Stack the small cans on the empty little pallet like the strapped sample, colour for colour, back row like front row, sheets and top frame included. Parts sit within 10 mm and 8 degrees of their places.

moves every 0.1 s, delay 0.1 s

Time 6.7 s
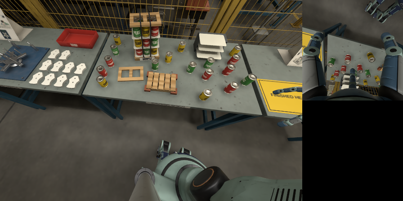C565 R629593283500600500407500536142t500418647i571541647m429541647e558505239

hold
R500497500
R500489501e500490500
R500480501e500480500
R501474502501500500500e500474499
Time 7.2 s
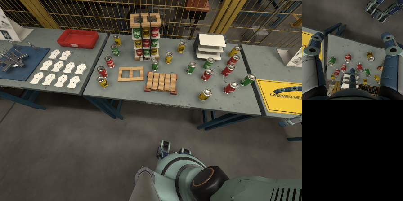C565 R630591284500600501407500536142t500418647i571541647m429541647e558505239

R501476502e501475499
R501477500e501475500
R500481500e502476500
R500488499499500500500e503477500
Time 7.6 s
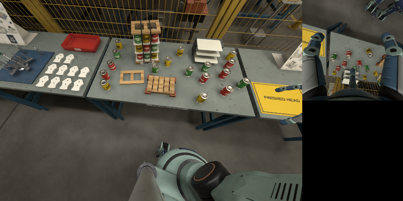C565 R630591285500600502407500536142t500418647i571541647m429541647e559504239

R499497498e503485501
R500502499499500500500
hold
R499498497
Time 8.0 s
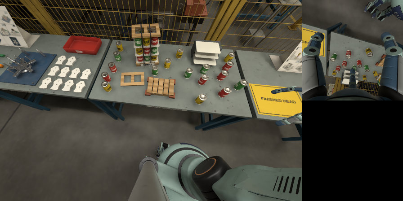C565 R630594285500600500407500536142t500418647i571541647m429541647e560503240

hold
R500498504
R498499518502504496500
R494500533505510491500t500504500i496498500m504498500
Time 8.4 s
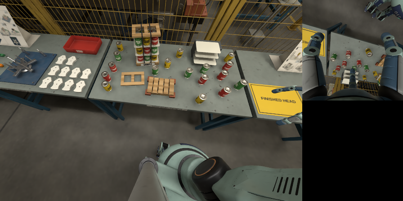C565 R629593287502600501408502538142t500418647i571541647m429541647e559503240

R491506544509517489500t500505500
R490514550512523489500t500509500i493496500m507496500
R491519553515526491500t500511500i490494500m510494500
R491520553517526494500t500509500i491494500m509494500
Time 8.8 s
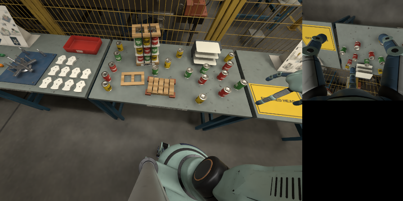C565 R626598309520597513425507566127t500429647i562536647m438536647e558504243

R491520553519526496500t500507500i491495500m509495500
R491520553522526499500t500505500i491495500m509495500
R491520553524526502500t500505500i491495500m509495500
R491520552524526505500t500506500i491495500m509495500
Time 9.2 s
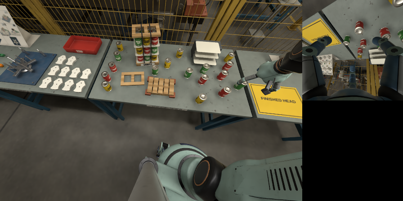C565 R623607332531590531457485589104t500437647i551529647m449529647e561506251

R492520552525525508500t500508500i491495500m509495500
R492521552527524511500t500508500i490495500m510495500
R492520550526522513500t500508500i490494500m510494500
R493518548525520515500t500508500i490494500m510494500
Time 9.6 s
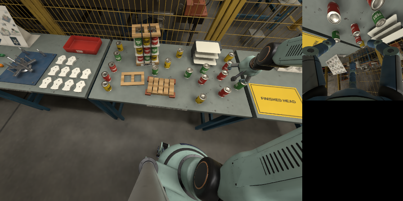C565 R620615355533580550494449586080t500447647i539523647m461523647e565511263

R494518546525519516500t500508500i489494500m511494500
R493519545524518518500t500511500i489494500m511494500
R491518546524516521500t500512499i489494499m511494499
R491519548526515525500t500512499i495497499m505497499
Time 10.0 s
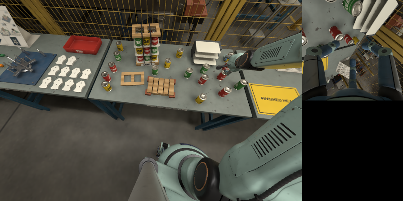C565 R617623375530567568532426559052t500460647i526516647m473516647e570520276

R492520549526514527500t500513500i496497500m504497500
R494520549526512529500t500504500i498498499m503498499
R494520548525510530500t500510496i483490493m517490493
R494521547524508531500t500503500i499499500m501499500
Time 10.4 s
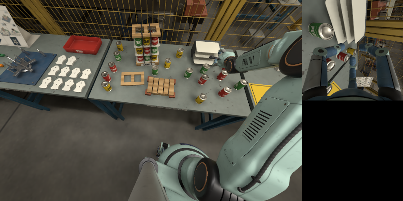C565 R614630397519549585571433522033t500471646i519511645m481511645e576535291

R494523544521505528500t500512497i488493495m512493495
R496527535513502517500t500498502i507504503m492504503
R497526524506500507500t500498502
R499516512t500496502
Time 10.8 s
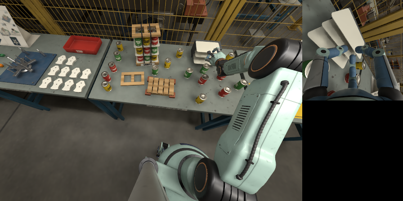C565 R611641413512535593588453507030t500475646i519510645m481510645e580553302

R501506504
hold
R500500500501500500500
R500500500
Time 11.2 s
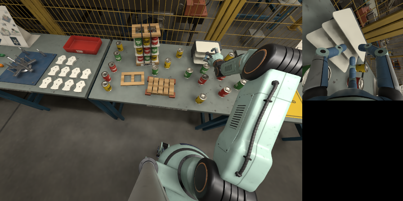C565 R611642414512534593588453506035t500474647i522512646m478512646e580555303

hold
R501503503
R500510510
R500513518499499499500t500502500i498499500m502499500
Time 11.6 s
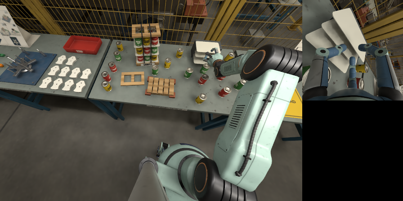C565 R611644416511534593588453506035t500474647i522512646m477512646e580557305

R502508523t500509497i489494496m511494496
R502501521500500500500t500505500i496498500m504498500
R501498513t500503501i498499501m503499501
R500498506t500502501i499500502m501500502
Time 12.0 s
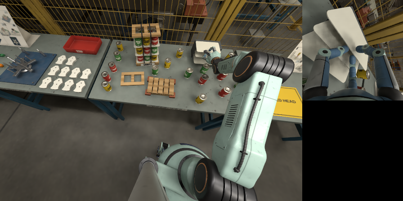C565 R612646424511535593588453507023t500480646i517510646m483510646e580564307

Rt500504501i497498501m503499501
R500499501t500505500i496498500m504498500
Rt500505500i495497500m504497500
Rt500506500i495497500m504497500
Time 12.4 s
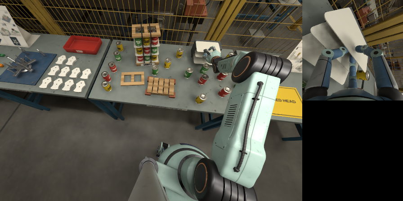C565 R612645425511534593588453507014t500485647i513508647m487508647e580564308

Rt500505500i495497500m504497500
Rt500505500i495497500m505497500
Rt500506500i499499500m505497500
Rt500506499m505497499
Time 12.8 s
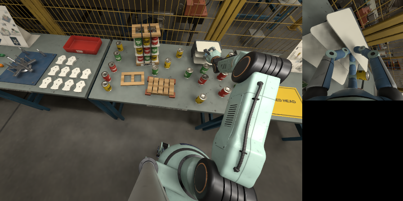C565 R612645425511534593588453507005t500490648i510506648m491505647e580564308

R500497499501500500500i496497498
R500488497502500500500t500513492i481488488m516491489
R499479495502500500500t500525482i467480472m529483474
R499471493503500500500t500533473i460476457m537479459
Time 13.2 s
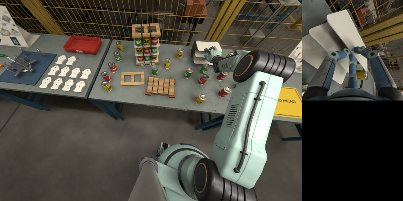C565 R612640424511532594588452506000t500494646i508505647m494503646e579560306

R495467489504500500500m536480461
R485469484t500530475i462477459
R474477478
R465488471
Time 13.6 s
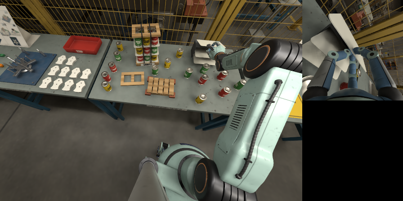C565 R606628417511529595588452504000t500495645i507506646m495503645e575547301

R461499467500501500500t500530476
R459505467
R459507467500501500500
R460508467
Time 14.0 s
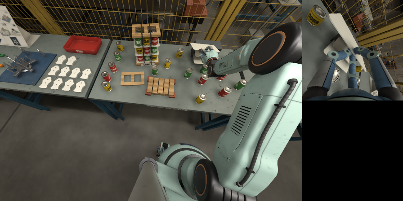C565 R589628402513529595588452502000t500495645i507506646m495503645e567537297

R459508466
R460508466500501500500
R460508466
R459508467
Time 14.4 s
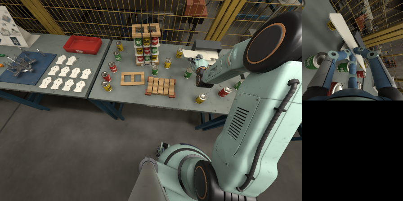C565 R571631388514529595588452501000t500495645i507506646m495503645e558532295

R459509466501501500500
R459508466
R459508466
R459508467500501500500
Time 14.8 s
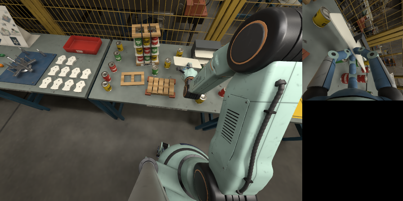C565 R554634373515528595588452500000t500495645i507506646m495503645e546531295

R459509466
R459509466
R460511467501501500500
R460512467
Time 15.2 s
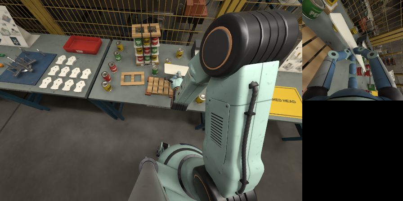C565 R536638358517528595587452499000t500495645i507506646m495503645e530534295

R460513467500501500500
R460514467500501500500
R463514469
R468515473500501501500
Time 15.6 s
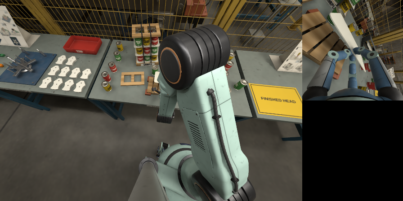C565 R519644344518527595587451498000t500495645i507506646m495503645e509540292

R476514480
R487509489
hold
hold
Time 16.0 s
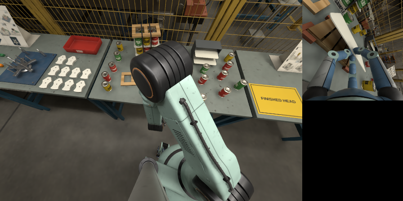C565 R512648338518528594588452497000t500495645i507506646m495503645e499544290

hold
hold
R497515499
R495531499500500499500
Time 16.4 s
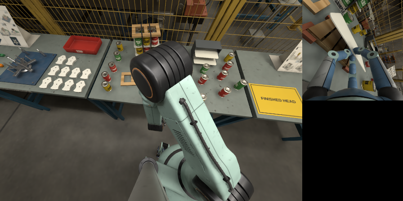C565 R512650339518528594588452497000t500495645i507506646m495503645e498546291

R496537500
R499534500t500523483i469480472m529483473
R501524499t500509495i488492493m511493493
R500513500t500499500i500501500m499500500
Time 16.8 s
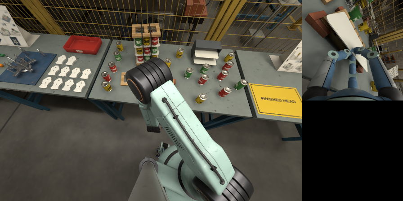C565 R511664338518527595587451497000t500494646i508505647m494502645e492561296

R500506500t500498500i502502500m497502500
R500503500t500496499i503503499m496503499
R500502499t500483499i513508499m487508500
R500501497t500479500i516509499m487508501
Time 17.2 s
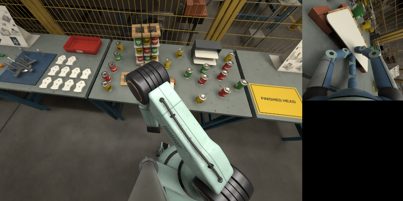C565 R511666338518527594587451497012t500486646i513509646m489506645e492563296

R498498484500499500500t500486501i511505500
R497494474500498500500t500496501i504501501m494504501
R501489480500496500500t500501501i499499501
R505486492500496500500
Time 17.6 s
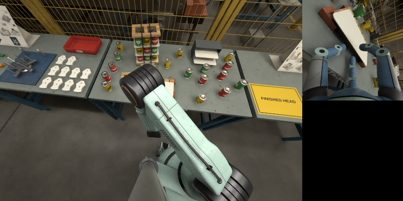C565 R511663331515528595587451500037t500473647i523514647m478512646e489562293

R505489499t500501500
R502494501
hold
hold
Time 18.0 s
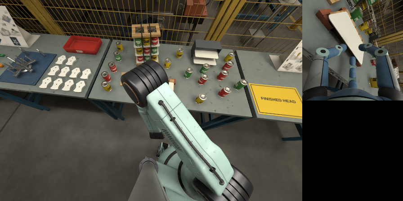C565 R511660330513528595587451502036t500474647i522513647m477513647e490559293

hold
R502500509501499500500
R502500517501499501500
R502499519
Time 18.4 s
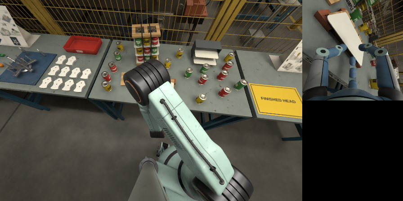C565 R512660334512527596588452502036t500474647i522513647m477513647e493559295

R502499516
R501499514
R500499512
R501499508
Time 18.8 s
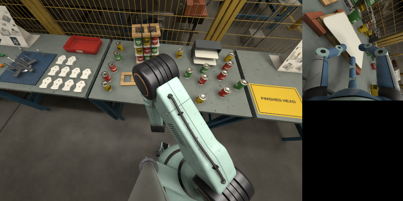C565 R513659340512527596588452502036t500474647i522513647m477513647e498557298

hold
R499499494
R498498485
R497494474
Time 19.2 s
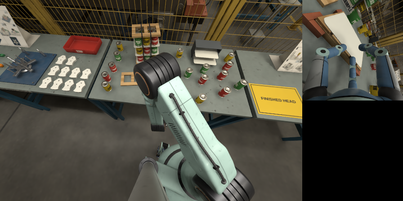C565 R512659338512527596588452502036t500474647i522513647m477513647e497557297

R497491469
R497493478
R498497490
R500500497
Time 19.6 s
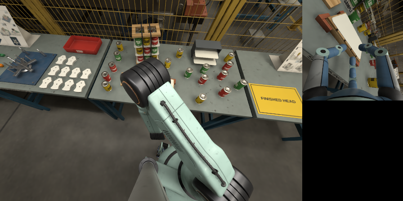C565 R511656329512527596588452502036t500474647i522513647m477513647e490556291

hold
hold
hold
R499487510503502503500
R497474521507503506500t500494500i505503500m495503500
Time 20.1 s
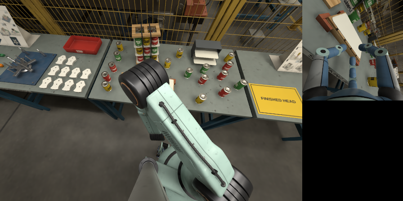C565 R511656329512526596588453502036t500474647i522513647m477513647e491554291

R496469532510505508500
R496471539510506510500
R496473540505505513500t500493500i507504500m493504500
R496474538497503515500t500495500i505503500m495503500
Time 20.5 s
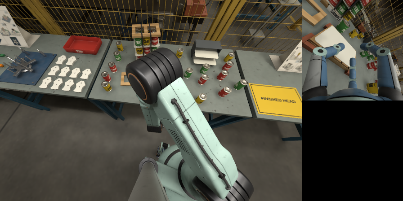C565 R510643343517516597593466489047t500468647i527516647m473516647e500544291

R497476534486500519500t500491500i509505500m492505500
R498476531477496522500t500496500i504502500m496502500
R499475532472492521500t500489500i510505500m490505500
R498474534469488517500t500495500i504502500m495502500
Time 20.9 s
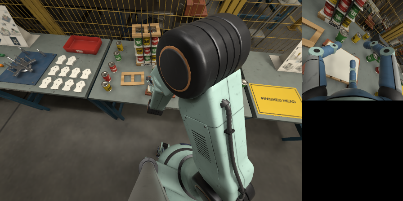C565 R508633358508542590600492495065t500459647i535520647m465520647e523521279

R498473535469484511500t500491500i508505500m492505500
R498472535470481505500
R499477531475483500500
R500483524480487496500
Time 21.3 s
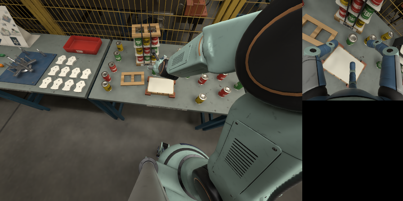C565 R506623373482575563598509517084t500450647i543525647m457525647e536515275

R499485521483488494500
R497485522483487493500
R496484526481485489500
R497484529481485486500
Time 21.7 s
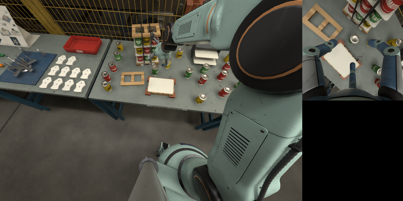C565 R506617383481591537594506534086t500449647i544526647m456525647e535523286

R497490530484489486500
R496498529487492486500
R496517520490495490500
R498538509493499495500
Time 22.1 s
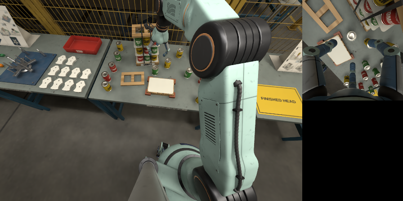C565 R505614394496599513588498548086t500449647i544526647m456525647e528545304

R499549503494500498500
R500550501495500498500
R500545501496500499500
R499538501496500499500
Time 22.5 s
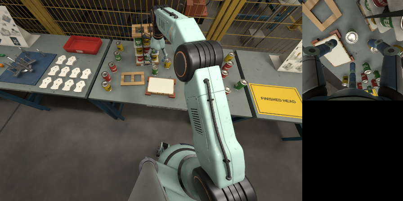C565 R505635395500600503588499548086t500449647i544526647m456525647e526559310

R500524501
R500511500
hold
hold
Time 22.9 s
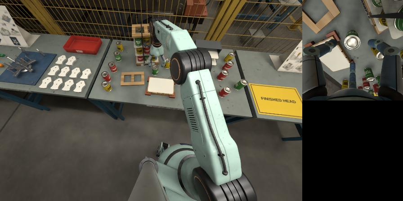C565 R505644395500600500587500548086t500449647i544526647m456525647e525564312

hold
R497514502t500503500i498498500m502499500
R495527503t500506499i492495499m508495499
R496531502499500501500t500504500i497498500m504498500
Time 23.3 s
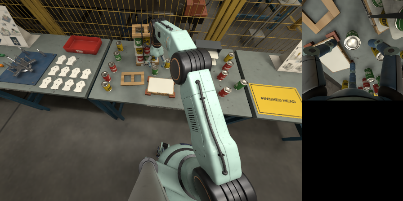C565 R504648396500600500588500548083t500451647i543525647m457525647e525568313

R499525501t500510500i492496500m508495500
R501516501t500512500i489494500m510494500
R500507500t500512500m510494500
Rt500512500i489494500m510494500
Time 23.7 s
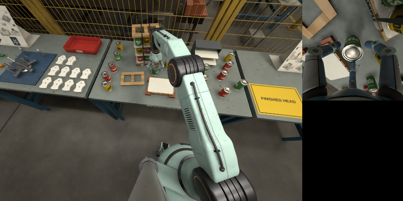C565 R504657396499600500588501548059t500463647i532519647m467519647e524572315

Rt500507499i493496499m507496499
R500500500t500512496i484491494m516491494
Rt500524488i469482481m532482482
R501498500t500534481i459476469m541476470
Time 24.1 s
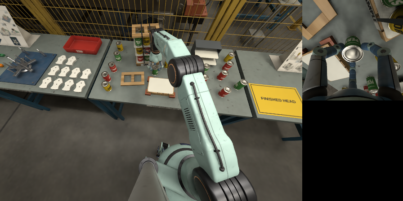C565 R504657396499600500588501548047t500469646i527516647m472516646e525572315

R502486496t500533482i460477471m541476471
R504474490t500532483i461477472
R510470477500498499500
R517472465500497499500
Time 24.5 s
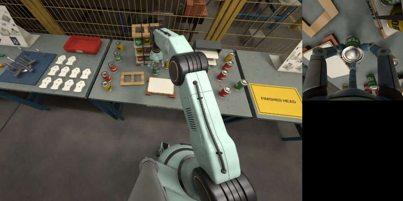C565 R505650393500600500587500549045t500471645i526515646m472516646e526559310

R520477458500496500500
R520484456500496500500
R519492459500496500500
R516498466499497500500
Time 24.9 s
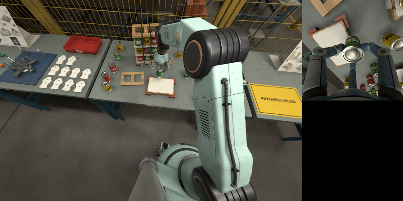C565 R513642375500600501584499554045t500471645i526515646m472516646e532536298

R509501480
R503500493499499499500
R501500499
hold
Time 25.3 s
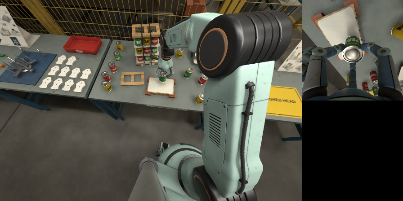C565 R516642367500600501583499556045t500471645i526515646m472516646e533533295

hold
hold
R497511499i460478472
R494523499t500524489i468482482m533480481
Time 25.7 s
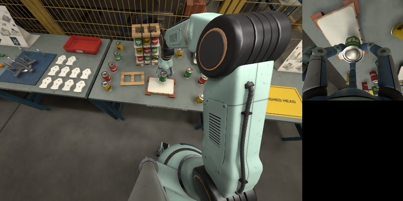C565 R516644367500600500583499556045t500471645i526515646m472516646e533534296

R495521499t500509497i488493496m512493496
R498510500t500499500i501500500m500501500
R500503500t500497500i502501500m498502500
Rt500497500i503501500m498502500
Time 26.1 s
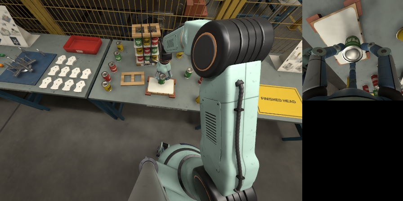C565 R515649367501600500583499556050t500468646i528516646m470518646e532536298

hold
Rm499500500
Rt500499500i501501500
R500497500t500498500i501501500
R500486500t500498501i501501500m499500500
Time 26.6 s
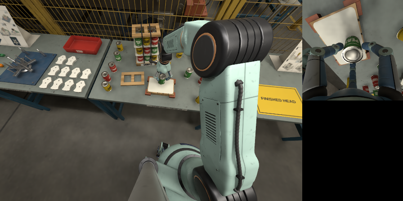C565 R515650367501600500583499556054t500466646i530517646m469518646e532536298

R503474498500501500500t500497501i502501500m498501500
R518473490500504500500
R535479481500507500500t500494500i505503500m495503500
R545489476500511500500
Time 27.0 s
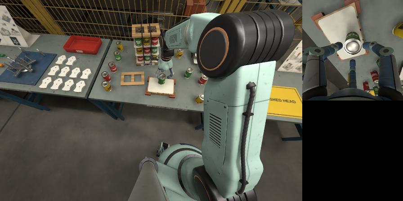C565 R520640364501600500585499552059t500463647i532518646m467519646e537528291

R549496475500513500500t500495500i505503500m495503500
R549500475499513500500t500494500i506503500m495503500
R549500474499513500500t500494500i505503500m495503500
R549500474500513500500t500493500i507504500m494504500
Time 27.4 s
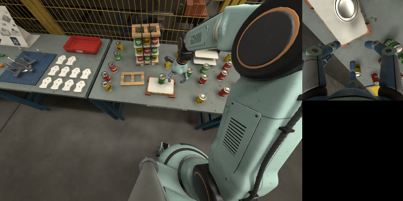C565 R541638353500600500593500536073t500455647i539522646m461522646e546521283

R548500474500513499500
R548500474499514499500i503502500
R548500475499514500500
R549501475500513500500
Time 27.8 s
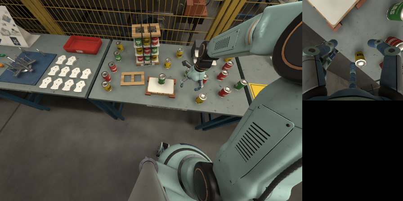C565 R562638341500600501599500515085t500449647i544525646m457526646e555516276

R548503475500512499500
R539512480499509499500
R527519486499506499500
R514516493
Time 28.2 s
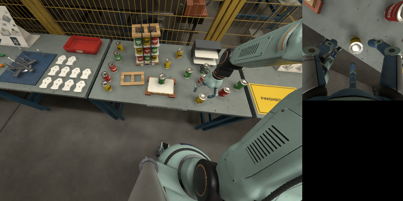C565 R581642332499600500600501500085t500449647i544525646m456526646e562516274

R505507497
hold
hold
hold
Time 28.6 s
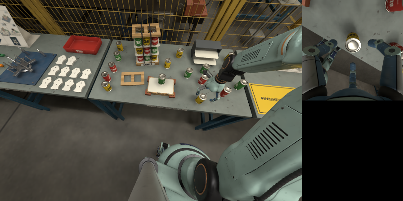C565 R583645330500600500600500498085t500449647i544525646m456526646e563517275

R501512500t500501500i499499500m501499500
R502523499t500507499i491495499m509494499
R502527499t500505500i496498500m504497500
R501524500t500512500i492496500m508495500
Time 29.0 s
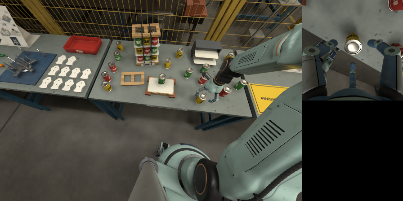C565 R584651330500600500600500498076t500453646i539523646m461523646e565521279

R500516500t500512501i490494501m510494501
R500507500t500512500i490494500
R500502500t500512500i490494500m510494500
Rt500504499i495497499m505497499
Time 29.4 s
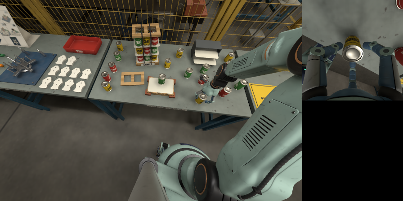C565 R584657330500600500600500498052t500467647i530517647m470517647e566523282

Rt500513495i483490493m517490493
Rt500526487i468482481m532481481
R499498500t500534482i460477472m541476471
R495485503m540477472
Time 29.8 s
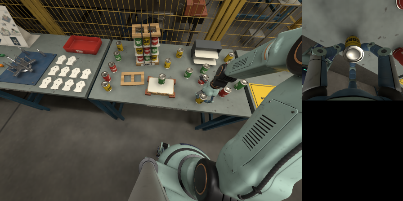C565 R584657330500600500600500498046t500470645i527516645m473516646e566523282

R489472507500499500500
R477470514500492500500i461476473
R467474521500485500500
R461478526500482500500
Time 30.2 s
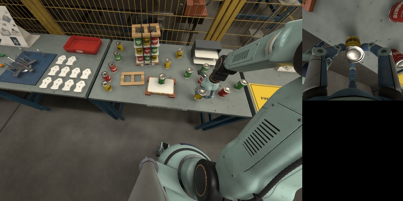C565 R575645336501600500600499510045t500471645i527516645m473516646e560518278

R459480527500482501500
R459481527500482501500
R459481527500482500500
R459481527500482500500
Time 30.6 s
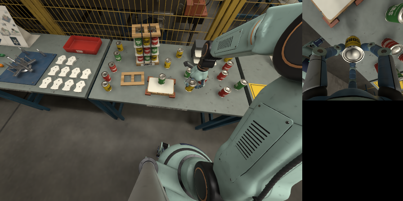C565 R557637348501600500593499537045t500471645i527516645m473516646e551519280

R459481526500482501500
R460481526500481501500
R461482526500482500500
R464488524500485500500
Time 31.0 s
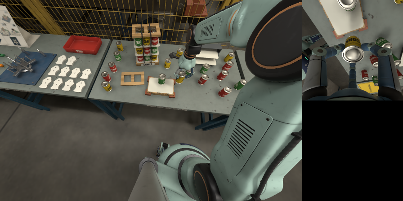C565 R539629360501600500579499561045t500471645i527516645m473516646e544522285

R470494520500489501500
R482497512500494501500
R493499504
R499499501
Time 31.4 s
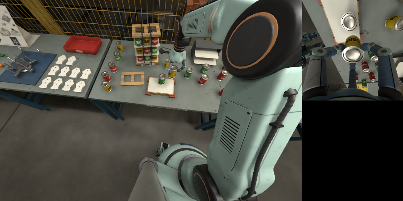C565 R530627365500600500572500569045t500471645i527516645m473516646e540525288

R501499500501500500500
hold
hold
R499507499
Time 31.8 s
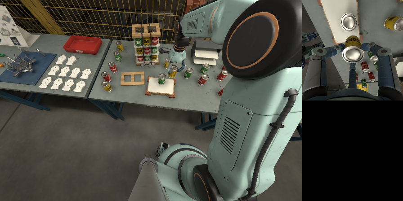C565 R531627366500600501572499569045t500471645i527516645m473516646e540525288

R499515499
R499526500
R500535500m540478472
R499540500
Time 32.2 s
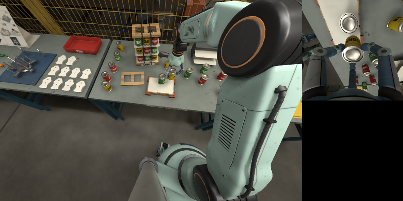C565 R530638365500600500572500569045t500471645i527516645m473516646e540529292

R499538500t500524489i469481482m533483482
R499526500t500509497i488493496m512493496
R500513500t500499500i500501500m499500500
R500504500t500497500i502502500m497501500
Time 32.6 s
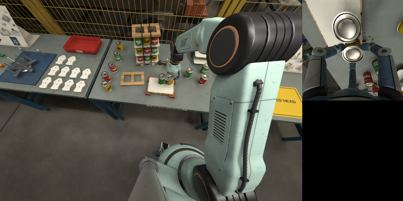C565 R530649365500600500572499569048t500469646i528517646m472516646e539533296

hold
Ri501501500m499501500
Rt500499500
R500497500
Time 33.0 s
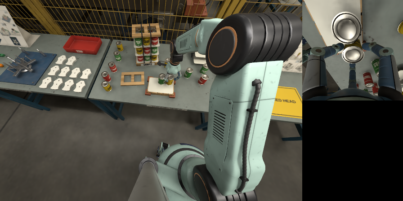C565 R530650365500600501572499569053t500467645i530518646m470517646e539534297

R500486500
R503474500t500498500i501500500m498501500
R517472501500503500500t500497501i502500501
R533477503500507500500t500493501i506503501m494503501
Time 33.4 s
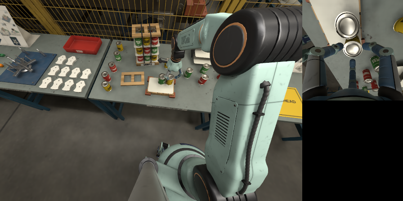C565 R533641366500600501574499568055t500465646i531518646m469518646e541530293

R544488505499511500500t500493501
R548496506500513500500t500494500i505503500m495503500
R549500505500513500500t500493500i506503500m494504500
R549500505500514500500
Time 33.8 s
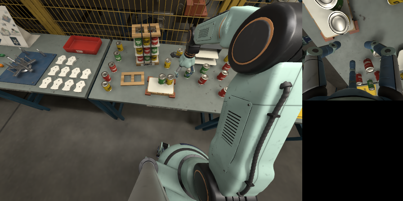C565 R553638368500600500584500554071t500456646i537522647m462522647e550529293

R549500505500514500500t500493500i507504500m493504500
R549500505500513499500t500495500
R550500505500513499500
R549500505500514499500
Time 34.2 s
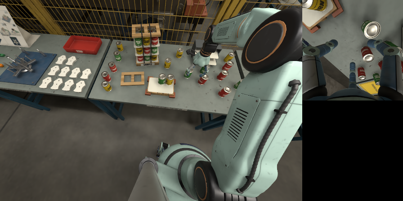C565 R575638370500600500594500535085t500450646i543525647m456525647e560533294

R548501505500514500500
R547504505500513500500
R538512504500509499500
R526518503500505499500
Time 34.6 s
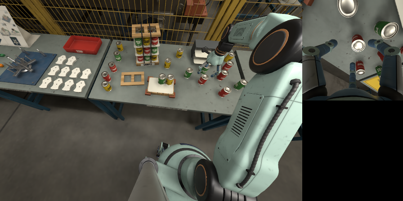C565 R594640371500600500598500517085t500450646i544525647m456525647e569539297

R513514502
R504507501
hold
hold
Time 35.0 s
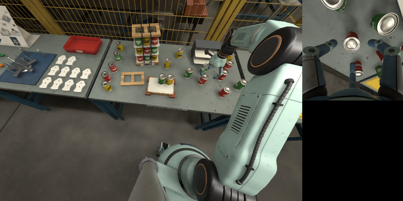C565 R598644372500600500599500516085t500450646i544525647m456525647e571542299

R500500500
hold
R500502500t500501500m501500500
R499512500500501500500t500506499i492495499m508496499
R498524499t500505500i496498500m504498500
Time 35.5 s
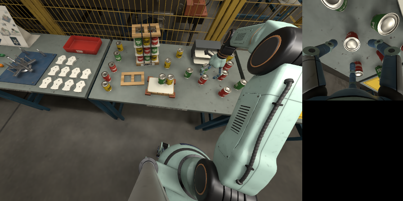C565 R598646372500600500599500515081t500451646i542525647m458525646e572543299

R498528500t500505500i496497500m504497500
R499524500t500510500i492495500m508495500
R500516500t500511500i490494500m510494500
R500507500t500511500i490494500m510494500
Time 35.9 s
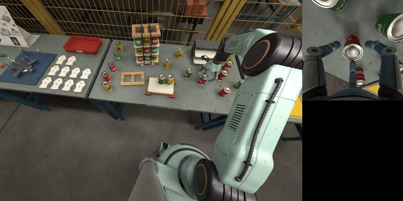C565 R597656372500600500599500515061t500462646i533519647m466519646e572547302

Rt500511500i490494500m510494500
Rt500503500i497498500m503498500
Rt500513495i482490492m519489492
Rt500526488i467481480m534480480
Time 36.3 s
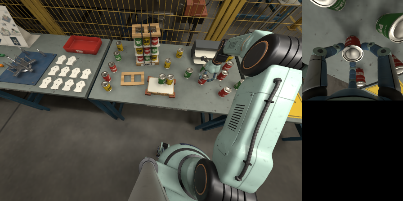C565 R597657372500600500599500515048t500469646i527516647m472516647e572547302

R499498500t500533482i460477471m541476471
R495486500
R488474499i461478473
R475469499
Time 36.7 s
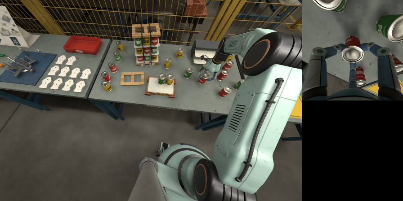C565 R594652371500600500599500515045t500471645i526515645m473517646e570544300

R462471498500501500500t500531484
R454475498
R453478499500501500500
R453479499500502501500
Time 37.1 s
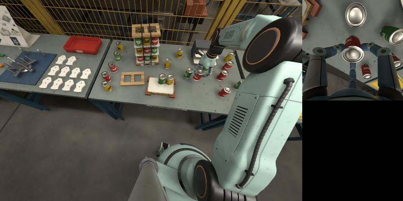C565 R576640371501600500599499514045t500471645i526515645m473517646e561535296

R453480499
R452480498500501500500
R452480498500501500500
R451481498
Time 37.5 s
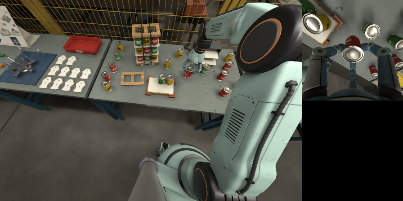C565 R555632371501600501599499512045t500471645i526515645m473517646e551529293

R451483499499502501500
R451488499
R450492499500501500500
R449495498500501500500
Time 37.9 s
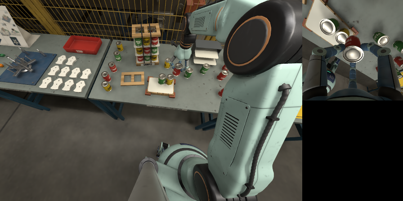C565 R534626370501600500600499510045t500471645i526515645m473517646e541528291

R448496498500502500500
R449498499
R449498499500501501500
R455502499i460479473m540475471
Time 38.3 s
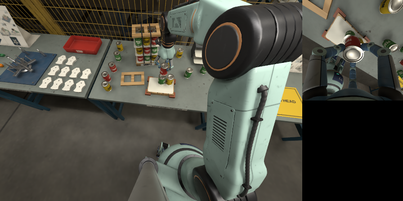C565 R511625370501600500600499507045t500471645i526515645m473517646e531530292

R464506499
R479505499
R492501499
R499499500
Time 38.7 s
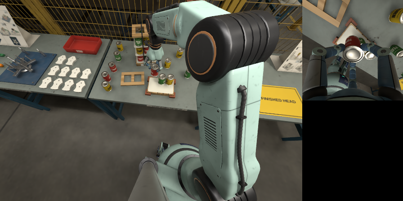C565 R501627370500600500600500507045t500471645i526516645m472516646e527532293

hold
R500500500
hold
R500501500
R498506500500501499500
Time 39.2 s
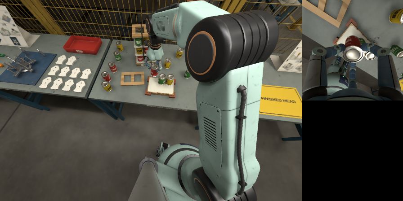C565 R501627370500600500600500507045t500471645i526516645m472516646e527532293

R495514500499501498500
R496525500499500499500
R499535500
R501540500
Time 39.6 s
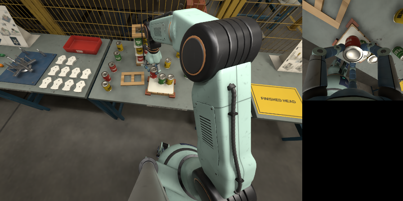C565 R499638370502600499600498507045t500471645i526516645m472516646e525537296

R502538500t500524489i469483482m533480480
R501526500t500508497i488494496m512493496
R500513500t500499500i501500500m499500500
R500504500t500497500i502501500m498501500
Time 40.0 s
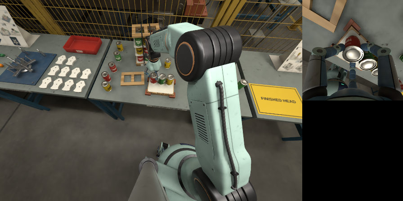C565 R500649370502600499600498507048t500469645i527516646m471517646e524541300

Ri502501500m498501500
R500502500
hold
R500497500
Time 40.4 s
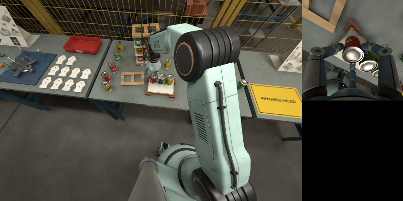C565 R500650370502600499600499507052t500467645i529517646m469518646e524542300

R500485499i501501500
R500472499t500499500
R500466500i501501500
R500468500t500498501i502500500
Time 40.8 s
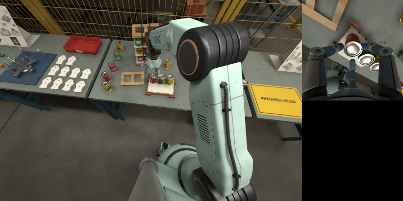C565 R500640370501600499600499507054t500466645i530518646m469518646e525537297

R500480500t500498501
Rt500498501
hold
hold
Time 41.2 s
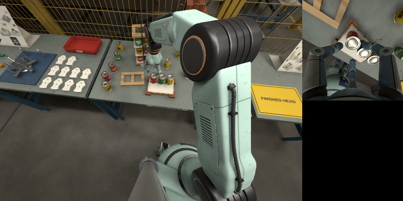C565 R500635370502600499600499507056t500464646i531518646m469518646e525535295

Rt500499500 B501499503
B504496510
B508491521
B512486532
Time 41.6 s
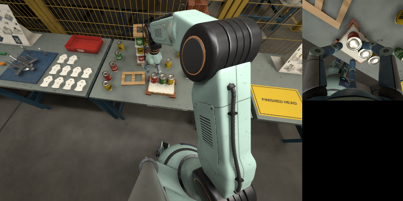C565 R500635370502600499600498507056t500463646i531518646m469518646e526535296

B516481542
B520478552
B524475560
B527472567
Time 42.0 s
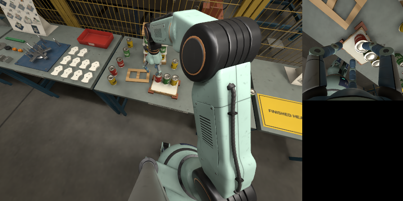C565 R500635370502600499600498507056t500463646i531518646m469518646e525535296

B529470572
B530469575
B531468578
B531468578
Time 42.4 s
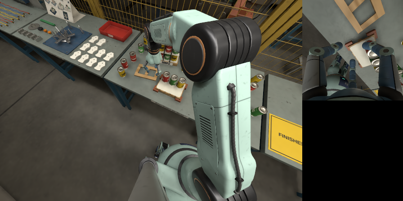C565 R500635370502600499600498507056t500463646i531518646m469518646e525535296

B531469577
B530470575
B528471570
B526473566
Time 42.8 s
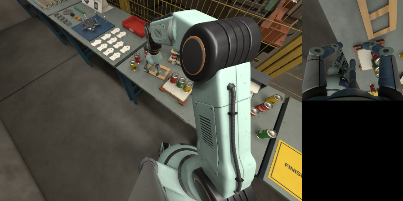C565 R500635370502600499600498507056t500463646i531518646m469518646e525535295

B522476558
B519479550
B515483540
B512487530
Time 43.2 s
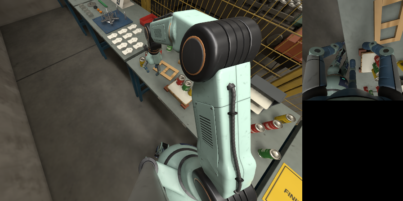C565 R500635370502600499600498507056t500463646i531518646m469518646e525535295

B507492519
B503497508
hold
hold
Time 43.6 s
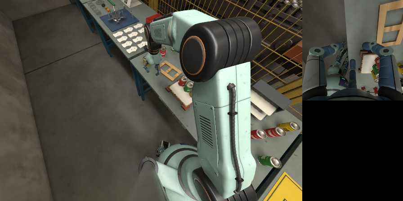C565 R500635370502600499600498507056t500463646i531518646m469518646e525535295

hold
hold
hold
hold
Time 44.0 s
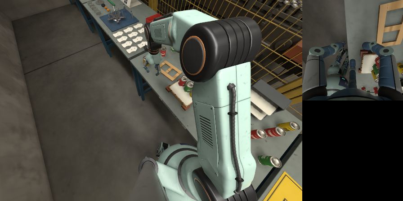C565 R500635370502600499600499507056t500463646i531518646m469518646e525535295

R515494493500501500500
R532489486500504500500t500499500i501501500m499501500
R544491481500507500500
R549498479500510500500t500497500i503502500m497502500
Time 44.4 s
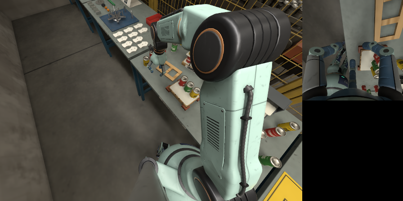C565 R511632365501600499600499501058t500463646i532518646m468518646e531528291

R550502478500512500500
R551503477500512500500t500496500i504502500m496502500
R551503477500511499500
R551502478499511499500t500496500i504502500m496502500
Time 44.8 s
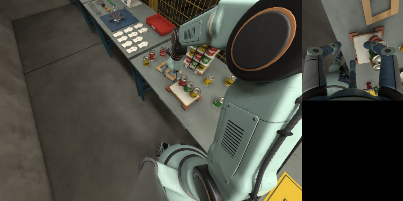C565 R534633354501600500599499484066t500459646i535520646m465520646e542521283

R551502478499511500500
R551503478500512500500t500496500i504502500m496502500
R551503477500512499500
R551503477500511499500t500496500i504502500m496502500
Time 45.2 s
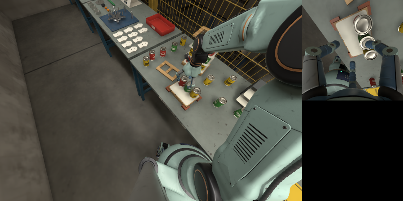C565 R556634344500600500594499466075t500454646i539522646m461522646e551516277

R550503478500511499500
R551502478499512499500t500496500i504503500m496502500
R551502478499512500500
R551503478500511500500m498502500
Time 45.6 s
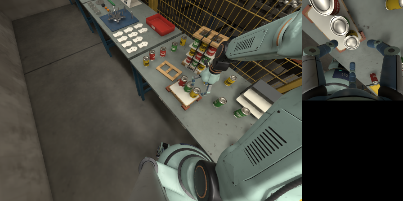C565 R578635334500600499587500450083t500450646i543525646m457524646e559514272

R551503477500511499500t500499500
R550502478500511499500
R551502478500511499500
R551503478500512499500
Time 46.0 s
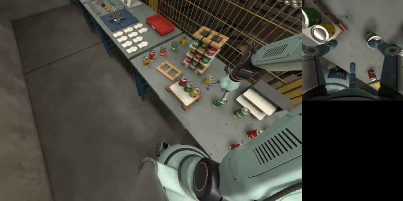C565 R600636324500600500577500436085t500450646i544525646m456526646e568514268

R551503478500512499500
R551502478499511499500
R551502478499511499500
R551503478500511500500
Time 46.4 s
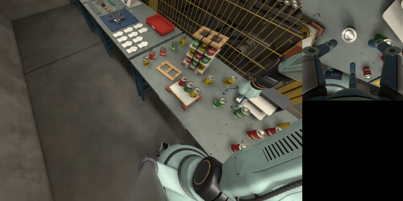C565 R623637314500600500565500424085t500450646i544525646m456526646e578517266

R550503478500512500500
R549505478500511499500
R540514483500507499500
R528521488
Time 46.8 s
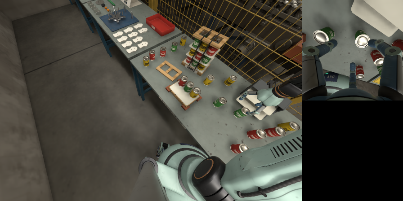C565 R643640305499600500553501415085t500450646i544525646m456526646e589522265

R515516494499501499500
R506506498
hold
hold
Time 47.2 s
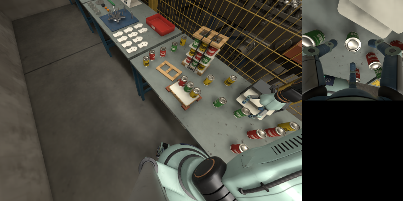C565 R647645303500600500552500415085t500450646i544525646m456526646e593524265

hold
R500512501t500501500i499499500m501499500
R500524500501500500500t500507500i491495500m509494500
R500527500t500505500i495497500m504497500
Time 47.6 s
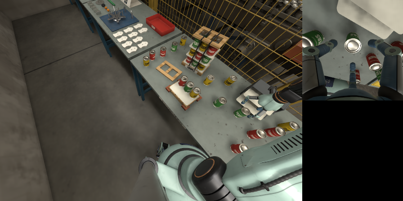C565 R647650303500600500552500415080t500452646i542524646m459524646e595527267

R500523500t500510500i492495500m508495500
R500516500t500512500i490494500m510494500
R500507500t500512500i490494500m510494500
R500502500t500512500i490494500m510494500
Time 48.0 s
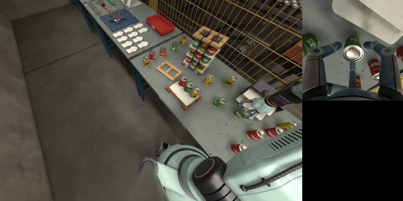C565 R647657303500600500552500415055t500465646i531518646m469518646e598530269

Rt500508500i492496500m508496500
Rt500510496i486492495m515492494
Rt500523489i471483484m530483483
Rt500534481i459477471m542476470
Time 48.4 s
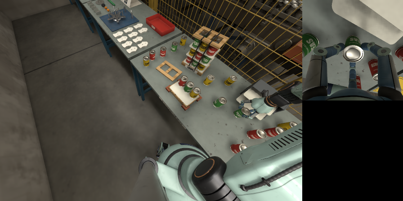C565 R647657303500600500552500415047t500469646i527515646m473516646e598530269

Rt500533482i460478472m540477471
R497491501
R492477503t500531483
R483468506500496500500t500531484m540475472
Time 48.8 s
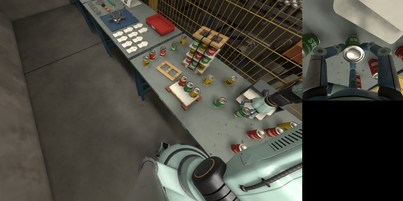C565 R645653304500600500552500414045t500471645i527515646m473517646e595527268

R473468510500488500500
R466471513500483500500
R463475514500481500500
R463479514499481501500
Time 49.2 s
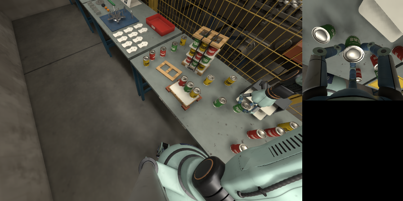C565 R632640309501600501570500428045t500471645i527515646m473517646e583519265

R464482514499481501500
R464486514500481501500
R464489514500482501500
R464491514500481500500
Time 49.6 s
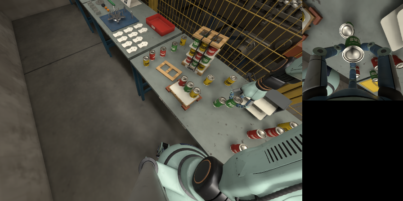C565 R616634315500600500587500451045t500471645i527515646m473517646e573514264

R464493514500481500500
R463493514500481501500
R464493514500481501500
R464493514500481501500i460479471m539475471
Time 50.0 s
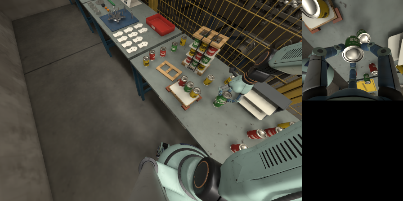C565 R600631322501600500598499478045t500471645i527515646m473517646e566512264

R463493514500481501500
R463493514500482501500
R464493514500482500500
R464494514500481500500
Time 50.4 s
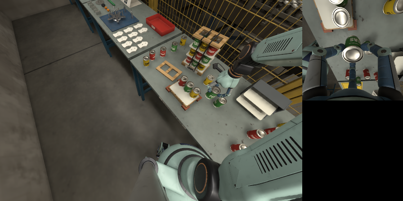C565 R584628328501600500600499506045t500471645i526516645m472516646e560511264

R464495514500481501500
R464496514500481501500
R464497514500481501500
R464497514500481501500
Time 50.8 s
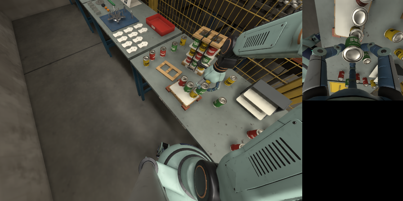C565 R568626334501600499594500535045t500471645i526516645m472516646e554511266

R464497514500481501500
R465500513500483500500
R468504512500488500500
R476505509500493501500
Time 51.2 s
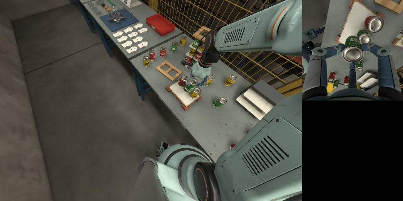C565 R553626340501600499582500557045t500471645i526516645m472516646e550512270

R488503505501496501500
hold
hold
hold
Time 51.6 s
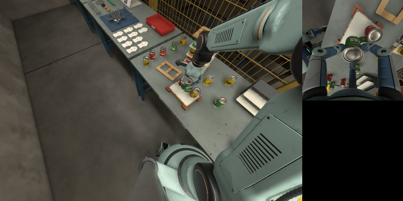C565 R550627342500600500580500560045t500471645i526516645m472516646e549513271

hold
R498507498
R497515497
R498525498
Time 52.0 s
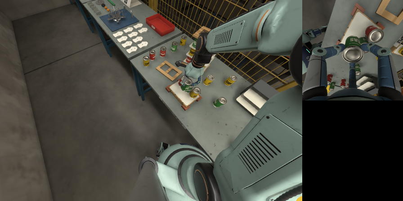C565 R549631341500600500580500559045t500471645i526516645m472516646e548514272

R500534500t500530485i461478473m541477471
R501539501
R501537501t500524490i468483482m533481481
R501525500t500508497i488494496m512493496
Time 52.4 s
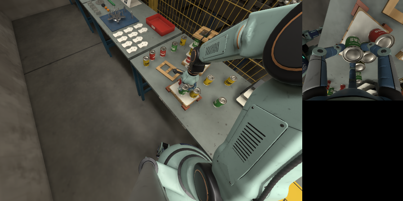C565 R550646341500600500580500559045t500471645i526516645m472516646e549520281

R501513499t500499500i500501500m499500500
Rt500497500i502502500m498501500
Ri502502500m498501500
R500502500t500498500
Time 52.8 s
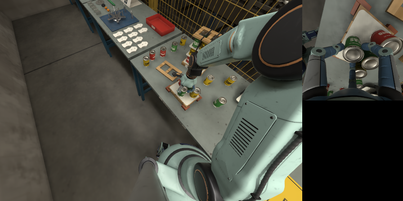C565 R550650341500600500580500559052t500467645i529518646m470517646e549521283

Rt500499500
R500497500
R500485500
R502474498500501500500
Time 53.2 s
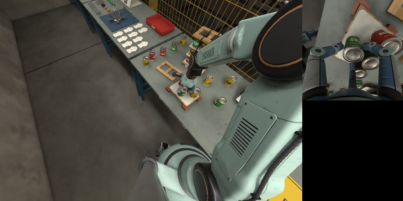C565 R550647341500600500580500559053t500466646i530518646m469517646e549520282

R512474487500504500500t500499500i501500500m499501500
R524480474499509500500t500497500i503501500m498502500
R530489467499513500500t500496500m498502500
R531497465500516500500t500494501i505502501m496502500
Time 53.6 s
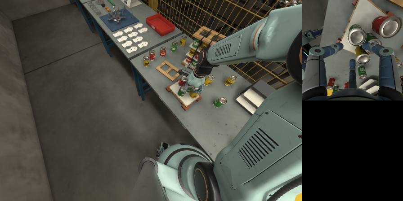C565 R558638332500600500587500549058t500464646i532519646m468519646e552513271

R531500464500518500500
R532500464499519500500t500495500i505503500m495502500
R532500464499518499500t500496500m497502500
R531500464499518499500t500495500i504503500m496503500
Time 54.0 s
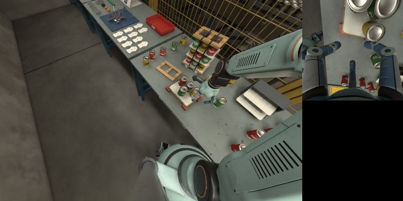C565 R572638316500600500597500524069t500458646i537521646m463521646e556509261

R530500463499518499500m497502500
R530500463500518500500t500495500i504502500m495503500
R530500463500518500500
R530500463499518499500t500495500i505502500m496503500
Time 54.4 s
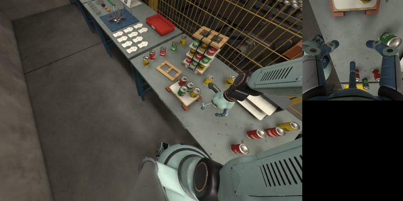C565 R585638299499600501600501496079t500452646i541524646m459524646e559506253

R530500463499518499500
R529500463499518499500m498501500
R529501463499518499500
R529501463499518499500
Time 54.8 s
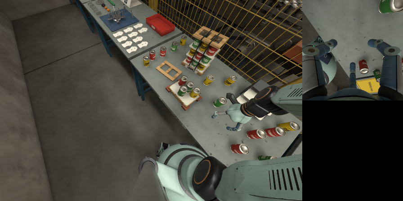C565 R598638283500600501595501469085t500449646i544525647m456525646e561505246

R529500463499518499500
R529500462499518500500
R528500462499518500500
R528500463499518499500
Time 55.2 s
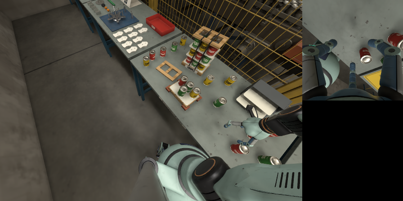C565 R610638266499600501583501444086t500449646i544525647m456525646e565505242

R528501463499518499500
R526503464499517499500
R522512471499511499500
R517519478499506500500
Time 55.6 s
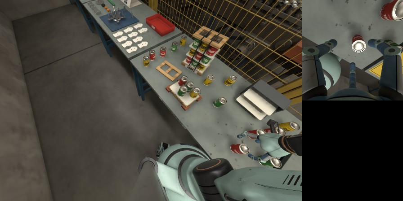C565 R620641251500600501568501426086t500449646i544525647m456525646e572506239

R510515488
R504506496
hold
R500500500499500499500
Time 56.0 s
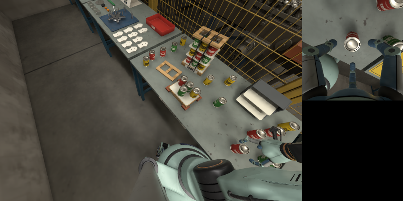C565 R623644248500600500566501425086t500449646i544525647m456525646e577508239

hold
hold
R499512501t500501500i499500500m501500500
R499523502t500507500i491495500m509495500
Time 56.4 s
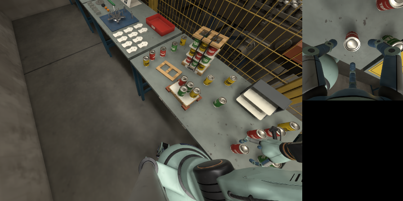C565 R623646248500600500566500425086t500449646i544525647m456525646e579509240

R500527502t500505500i496498500m504497500
R500524501t500512500i490494500m510494500
R500516500t500512500i490494500m510494500
R500507500t500512500i489494500m510494500
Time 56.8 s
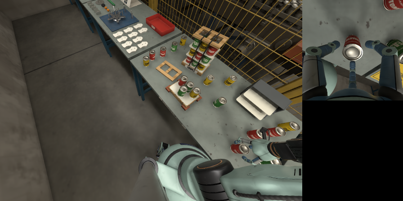C565 R623656248500600500566500425062t500461646i534519647m466519647e588513243

Rt500512500i489494500m510494500
Rt500503499i496498499m504498499
Rt500515494i480489491m520488491
Rt500528487i466480479m535480479
R499497501t500534482i460476471m541476471
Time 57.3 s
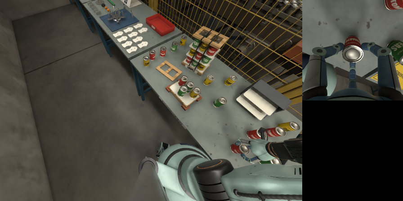C565 R623657248500600500566500425047t500468646i527516646m473516646e589514243

R496486505
R492475511500498500500
R485474521500493500500m539476472
R479481530500487500500
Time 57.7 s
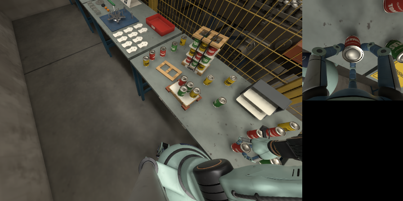C565 R620650252501600500568499427045t500469645i527516646m474516646e579509243

R477487534500483501500
R476489534500482501500
R476490534501482501500
R475491534501482501500
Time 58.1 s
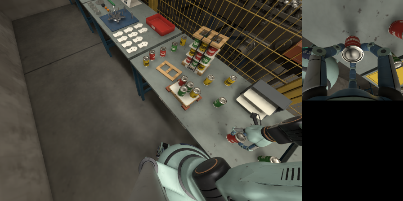C565 R610644266500600499584499446045t500469645i526516646m474516646e569506246

R475490534501482500500
R474490534500482501500
R474490535500481501500
R474490535501481501500
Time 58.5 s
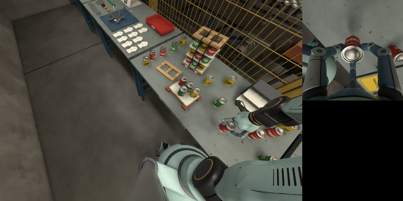C565 R599640281500600499595499470045t500469645i526516646m474516646e562505248

R474490534501482501500
R474490534501482501500
R474490535501482501500
R474490535501482501500
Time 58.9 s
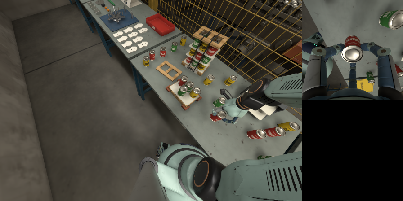C565 R588635296501600500600499497045t500469645i526516646m474516646e558505250

R473490534500482501500
R473490534500482501500
R472490535500481501500
R472490534501481501500
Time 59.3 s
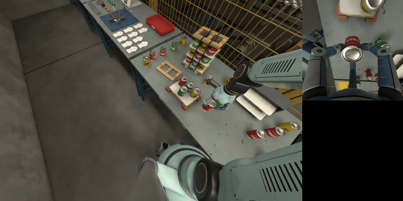C565 R577631311500600499597500525045t500470645i526516646m474516646e555506255

R473490533501482500500
R473491533500482500500t500532484m538475472
R472493534500482501500
R472496534501482501500
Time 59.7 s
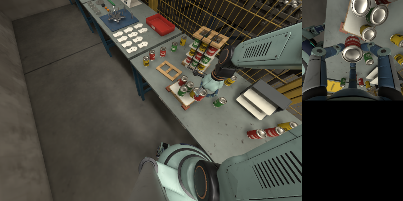C565 R565627326501600499586500550045t500469645i526516646m474516646e552509262

R472497533501482501500
R472497532500482501500
R472497531500482500500
R472498531501483500500
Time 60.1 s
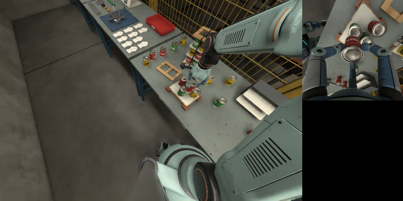C565 R553626341500600499569500572045t500469645i526516646m473516646e549513271

R474502528501487501500
R477505524500492501500
R486504515500496500500
R495502506
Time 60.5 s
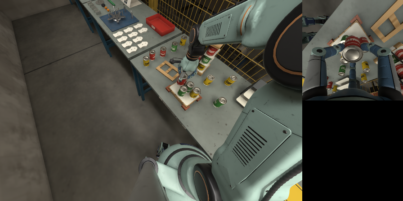C565 R542627352500600499556501583045t500469645i526516646m473516646e545518279

hold
hold
R499506502
R498514503
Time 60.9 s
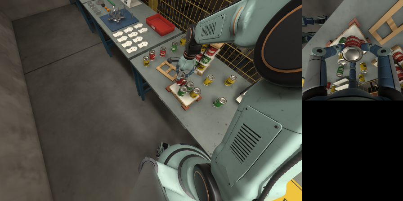C565 R542628353500600500556500583045t500469645i526516646m473516646e545518280

R498526502
R500535501
R502539500
R502537500t500525489i469481482m531480481
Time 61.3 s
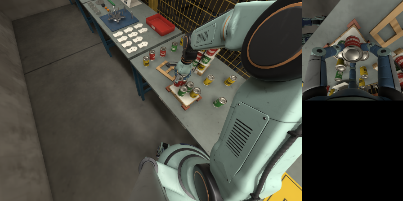C565 R541640354500600499556500583045t500469645i526516646m473516646e545524287

R501526500t500509497i488493496m512492496
R501513500t500499500i501500500m499500500
R500504499t500497500i502502500m498502500
R500502499i502502500m498502500
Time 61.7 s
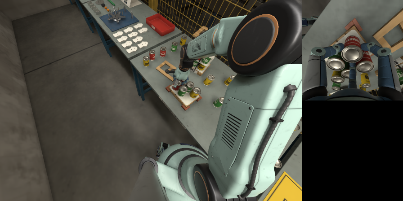C565 R542650354500600500556500583049t500467646i528516646m472516646e545527291

hold
hold
R500485500t500501500
R502472499
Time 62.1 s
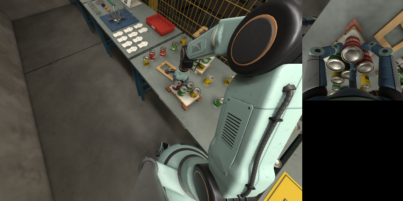C565 R542650353500600499556500583053t500466645i529518646m471518646e545526289

R513468494i501500500m499500500
R527472488500502500500t500499500
R539483483500506500500t500498501i502500500m498501500
R546494480500510500500t500496501i503501500m497502500
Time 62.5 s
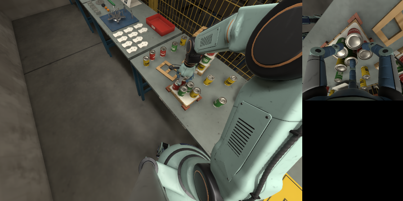C565 R550637350500600500558500582053t500466645i530518646m470518646e550519281

R549499480499511500500t500496501
R549500480499512500500t500496500i504502500m496502500
R549500479500512499500t500497500
R549500479500511499500t500496500i504502500m497502500
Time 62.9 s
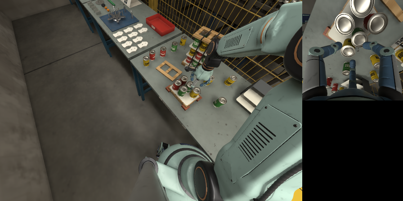C565 R571636341499600500571500571062t500461646i534519646m466520646e558516275

R549499479500511499500
R549499479499512499500t500496500i503502500m497502500
R548499479499512499500
R548500480500511499500t500497500i503502500m497502500
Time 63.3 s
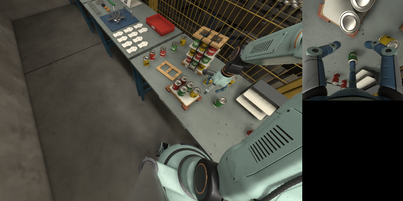C565 R592636331500600500582500557070t500457646i537521646m463522646e566515271

R549500480500511499500
R549500479500511500500t500497500i503502500m497502500
R549500479500511500500
R549499480500512499500t500496500i503502500m496502500
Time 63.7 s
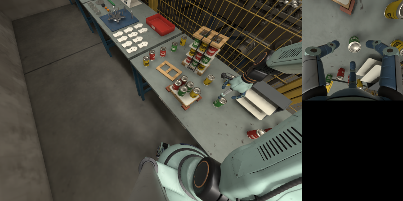C565 R613636322499600500590500543076t500454646i540523646m460523646e575517268

R549499479499512499500
R548499479499511499500t500496500i503502500m497501500
R549499479500511499500
R548500479500511499500
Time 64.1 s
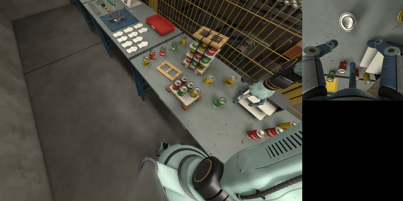C565 R635635313500600500596500526084t500450646i543525646m457525646e585520265

R548500480500512499500
R549500479500512499500
R549499479500511499500
R549499479500511499500
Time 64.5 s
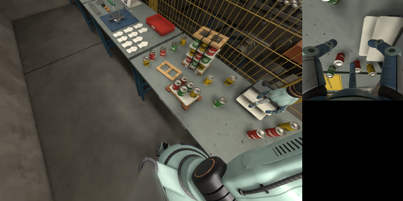C565 R656635303500600501600500509085t500449646i543525646m457525646e596525263

R548499480500511499500
R549500480500512499500
R549500479500512499500
R549500479500511499500
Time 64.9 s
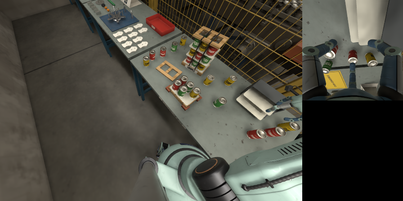C565 R678635294500600501600500491085t500449646i544525646m457525646e608534260

R548502479500511499500
R548504479500511499500
R548505480500511499500
R546508481500509499500
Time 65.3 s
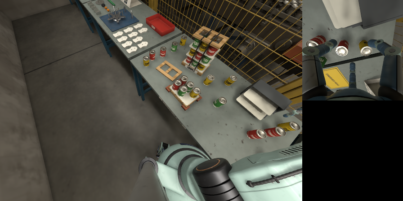C565 R699636285501600501597500475085t500449646i544525646m457525646e622549256

R534518486500505499500
R521525491
R510518497
R503507499
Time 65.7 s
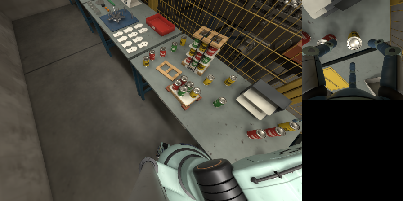C565 R711644279501600500595500468085t500449646i544525646m457525646e629564254

R500501500
R500500500
hold
hold
R500513501t500501500i499499500m501500500
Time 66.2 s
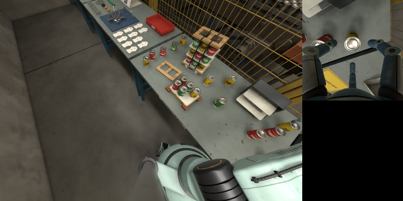C565 R712645279501600500595499468085t500449646i544525646m457525646e629564254

R500525502500501501500t500507500i491495500m509495500
R500529501t500505500i496497500m504498500
R500525501t500512500i492495500m508495500
R500516500t500512500i490494500m510494500
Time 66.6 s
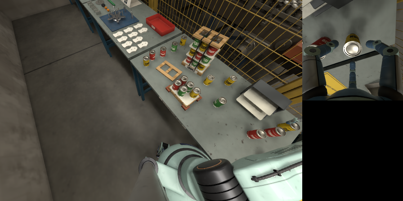C565 R712654279500600500595500467074t500454646i538522646m462522646e631570255

R500507500t500512500i490494500m510494500
Rt500512500i490494500m510494500
R500500500t500507500
Rt500512496i484491494m516491494
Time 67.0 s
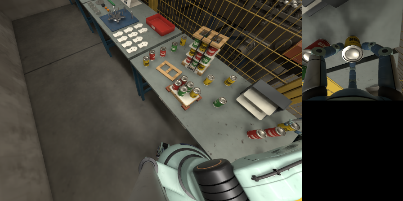C565 R712657279500600500595500467049t500468647i528516647m471517647e631570255

Rt500525488i469482482m531482482
R500498500t500534481i459477470m541476470
R496485501i460477471
R489471503
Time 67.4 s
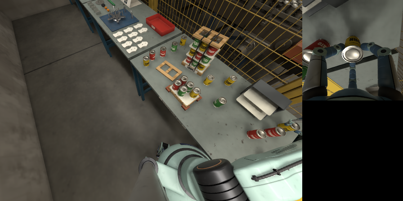C565 R711657279500600500595500467045t500470646i527516646m473516646e630568255

R477464507499498500500t500532483
R465463511499496500500
R458468514500495500500
R454474514500494501500
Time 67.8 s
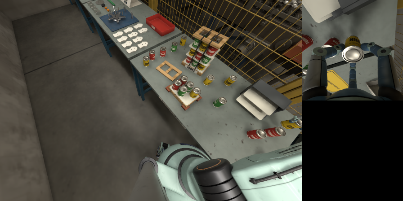C565 R700642283501600500596499471045t500471646i527516646m473516646e620547256

R452482515500493501500
R450488515500493501500
R449492516500493501500
R448494516500493501500
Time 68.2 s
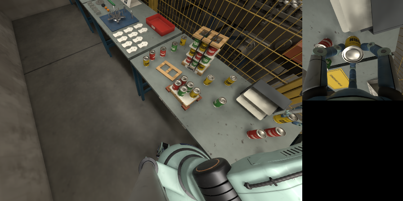C565 R679635290501600500598499481045t500471646i527516646m473516646e605531258

R448495516500493501500
R448495516500493501500
R449495516500492501500
R449495516500492500500
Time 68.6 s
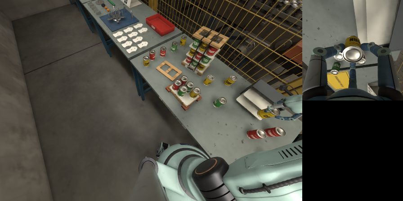C565 R656633297501600500600499492045t500471646i527516646m473516646e591521260

R449496516500493500500
R448496516500493501500
R448495516500493501500
R449495516500493501500
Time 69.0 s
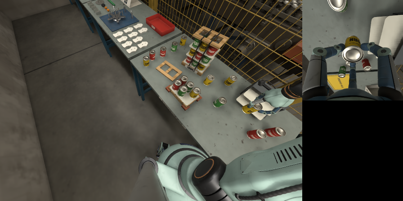C565 R634631304501600500600499503045t500471646i527516646m473516646e578514260

R449495517500493501500
R449496516500493501500
R449496516500493501500
R449495516500493501500i460478472
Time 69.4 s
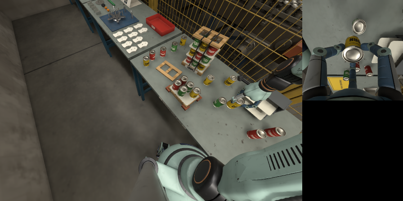C565 R611629311501600500599499514045t500471645i527515646m473516646e567510259

R449495517500493501500
R449495516500493501500
R448496517500493501500
R449496517500493501500
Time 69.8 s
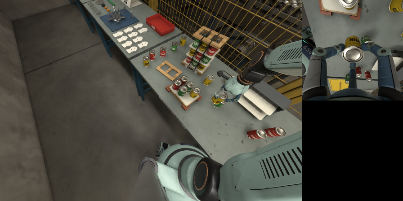C565 R589627319501600500597499524045t500471645i527516646m473516646e559508258

R449495517500493501500
R450496516501493501500
R454500515501495501500
R462504512500497501500
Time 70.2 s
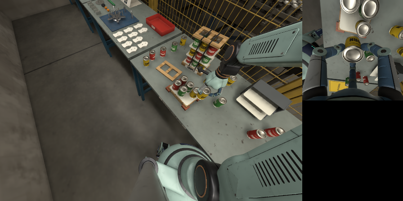C565 R567626326501600501594498534045t500471645i527516646m473516646e553508259

R477504508
R492502504500499501500
hold
hold
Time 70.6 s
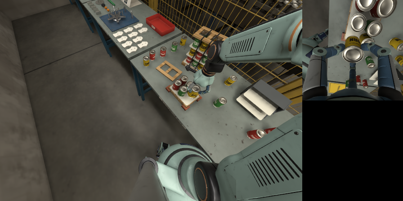C565 R559627328501600500593499537045t500471645i527516646m473516646e551508262

hold
hold
R499506500
R498515500
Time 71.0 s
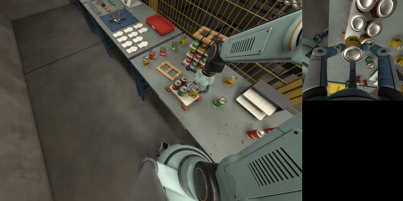C565 R559628329500600500593499537045t500471645i527516646m473516646e551509262

R498525500
R499533501
R500538502
R501537502t500524489i467483481m533481480
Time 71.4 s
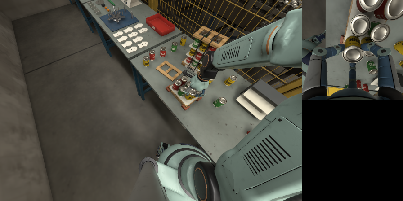C565 R558642329500600500593500537045t500471645i527516646m473516646e552513272

R501525501t500509497i488494496m512493496
R500512500t500499500i501500500m499500500
R500504500t500497500i502501500m498501500
R500501500t500497500i503501500m498502500
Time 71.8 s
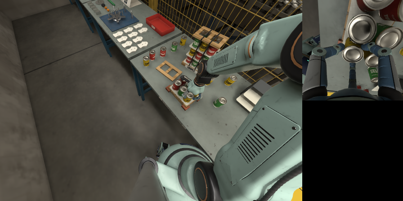C565 R558649329501600500593499537050t500468646i529517646m470517646e553517277

Ri502501500
Rm499501500
hold
R500498500i501501500
R500486500
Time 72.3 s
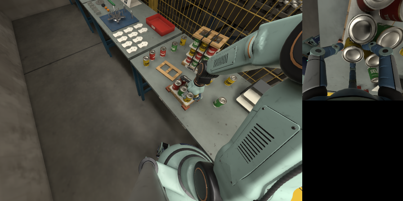C565 R558649329500600500593499537054t500466646i530518646m469518646e553516277

R502473499501501500500
R514468496503504499500t500499500
R528472493504508499500m500499500
R540484492503511499500t500503500i496497499m505497499
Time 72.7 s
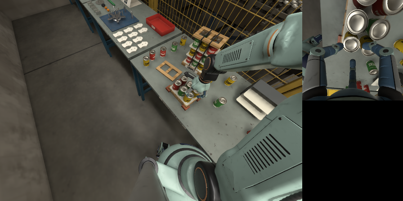C565 R564637328501600504595497531055t500465646i531518646m469518646e554511266

R548497491500513499500t500502501i498498501m503498501
R550504491499514499500t500507498i490494497m510494497
R550506490501514498500t500502501i498499501m502499501
R550506489509513495500t500507498i492495497m508495497
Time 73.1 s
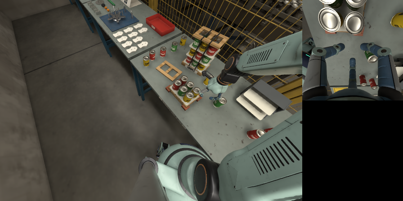C565 R585637323503600505599496511040t500471645i524514645m476514645e561511264

R550507488518513491500t500501501i500500501m500500501
R548507487523513487500t500506499i492496498m508495498
R548507488524513486500t500501502i500501502m499500502
R548508489523513485500t500506499i493496498m508496498
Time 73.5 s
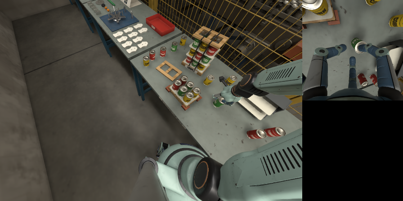C565 R607640319522592532597481488031t500475646i520512645m480511645e566510259

R550508489521512484500t500499501i503501502m497502502
R553508487519511483500m497502501
R550509488519511483500t500497501
R549511489518511482500
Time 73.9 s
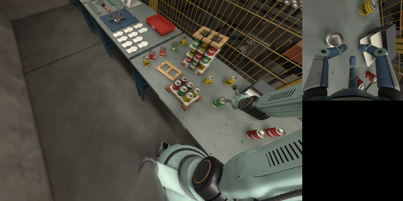C565 R630643314549571550587466464034t500475647i522512647m478512646e578515264

R549511490517510481500
R550512490517509479500
R548514490516508479500
R538519492510507486500
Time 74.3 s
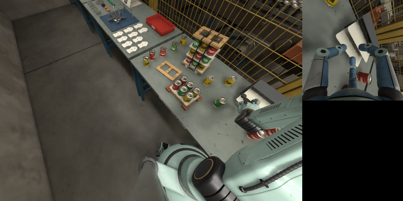C565 R651647310572541555569455444036t500474647i522513647m478513647e599534273

R526523494505505493500
R513516497
R504507499
hold
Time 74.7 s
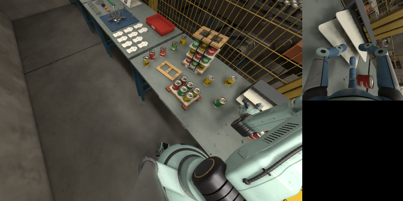C565 R659653308577535554564453439036t500474647i522513647m478513647e607544275

R500501500
hold
hold
R507507505500500499500
R515512511i499500500
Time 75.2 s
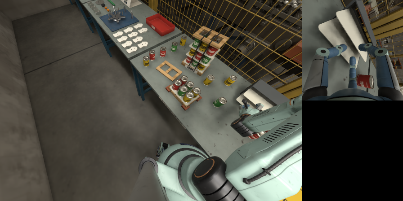C565 R659654308577534554564453439036t500474647i522513647m478513647e608546276

R520509514t500506498i492496497m507496497
R519502513t500505500i495498500m504498500
R513498509i496498500
R506498505t500503501i498499501m502499501
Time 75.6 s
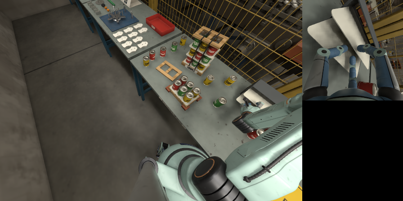C565 R667657314577534554563453439026t500479646i518510646m482511646e609548277

R503498502t500504500i497498500m503498500
Rt500505500i496498500m504498500
Rt500505500i496497500m504498500
R500500500t500505500i496497500m504498500
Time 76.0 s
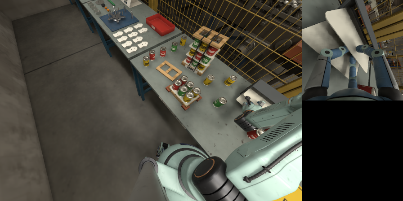C565 R668656314577534554563453439018t500484647i514509646m485509646e609548276

Rt500505500i496497500m504498500
Rt500505500i496498500m504498500
Rt500505500i500501500m504497500
Rt500505500i501501500m504497500
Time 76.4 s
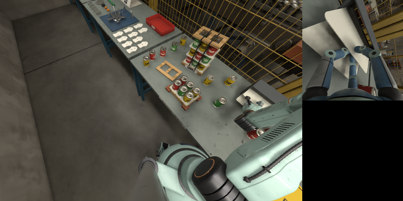C565 R668656314577534554563453439008t500490647i511506647m489507646e609548276

R499500499t500505500m504497500
R493495495t500504500m504498500
R486488490501500499500m505497499
R480482486502500498500t500513492i483490490m515491489
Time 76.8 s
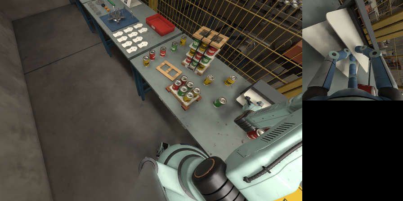C565 R666654313577534554563453439004t500494648i512508647m492505647e608546276

R476480483502500498500t500525483i469482477m529483475
R474478482501500498500t500534473i462477462m537477459
R476476484501500498500t500533473i463478462
R483468493i464478463
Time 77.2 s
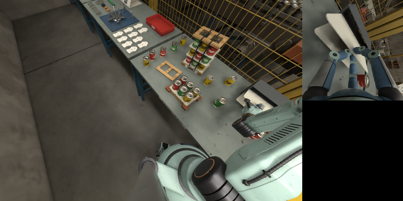C565 R656645306578531554562452438000t500496646i508505645m495504646e603538273

R489462505501500499500
R482470520
R471483533501501499500
R464494538501501498500
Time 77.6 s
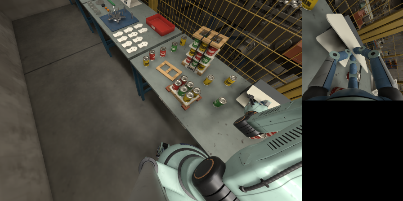C565 R648632310579529555561452437000t500497646i508505645m495504646e589527274

R460498538501501498500
R458501534501501498500
R456501531502501498500
R455501527
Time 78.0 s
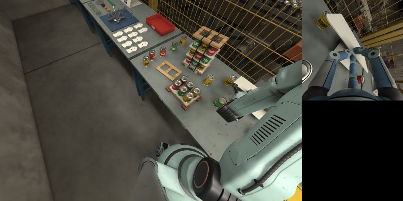C565 R631631326580526554559451436000t500497646i508505645m495504646e574528286

R452500525501500499500
R451500522501501499500
R449501519501501498500
R449501515
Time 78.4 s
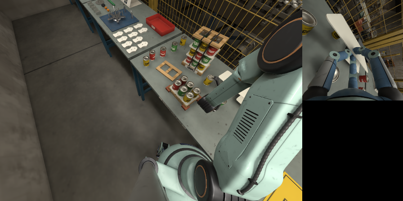C565 R610631336581523553557451434000t500497646i508505645m495504646e556530293

R449501512501500499500
R448501509502501499500
R447501506
R447500503501501498500
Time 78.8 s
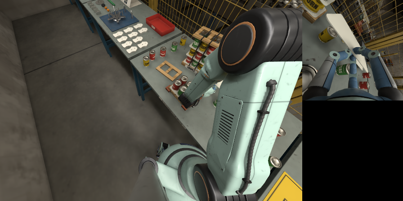C565 R587631341582521553555451433000t500497646i508505645m495504646e537532295

R447500500
R447501496501500499500
R447501493501501499500
R448501490501501498500
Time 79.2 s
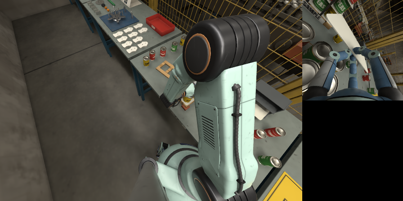C565 R564632341583518552554451432000t500497646i508505645m495504646e519535293

R450501488
R457504486
R465507487
R479505493501501499500
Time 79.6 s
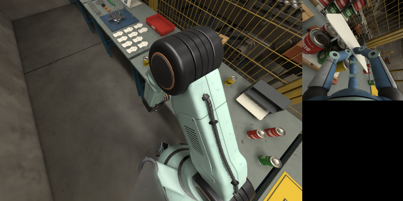C565 R544633335584516552553450431000t500497646i508505645m495504646e505538289

R493502498
R499500500500500500500
hold
R500500500
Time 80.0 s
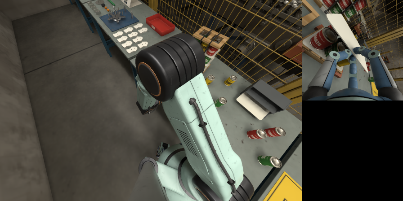C565 R540634334584515552552450430000t500497646i508505645m495504646e503539288

hold
R501502500
R503511497500498501500
R504521495500496501500
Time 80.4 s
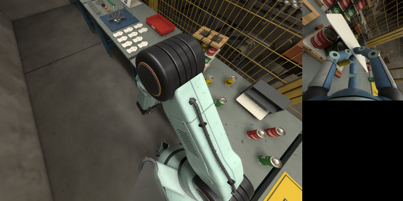C565 R540636334584516553553451431000t500497646i508505645m495504646e502540289

R503526496
R501525498500499500500t500531474i464479464m536478461
R500518500t500519484i475485477m525484475
R500511500t500492497i499499495m499499495
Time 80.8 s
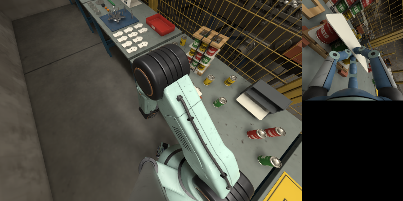C565 R541645332582516555555451432000t500496646i508505645m495504646e499549293

R500506500t500479500i518510501m479511501
Rt500475502i522513503m477514503
R499501500t500478503i521512504m480512504
R497501498t500489501i509505501m491505501
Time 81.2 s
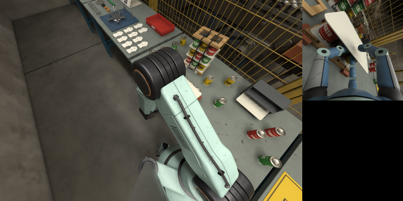C565 R541647333582516555555451432044t500471647i527516646m475515647e499550294

R487498490i502501500
R478494484500499500500
R483489489
R494486497
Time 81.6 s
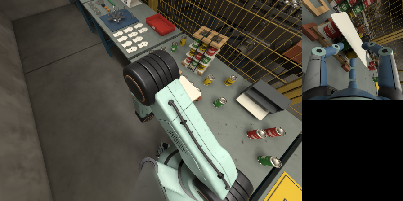C565 R535645328581516556556451433051t500467647i529517646m472516647e494548289

R500489501500500500500i499500500
R500494501
hold
R500499500
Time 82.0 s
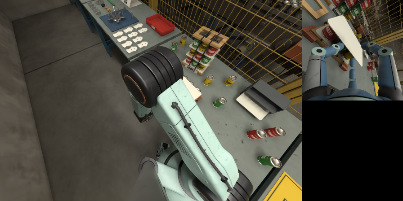C565 R534641328581516556556451433050t500467647i529517646m472516647e495545287

hold
hold
R505500501500499500500
R510499503
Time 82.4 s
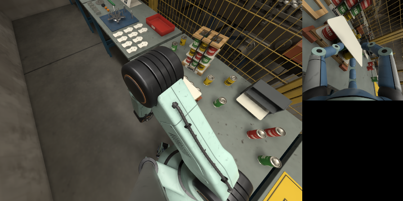C565 R535641328581516556556451433050t500467647i529517646m472516647e496545288

R512499507
R511500510
R510500511
R510500510
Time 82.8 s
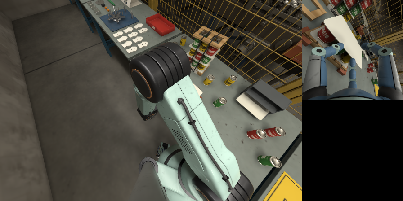C565 R540641332581516556556451433050t500467647i529517646m472516647e500545291

R507500506
R502500502
R494499496
R486498490
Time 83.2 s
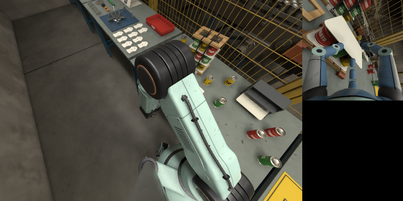C565 R541641333581516557556451433050t500467647i529517646m472516647e501544291

R478494484
R475491482
R482493487
R491497494
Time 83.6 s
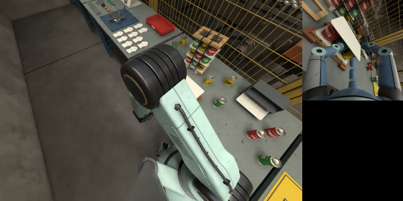C565 R532638327581516557556451434050t500467647i529517646m472516647e495542285

R497499499
hold
hold
hold
R510489509499498508500
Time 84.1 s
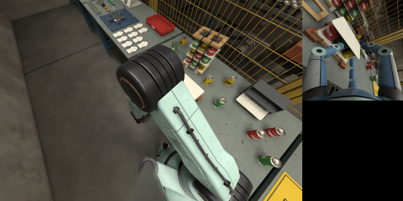C565 R531638326581516557556451433050t500467647i529517646m472516647e494542284

R520479520498496517500t500496500i504502500m496502500
R530479528495492526500
R536485533492487532500t500495500i505502500m495503500
R542488531490485532500t500493500i506504500m493504500
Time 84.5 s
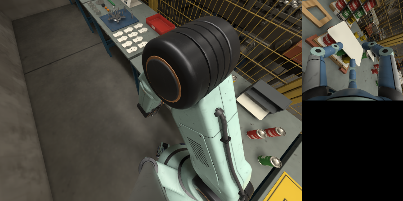C565 R540632336567541561574467441057t500463647i532518646m469518647e521520276

R549490527488484529500t500495500i505503500m495503500
R554492519487484523500t500491500i508505500m492505500
R557495511486485517500t500495500i505503500m495503500
R558498502484485511500t500493500i507504500m493504500
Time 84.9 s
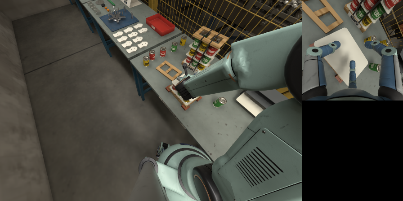C565 R561630347530572562593492464074t500454647i539523647m461522647e548509262

R556501496484486507500
R545503491485489505500
R534505489487493503500
R528506488489494501500
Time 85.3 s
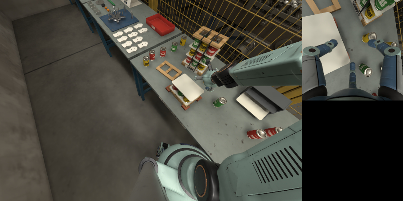C565 R582630344511587548598497483086t500449647i544526647m456525647e558509261

R528506488488494500500
R536508482484492501500
R544510474480490501500
R546511470478491500500
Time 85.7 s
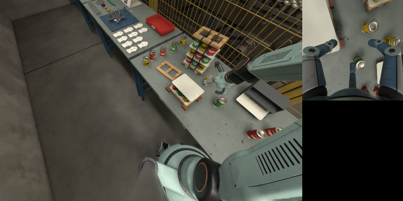C565 R596634336505595529600497495086t500449647i544526647m456525647e566512264

R544513469478493500500
R536520476483497501500
R525526486489501502500
R513520494
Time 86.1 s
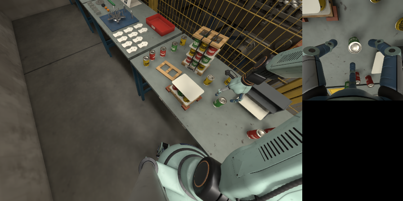C565 R613641324501600503600499504086t500449647i544526647m456525647e576519272

R504508498498501500500
hold
R499500500
hold
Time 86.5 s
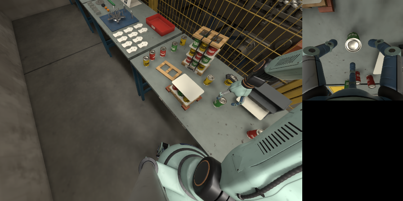C565 R615645323500600500600500503086t500449647i544526647m456525647e578520273

hold
R501512500t500503500i496498500m504498500
R501524499t500511499i486492498m514492498
R501528499t500510500i491495500m508495500
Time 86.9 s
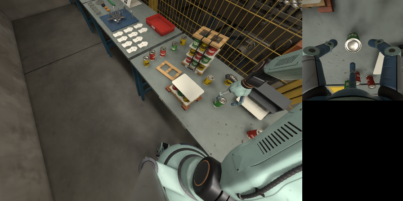C565 R615648322500600500600500503082t500451647i542525646m458524647e579523275

R501524500501500500500t500509500i493496500m507496500
R500516500t500511501i491494501m510494501
R500507500t500512500i490494500m510494500
Rt500512500i490494500m510494500
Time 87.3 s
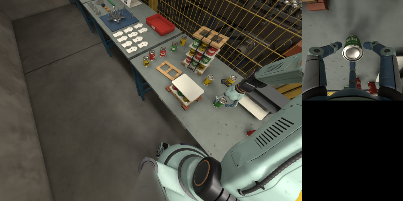C565 R615657322500600500600500502053t500466647i530517647m470517647e582526278

Rt500506497i492495497m509495496
R500501500t500519492i476486488m525486487
Rt500531483i462478474m539478473
R499498500t500534482i459477471m541477471
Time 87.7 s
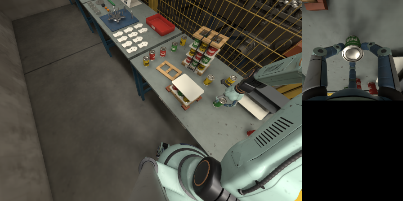C565 R615657322500600500600500503046t500469646i528515646m473515646e582526278

R497486501t500533482
R492472503
R482463505
R472461508500499500500
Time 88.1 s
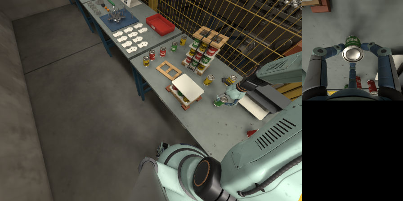C565 R612649323500600501600500503045t500471645i527516646m473516646e576521274

R467462510499498500500
R465464511499497500500
R463467512
R460470512500498501500
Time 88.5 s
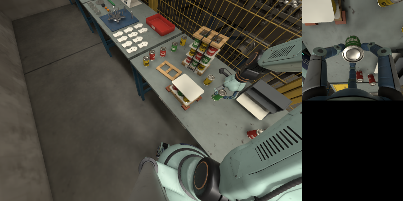C565 R598633328501600500600499506045t500471645i527516646m473516646e565513268

R457476513500497501500
R455484514500497501500
R458492514500497501500
R465499511
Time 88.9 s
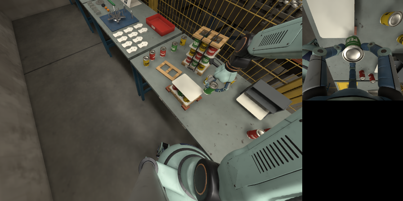C565 R579624334500600500600500510045t500471645i527516646m473515646e557511266

R480501507
R493501503
R499500500
hold
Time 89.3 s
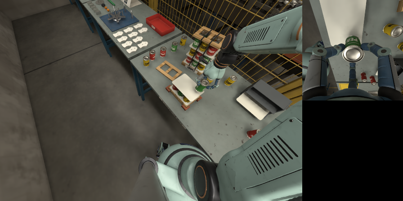C565 R572624336500600500599500511045t500471645i527516646m473515646e556511267

hold
R500500500t500531484i459477471m541478472
hold
R498501502501500498500
R496503503501500497500
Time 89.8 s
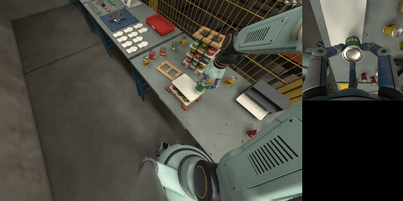C565 R572624336500600500599500511045t500471645i527516646m473516646e555511267

R496510502
R499517501t500524489i467481480m533482481
R501515500t500509497i488493496m512493496
R500508500t500499500i501500500m499500500
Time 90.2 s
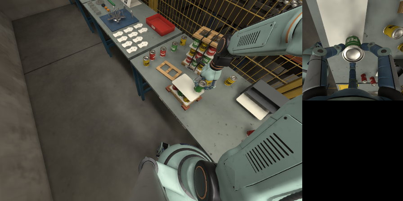C565 R571630337502600501599498511046t500471645i528516646m473516646e556513270

R499503499t500497500i502502500m498501500
Rt500497500i502502500m497502500
R500501500
Ri501500500
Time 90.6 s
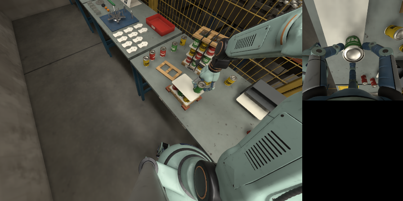C565 R571631337502600501599498511053t500467646i531519646m470517646e556513270

R500498500t500499500
R500485500t500498500
R503473498t500498501
R518473489500503500500t500498501m499500500
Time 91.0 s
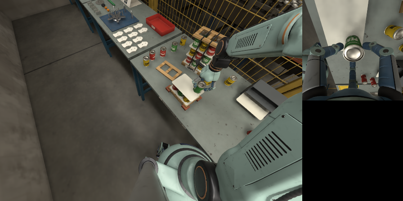C565 R571627337502600501599498511055t500466646i531518646m469518646e555511267

R534481481500507500500t500496501i502501500m498501500
R544492476500510500500t500497500
R546501475500513500500t500495500i504502500m496502500
R546507474500514500500t500497500
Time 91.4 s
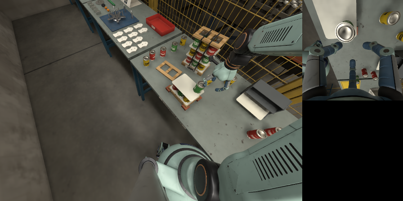C565 R586620329502600501600498499060t500462647i533519646m467519646e559509260

R546508474500514500500t500495500i504502500m495503500
R547509473499514500500t500497500i503502500
R547509474499514499500t500495500i505503500m496503500
R547509474500514499500m497502500
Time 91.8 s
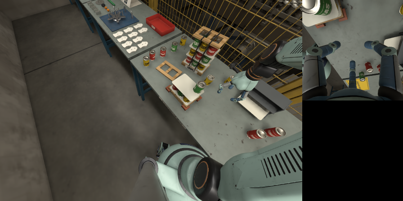C565 R606624317501600501598499478070t500457647i537521646m463522646e566509258

R546508474500514499500t500495500i505502500m496502500
R546508474500514500500
R547509474500514500500t500496500i504502500m496502500
R547509474499514499500t500497500
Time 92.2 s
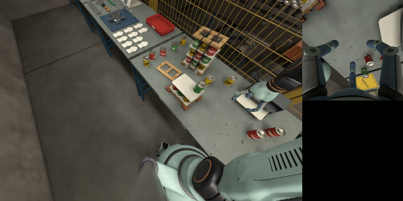C565 R626627305501600501591500458080t500452647i542524646m459524646e576512257

R547508474499514499500
R546508474500513500500
R546508474500513500500
R547509474499514499500
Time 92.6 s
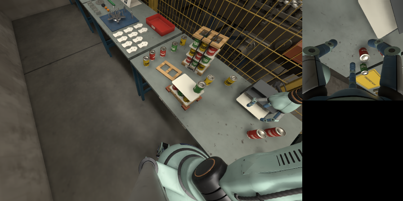C565 R646631293500600501580500440085t500449647i544525646m457525646e588517256

R547509475499514499500
R546508474500514500500
R547508474500514500500
R546509474499514499500
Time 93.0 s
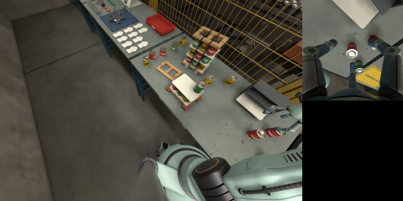C565 R667635282500600500565501424085t500449647i544525646m457525646e601525253

R544511475499513499500
R535518481500509499500
R524524487
R512517493
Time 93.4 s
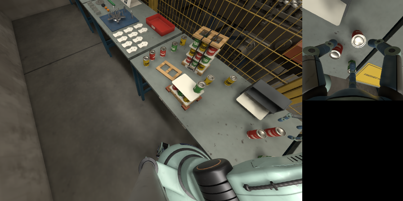C565 R683641272500600500552500415085t500449647i544525646m457525646e613535251

R505507498
R501501500
R500500500500500500500
hold
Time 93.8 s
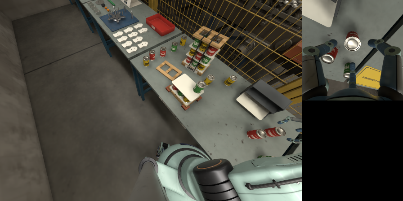C565 R686644271500600500552500415085t500449647i544525646m457525646e614536251

hold
R500512501500501500500t500501500i499500500m501500500
R500524502t500507499i491495499m508495499
R500528502t500505500i496498500m504498500
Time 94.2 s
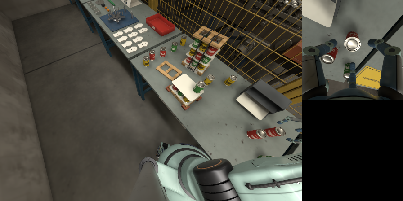C565 R686648271500600500552500414084t500450646i543525646m457525646e616539252

R500525501t500512500i489494500m508495500
R500516501t500512501i490494501m510494501
R500507500t500512500i490494500m510494500
Rt500512500i490494500m510494500
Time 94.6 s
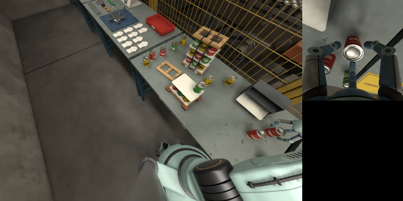C565 R686657271500600500552500414057t500464647i532518647m468519647e618542252

Rt500505499i495497499m505497499
Rt500513495i482490493m517490493
Rt500526487i467481480m532481481
R499498501t500534481i459476470m541476471
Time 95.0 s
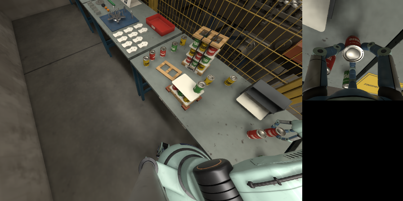C565 R686657271500600500552500414046t500470646i527516646m472516646e618542252

R495486503t500533482m540477472
R488473507t500532483i460476471
R475470515
R464474523500499500500
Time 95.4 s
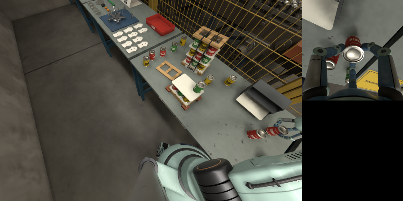C565 R680648275500600500552500414045t500471645i527516646m473516646e612535253

R458479526
R456481527500499500500
R456482527
R457483526500499501500
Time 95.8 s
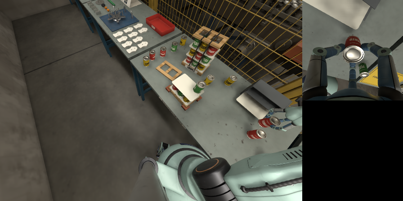C565 R662640287501600500553499415045t500471645i527516646m473516646e598524257

R457483526
R457482527500499501500
R457482527
R457482526500499501500
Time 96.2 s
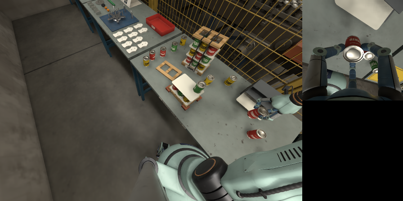C565 R643632299501600500554499416045t500471645i527516646m473516646e585517259

R457482526
R457482527500499501500m541478472
R457482527
R457483526500499501500
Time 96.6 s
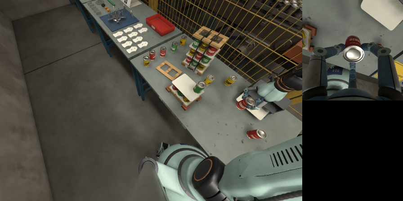C565 R624624310501600499555499417045t500471645i527516646m473516646e574512259

R457483527
R457482527501499500500
R458482527501499500500
R457482526500499501500
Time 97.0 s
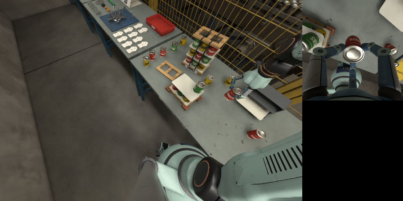C565 R605617322501600500557499418045t500471645i527516646m473516646e565509259

R457482527500499501500
R457483527
R456485527500499501500
R456487527
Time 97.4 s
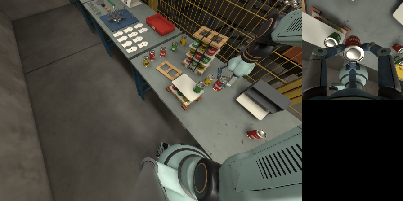C565 R586610334501600499558499418045t500471645i527516646m473516646e558509261

R456491528501499501500
R457495528501499501500
R460500525500499501500
R467504520
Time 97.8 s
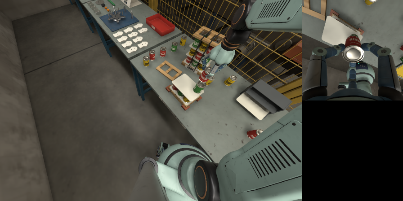C565 R567607346500600499559499419045t500471645i527516646m473516646e554511267

R481504512
R493502505
hold
hold
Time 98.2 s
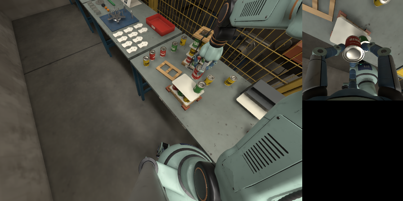C565 R562609350500600500559500419045t500471645i527516646m473516646e552512270

R500506502
R500515504
R500526503
R501534501
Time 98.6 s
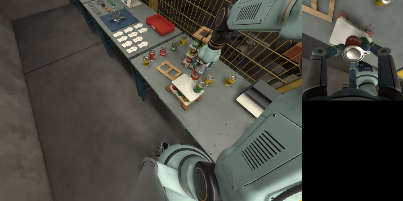C565 R562615351500600500559500419045t500471645i527516646m473516646e553514273

R501539499t500531484i460475470m541479472
R501537499t500524489i468480480m533483481
R500526499t500509497i488492496m512494496
R500513499t500499500i500501500m499500500
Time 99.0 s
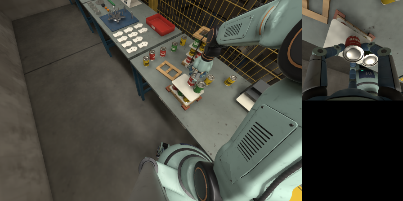C565 R562630350500600499559500419046t500470645i528516646m473516646e554518279

R500504499t500497500i502502500m497501500
Rt500497500i502502500m497501500
Rm498501500
hold
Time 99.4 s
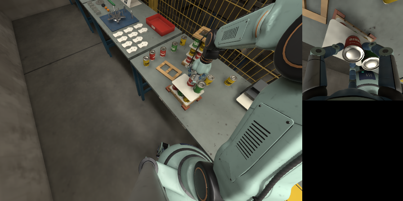C565 R563631350500600500559500419053t500466646i530518646m470517646e554518279

R500497500
R500486500
R503474498
R516473486500502500500t500498500i501500500
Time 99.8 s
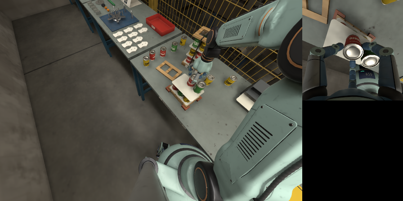C565 R563626350500600500559500419054t500466646i530518646m469518646e554516276

R530479474500504500500t500495501i503501501m497502501
R538489467500506500500
R541497465499507500500t500494500i505502500m495503500
R542502464499508499500t500496500m496502500
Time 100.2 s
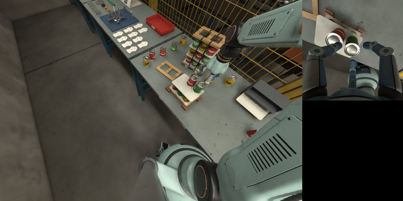C565 R578620337499600500552501415062t500461646i534519647m466520647e557511266

R542506464499509499500t500495500i505503500m495502500
R541508465500509500500m496502500
R541510465500508500500t500495500i505503500m495503500
R542510464499508499500
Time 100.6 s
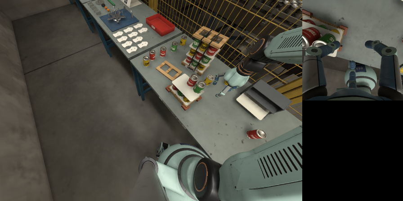C565 R596623321499600501541501409073t500455646i539522647m461522646e562509259

R541511465499508499500t500495500i505503500m496503500
R541511465499508499500t500496500m497502500
R541511464499508499500t500496500i503502500m497502500
R542511465500508499500
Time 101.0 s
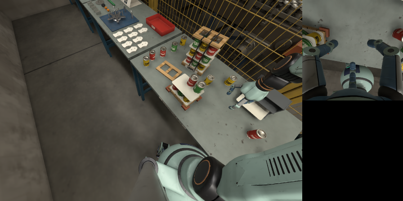C565 R614628305500600500529500404083t500450646i543525647m457525647e569509255

R541510465500508499500
R541510465499508499500
R542511465499508499500
R542511465499508499500
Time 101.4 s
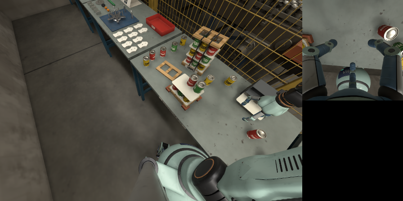C565 R632632289500600500517500401086t500449646i544525647m456525646e578511253

R542511465499509500500
R542511465500509500500
R540513466500508499500
R532520473499505499500
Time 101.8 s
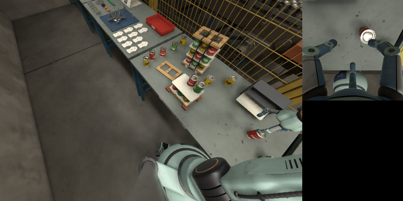C565 R649637274499600501504501400086t500449646i544525647m456525646e589516250

R522525482499502499500
R512518491
R504507497
R501501500
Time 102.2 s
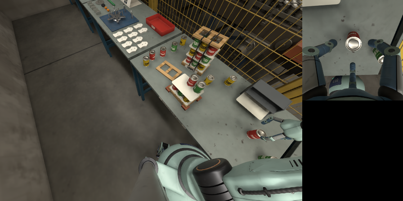C565 R655644269500600500503500400086t500449646i544525647m456526646e596520249

hold
hold
R501512500t500501500m500499500
R502524499t500507500i491495499m509495499
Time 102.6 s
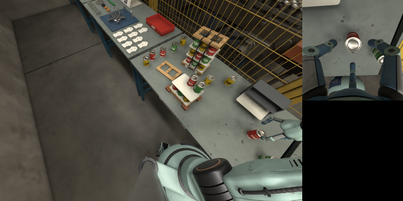C565 R656646269500600500503500400086t500449646i544525647m456525646e598521250

R502528500t500505500i496498500m504498500
R501524500t500512500i490494500m511494500
R500516500t500512500i490494500m510494500
R500508500t500512500i490494500m510494500
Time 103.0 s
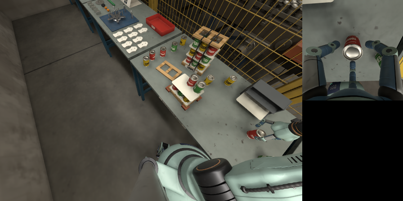C565 R656657268500600500503500400062t500461646i534520647m467519646e603526252

Rt500512500i490494500m510494500
Rt500502499i497498499m503498499
Rt500512495i484491493m517490493
Rt500525488i469482481m532481481
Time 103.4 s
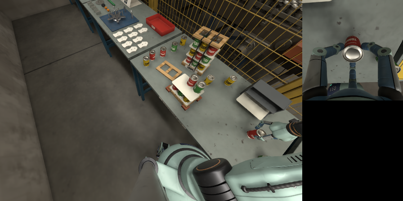C565 R656657268500600500503500400048t500468646i528516646m472516646e604526252

R499497500t500533483i461478473m540477473
R495485503
R489473507500499500500
R479471513500493500500t500531484m538477474
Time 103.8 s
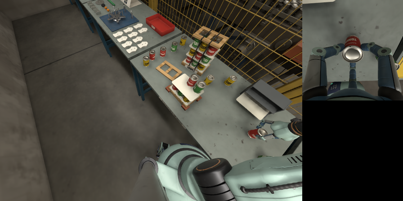C565 R654651270500600500503500400046t500470645i526516645m473516645e599523252

R472475519500487500500
R468480521500484500500
R468483522500482500500
R468484522500481501500
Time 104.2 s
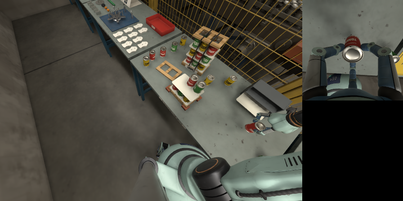C565 R641642279501600500526499403046t500470645i526516645m473516645e587515253

R468484522500481501500
R468484521500482501500
R468484521500482501500
R469483521501482501500
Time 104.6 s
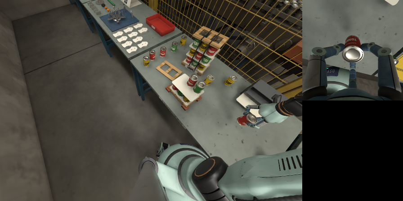C565 R627635289501600500552499414045t500470645i526516645m473516645e576511253

R468483521501482501500
R468484521500482500500
R468484522500481500500
R468484522500481501500
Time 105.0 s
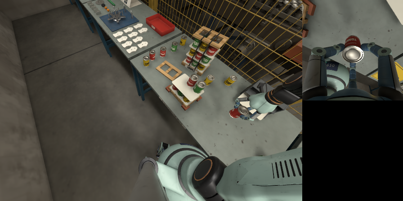C565 R613628298501600500574499432045t500470645i526516645m473516645e566507251

R469484521500482501500
R468483522500482501500
R468484522500482501500i463477475m538476473
R468484522500482501500
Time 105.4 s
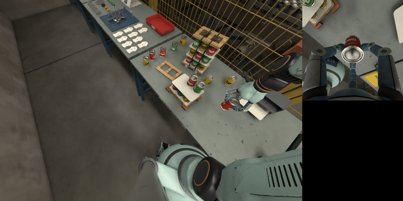C565 R599621308501600500589499455045t500470645i526516645m473516645e560506250

R468484521500482501500
R469483521501482501500
R468483522501481501500
R468484522500482501500
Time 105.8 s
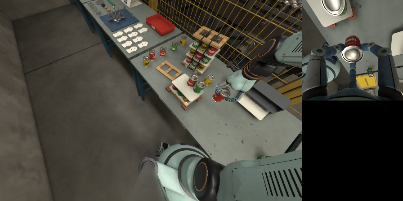C565 R585614317501600500598499482045t500470645i526516645m473516645e555505249

R468485522500482501500
R468488522500482500500
R468491522500481500500
R469493521500482501500
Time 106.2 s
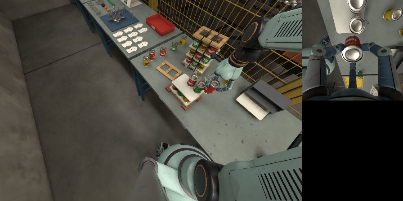C565 R571609327501600500600499510045t500470645i526516645m473516645e553505252

R469495522500482501500
R468497521500482501500
R469498521500482501500
R471501520500486501500
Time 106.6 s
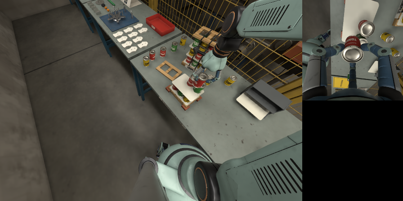C565 R558607336500600499593500537045t500470645i526516645m473516645e550507258

R474505518501491500500
R484504511501496500500
R494501504
R499500500500500501500
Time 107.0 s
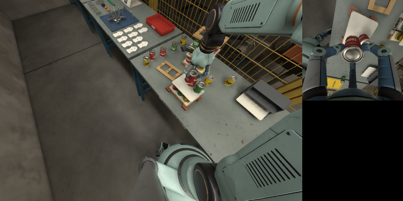C565 R550609342501600500590499544045t500470645i526516645m473516645e548509263

hold
hold
R499506498
R498515496
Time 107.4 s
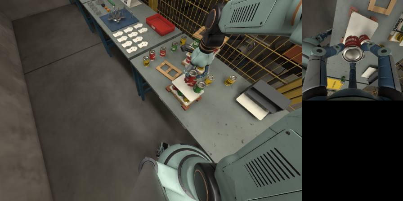C565 R550610341500600500590500544045t500470645i526516645m473516645e548509263

R498526498
R499535500
R501539501
R502538501t500524490i471481484m530480482
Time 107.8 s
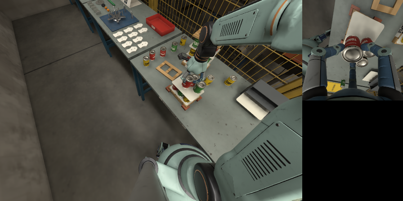C565 R550624341500600499590500544045t500470645i526516645m473516645e549512269

R501527500t500508497i489493496m511493496
R500512500t500499500i501500500m499500500
R500504499t500498500i502502500m498502500
Ri501501500
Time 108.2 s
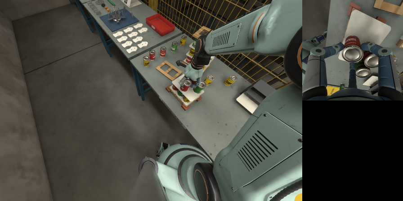C565 R550631341500600500590500544050t500467645i529517645m471517646e549514273

hold
R500500500
R500497500
R500485500
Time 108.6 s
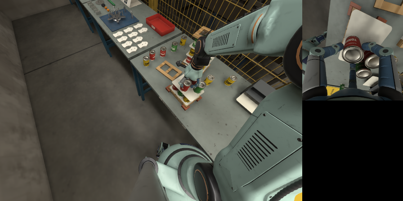C565 R550631341500600500590500544052t500466645i529517646m471518646e549514273

R502473498
R511469489500501500500
R521472479500504500500t500499500i501501500m498500500
R531483470500509500500t500498501i502501501m497501501
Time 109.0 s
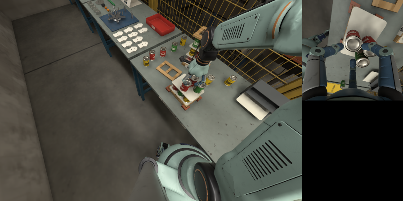C565 R555619336500600500591500542052t500466645i529517646m471518646e550509263

R537494464500514500500t500495501i505502501m495502501
R539500462499516500500t500495501
R539503461499516499500t500494500i505503500m496502500
R539506462499516499500t500496500m497502500
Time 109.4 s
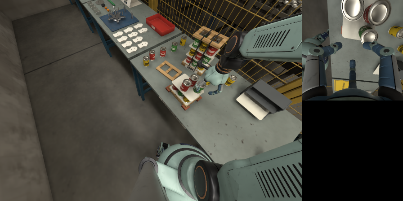C565 R571618320500600501598500521063t500461646i534519646m466520646e553505251

R538507463499516499500t500495500i504503500m496502500
R538508463499516499500m497502500
R539509462499516500500t500496500i504502500m496502500
R540509461500516500500m497502500
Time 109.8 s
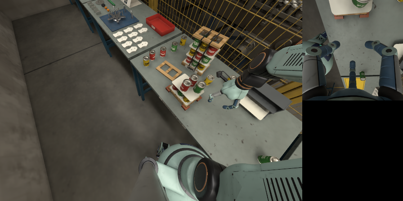C565 R588622303499600500600501496072t500456646i538522646m462522646e555503244

R539509462499516499500t500496500i504502500m496502500
R539509462499516499500
R539509462499516499500t500496500i504502500m496502500
R539509462499516499500m497502500
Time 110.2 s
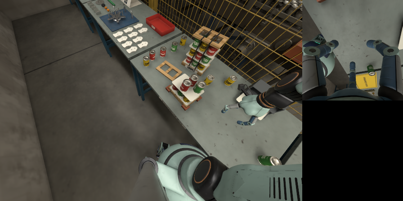C565 R604625286499600501596501473081t500451646i542524646m458524646e558503242

R539509462499516499500
R540508462499517499500
R540509462499516499500
R540509461499516499500
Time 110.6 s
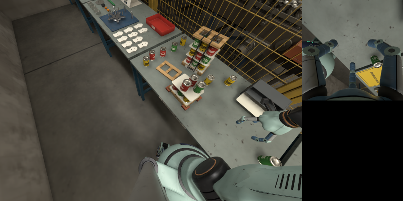C565 R621629270499600501587501450084t500450646i543525646m456525646e566505242

R539509462499516499500
R539509462499516499500
R540509462499516499500
R540508462499516499500
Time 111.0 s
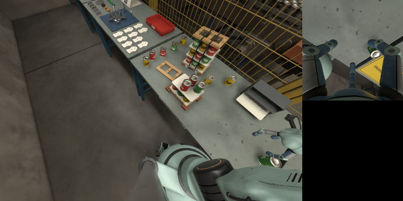C565 R638633253499600501572501431085t500450646i543525646m456525646e578508239

R540508462499516499500
R540510461499516499500
R538512463499514499500
R529520473499508499500
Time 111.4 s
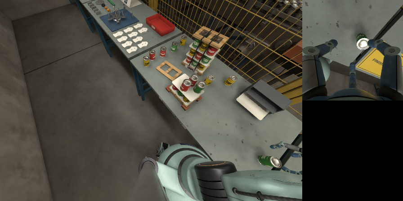C565 R654637236499600501554501416085t500450646i543525646m456525646e591513235

R518526484499503499500
R509520493
R503509497
hold
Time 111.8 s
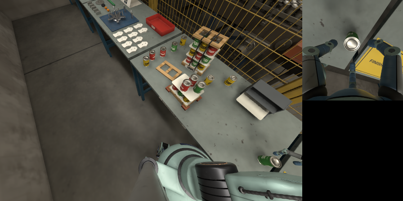C565 R659644232500600500552500415085t500450646i543525646m456525646e598518233

hold
hold
R499513502t500501500i499499500m501499500
R498525503t500507500i491495500m509495500
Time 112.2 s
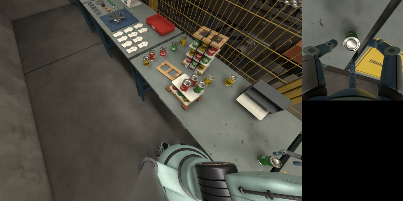C565 R659646232500600500552500415084t500450646i543525646m456525646e600519233

R499528502t500505500i496498500m504498500
R501524501500500500500t500510500i492496500m508495500
R500516500t500512500i490494500m510494500
R500507500t500511500i490494500m510494500
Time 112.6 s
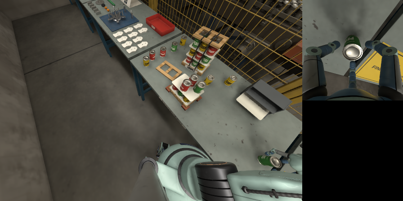C565 R658657232500600500552500415063t500461646i534520647m466520647e606524234

R500502500t500511500i490494500m510494500
Rt500505500i495497499m505497499
Rt500513495i484491493m517490493
Rt500526488i468482481m532481481
R499498501t500534482i460477472m541476471
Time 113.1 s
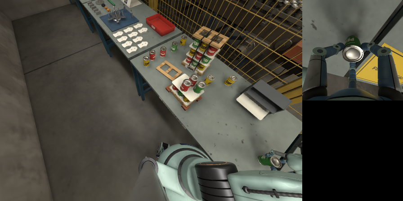C565 R658657232500600500552500415047t500469646i527516646m472516646e606524234

R495485505m540477472
R489473510500499500500t500532483
R478471520500494500500
R468476530500488500500
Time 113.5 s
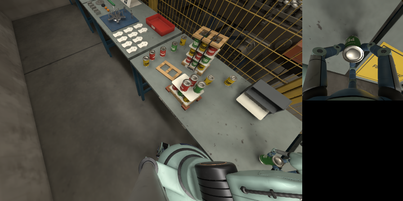C565 R655650236500600500554500416045t500470645i526516645m473516646e598518236

R463480535500485500500
R461482536500484501500
R461483536500484501500
R462484536500484501500
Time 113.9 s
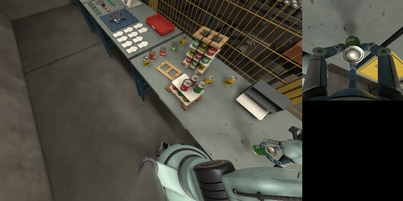C565 R639641251500600499571499430045t500470645i526516645m473516646e582510241

R462484536500484501500
R461483536501484501500
R461483536501484501500
R461483536500484501500
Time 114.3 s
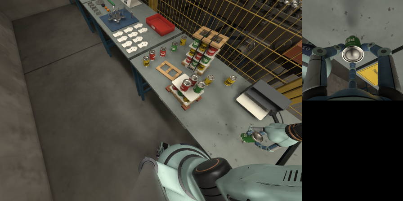C565 R622634267501600499586499449045t500470645i526516645m473516646e568505243

R461483537500483501500
R462484537501483501500
R462484536501484501500
R461483536501484501500
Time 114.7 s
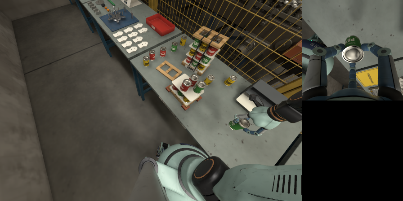C565 R606627283501600499596499472045t500470645i526517645m473516646e557503241

R461483536501484501500
R462483537501484501500t500531484i462475472m540478472
R462483537500484501500
R462483537500483501500
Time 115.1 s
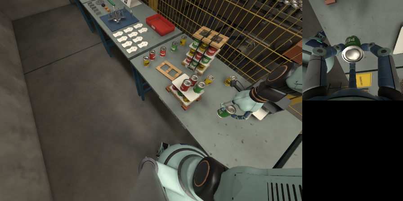C565 R589620298501600499600499495045t500470645i527516645m473516646e552503241

R461483537500483502500
R461483537501484502500
R461483537501484501500
R463485536500484501500
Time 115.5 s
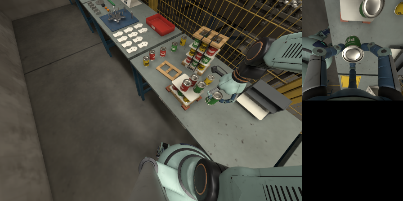C565 R572612315501600500598499520045t500470645i527516645m473516645e551503244

R466490533500488501500
R470495529501492501500
R482498518501496501500
R494499507m540479473
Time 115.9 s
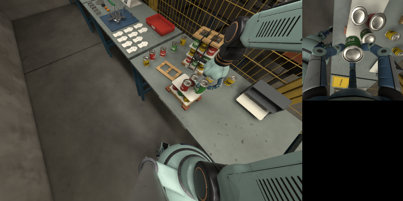C565 R559609328501600500593500536045t500470645i527516645m473515645e550505251

R499500501
hold
R500500500500499500500
hold
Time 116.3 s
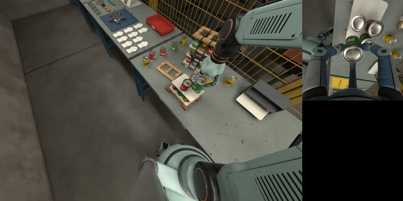C565 R558609328500600500593500536045t500470645i527516645m473516645e550505252

hold
R500506500
R500514500
R500526501
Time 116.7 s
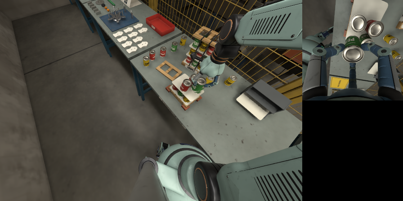C565 R558611329500600500593500537045t500470645i527516645m473516645e550505253

R500534501
R501538502
R501536502t500524489i469481481m532483482
R500526501t500509497i488493496m512494496
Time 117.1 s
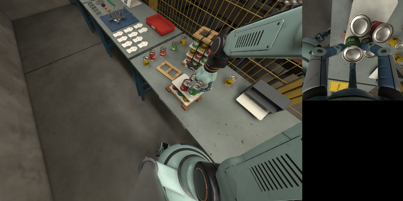C565 R558626329500600499593500537045t500470645i527516645m473516645e551509263

R500513500t500499500i501500500m499500500
R500504500t500497500i502501500m497501500
Rm498501500
Rt500499500
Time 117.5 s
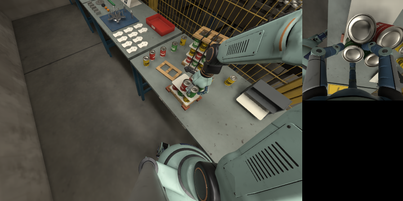C565 R558631329500600500593500537051t500467645i530517646m471517646e551510265

hold
R500498500
R500486499
R501474501
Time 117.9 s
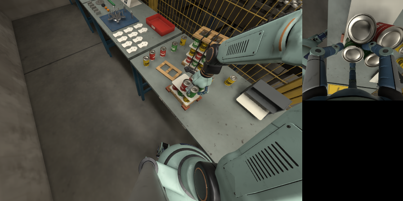C565 R558630329500600500593500537052t500467645i530517646m470517646e551509263

R510473508500496500500
R520479516500491500500t500496500i504502500m496503500
R525487522500486500500t500494501m495503501
R526494523500483500500t500493501i506503501m494503501
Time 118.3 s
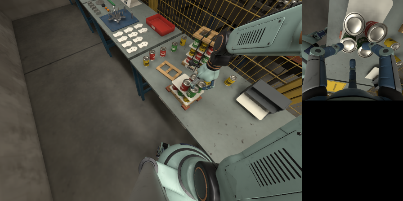C565 R564620334500600500589500545056t500464645i532518646m469518646e553509263

R527497522500483500500t500493501i505503501m495503501
R527497522500483500500t500494500i505503500m495503500
R527497522500482499500t500494500i505503500m495503500
R527498523500482499500t500495500i505503500m495503500
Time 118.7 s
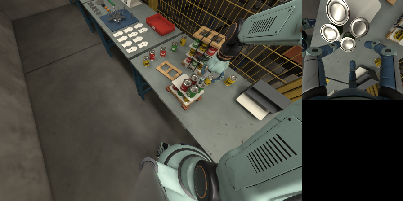C565 R576618344499600500574501567071t500456646i538522646m462522647e558514271

R526498523500483500500t500494500i505503500m495503500
R526498522500483500500i504503500m496502500
R527497522501483499500i503502500
R526497523501483499500
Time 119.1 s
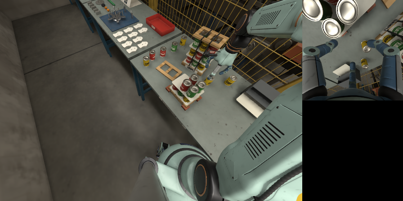C565 R588617353500600499554501584084t500450646i543525647m457525647e563520279

R526497522500482500500
R527498522500482500500
R526500521500483500500
R523504520500484500500
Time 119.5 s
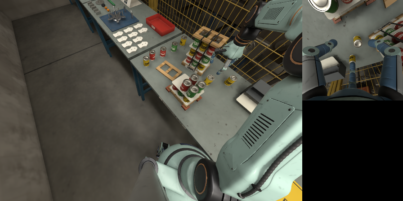C565 R600616363500600499530501596085t500449646i544526647m457525647e570528287

R520517518501489499500
R516533514501494499500
R509544508
R503548503
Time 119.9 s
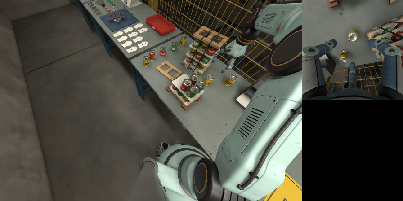C565 R608626370500600499515501599085t500449646i544526647m457525647e575538294

R500545500
R500537499
R500522500
R500509500
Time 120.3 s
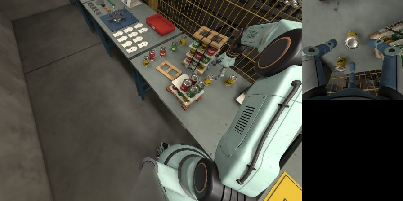C565 R608644370500600500515500599085t500449646i544526647m457525647e576544298

hold
hold
hold
R500512500500499500500t500501500i500499500
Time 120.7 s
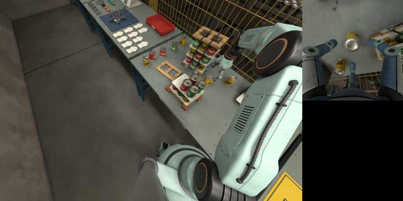C565 R608645370500600500515500599085t500449646i544526647m457525647e576543298

R500524499t500507500i492495499m508495499
R501528499t500505500i496498500m504498500
R501524500t500512500i489494500m510494500
R500516500t500512500i490494500m510494500
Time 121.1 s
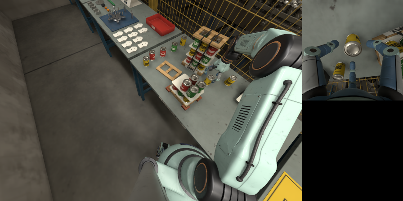C565 R608654369500600500514500599074t500455646i539523646m461522646e578548301

R500507500t500512500i490494500m510494500
R500502500t500512500i490494500m511494500
Rt500507499m506496499
Rt500511496i484491494m516491494
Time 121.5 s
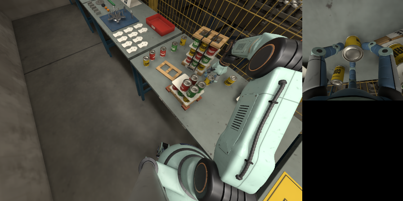C565 R608657369500600500515500599049t500469647i529517647m471516647e578549301

Rt500524488i469482482m531482482
R499498500t500534481i459476470m541477470
R496484499t500533482i460477471
R491469498t500532483m540478472
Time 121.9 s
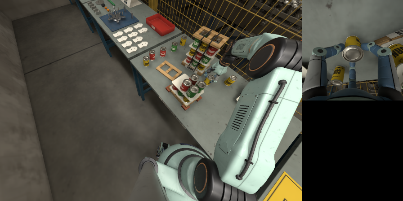C565 R608656369500600500515500599045t500471645i528516646m473515646e577548300

R480459497500503500500
R470457496500506500500
R465458494500507500500
R463459494500507501500
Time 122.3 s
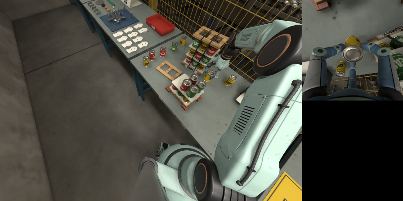C565 R598639368501600500520500598045t500471645i528516646m473516646e569535294

R462459494499508501500
R462459494499508500500
R462460494500508500500
R461461494500508500500
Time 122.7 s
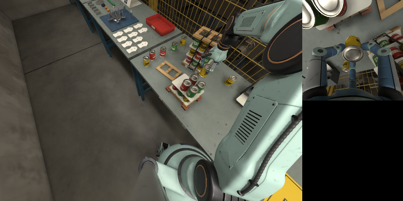C565 R581621366501600500531500595045t500471645i528516646m473516646e560524286

R457467493499508501500
R454474494499509501500
R455486494500508500500
R461497494500507500500
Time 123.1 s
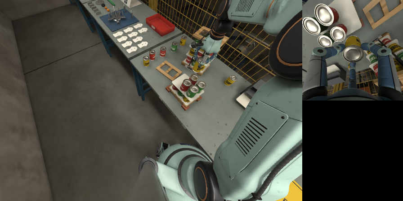C565 R562609363500600500543500590045t500471645i528516646m473516646e552519280

R476501496
R491500499
hold
hold
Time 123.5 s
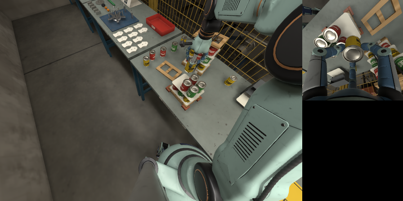C565 R554609362501600500548500588045t500471645i528516646m473516646e550518279

R500500500
hold
R500501500
R499506500
R498514501
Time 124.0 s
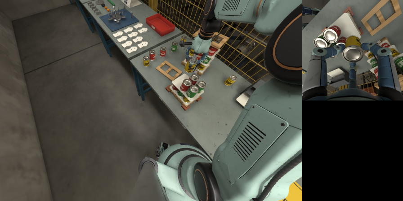C565 R554609362500600500548500588045t500471645i528516646m473516646e550518280

R499525501
R500534500
R501538499
R501537499t500524489i467481481m532482482
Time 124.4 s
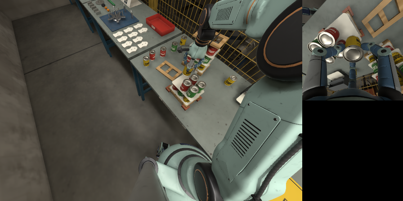C565 R553621362500600500548500588045t500471645i528516646m473516646e550522284

R501525499t500508497i488493496m512493496
R500513499t500499500i501500500m499500500
R500503500t500497500i502502500m498502500
R500501500t500497500i502502500m498502500
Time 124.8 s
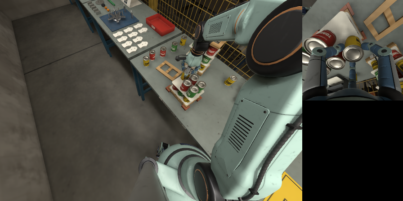C565 R553631362500600500548500588049t500468646i529517646m471516646e550524287

R500501500
Rm499501500
R500497500t500499500i501500500
R500486500t500498501m499501500
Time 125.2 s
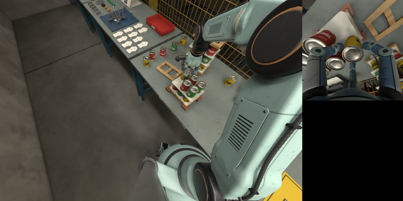C565 R553631362500600500548500588054t500466646i531518646m470518646e550524286

R503474500500501500500m499501500
R518470501500502500500t500498501
R535475502500503500500t500496500i503502500m496502500
R546482504500504500500t500496500
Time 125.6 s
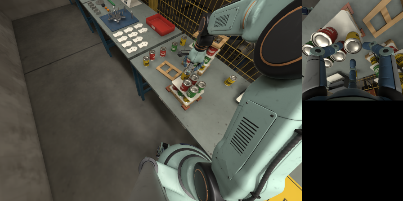C565 R559621362500600500549500587057t500464647i531518647m469518646e553521283

R551488504500505500500t500495500i505503500m495502500
R551491503500506499500t500496500i504503500m496502500
R551491503501506499500t500495500i505503500m495503500
R551491504501505499500t500495500i505503500m495503500
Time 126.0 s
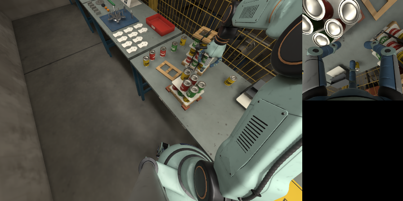C565 R581615363500600500556499583068t500458647i536521647m464521646e562523283

R551492504500505499500t500495500i505503500m495503500
R552495504500506499500t500494500i505503500m495503500
R551501504501506499500t500495500i504502500
R549511503501506499500
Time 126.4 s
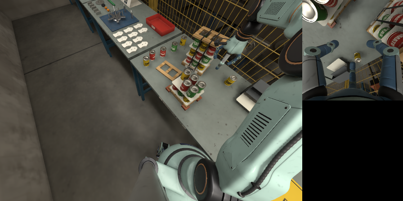C565 R603612365501600501563499578082t500451647i542525647m458524646e572529287

R546520503500505499500
R545526504500505499500
R544528504501505499500
R543529503501505499500
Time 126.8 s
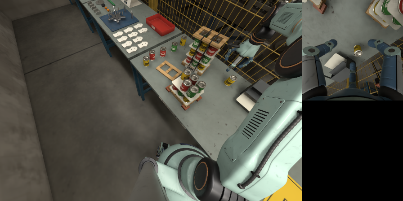C565 R624621366501600501569498572085t500449647i544525647m457525646e583540292

R543529503501505500500
R543529503501505500500
R541531503501504499500
R530532503
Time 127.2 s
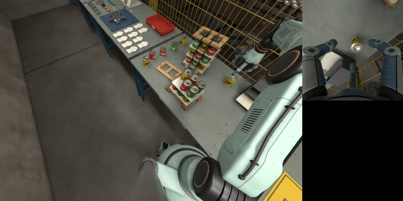C565 R642634367501600502574498567085t500449647i544525647m457525646e594557296

R519531502501501499500
R509520501
R503507500
R501501500
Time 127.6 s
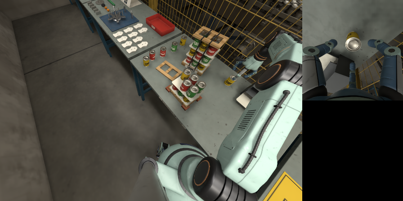C565 R650645368502600502575497566085t500449647i544525647m457525646e598565298

hold
hold
hold
R500512501t500503500i496498500m504498500
R500525502t500510499i487493499m513493499
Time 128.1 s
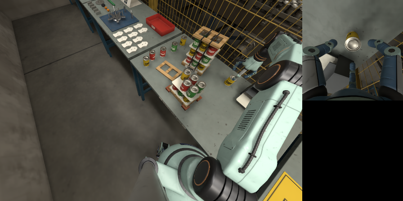C565 R650645368502600503575497566085t500449647i544525647m457525646e598566298

R500529502t500510500i496497500m504497500
R500524501t500509500i493496500m507496500
R500516500t500511501i490494501m510494501
R500507500t500511500i490494500
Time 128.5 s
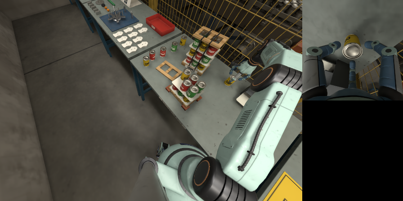C565 R650657368502600502575497566063t500461646i535520646m465520646e599571299

R500502500t500512500i489494500m510494500
Rt500509497i489493496m511494496
R500501500t500521490i472484485m527484485
Rt500533482i460476471m540477472
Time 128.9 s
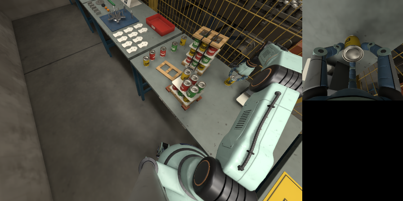C565 R650657368502600503575497566048t500469647i528516647m473516647e599571299

R499498500t500534482i459476470m540477471
R494485499
R487471498i460477471
R474465496500499500500
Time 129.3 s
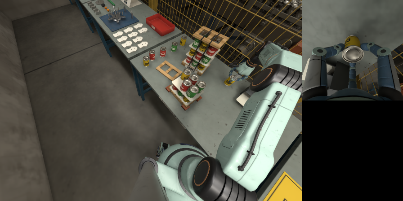C565 R648654368502600503575497566045t500470646i527515646m473516646e596564298

R461467494499498500500
R454470493499498500500
R451472493500498500500
R452473493500498501500
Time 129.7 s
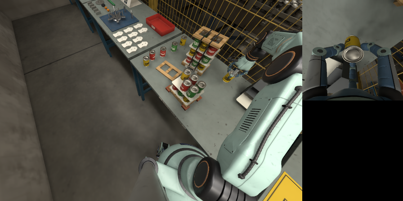C565 R631640366503600503573496568045t500470646i527515646m473516646e585544294

R452473492499498501500
R452474493499497501500
R452474493
R452474493499498501500
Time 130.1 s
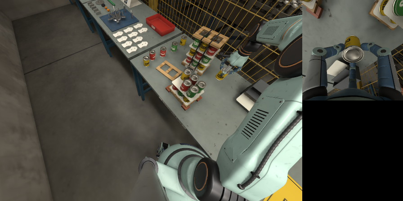C565 R610629363502600503571497571045t500470645i527515646m473516646e573530288

R452473493499497501500
R452473493
R453474493500498500500
R452475493500497500500
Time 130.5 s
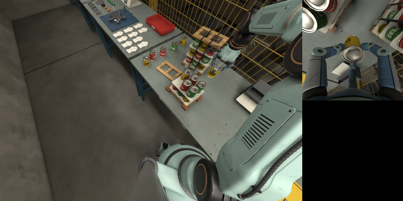C565 R589617360502600502569497573045t500470645i527515646m473516646e562520280

R451477493499497501500
R449483492499498501500
R447489492500498501500t500532483i459478471m540476471
R446493493500497501500
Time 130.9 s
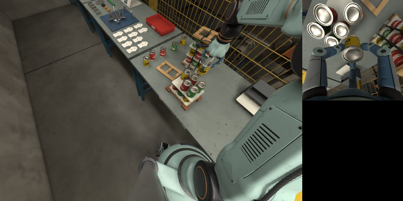C565 R567609357502600502566497575045t500470645i527515646m473516646e553515273

R448496493499497501500
R453501493499498501500
R461504494
R477504497
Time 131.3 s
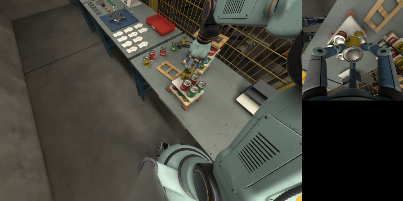C565 R546608354502600502563498578045t500470645i527516646m473516646e546513271

R491502499
hold
hold
R501499500500499500500
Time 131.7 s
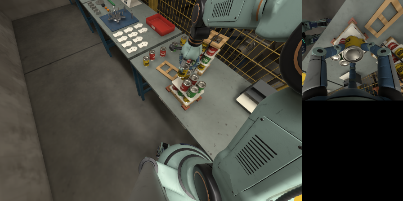C565 R541609353501600502563498578045t500470645i527516646m473516646e545513271

hold
hold
R498506500501500500500
R497515501502500499500
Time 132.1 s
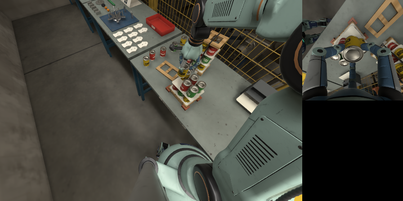C565 R541609353501600502562498578045t500470645i527516646m473516646e545513271

R498526501
R500534500
R501538500
R502536500t500525489i467482481m533482481
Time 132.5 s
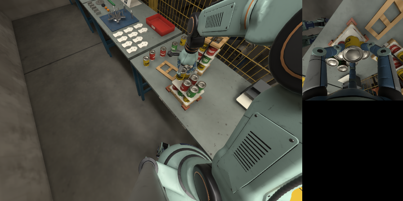C565 R541622353502600503562496578045t500470645i527516646m473516646e545516277

R501526499t500509497i488493496m513493496
R501513500t500499500i501500500m499500500
R500504500t500497500i502501500m498501500
Rt500497500i502502500m497502500
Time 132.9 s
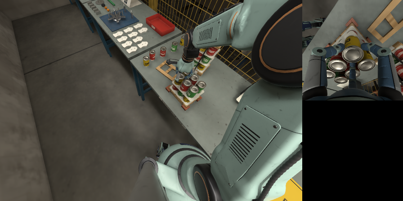C565 R541631353502600503562496578049t500468646i528516647m471516647e545518280

hold
Ri501501500
R500497500i502501500
R500484499t500499501
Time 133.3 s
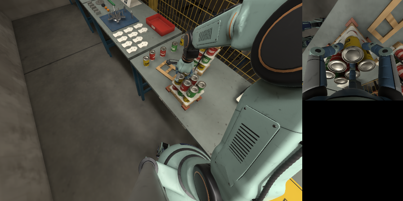C565 R541631353502600503562496578054t500466646i530518647m469518647e545518280

R503471498501501500500t500498501i501500500
R516467493502504500500m499500500
R532471486502507500500t500501500i499499500m501499500
R544482481501510499500t500501500m501500500
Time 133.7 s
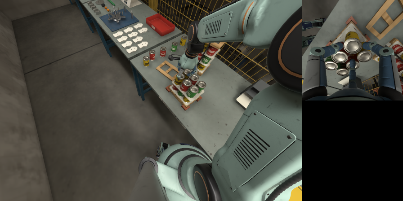C565 R546620351502600506565494576056t500464647i531518647m469518647e548513271

R550493477499512499500
R552499476498513499500t500506499i492495498m508496498
R552499476500513499500t500504500i496497500m504498500
R553500481509516497500t500510497i488493496m512492496
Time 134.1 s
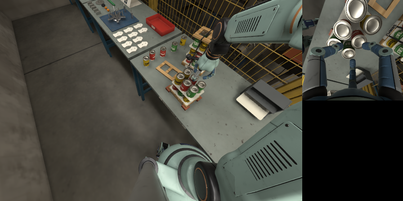C565 R568616341504600505578494563047t500468646i527516646m473516646e554509263

R554503488520519495500t500502501i499499501m501499501
R553511491525519494500t500506499i492496498m508495498
R552520492525519494500t500500501i502501502m498501502
R550526490522519494500t500505499i494497499m506497499
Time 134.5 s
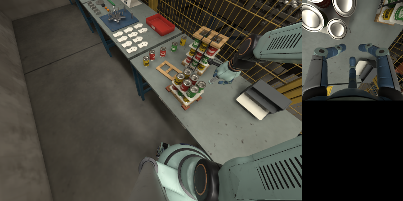C565 R591619336514594531590475535032t500474646i520512645m480512645e557506254

R548528487520518494500t500498501i503502501m497502501
R546528484518517494500t500502500i497498499m503498499
R544528482517516494500t500498501i503502501m497502501
R544527479516516494500i502501501
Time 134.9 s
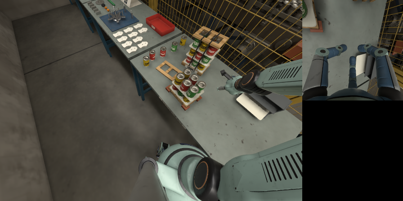C565 R612631331532581549593463501031t500476646i520512645m480511645e565509259

R542528478515516493500
R540528478514515493500
R539528477514514492500
R538528476514514491500
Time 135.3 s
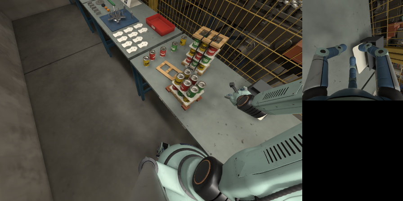C565 R630642321551566556586458472035t500474646i522513646m478513646e581519268

R537529475514514491500
R536530473514513490500
R533530473513512490500
R525531477507509494500
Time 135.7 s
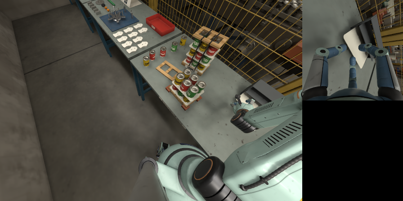C565 R646653309569546555572455448036t500474646i522513646m478513646e602540276

R516530484502506498500
R508519491
R503508497499501500500
hold
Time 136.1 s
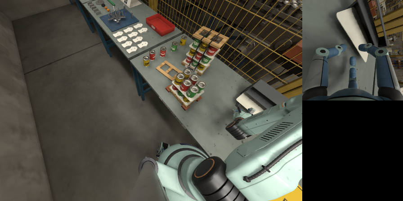C565 R653663303574542552567455441036t500474646i522513646m478513646e609550277

hold
R507507505
R515512509501500500500t500501500
R519508512t500507498i492495497m508495497
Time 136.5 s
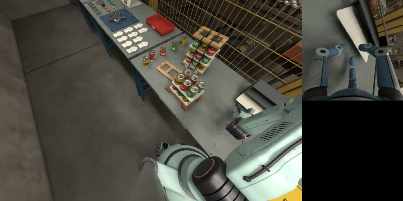C565 R655665305575542552567454441036t500474646i522513646m478513646e611552278

R518502513t500504500i497498500m503498500
R513499509t500504501i497498501m502498501
R507498505t500502501i499499502m501499502
Rt500504501i497498501m503498501
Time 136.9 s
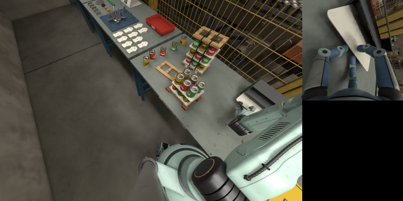C565 R662666309575542552567455441026t500479647i518510646m481511646e611553278

R501499501t500505500i495497500m504498500
Rt500506500i495497500m505497500
Rt500506500i495497500m505497500
Rt500506500i495497500m505497500
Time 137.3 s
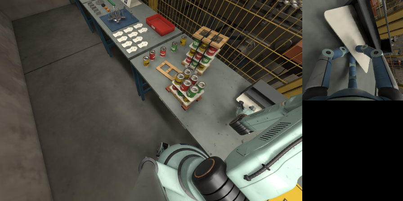C565 R662666309575542552567455441015t500486647i514508647m486508647e611552278

Rt500506500i499500500m505497500
Rt500506500i500500499m505497500
Rt500506500m505497500
R499499500t500505499m506497499
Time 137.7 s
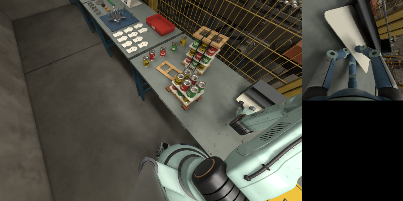C565 R662666309575542552567455441006t500492648i513508648m491505647e611552278

R494494496501500499500t500510494i487492493m511494493
R487489491502500497500t500522485i472483480m526485478
R480484486503500495500t500531475i462478464m535479462
R476481483504500495500t500531474i463478462m535478460
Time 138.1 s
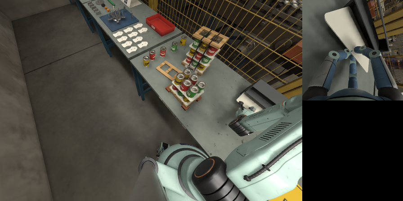C565 R658662307576539553565454440000t500496646i509506646m495504646e610550277

R475479482504500494500i464478463m535478460
R477476483504500494500
R486466490
R496456499m535477461
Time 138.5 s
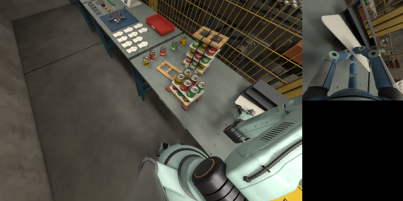C565 R648652299578530554562453438000t500497645i509505645m496505645e607544275

R501451511500500499500
R503453524
R504460537
R502467544501500499500
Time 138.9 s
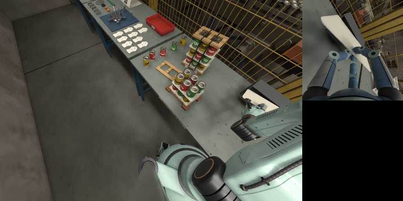C565 R649632307579529555561452437000t500497645i509505645m496505645e590525270

R496473548
R488476548501501499500
R474478541501501499500
R461480534501500499500
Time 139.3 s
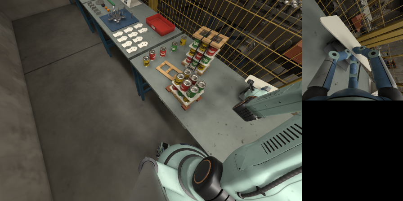C565 R646620327580527554560452436000t500497645i509504645m496505645e576520272

R455480527501500498500
R453480523501500498500
R452480520502500499500
R451480517502501499500
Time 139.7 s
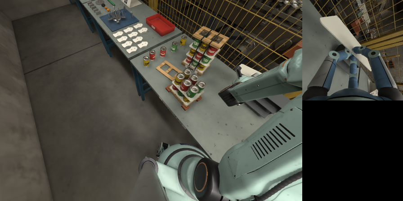C565 R627612338580525554559451435000t500497645i509504645m496505645e562515272

R449480513501501498500
R449480509
R448480505501500499500
R448483502501501498500
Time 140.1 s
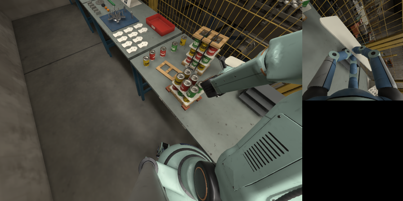C565 R604603344581523553557451434000t500497645i509504645m496505645e549511268

R447493498501501498500
R447503495
R447511490501500499500
R448514486502501498500
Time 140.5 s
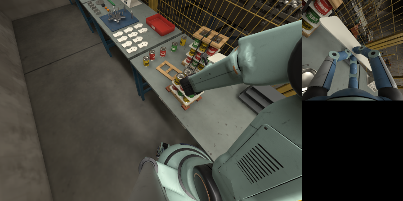C565 R581601342582520553555451433000t500497645i509504645m496505645e538512269

R449515484
R450516483501501499500
R449516487501501499500
R449517493
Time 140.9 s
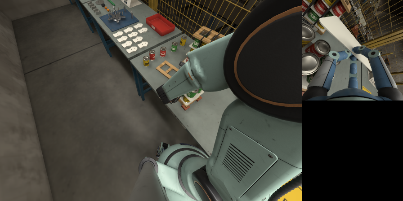C565 R558607335583517553553451431000t500497645i509504645m496505645e523517273

R456519497500501499500
R465520499
R480514500
R493506500
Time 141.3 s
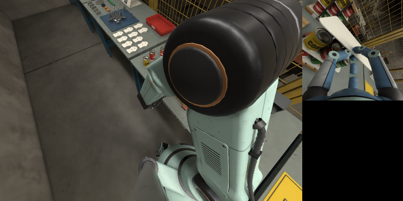C565 R541615334584516552552450431000t500497645i509504645m496505645e511524277

hold
hold
hold
hold
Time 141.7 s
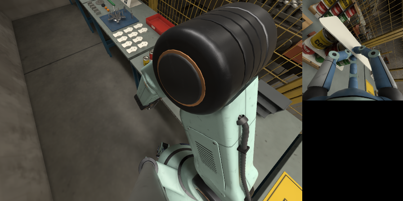C565 R540615334584516552552450431000t500497645i509504645m496505645e511524277

R502512500501500500500
R504524499501501500500
R502528500
R500526500t500529476i463480464m534477462
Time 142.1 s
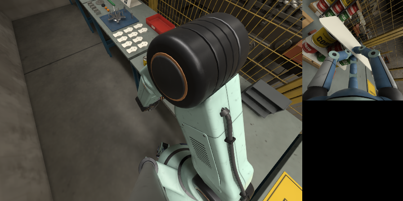C565 R541623334584515551552451430000t500497645i509504645m496505645e508530283

R500519500t500517486i474486477m523484476
R500511500500500500500t500492498i498500495m498499495
R500505500t500474501i517511501m478511501
R500503500t500474503i521514503m477513503
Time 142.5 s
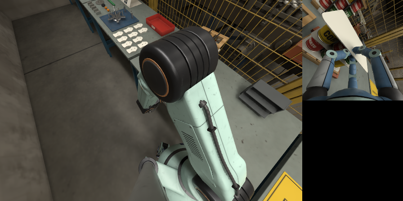C565 R541629334585515551551451430009t500486644i512506643m491505643e505535286

Rt500481503i521513504m480512504
R497501498i509505501
R487498490500499500500t500497500i502501500m497502500
R478494483500497500500i499499500
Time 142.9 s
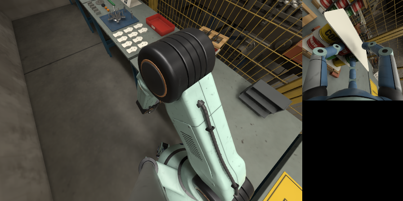C565 R538629332584515552552451430051t500467647i530517646m472516647e503535285

R484489486500496500500
R495486494500496500500
R501488499500497500500i499500500
R501494500
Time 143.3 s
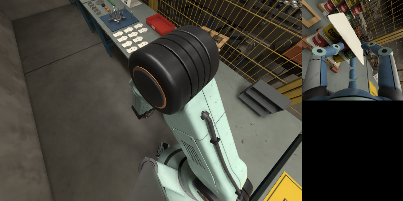C565 R534624329581515557556451433050t500467647i529517647m472516647e503530279

R500498500
hold
hold
hold
R503498503499500500500
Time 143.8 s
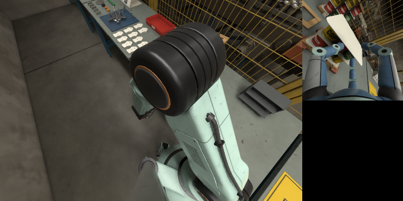C565 R534623328581515557556451433050t500467647i529517646m472516647e503530279

R506497506
R510498507
R512499508
R512500509
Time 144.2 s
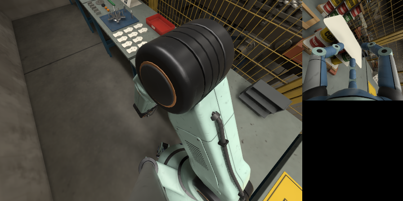C565 R538623331581516556556450434050t500467647i529517646m472516647e506529280

R511500508
R507500505
hold
R495499496
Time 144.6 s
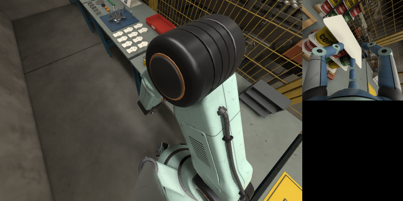C565 R541623334581516556556450434050t500467647i529517646m472516647e509529282

R486497490
R478494485
R474492482
R481493486
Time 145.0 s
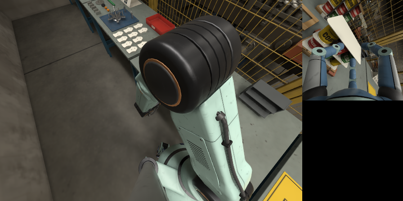C565 R535621329581516557556450434050t500467647i529517646m472516647e504527276

R491496494
R498499499
hold
hold
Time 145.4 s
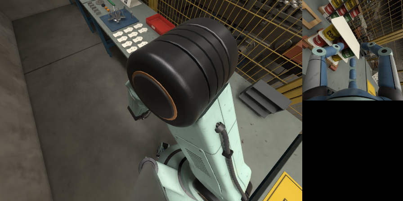C565 R531619326581516557556450434050t500467647i529517646m472516647e503527275

hold
hold
B501503499
B503506498
B504508497
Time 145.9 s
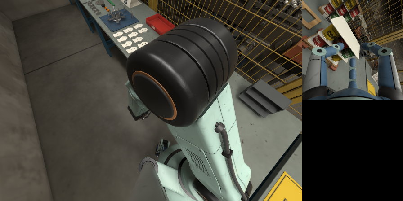C565 R531619326581516557556451434050t500467647i529517646m472516647e503527275

B505511496
B507513495
B508516494
B509519494
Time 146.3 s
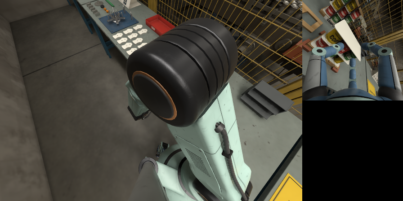C565 R531619326581516557556451434050t500467647i529517646m472516647e503527275

B511521493
B512523492
B513525491
B514528490
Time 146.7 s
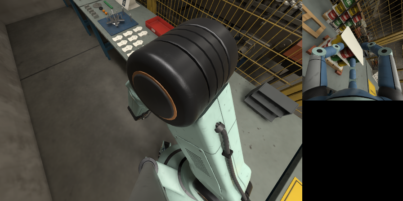C565 R531619326581516557556450434050t500467647i529517646m472516647e503527275

B515530490
B516531489
B517532488
B517534488
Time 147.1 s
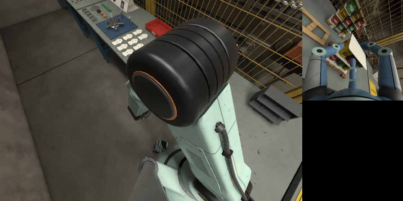C565 R531619326581516557556450434050t500467647i529517646m472516647e503527275

B518536488
B519537487
B519537487
B519538487
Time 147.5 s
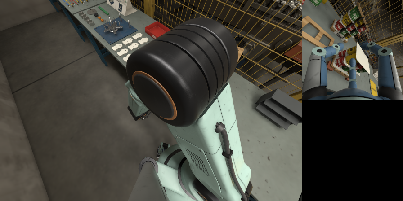C565 R531619326581516557556450434050t500467647i529517646m472516647e503527275

B520539486
B521540486
B520540486
B520540486
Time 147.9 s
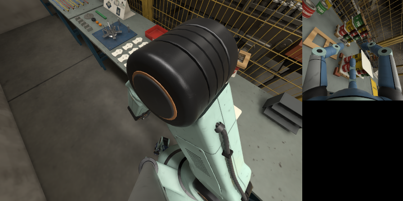C565 R531619326581516557556450434050t500467647i529517646m472516647e503527274

B520539486
B520538486
B520538487
B519538487
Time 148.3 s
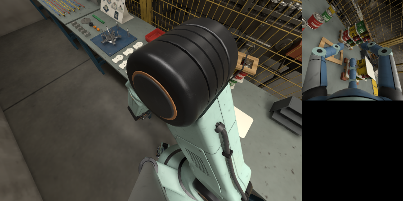C565 R531619326581516557556450434050t500467647i529517646m472516647e503527275

B519537487
B518535487
B517534488
B516532489
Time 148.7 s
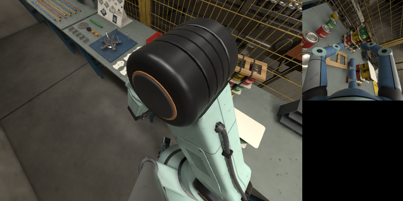C565 R531619326581516557556450434050t500467647i529517646m472516647e503527274

B516531489
B515530490
B514528490
B513525491
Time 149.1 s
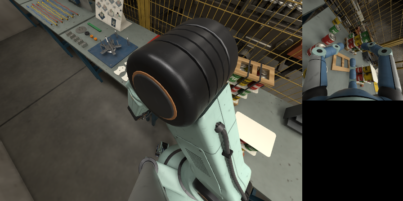C565 R531619326581516557556450434050t500467647i529517646m472516647e503527274

B512523492
B511521493
B509518494
B508516494
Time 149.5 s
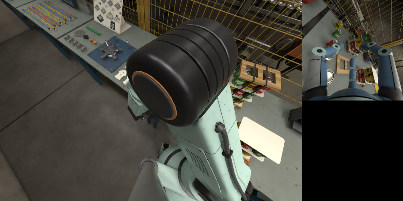C565 R531619326581516557556450434050t500467647i529517646m472516647e503527274

B507513495
B505511496
B504508497
B503505498
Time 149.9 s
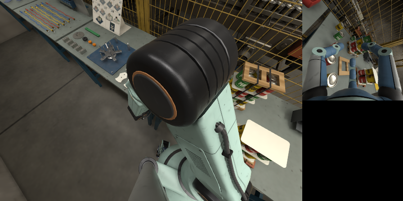C565 R531619326581516557556450434050t500467647i529517646m472516647e503527275

hold
hold
hold
hold
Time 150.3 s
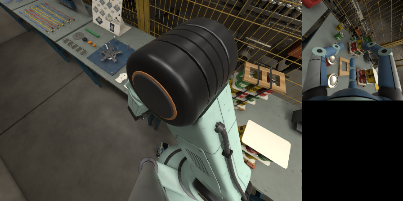C565 R531619326581516557556450434050t500467647i529517646m472516647e503527275

hold
hold
hold
R498496516500494508500
R495494532499487517500t500496500i503502500m496502500
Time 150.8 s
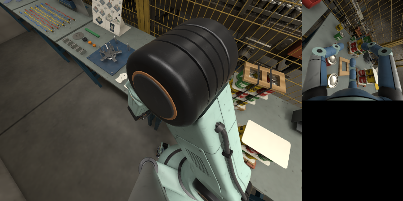C565 R531619327580517558557451434050t500467647i529517646m472516647e506525274

R489499539497481520500
R480505541494475520500t500495500i505502500m495503500
R473509537490471518500t500495500i505503500m495503500
R471509528487468516500t500495500i505503500m495503500
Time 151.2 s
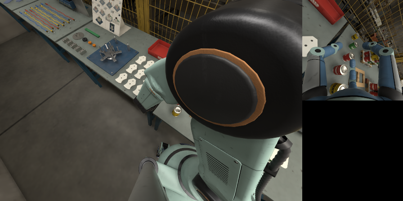C565 R524621345552541575585468458060t500462647i532519647m467519647e519516269

R473507516485466513500t500493500i507504500m493504500
R479505503483466510500t500495500i505502500m495503500
R486505492480467505500t500492500i508504500m493504500
R494505482479467500500
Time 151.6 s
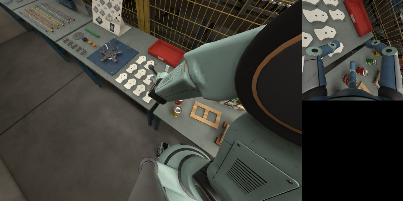C565 R512625351505564577598481509075t500455647i539522647m461523647e533509262

R506507472478469495500
R517510463477473492500m498501500
R524510460479479490500
R529511459481483489500
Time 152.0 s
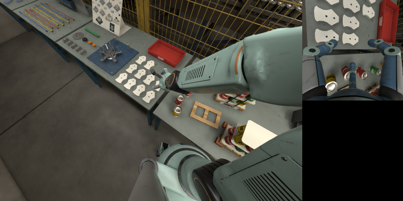C565 R514629337484585550583485554085t500449647i544525647m456525647e542506254

R533513459482487488500
R535514460482490489500
R536514460482492489500
R534515462482493489500
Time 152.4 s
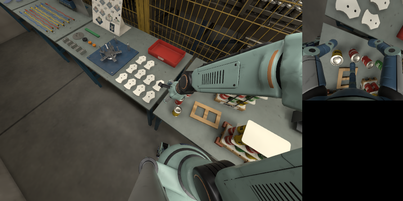C565 R528635319491597524569489572085t500449647i544525647m456525647e545505251

R528521470483497492500
R520526481486500495500
R512520491491501497500
R505509496
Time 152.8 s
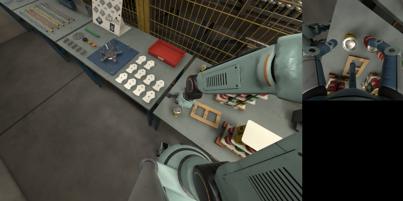C565 R539644307499600502565499576085t500449647i544525647m456525647e545507260

hold
hold
hold
hold
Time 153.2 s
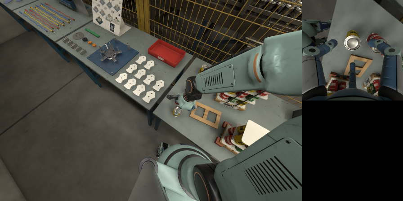C565 R540645306500600500566500575085t500449647i544525647m456525647e545508260

R497511500499500500500t500503500i497498500m503498500
R494522500499501500500t500510499i487493499m513493499
R495526501t500510500i491495500m509495500
R498524500t500511498i487493498m512493498
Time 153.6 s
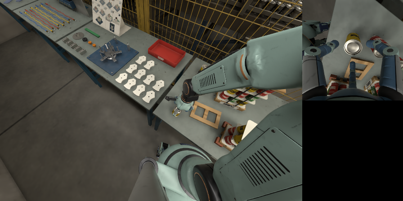C565 R538652306500600499566500575067t500458646i536520646m465520646e544511268

R500515499t500503500i497498500m503498500
R500507500t500511501i490495501m510494501
R500502500t500510501i491495501m509495501
Rt500511500
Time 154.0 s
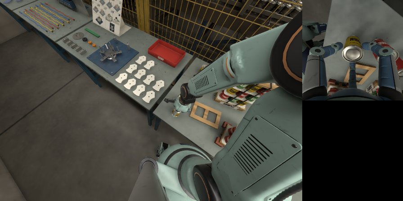C565 R538657306500600500566500575049t500468647i528516647m472516647e543514273

Rt500510496i485491494m515491494
Rt500523489i469482482m531482482
R501498500t500533481i459476469m541476469
R505485499i459477470
R512472497m541478471
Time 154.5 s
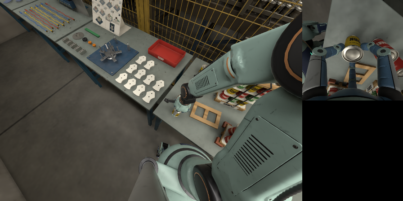C565 R539654306500600499566500575045t500470646i527515646m473515646e544512269

R526467494500501500500t500532483
R538468492500502500500
R544471491500502500500
R546473490500502499500
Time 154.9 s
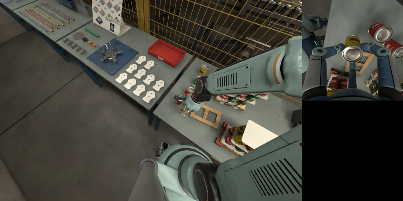C565 R553641303499600500568500574045t500470645i527516646m473515646e550506254

R546474488499503499500
R546474486
R546474485500502499500
R546475485500503499500
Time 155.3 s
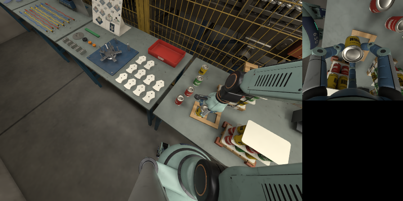C565 R573629297499600500570500571045t500470645i527516646m473515646e551503241

R546474483499503499500
R544474482499502499500
R544474481499502499500
R544475480499502499500
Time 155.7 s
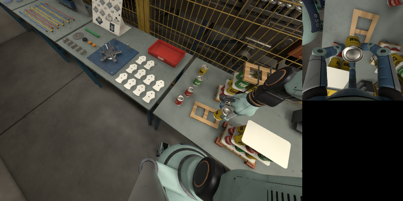C565 R592618289499600500573501569045t500470645i527515646m473515646e550502235

R544475479500503499500
R544476477
R544480475499502499500
R545485473499503499500t500531484i459477470m541479471
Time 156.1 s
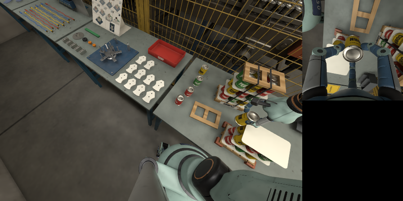C565 R611608279499600501575500566045t500470645i527515646m473515646e550502234

R546489471499503499500
R544493470499503499500
R540498472
R533502476499501499500
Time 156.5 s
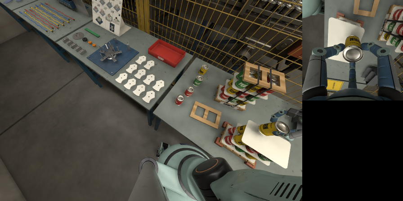C565 R629605266499600501577500563045t500470645i527515646m473515646e557503236

R520503485499501499500
R508501494
hold
hold
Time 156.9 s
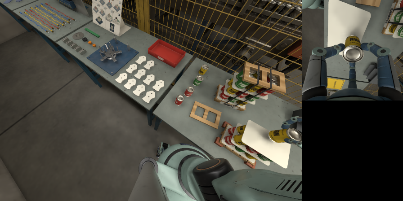C565 R634606262500600500578500563045t500470645i527516646m473515646e561503237

hold
Rm542480470
hold
R498501501501500499500
R496503502502500498500
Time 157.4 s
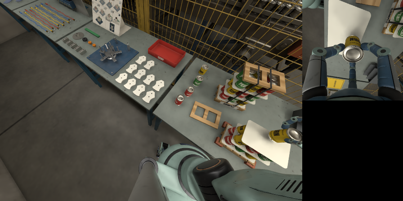C565 R634606262500600500578500563045t500470645i527515646m474515646e560503236

R496510501
R498517500t500524490i466482480m534483481
R501515500t500508498i487493496m513494496
R501509500t500499500i501500500m499500500
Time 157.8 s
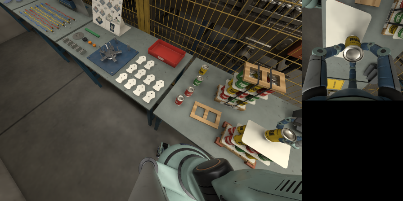C565 R633611262502600502578498563046t500470646i528516647m474516646e562503237

R500503500t500497500i502501500m498501500
Rt500496500i503502500m497502500
R500502500
Rt500499500i501501500
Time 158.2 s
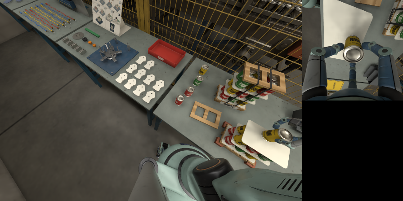C565 R633613262502600502578498563053t500466646i531517647m470517647e562503237

Rm498501500
R500497500t500499501
R500485500
R499472502t500498501
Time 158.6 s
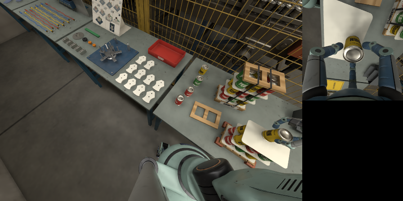C565 R633610262502600502578497563056t500464647i532518647m468518647e561503237

R492468515500498500500t500499500
R486472530500495500500t500497500i502502500m498501500
R481483542500491500500
R479493549500488501500t500495500i504503500m496502500
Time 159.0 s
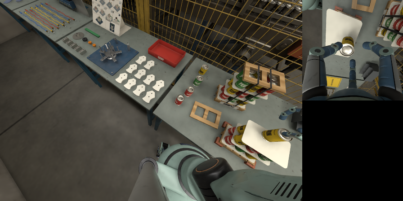C565 R628599274502600502573497568060t500462647i533519647m467519647e555502236

R478497552500487501500
R477498551500487501500t500495500i505502500m495502500
R477498551500487501500t500496500i504502500m496502500
R477498552501487500500t500495500i505503500m495503500
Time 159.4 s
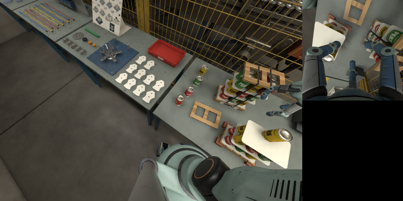C565 R619597296501600500558499581071t500456647i537522647m463521647e557503241

R477498552501487500500t500496500i504503500m496503500
R477497551500487501500t500495500i505503500m495503500
R477498552500487501500t500495500i504502500
R477499552501487501500t500497500
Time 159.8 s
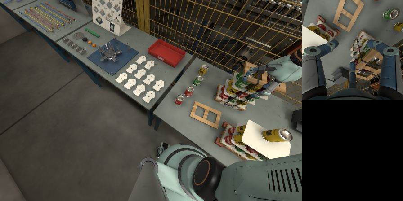C565 R609596319501600500542499591083t500450647i543525647m457525647e560506251

R477504552501487501500
R478510550500487501500m499501500
R481523545500488501500
R483535539501490500500
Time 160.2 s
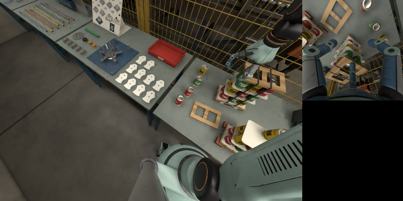C565 R599601340500600499524501597085t500449647i544525647m456525647e563512265

R485542536501491500500
R486544534501492501500
R486545533501492501500
R486545533501492500500
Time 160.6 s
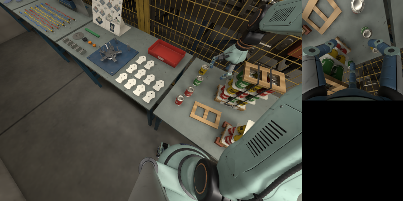C565 R593619355500600499511501599085t500449647i544525647m456526647e565521280

R486546532501492500500
R487546530501493500500
R491544522
R496539512
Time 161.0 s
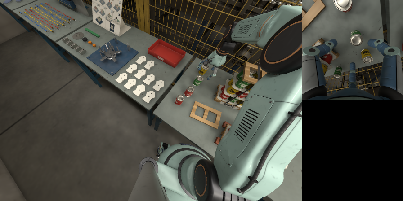C565 R587638367500600499502501600085t500449647i544525647m456526647e566533294

R499526505
hold
R500502500
hold
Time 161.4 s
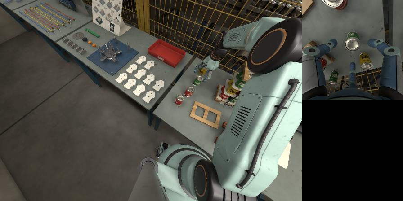C565 R587645369500600500502500600085t500449647i544525647m456526647e566537297

hold
R500500500
R500502500
R499512500t500507499i492495499m508495499
R499523500t500505500i496498500m504497500
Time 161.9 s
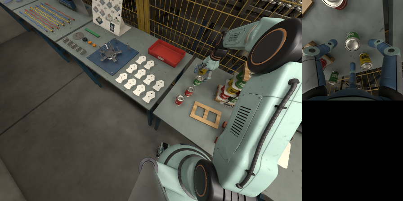C565 R587646369500600500502500600085t500450647i543525647m456525647e566538297

R500527500t500505499i494497499m506496499
R500524500t500516497i481489495m519489495
R500516499t500510500i491495500m509495500
R500507500t500510501i491495501m509495501
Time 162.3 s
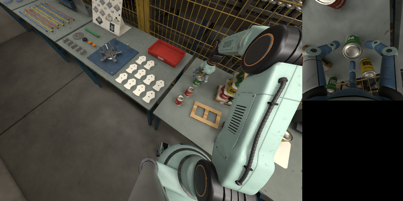C565 R587656368500600500502500600054t500463645i529517644m471517644e567542300

R500503500t500509502i504502502m496503502
Rt500503499i495497499m505497499
Rt500515494i478487490m522487490
R500500500t500525487i462478477m538478477
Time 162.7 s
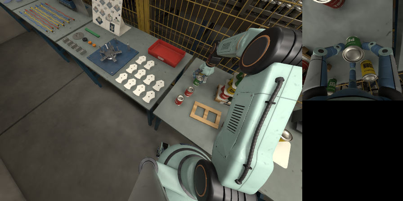C565 R587657368500600500502500600049t500469646i529517646m471517646e567543301

R500497499t500531484i459478472m541477472
R501484497
R503469493
R506458484t500529485
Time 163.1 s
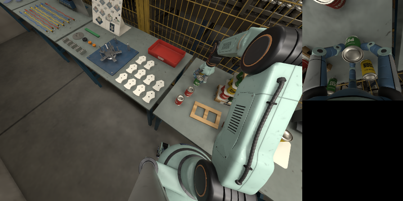C565 R587653367500600500502500600045t500471645i527515645m472516645e567538297

R509454475
R511454471
R511455469499501501500
R511456468
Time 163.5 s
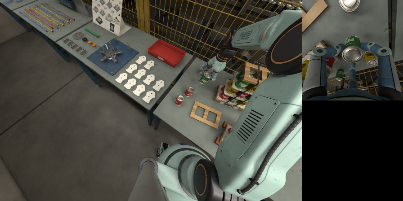C565 R591634357500600501502499600045t500471645i527515645m472516645e566524284

R511456469499501500500i459480473
R512455469
R512455468499501500500
R512455468
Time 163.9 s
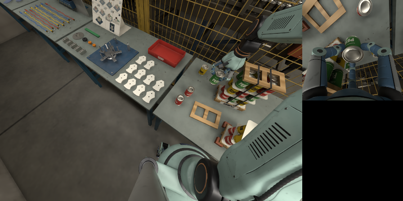C565 R596614343500600501504499600045t500471645i527515645m472516645e564513268

R511457468499501500500
R512459466
R514463462499501500500m541478472
R516475456499502500500
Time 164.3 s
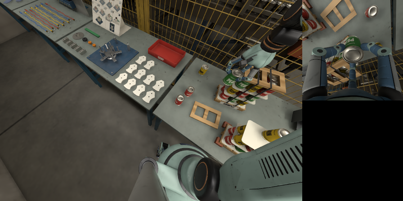C565 R601596329500600501505499600045t500471645i527515645m472516645e560507253

R518486452
R519493450499501500500i459481472m541478472
R520495449499502500500
R520496448
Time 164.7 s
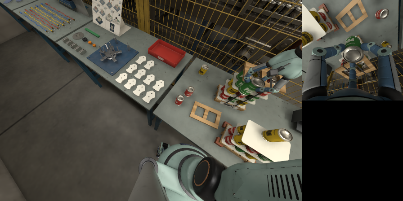C565 R608590308500600500507500600045t500471645i527515645m472516645e555503241

R519496448499501500500
R519496449499501500500
R519497449499502499500
R517502454
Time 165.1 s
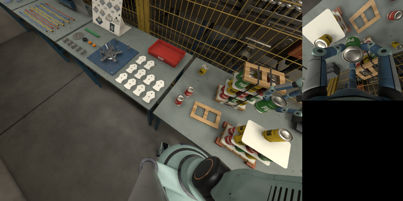C565 R617589285499600501509499600045t500471645i527515645m472516645e549502233

R514505462
R509504478
R504502492t500528486i458482472m541479472
hold
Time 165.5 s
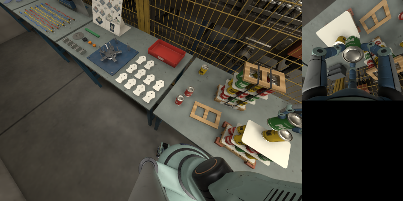C565 R621590272500600500510500599045t500471645i527515645m472516645e548501232

hold
hold
R499506499501500500500
R498514498502500500500
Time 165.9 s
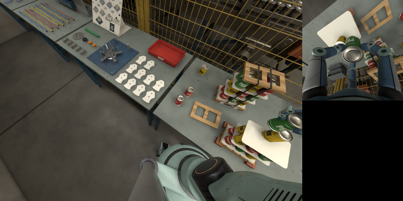C565 R621591272500600500510500599045t500471645i527516645m472516645e548501232

R498525498
R499535499
R501539500
R502538500t500521491i467484482m533483482
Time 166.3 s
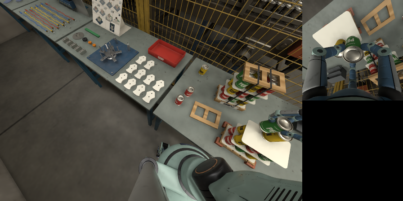C565 R621603271500600501510499599045t500471645i527516645m472516645e552502234

R501526499t500507498i487495496m513494496
R500513499t500499500i501500500m499500500
Rt500497500i502502500m498501500
hold
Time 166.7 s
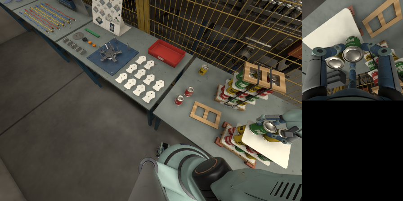C565 R621613271500600502510498599049t500469645i528516646m470517646e556502236

hold
R500501500
R499498500
R499485500
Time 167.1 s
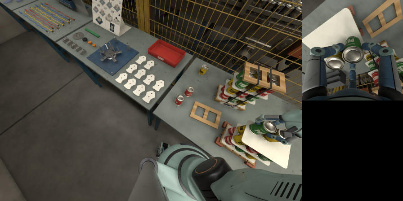C565 R621613271500600501510498599052t500468645i529518646m469518646e556502236

R500472503
R497472519501498500500
R494478537501495500500t500497500i503501500m498501500
R493487548500493500500t500495501
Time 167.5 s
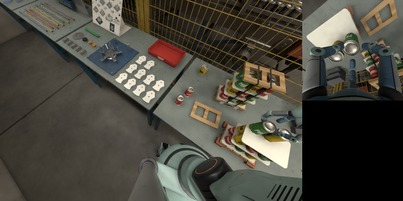C565 R620603276501600502508498600052t500468645i529518646m469518646e553502235

R493493552501491500500t500493502i506503501m495503501
R492496553501490500500t500494501
R492497553501490500500t500493501i506503501m495503501
R492497553502490499500i504502500
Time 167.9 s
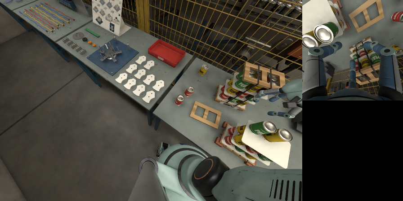C565 R617599299501600502495498600065t500460646i535521647m465520647e559504243

R492497553502489499500t500495500i505502500m496503500
R492497553502489500500m497502500
R492498553501490500500t500495500i504502500m495503500
R492499554501490500500i503502500
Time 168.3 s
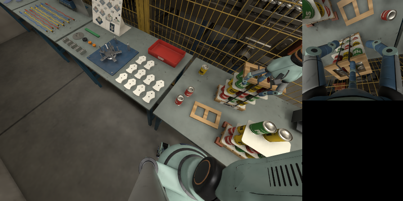C565 R614598322501600503479497598076t500454647i540523647m461523647e564508255

R492499553502490499500t500496500i504503500m496502500
R492500553502489499500i503502500
R492503552501489499500
R493512551501490499500
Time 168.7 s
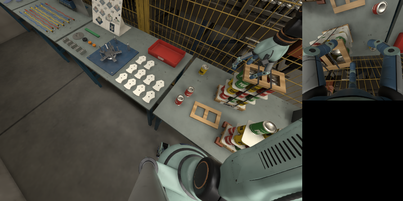C565 R610598345502600504464497593085t500450647i544525647m457525647e568516271

R493521548502491500500
R493529543502492500500
R494535539501493499500
R495538538501493499500
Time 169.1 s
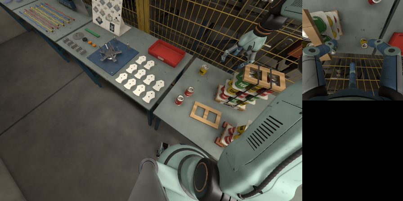C565 R607607365502600505452496588085t500450647i544525647m456525647e571528286

R495540537502493499500
R495540537502493499500
R496539536501493500500
R495540536501493500500
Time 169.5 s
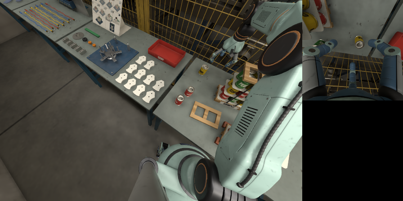C565 R605624381502600506443496582085t500449647i544525647m456525647e573545300

R495541534501494499500
R497540525
R499535515
R500521507
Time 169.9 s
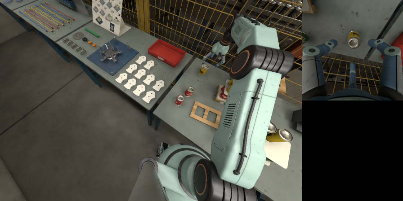C565 R603642394502600506437497578085t500450647i544525647m456525647e574563309

R501508503
R501502501
hold
R500500500
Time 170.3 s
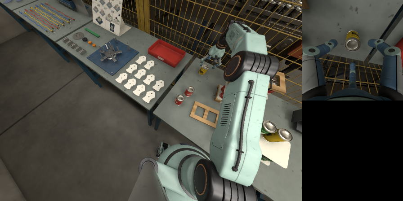C565 R603645395503600507437496578085t500449647i544525647m456525647e574565310

hold
R500502500
R501513501t500507499i492495499m508495499
R502525502t500505500i496498500m504498500
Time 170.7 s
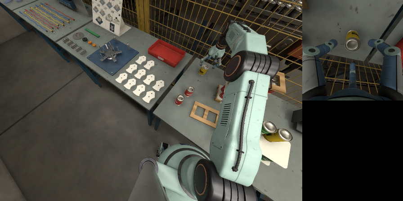C565 R603646395503600507437496578085t500450647i544525647m456525647e574566311

R501528501t500503500i497498500m503498500
R501524501501500500500t500513498i485491497m515491497
R500515500t500504500i496498500m504498500
R500507500t500511500i490494500m510494500
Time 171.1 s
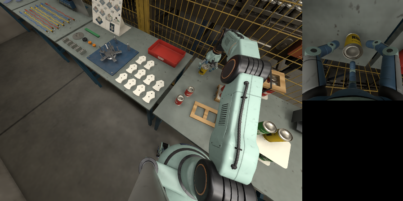C565 R604657396502600507437496578060t500461646i533519645m468519646e575571312

Rt500510501i492495501m509495501
R500501500t500511500i491495500m510494500
Rt500504499i493496498m507496498
Rt500518492i476486488m524486487
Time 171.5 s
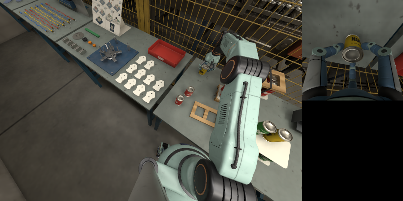C565 R604658396503600507437496578049t500468647i529516647m472516647e575571312

R500498500t500530484i462478475m538478474
R500484498t500533482i460477471m540477470
R501468495i460478472m540477471
R502456486500501500500t500531484
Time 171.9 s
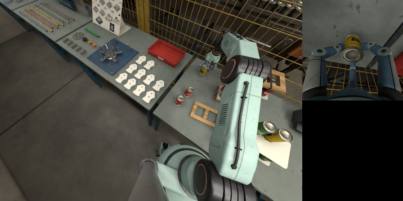C565 R604654395503600508437496578046t500470645i528515646m474516646e575566310

R503453477500502500500
R504452471500505500500
R504454467499507501500
R505455467499507501500
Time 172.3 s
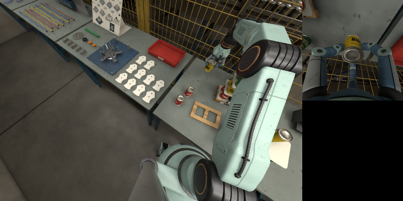C565 R605634385503600508442495581045t500470645i528515646m474516646e574545300

R505454467499508500500
R505454467499508500500
R505454467499508501500
R505454467499508501500
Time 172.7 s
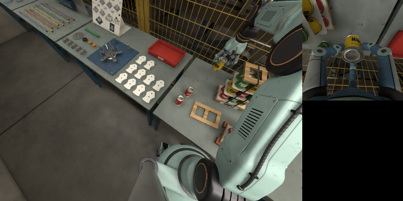C565 R607614370503600507451495587045t500470645i528515646m474516646e572528286

R505455467499508500500
R505455467499508500500
R505456466499508500500
R506464460499509501500
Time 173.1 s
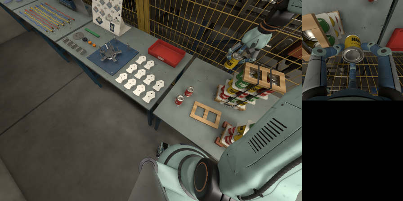C565 R609595356504600507462495592045t500470645i528515646m474516646e568517273

R507473454499511501500i459479472m539476471
R508484449499513500500
R508493447499513500500
R508498446499513500500
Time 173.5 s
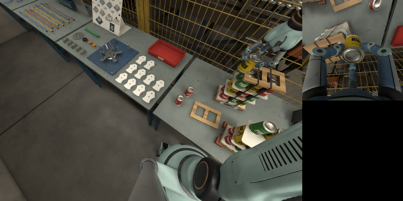C565 R612585336504600506478495598045t500470645i527516646m474516646e563508257

R509500445499513500500
R508501445499513501500
R508502445499513501500
R509502445499513500500
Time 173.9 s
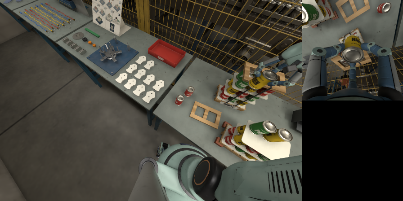C565 R615585312504600505498495600045t500470645i527516646m474516646e556503242

R509501446499513500500
R509501445499514500500
R508501445498514500500
R508501445498513500500
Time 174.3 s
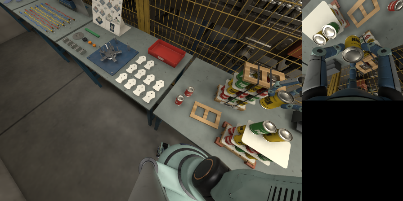C565 R619586287505600504518495598045t500470645i527516646m474516646e548501232

R509501446498513500500
R509502445499513501500
R509503446499513501500
R508507453498510500500
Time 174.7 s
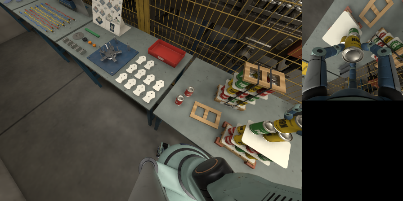C565 R622587263504600503537496593045t500470645i527515646m474516646e541501229

R506511464498505500500
R504509479
R502504492499501500500
hold
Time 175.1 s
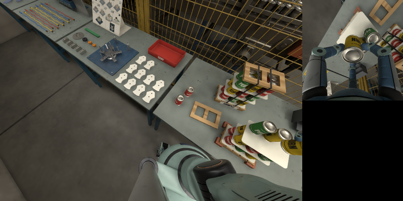C565 R624591250504600501544497590045t500470645i527515646m474516646e540501230

hold
R500506499500500498500
R499515498500500497500
R498525498i459480472
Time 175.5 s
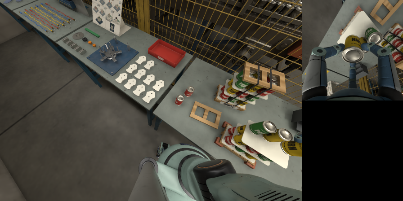C565 R624593250506600501544497590045t500470645i527515646m474516646e540501230

R500534500
R502538501
R501537501t500524489i467484481m532481481
R500525500t500508497i488494496m512493496
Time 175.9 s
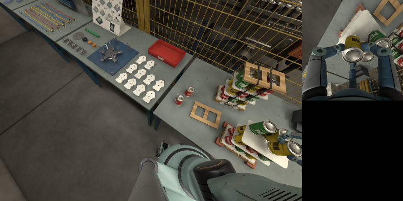C565 R624608250507600501544497590045t500470645i527516646m473516646e547501232

R500513500t500499500i501500500m500501500
Rt500497500i503501500m498501500
Rm498501500
hold
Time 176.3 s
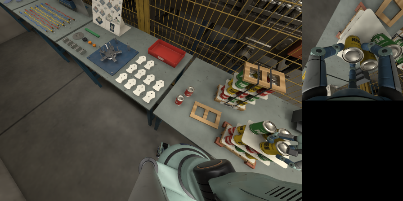C565 R624613250507600501544496590051t500467645i529517646m470517646e550501232

Rt500499500i501501500
R500498500
R500484500
R498471502500499500500t500501500
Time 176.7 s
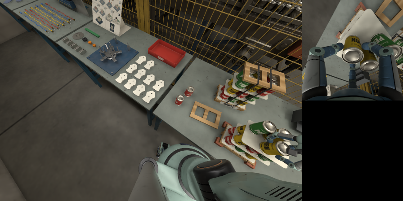C565 R624612250507600501544496590053t500466645i530518646m470517646e548501232

R491472514500495500500t500501500m499501500
R484480527500491500500t500497500i502501500m497502500
R481491534500486500500t500496501i503501501
R479499536499483501500t500494501i505503501m496503500
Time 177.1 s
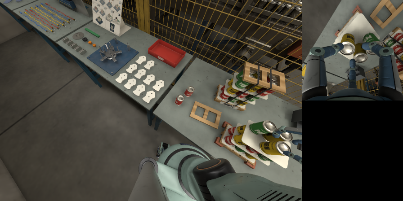C565 R620602258508600501535496594056t500465645i531518646m468518647e541501229

R477503536499482501500t500495501
R476505535500481501500t500494500i505503500m495503500
R474509535500481501500t500496500
R473514536500482501500t500495500i505502500m495502500
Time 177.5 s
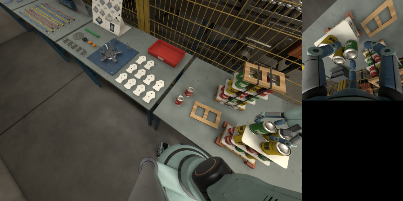C565 R610603273507600501508499600068t500458646i536521647m464521646e542501228

R472517535500482501500
R471519534500481501500t500495500i504502500m496502500
R469520534500481501500i503502500
R468521534500481502500t500495500i504503500m496503500
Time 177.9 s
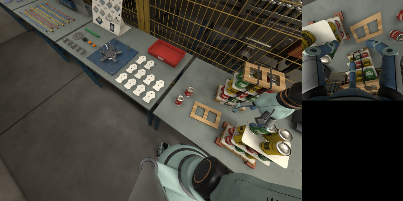C565 R597610288506600501481500598078t500453646i541523647m459523646e547501231

R466521533500481502500t500497500i503502500m497502500
R466521532500482501500
R464521531500482501500
R463521530500482502500
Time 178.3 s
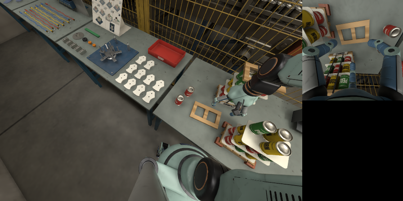C565 R583619303505600501455501589085t500449646i544525647m456525646e552503241

R462521529500481502500
R462521528500481502500
R460521527500482502500
R459521526500482502500
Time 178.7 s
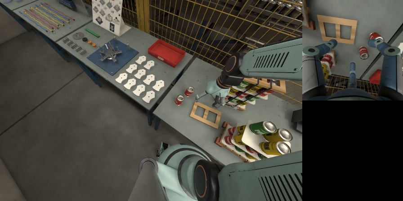C565 R567628315503600500432502573085t500449646i544525647m456525646e552506254

R459523525500481502500
R461524521500483502500
R469528516500489502500
R479530511
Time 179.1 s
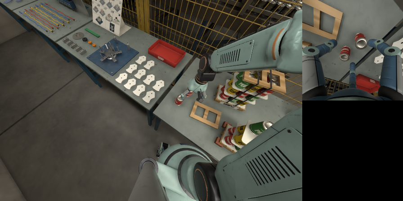C565 R550638325501600500416501554085t500449646i544525647m456525646e548511268

R489520506
R496508502501499501500
hold
R500501499500500500500
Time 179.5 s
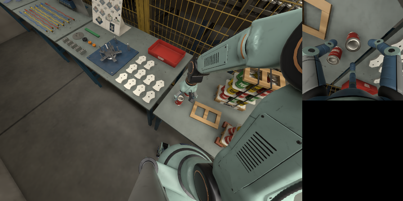C565 R545645327500600500414500551085t500449646i544525647m456525646e547514273

R500500500
hold
R500502500t500501500m501500500
R500512500t500507500i492496500m508495500
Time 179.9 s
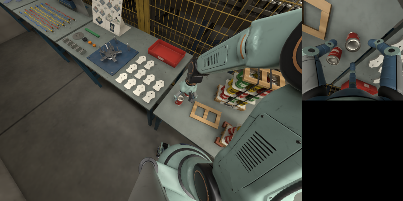C565 R545645327500600500414500552085t500449646i544525647m456525646e547514273

R500521501t500505500i496498500m504497500
R500525502t500505500i494496500m506496500
R500524501t500516497i480489495m519489495
R500516500t500510500i491495500m509495500
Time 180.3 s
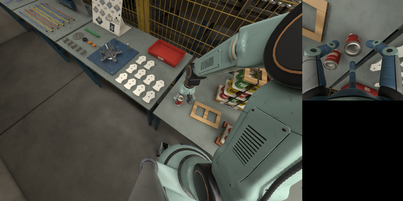C565 R545654328500600500414500552071t500456646i538522647m463521646e547519280

R500507499t500511501i491495501m509495501
R500502499t500504501i501501501m498501501
Rt500512496i484490493m517490493
Rt500524489i469481482m533481481
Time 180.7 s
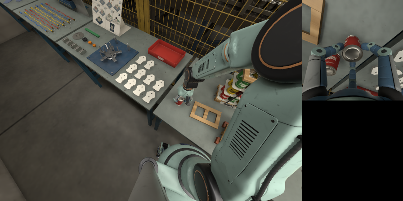C565 R545657327500600500414500552050t500467647i528517646m471517646e547520282

Rt500532483i461477472m541476471
R500497500t500531484i461478474m539477473
R502483499
R505468496
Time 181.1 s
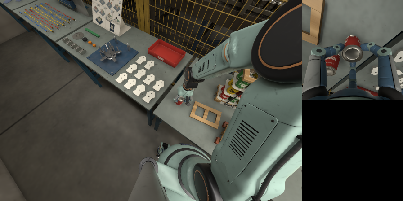C565 R545656327500600500414500552045t500469645i526516645m474516645e547518279

R516461488i462478474
R528462479
R534464475
R536466473
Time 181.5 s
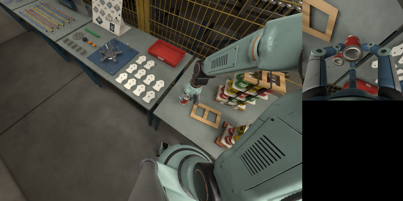C565 R554640321500600500414500552045t500469645i526516645m474516645e551509263

R537466473
R537467473
R537467473
R537467472
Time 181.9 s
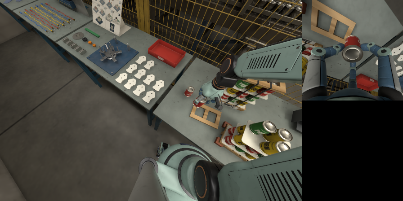C565 R570625310500600501414499552045t500469645i526516645m474516645e552503245

R537466472
R537466473
R537466473
R537467473i462479475m538476472
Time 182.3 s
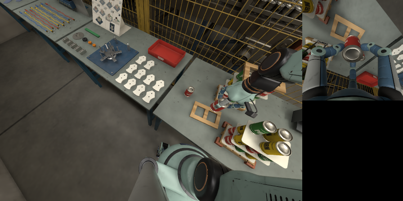C565 R585610298499600501414499552045t500469645i526516645m474516645e548501232

R537466473
R537466473
R537468473
R539470472
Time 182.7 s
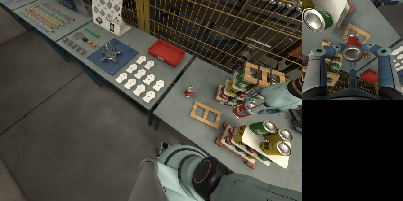C565 R601596286500600501414499552045t500469645i526516645m474516645e543501228

R542478470
R544488468
R546494467
R547497466
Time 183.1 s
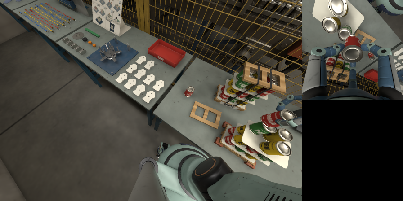C565 R619588272500600501414499552045t500469645i526516645m474516645e547501231

R547499467
R546500468
R540505471
R532510477
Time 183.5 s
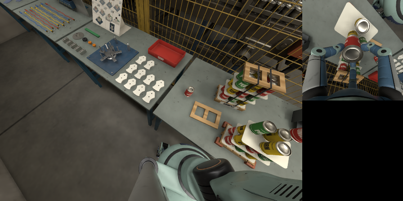C565 R638587258500600501414499552045t500469645i526516645m474516645e559503235

R519509487
R508504495
Ri462480476
hold
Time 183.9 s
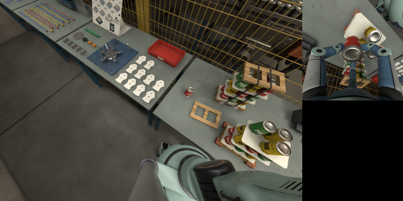C565 R645590253500600500414500552045t500469645i526516645m474516645e563503235

R500500500
hold
R500501500
R500506500
R500514500
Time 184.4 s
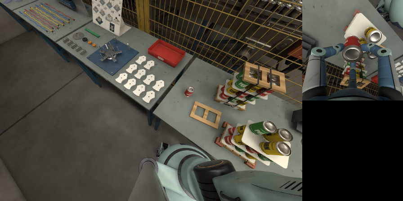C565 R645591253500600500414500552045t500469645i526516645m474516645e563503235

R500526500
R500535500m538475471
R500539501
R499537501t500523490i470484485m531480481
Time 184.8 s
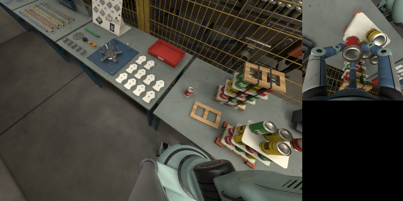C565 R645603253500600500414500552045t500469645i525516645m474516645e568505237

R499525500t500508498i489494497m512493496
R499512500t500499500i501500500m500501500
R500504500t500498500i502501500m498501500
Rm499501500
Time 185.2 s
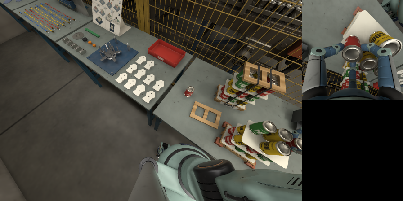C565 R645612253500600500414500552049t500467645i527517646m472517646e571506237

hold
hold
R499486500
R497473502500499500500
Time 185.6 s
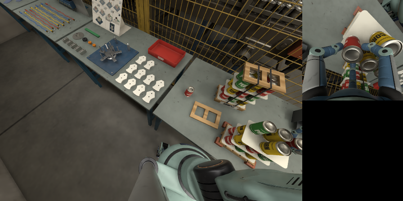C565 R645612253500600500414500552051t500466645i528517646m471517646e570505237

R487472514500496500500
R476479527500493500500t500498500i503502500m497501500
R469489536500489500500t500497501i504502501m496502501
R466497538500485501500t500494501i507503501m494503501
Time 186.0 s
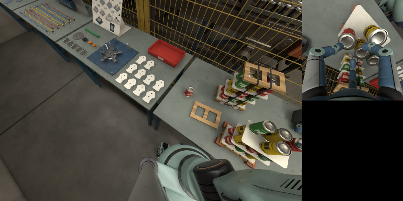C565 R638602261501600500411501545054t500465645i529518646m470518646e560503237

R466500539500484501500t500494501
R466502539500484501500t500494500i506502500m495503500
R467506538501484501500t500495500i504502500m496502500
R467511538501484501500t500495500i505503500m495503500
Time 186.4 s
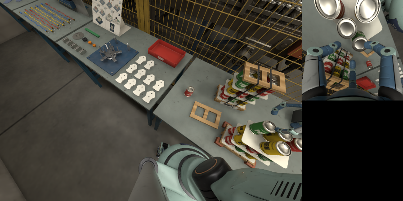C565 R623602278501600499403501522068t500458646i536521647m464521646e555502237

R467516538501484501500m496502500
R468520537501485501500t500495500i505503500m495502500
R469522536501485501500
R469522536501485500500t500496500i504502500m496502500
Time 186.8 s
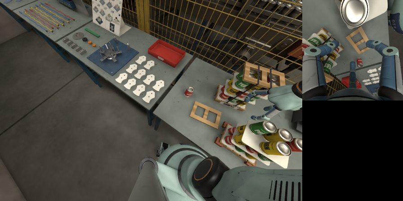C565 R609609295500600499400500499079t500452646i541524647m459524646e556503242

R469522536501485500500
R469522536501485501500
R469522537501485501500
R469521537501485501500
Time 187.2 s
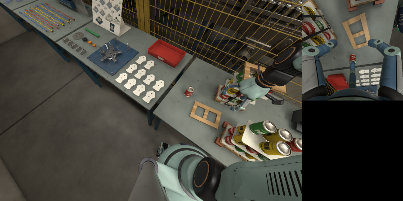C565 R596619310500600499403500477085t500450646i544525647m456525646e559506251

R468522537501485501500
R468522536501486500500
R469522536501486500500
R469522537501485501500
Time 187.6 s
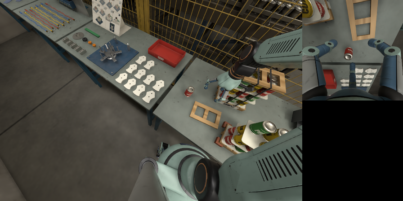C565 R582628326501600499410500456085t500450646i544525647m456525646e558511264

R469523536501485501500
R470525534501486501500
R478528527501491500500
R486530518
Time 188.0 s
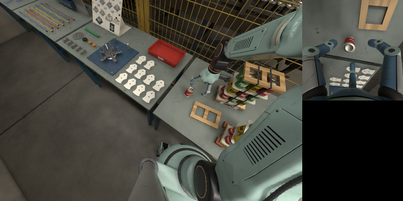C565 R569638341500600500421500438085t500450646i544525647m456525646e556518278

R493520509
R497508503
hold
hold
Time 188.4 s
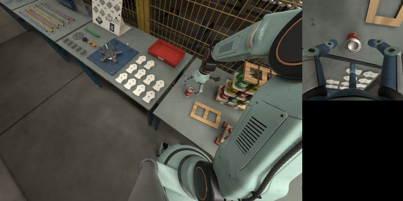C565 R566645345500600500422500437085t500450646i544525647m456525646e556521283

hold
R500512500t500501500i499500500m501500500
R499523500499499501500t500507499i492495499m509495499
R499527501t500505500i496498500m504498500
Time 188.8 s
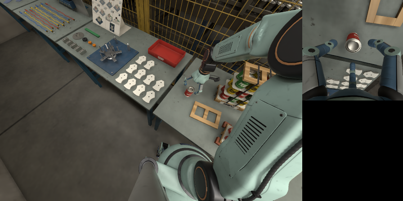C565 R566648345500600500422500437084t500450646i543525647m457525646e557523286

R500524501500500500500t500509500i490494500m510494500
R500515500t500512501i490494501m510494501
R500507499t500511500i490494500m510494500
Rt500512500i489494500m510494500
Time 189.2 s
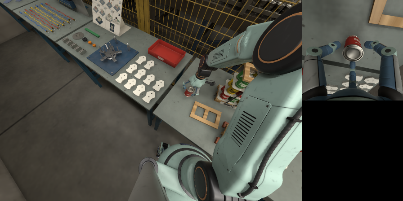C565 R566657345500600499422499437058t500463647i532519647m468518647e557527289

Rt500503500i495497499m504498499
Rt500513495i482490492m518490492
Rt500526488i467481480m533481480
R500498500t500534482i459477471m541476471
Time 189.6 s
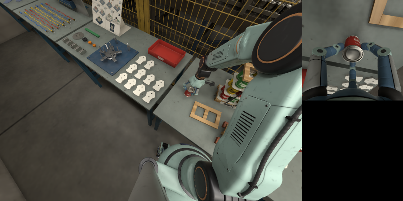C565 R566657344500600500422499437047t500469646i527515646m472516646e557527290

R501485499i460478472
R503471496
R509464485500502500500
R517462475500505500500
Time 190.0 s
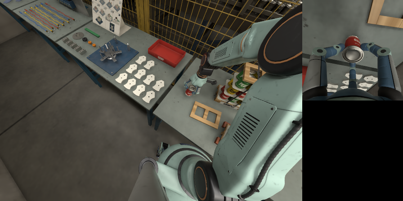C565 R567649343500600500422500437045t500470645i526515646m473516646e557521282

R522463469500509500500
R523466466500511500500
R524468465499511500500
R524468465499512500500
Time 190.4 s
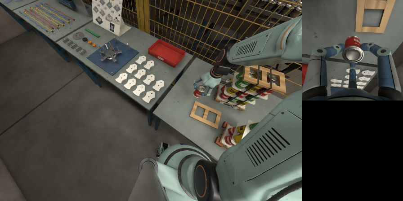C565 R576634329500600501414500448045t500470645i526515646m473516646e558511265

R524468466499512500500
R524468465499512500500
R524469465499512500500
R524468465499512499500
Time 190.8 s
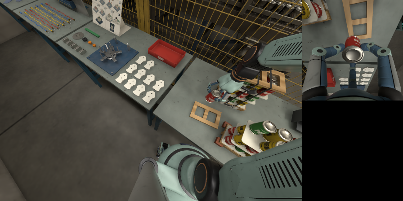C565 R586620314499600501407499464045t500470645i526515646m473516646e556505249

R525468465499512499500
R524468466499511500500
R524468466499511500500
R524468465499512500500
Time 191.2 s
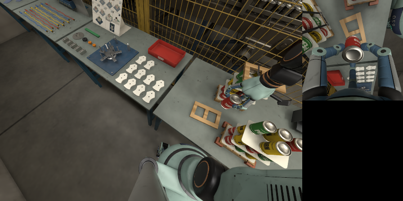C565 R597606299499600501402500481045t500470645i526515646m473516646e550502235

R524468465499512499500
R525468465499512499500
R526472464499513500500
R527478462499513500500
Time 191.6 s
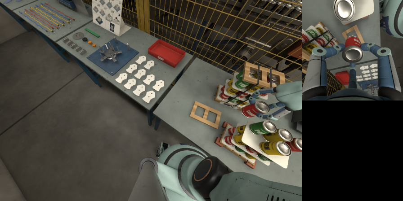C565 R607592284500600501400500499045t500470645i526515646m473516646e544501229

R529487460499514500500
R530494458499514499500
R531497457499515499500
R531498457499515500500
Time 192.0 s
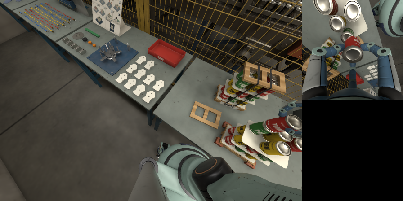C565 R619587266500600501402500520045t500470645i526515646m473516646e543501230

R531499457499515500500
R530500458499514499500
R526505463499510499500
R521510471499506499500
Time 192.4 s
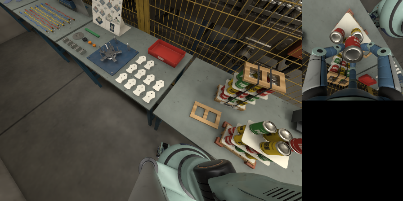C565 R632587247500600501408499540045t500470645i526515646m473516646e550502232

R513508483499503500500
R506503494499502500500
R501501499
R500500500
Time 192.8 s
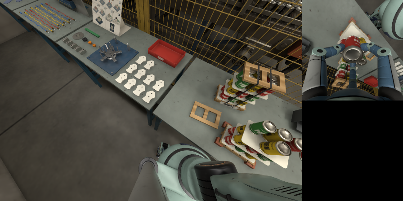C565 R636590241500600500410499544045t500470645i526515646m473516646e553502232

hold
hold
R501507498
R501515496
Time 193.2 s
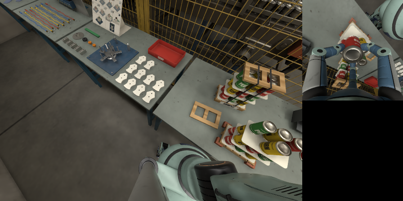C565 R637591241500600500410500544045t500470645i526515646m473516646e554502232

R500525497
R500534500
R500539502
R500537502t500524489i468483482m532480481
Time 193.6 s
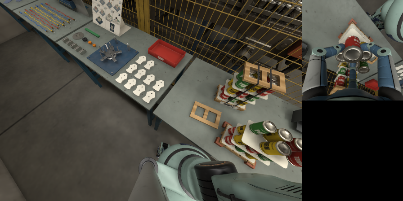C565 R637605240500600500410500544045t500470645i526515646m473516646e559503233

R500526501t500509497i488494496m512492496
R499513501t500499500i501500500m499500500
Rt500497500i503501500m498502500
R499502500i502501500m498502500
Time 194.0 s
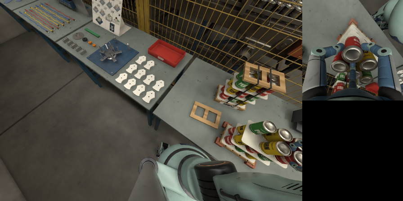C565 R637612241500600500410500544050t500467646i528516646m471517646e563503234

Ri501501500m499501500
hold
R500497500
R500485500
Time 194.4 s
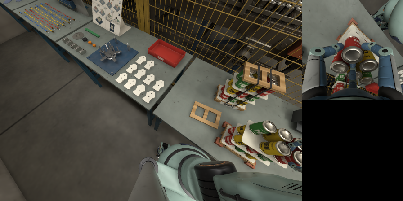C565 R636613241500600500410500544052t500466645i529517646m470518646e563503234

R501473502500499499500
R510470514501496497500
R519473527502493495500t500499500i502501500
R523477534502491494500t500498501m499500501
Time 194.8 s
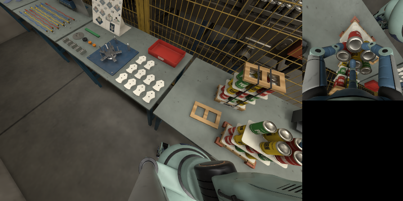C565 R641601247504600501408503539053t500466645i530517646m470518646e560503234

R523480537502490494500t500497501i503502500m498501500
R522484540503490495500t500497501m498501500
R521487542503490496500t500496500i503502500m497501500
R521491542502489496500t500497500
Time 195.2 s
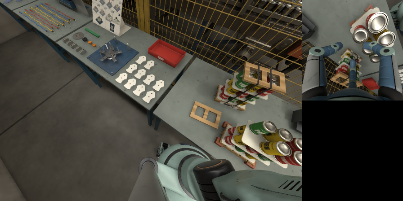C565 R651593264511599505404509525059t500462646i533519646m468519646e564504237

R521494542502489496500t500496500i503502500m497502500
R522496543502489496500
R522498544501489496500t500497500i503502500m497502500
R522500543501490496500
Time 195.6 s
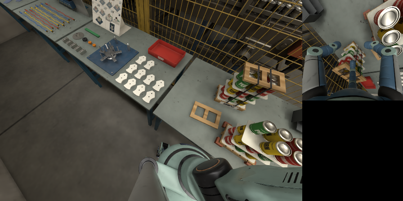C565 R661591283515598509401515509067t500458646i536521646m465521646e574507243

R522500543502489496500t500497500i503502500m496502500
R522501543501489495500m497501500
R522502543501489495500t500496500i503502500m496502500
R522503544501489494500
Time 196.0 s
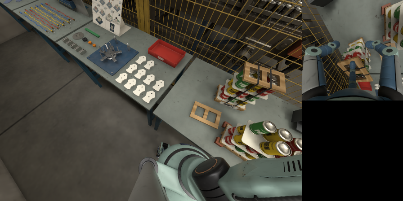C565 R671592302519597512402520492073t500455646i538523646m461522646e584513252

R522504543501488494500t500496500i504502500m497502500
R521506543500488494500
R520508544500489494500t500496500i504502500m497502500
R518510545500489494500
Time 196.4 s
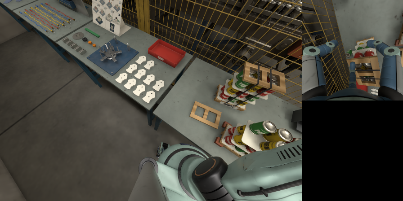C565 R680594321525596515407528475081t500451646i542525646m458524646e593523262

R516513544499488494500m498501500
R513516543499489494500
R510521542499490495500
R505525541498491497500
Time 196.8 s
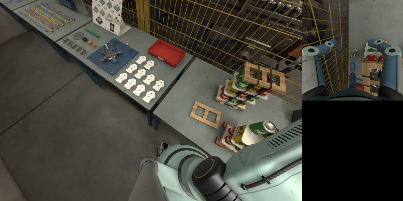C565 R686601340529594517415534460085t500449646i544525646m457525646e600536274

R500529538498492498500
R495532535498494499500
R491535533498496501500
R487537530498498502500
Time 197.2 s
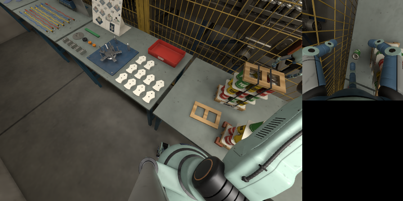C565 R684615356528595516419532450085t500449646i544525646m457525646e604552285

R483537527498500503500
R479536524499501504500
R477537521499503505500
R475536519499505505500
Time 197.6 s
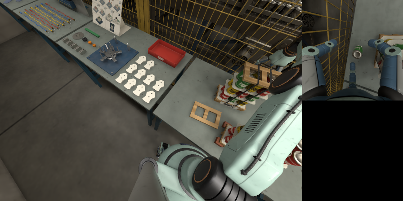C565 R675631366522597513417526451085t500449646i544525646m457525646e604565293

R473536517499506506500
R474531514499507506500
R477525511499506505500
R486515506499504503500
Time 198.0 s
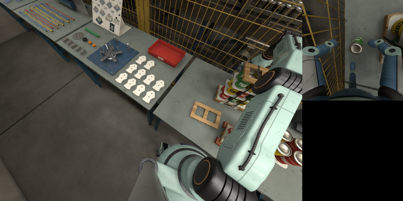C565 R664645373516598509411518459085t500449646i544525646m457525646e601574298

R495506502
hold
hold
hold
R501512501t500503500i496498500m504498500
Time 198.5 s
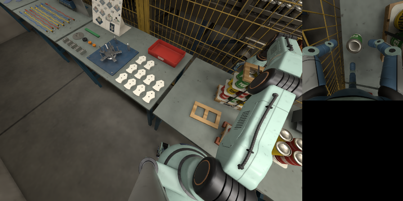C565 R663646373515599509410517460085t500449646i544525646m457525646e601575299

R501524501501501500500t500510499i487492499m513493499
R501528500t500510500i496497500m504497500
R501524500t500509501i493496501m507496501
R500516500t500511501i490495501m510494501
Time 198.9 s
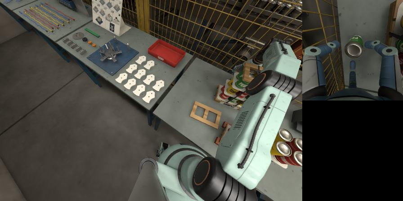C565 R663656373515598509410517461067t500459646i536521646m464521646e601579300

R500507501t500511500m510494500
R500502500t500512500i489494500m511494500
Rt500506498i491495497m509495497
Rt500518492i475486488m525486487
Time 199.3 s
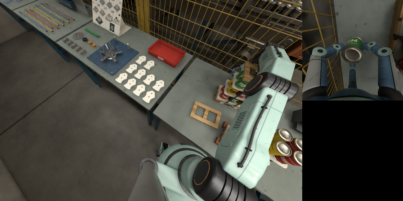C565 R663658373515598510410517461049t500469648i529517648m471516648e601580300

Rt500531483i462478474m539478473
R500498500t500534482i460477471m542477470
R500484500m541477471
R500468500t500532483
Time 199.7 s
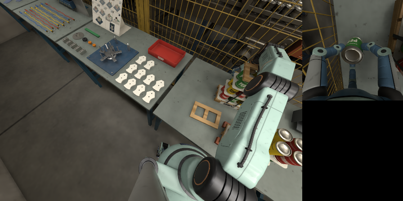C565 R663658373515598509410517461046t500471646i527516646m473516646e601579299

R499455498
R498448497t500531483
R498444496
R498445495
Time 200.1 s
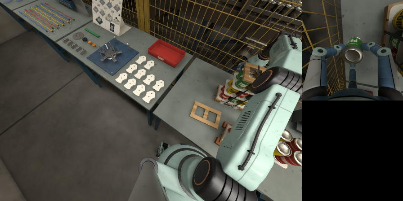C565 R663638373515598510410518461046t500471645i527516646m473516646e600568297

R498446495
R497446494
R495448489
R493449484499501500500
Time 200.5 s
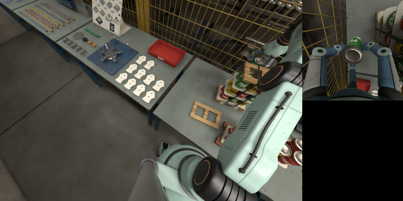C565 R662614370515598510410518461046t500471645i527516646m473516646e599561295

R491449479499502500500
R489453476500502501500
R487458470500502501500t500531484i459478471
R485465463499503501500
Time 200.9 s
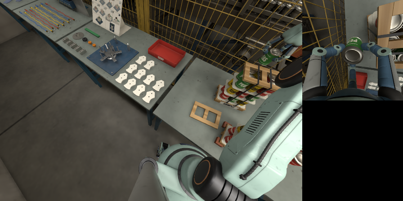C565 R657593361515598509409517463046t500471645i527516646m473516646e593541286

R482478457499504501500
R479491453499505501500
R478498450499505501500
R478499449499504501500
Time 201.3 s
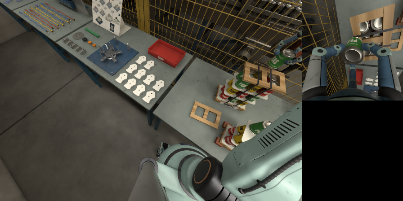C565 R649585342515599508406516469046t500471645i527516646m472516646e581520269

R478500450499504501500
R479500450499505501500
R479500451499505502500
R479501451499505502500
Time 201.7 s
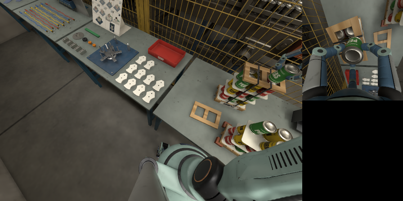C565 R640585320514599507404516476046t500471645i527516646m472516646e568508252

R479502451499505501500
R479502450499505501500
R478502450498504502500
R478501450498504502500
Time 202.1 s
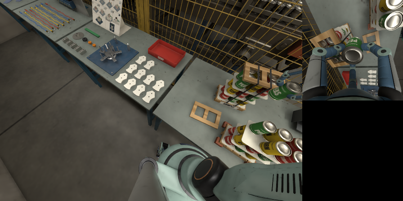C565 R630586298513599506403514483046t500471645i527516646m472516646e555503238

R479501450499505501500
R479502450499505501500
R479502450498504501500
R480502452498504501500
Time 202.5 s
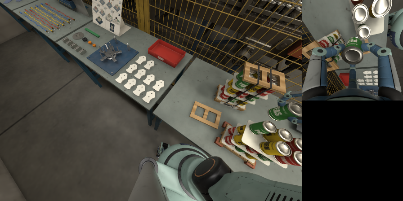C565 R620588276512599504401513489046t500471645i527516646m472516646e540501227

R483507459499503501500
R486512468499502501500t500530485i459479472m542477470
R492509481
R498503493
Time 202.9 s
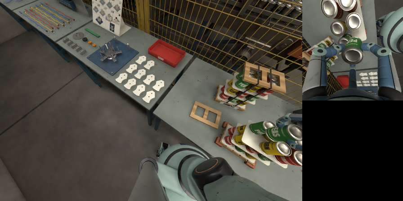C565 R613591260512599503401512493046t500471645i527516646m472516646e530502223

hold
hold
hold
hold
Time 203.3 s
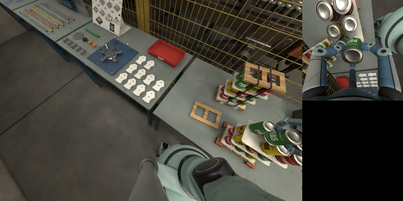C565 R613592259511599503401511493046t500471645i527516646m472516646e530502223

R499506500
R498515500
R499525500
R500533500
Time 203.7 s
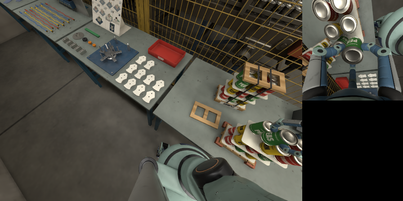C565 R612598259511599502401512493046t500471645i527516646m472516646e532502224

R501536500
R502535500t500523490i467483481m534481481
R502524500t500508498i487494496m513493496
R501512500t500499500i501500500m499500500
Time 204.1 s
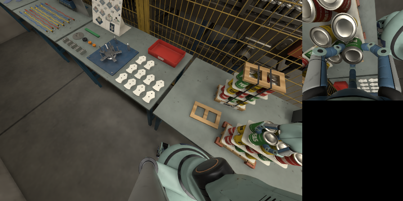C565 R613612259511599502401511493047t500470645i527517646m472516647e539501228

R500504500t500497500i503501500m498501500
Rt500497500i503501500m498502500
hold
hold
R499482500t500499500
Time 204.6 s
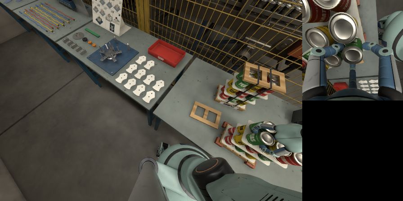C565 R613613259511599502401512493054t500467646i530518646m469518647e540501228

R498467500500501500500t500498501i501500500m499500500
R494471505500506500500t500497501
R491484511500512500500i502501500
R491493512501516500500t500498500m499500500
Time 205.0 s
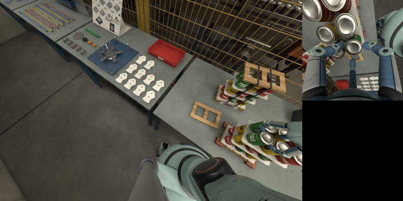C565 R611603261512599502401512499056t500464647i531518646m469518647e534502224

R493498510501518501500t500497500i502501500m498501500
R493500509501518501500
R493500509501518500500t500498500i502501500m498501500
R492500509501519500500
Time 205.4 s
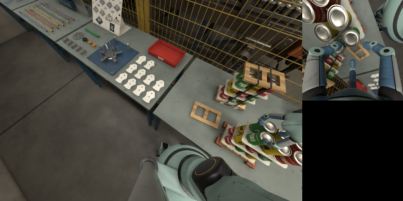C565 R608602265512599500404511526061t500462647i533519646m467519647e534502222

R492501510502519500500t500498500i502501500m498501500
R492502510502519500500t500498500
R492503510501519501500t500497500i502501500m498501500
R492503509501519501500i502501500m498501500
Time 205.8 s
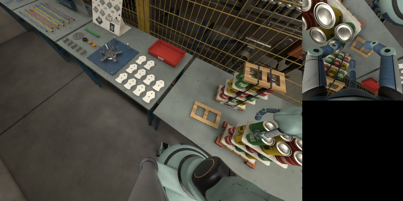C565 R604602270512599498416511552065t500459647i535520646m465520647e536502222

R493503509502519501500t500498500i502502500m497502500
R493504509502518500500i502501500
R493505509501518500500t500498500i502501500m498501500
R492507509501519501500t500498500i502501500
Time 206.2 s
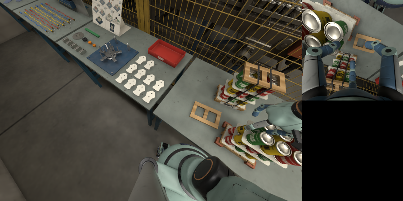C565 R601604274511599497434510574070t500457647i537521646m463522647e538501223

R492509509502519501500t500497500i502501500m498501500
R492514511502519501500i502501500
R491519512502518501500
R491523512502518501500
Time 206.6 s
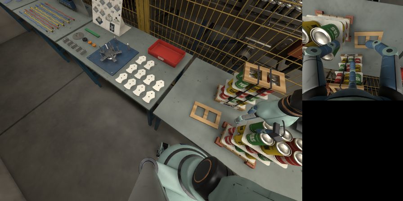C565 R598609278509600496457507590074t500454647i539522646m461522647e543501226

R492524511502519501500
R492525510502519501500
R492526510502518501500
R492526510502518501500
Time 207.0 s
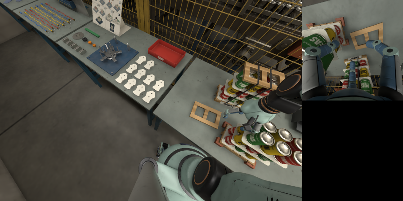C565 R594620283506600496485505599075t500454646i539523646m461523647e549502234

R492526510502519501500
R492526510502519502500
R492526510502518502500
R492526509502518501500
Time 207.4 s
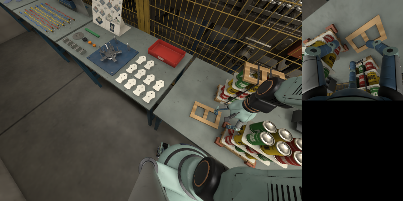C565 R590631287503600497513503599075t500454646i539523646m461523647e556503243

R492526509502518501500
R492527509503519502500
R493528509503518502500
R494532508501511501500
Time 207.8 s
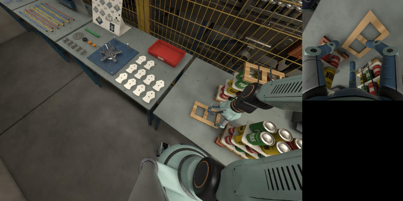C565 R587643291501600499540501592075t500454646i539523646m461523647e562507254

R495534507501504500500
R497523504501501500500
R498508501
hold
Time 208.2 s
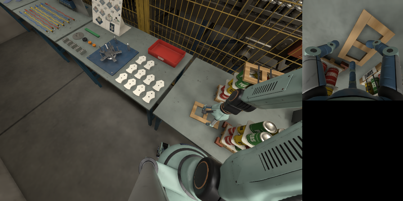C565 R585654293500600500547500588075t500454646i539523646m461523647e566512263

hold
hold
hold
R501516500
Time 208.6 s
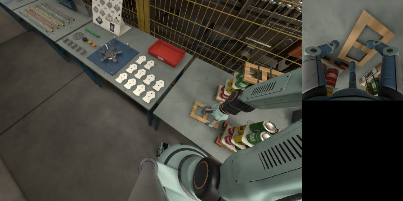C565 R585654294500600500547500588075t500454646i539523646m461523647e566512264

R501531501m501500500
R501532501t500506499i492496499m508495498
R500526501500500500500t500505500i496498500m504498500
R499517499t500512500i490494500m510494500
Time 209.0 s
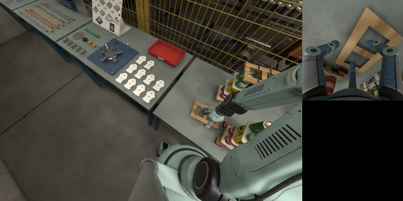C565 R585666294500600500547500588067t500457646i536521646m465520646e573520275

R499508498t500511501i491494501m510494501
Rt500511500i490494500m510494500
R500501500t500512500i490494500m511494500
Rt500512500i489494500m511494500
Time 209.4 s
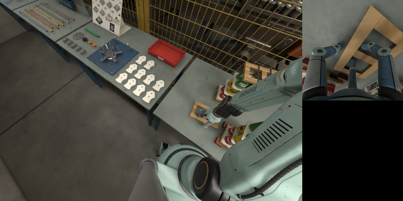C565 R585669293500600500547500588043t500471647i526515647m475514647e574521277

Rt500506498i493496497m507496497
R500498500t500519490i479486487m522486486
R500486500t500531481i468478473m533478472
R501471499t500534479i467477472m533477471
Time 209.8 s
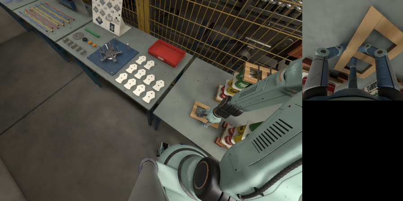C565 R585668293500600500547500588030t500474646i518512645m483512645e572519274

R502458497t500533480m531477474
R503451497i468478474
R504448496t500532481i469477474
R504447496m530476474
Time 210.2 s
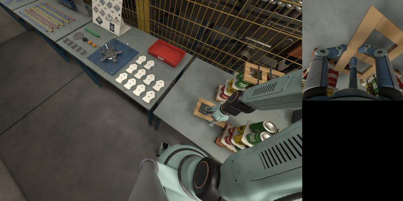C565 R586649292500600500547500588029t500475646i518513644m484513644e563508256

R504448496
R505448496500501500500
R506448496
R506448495499501500500
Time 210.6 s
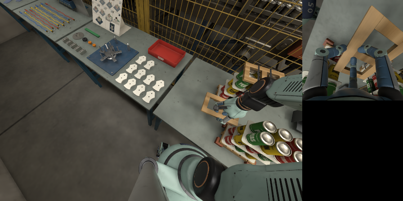C565 R588627291500600501547499588029t500475646i518513644m484512644e551502237

R507449493i470476474m529475474
R511451490499501500500
R519459483499503500500
R527469475500504500500
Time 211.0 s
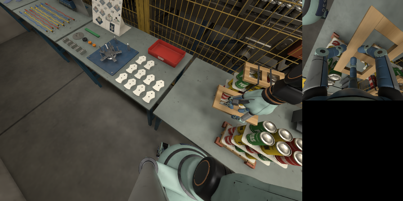C565 R592605287500600500549500587029t500475646i518512644m484512644e543501226

R533481468500504500500
R535491463499504500500i471476475m528475475
R534496461499505500500
R534496460499505500500
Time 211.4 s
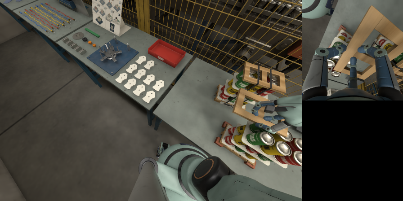C565 R606598272499600501554500584029t500475646i518512644m484512644e540501226

R532496459499504499500
R530498458499504499500
R525504462499504499500t500532480i472475476m527474476
R520510470499503499500
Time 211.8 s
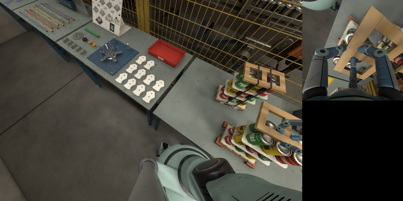C565 R619597255499600501559499580029t500475646i517512644m483512644e542501230

R512508482
R505504492
hold
hold
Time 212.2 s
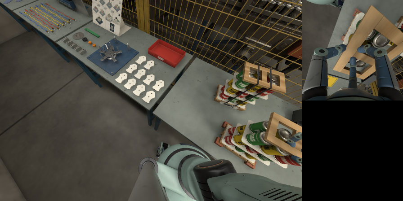C565 R623600248500600501561500579029t500474645i517511644m483511644e544501231

Ri473476477m526475477
hold
R500501500
R499510500i474475477
R499519499t500526487i478484485m523483484
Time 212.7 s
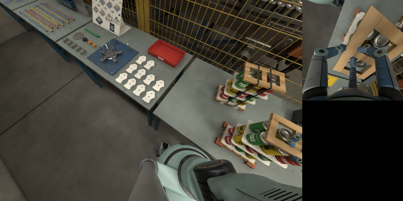C565 R623600248500600500561500579029t500474645i517511644m483511644e545501231

R499518499t500510497i492493496m507492496
R500510500t500499500i501500500m499500500
R499504500t500497500i502501500m497501500
Rt500496500i504502500m496502500
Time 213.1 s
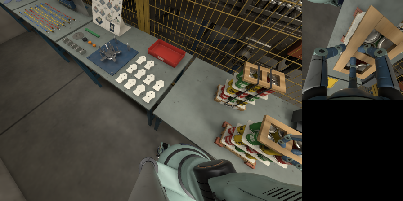C565 R622607248500600500561500579033t500472646i519512645m482512645e547501232

Rt500490500i512506501m487506501
Rt500490500i514507501m486507501
Rt500496500i509504501m491504501
R500498500t500500501i504502501m496502501
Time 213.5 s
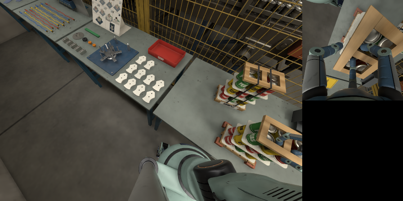C565 R622607247500600500561500579057t500461646i530518646m470518646e547501232

R500488500
R500477500t500493500i507503500m493504500
R500470500t500491500i508504500m492505500
R500466500t500496500i504502500m496502500
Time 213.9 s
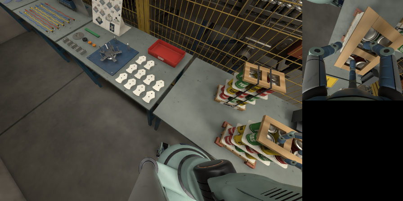C565 R622600248500600500561499579066t500458647i535520646m465521646e543501231

R500465500t500488500i511507500m489506500
R500466500t500494500i505503500m495503500
R500470500t500485500i514508500m486508500
R500475500t500483500i515509500m485509500
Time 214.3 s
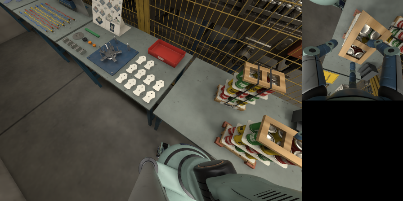C565 R622585248501600500561499579087t500448647i544526647m456526647e538501230

R500485500
R500494500
hold
hold
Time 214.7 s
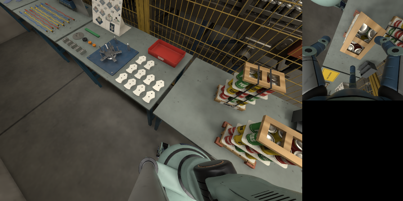C565 R622579247500600500561500579119t500432647i558534647m442534647e538502230

hold
hold
hold
hold
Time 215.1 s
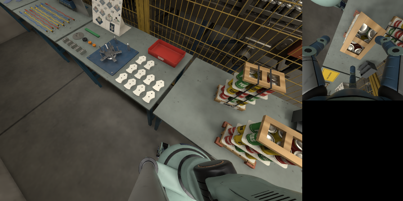C565 R622579247500600500561500579120t500432647i558534647m442534647e538502230

hold
hold
hold
hold
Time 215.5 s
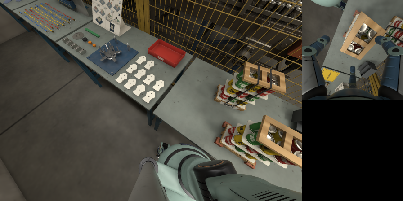C565 R622579247500600500561500579120t500432647i558534647m442534647e538502230

done
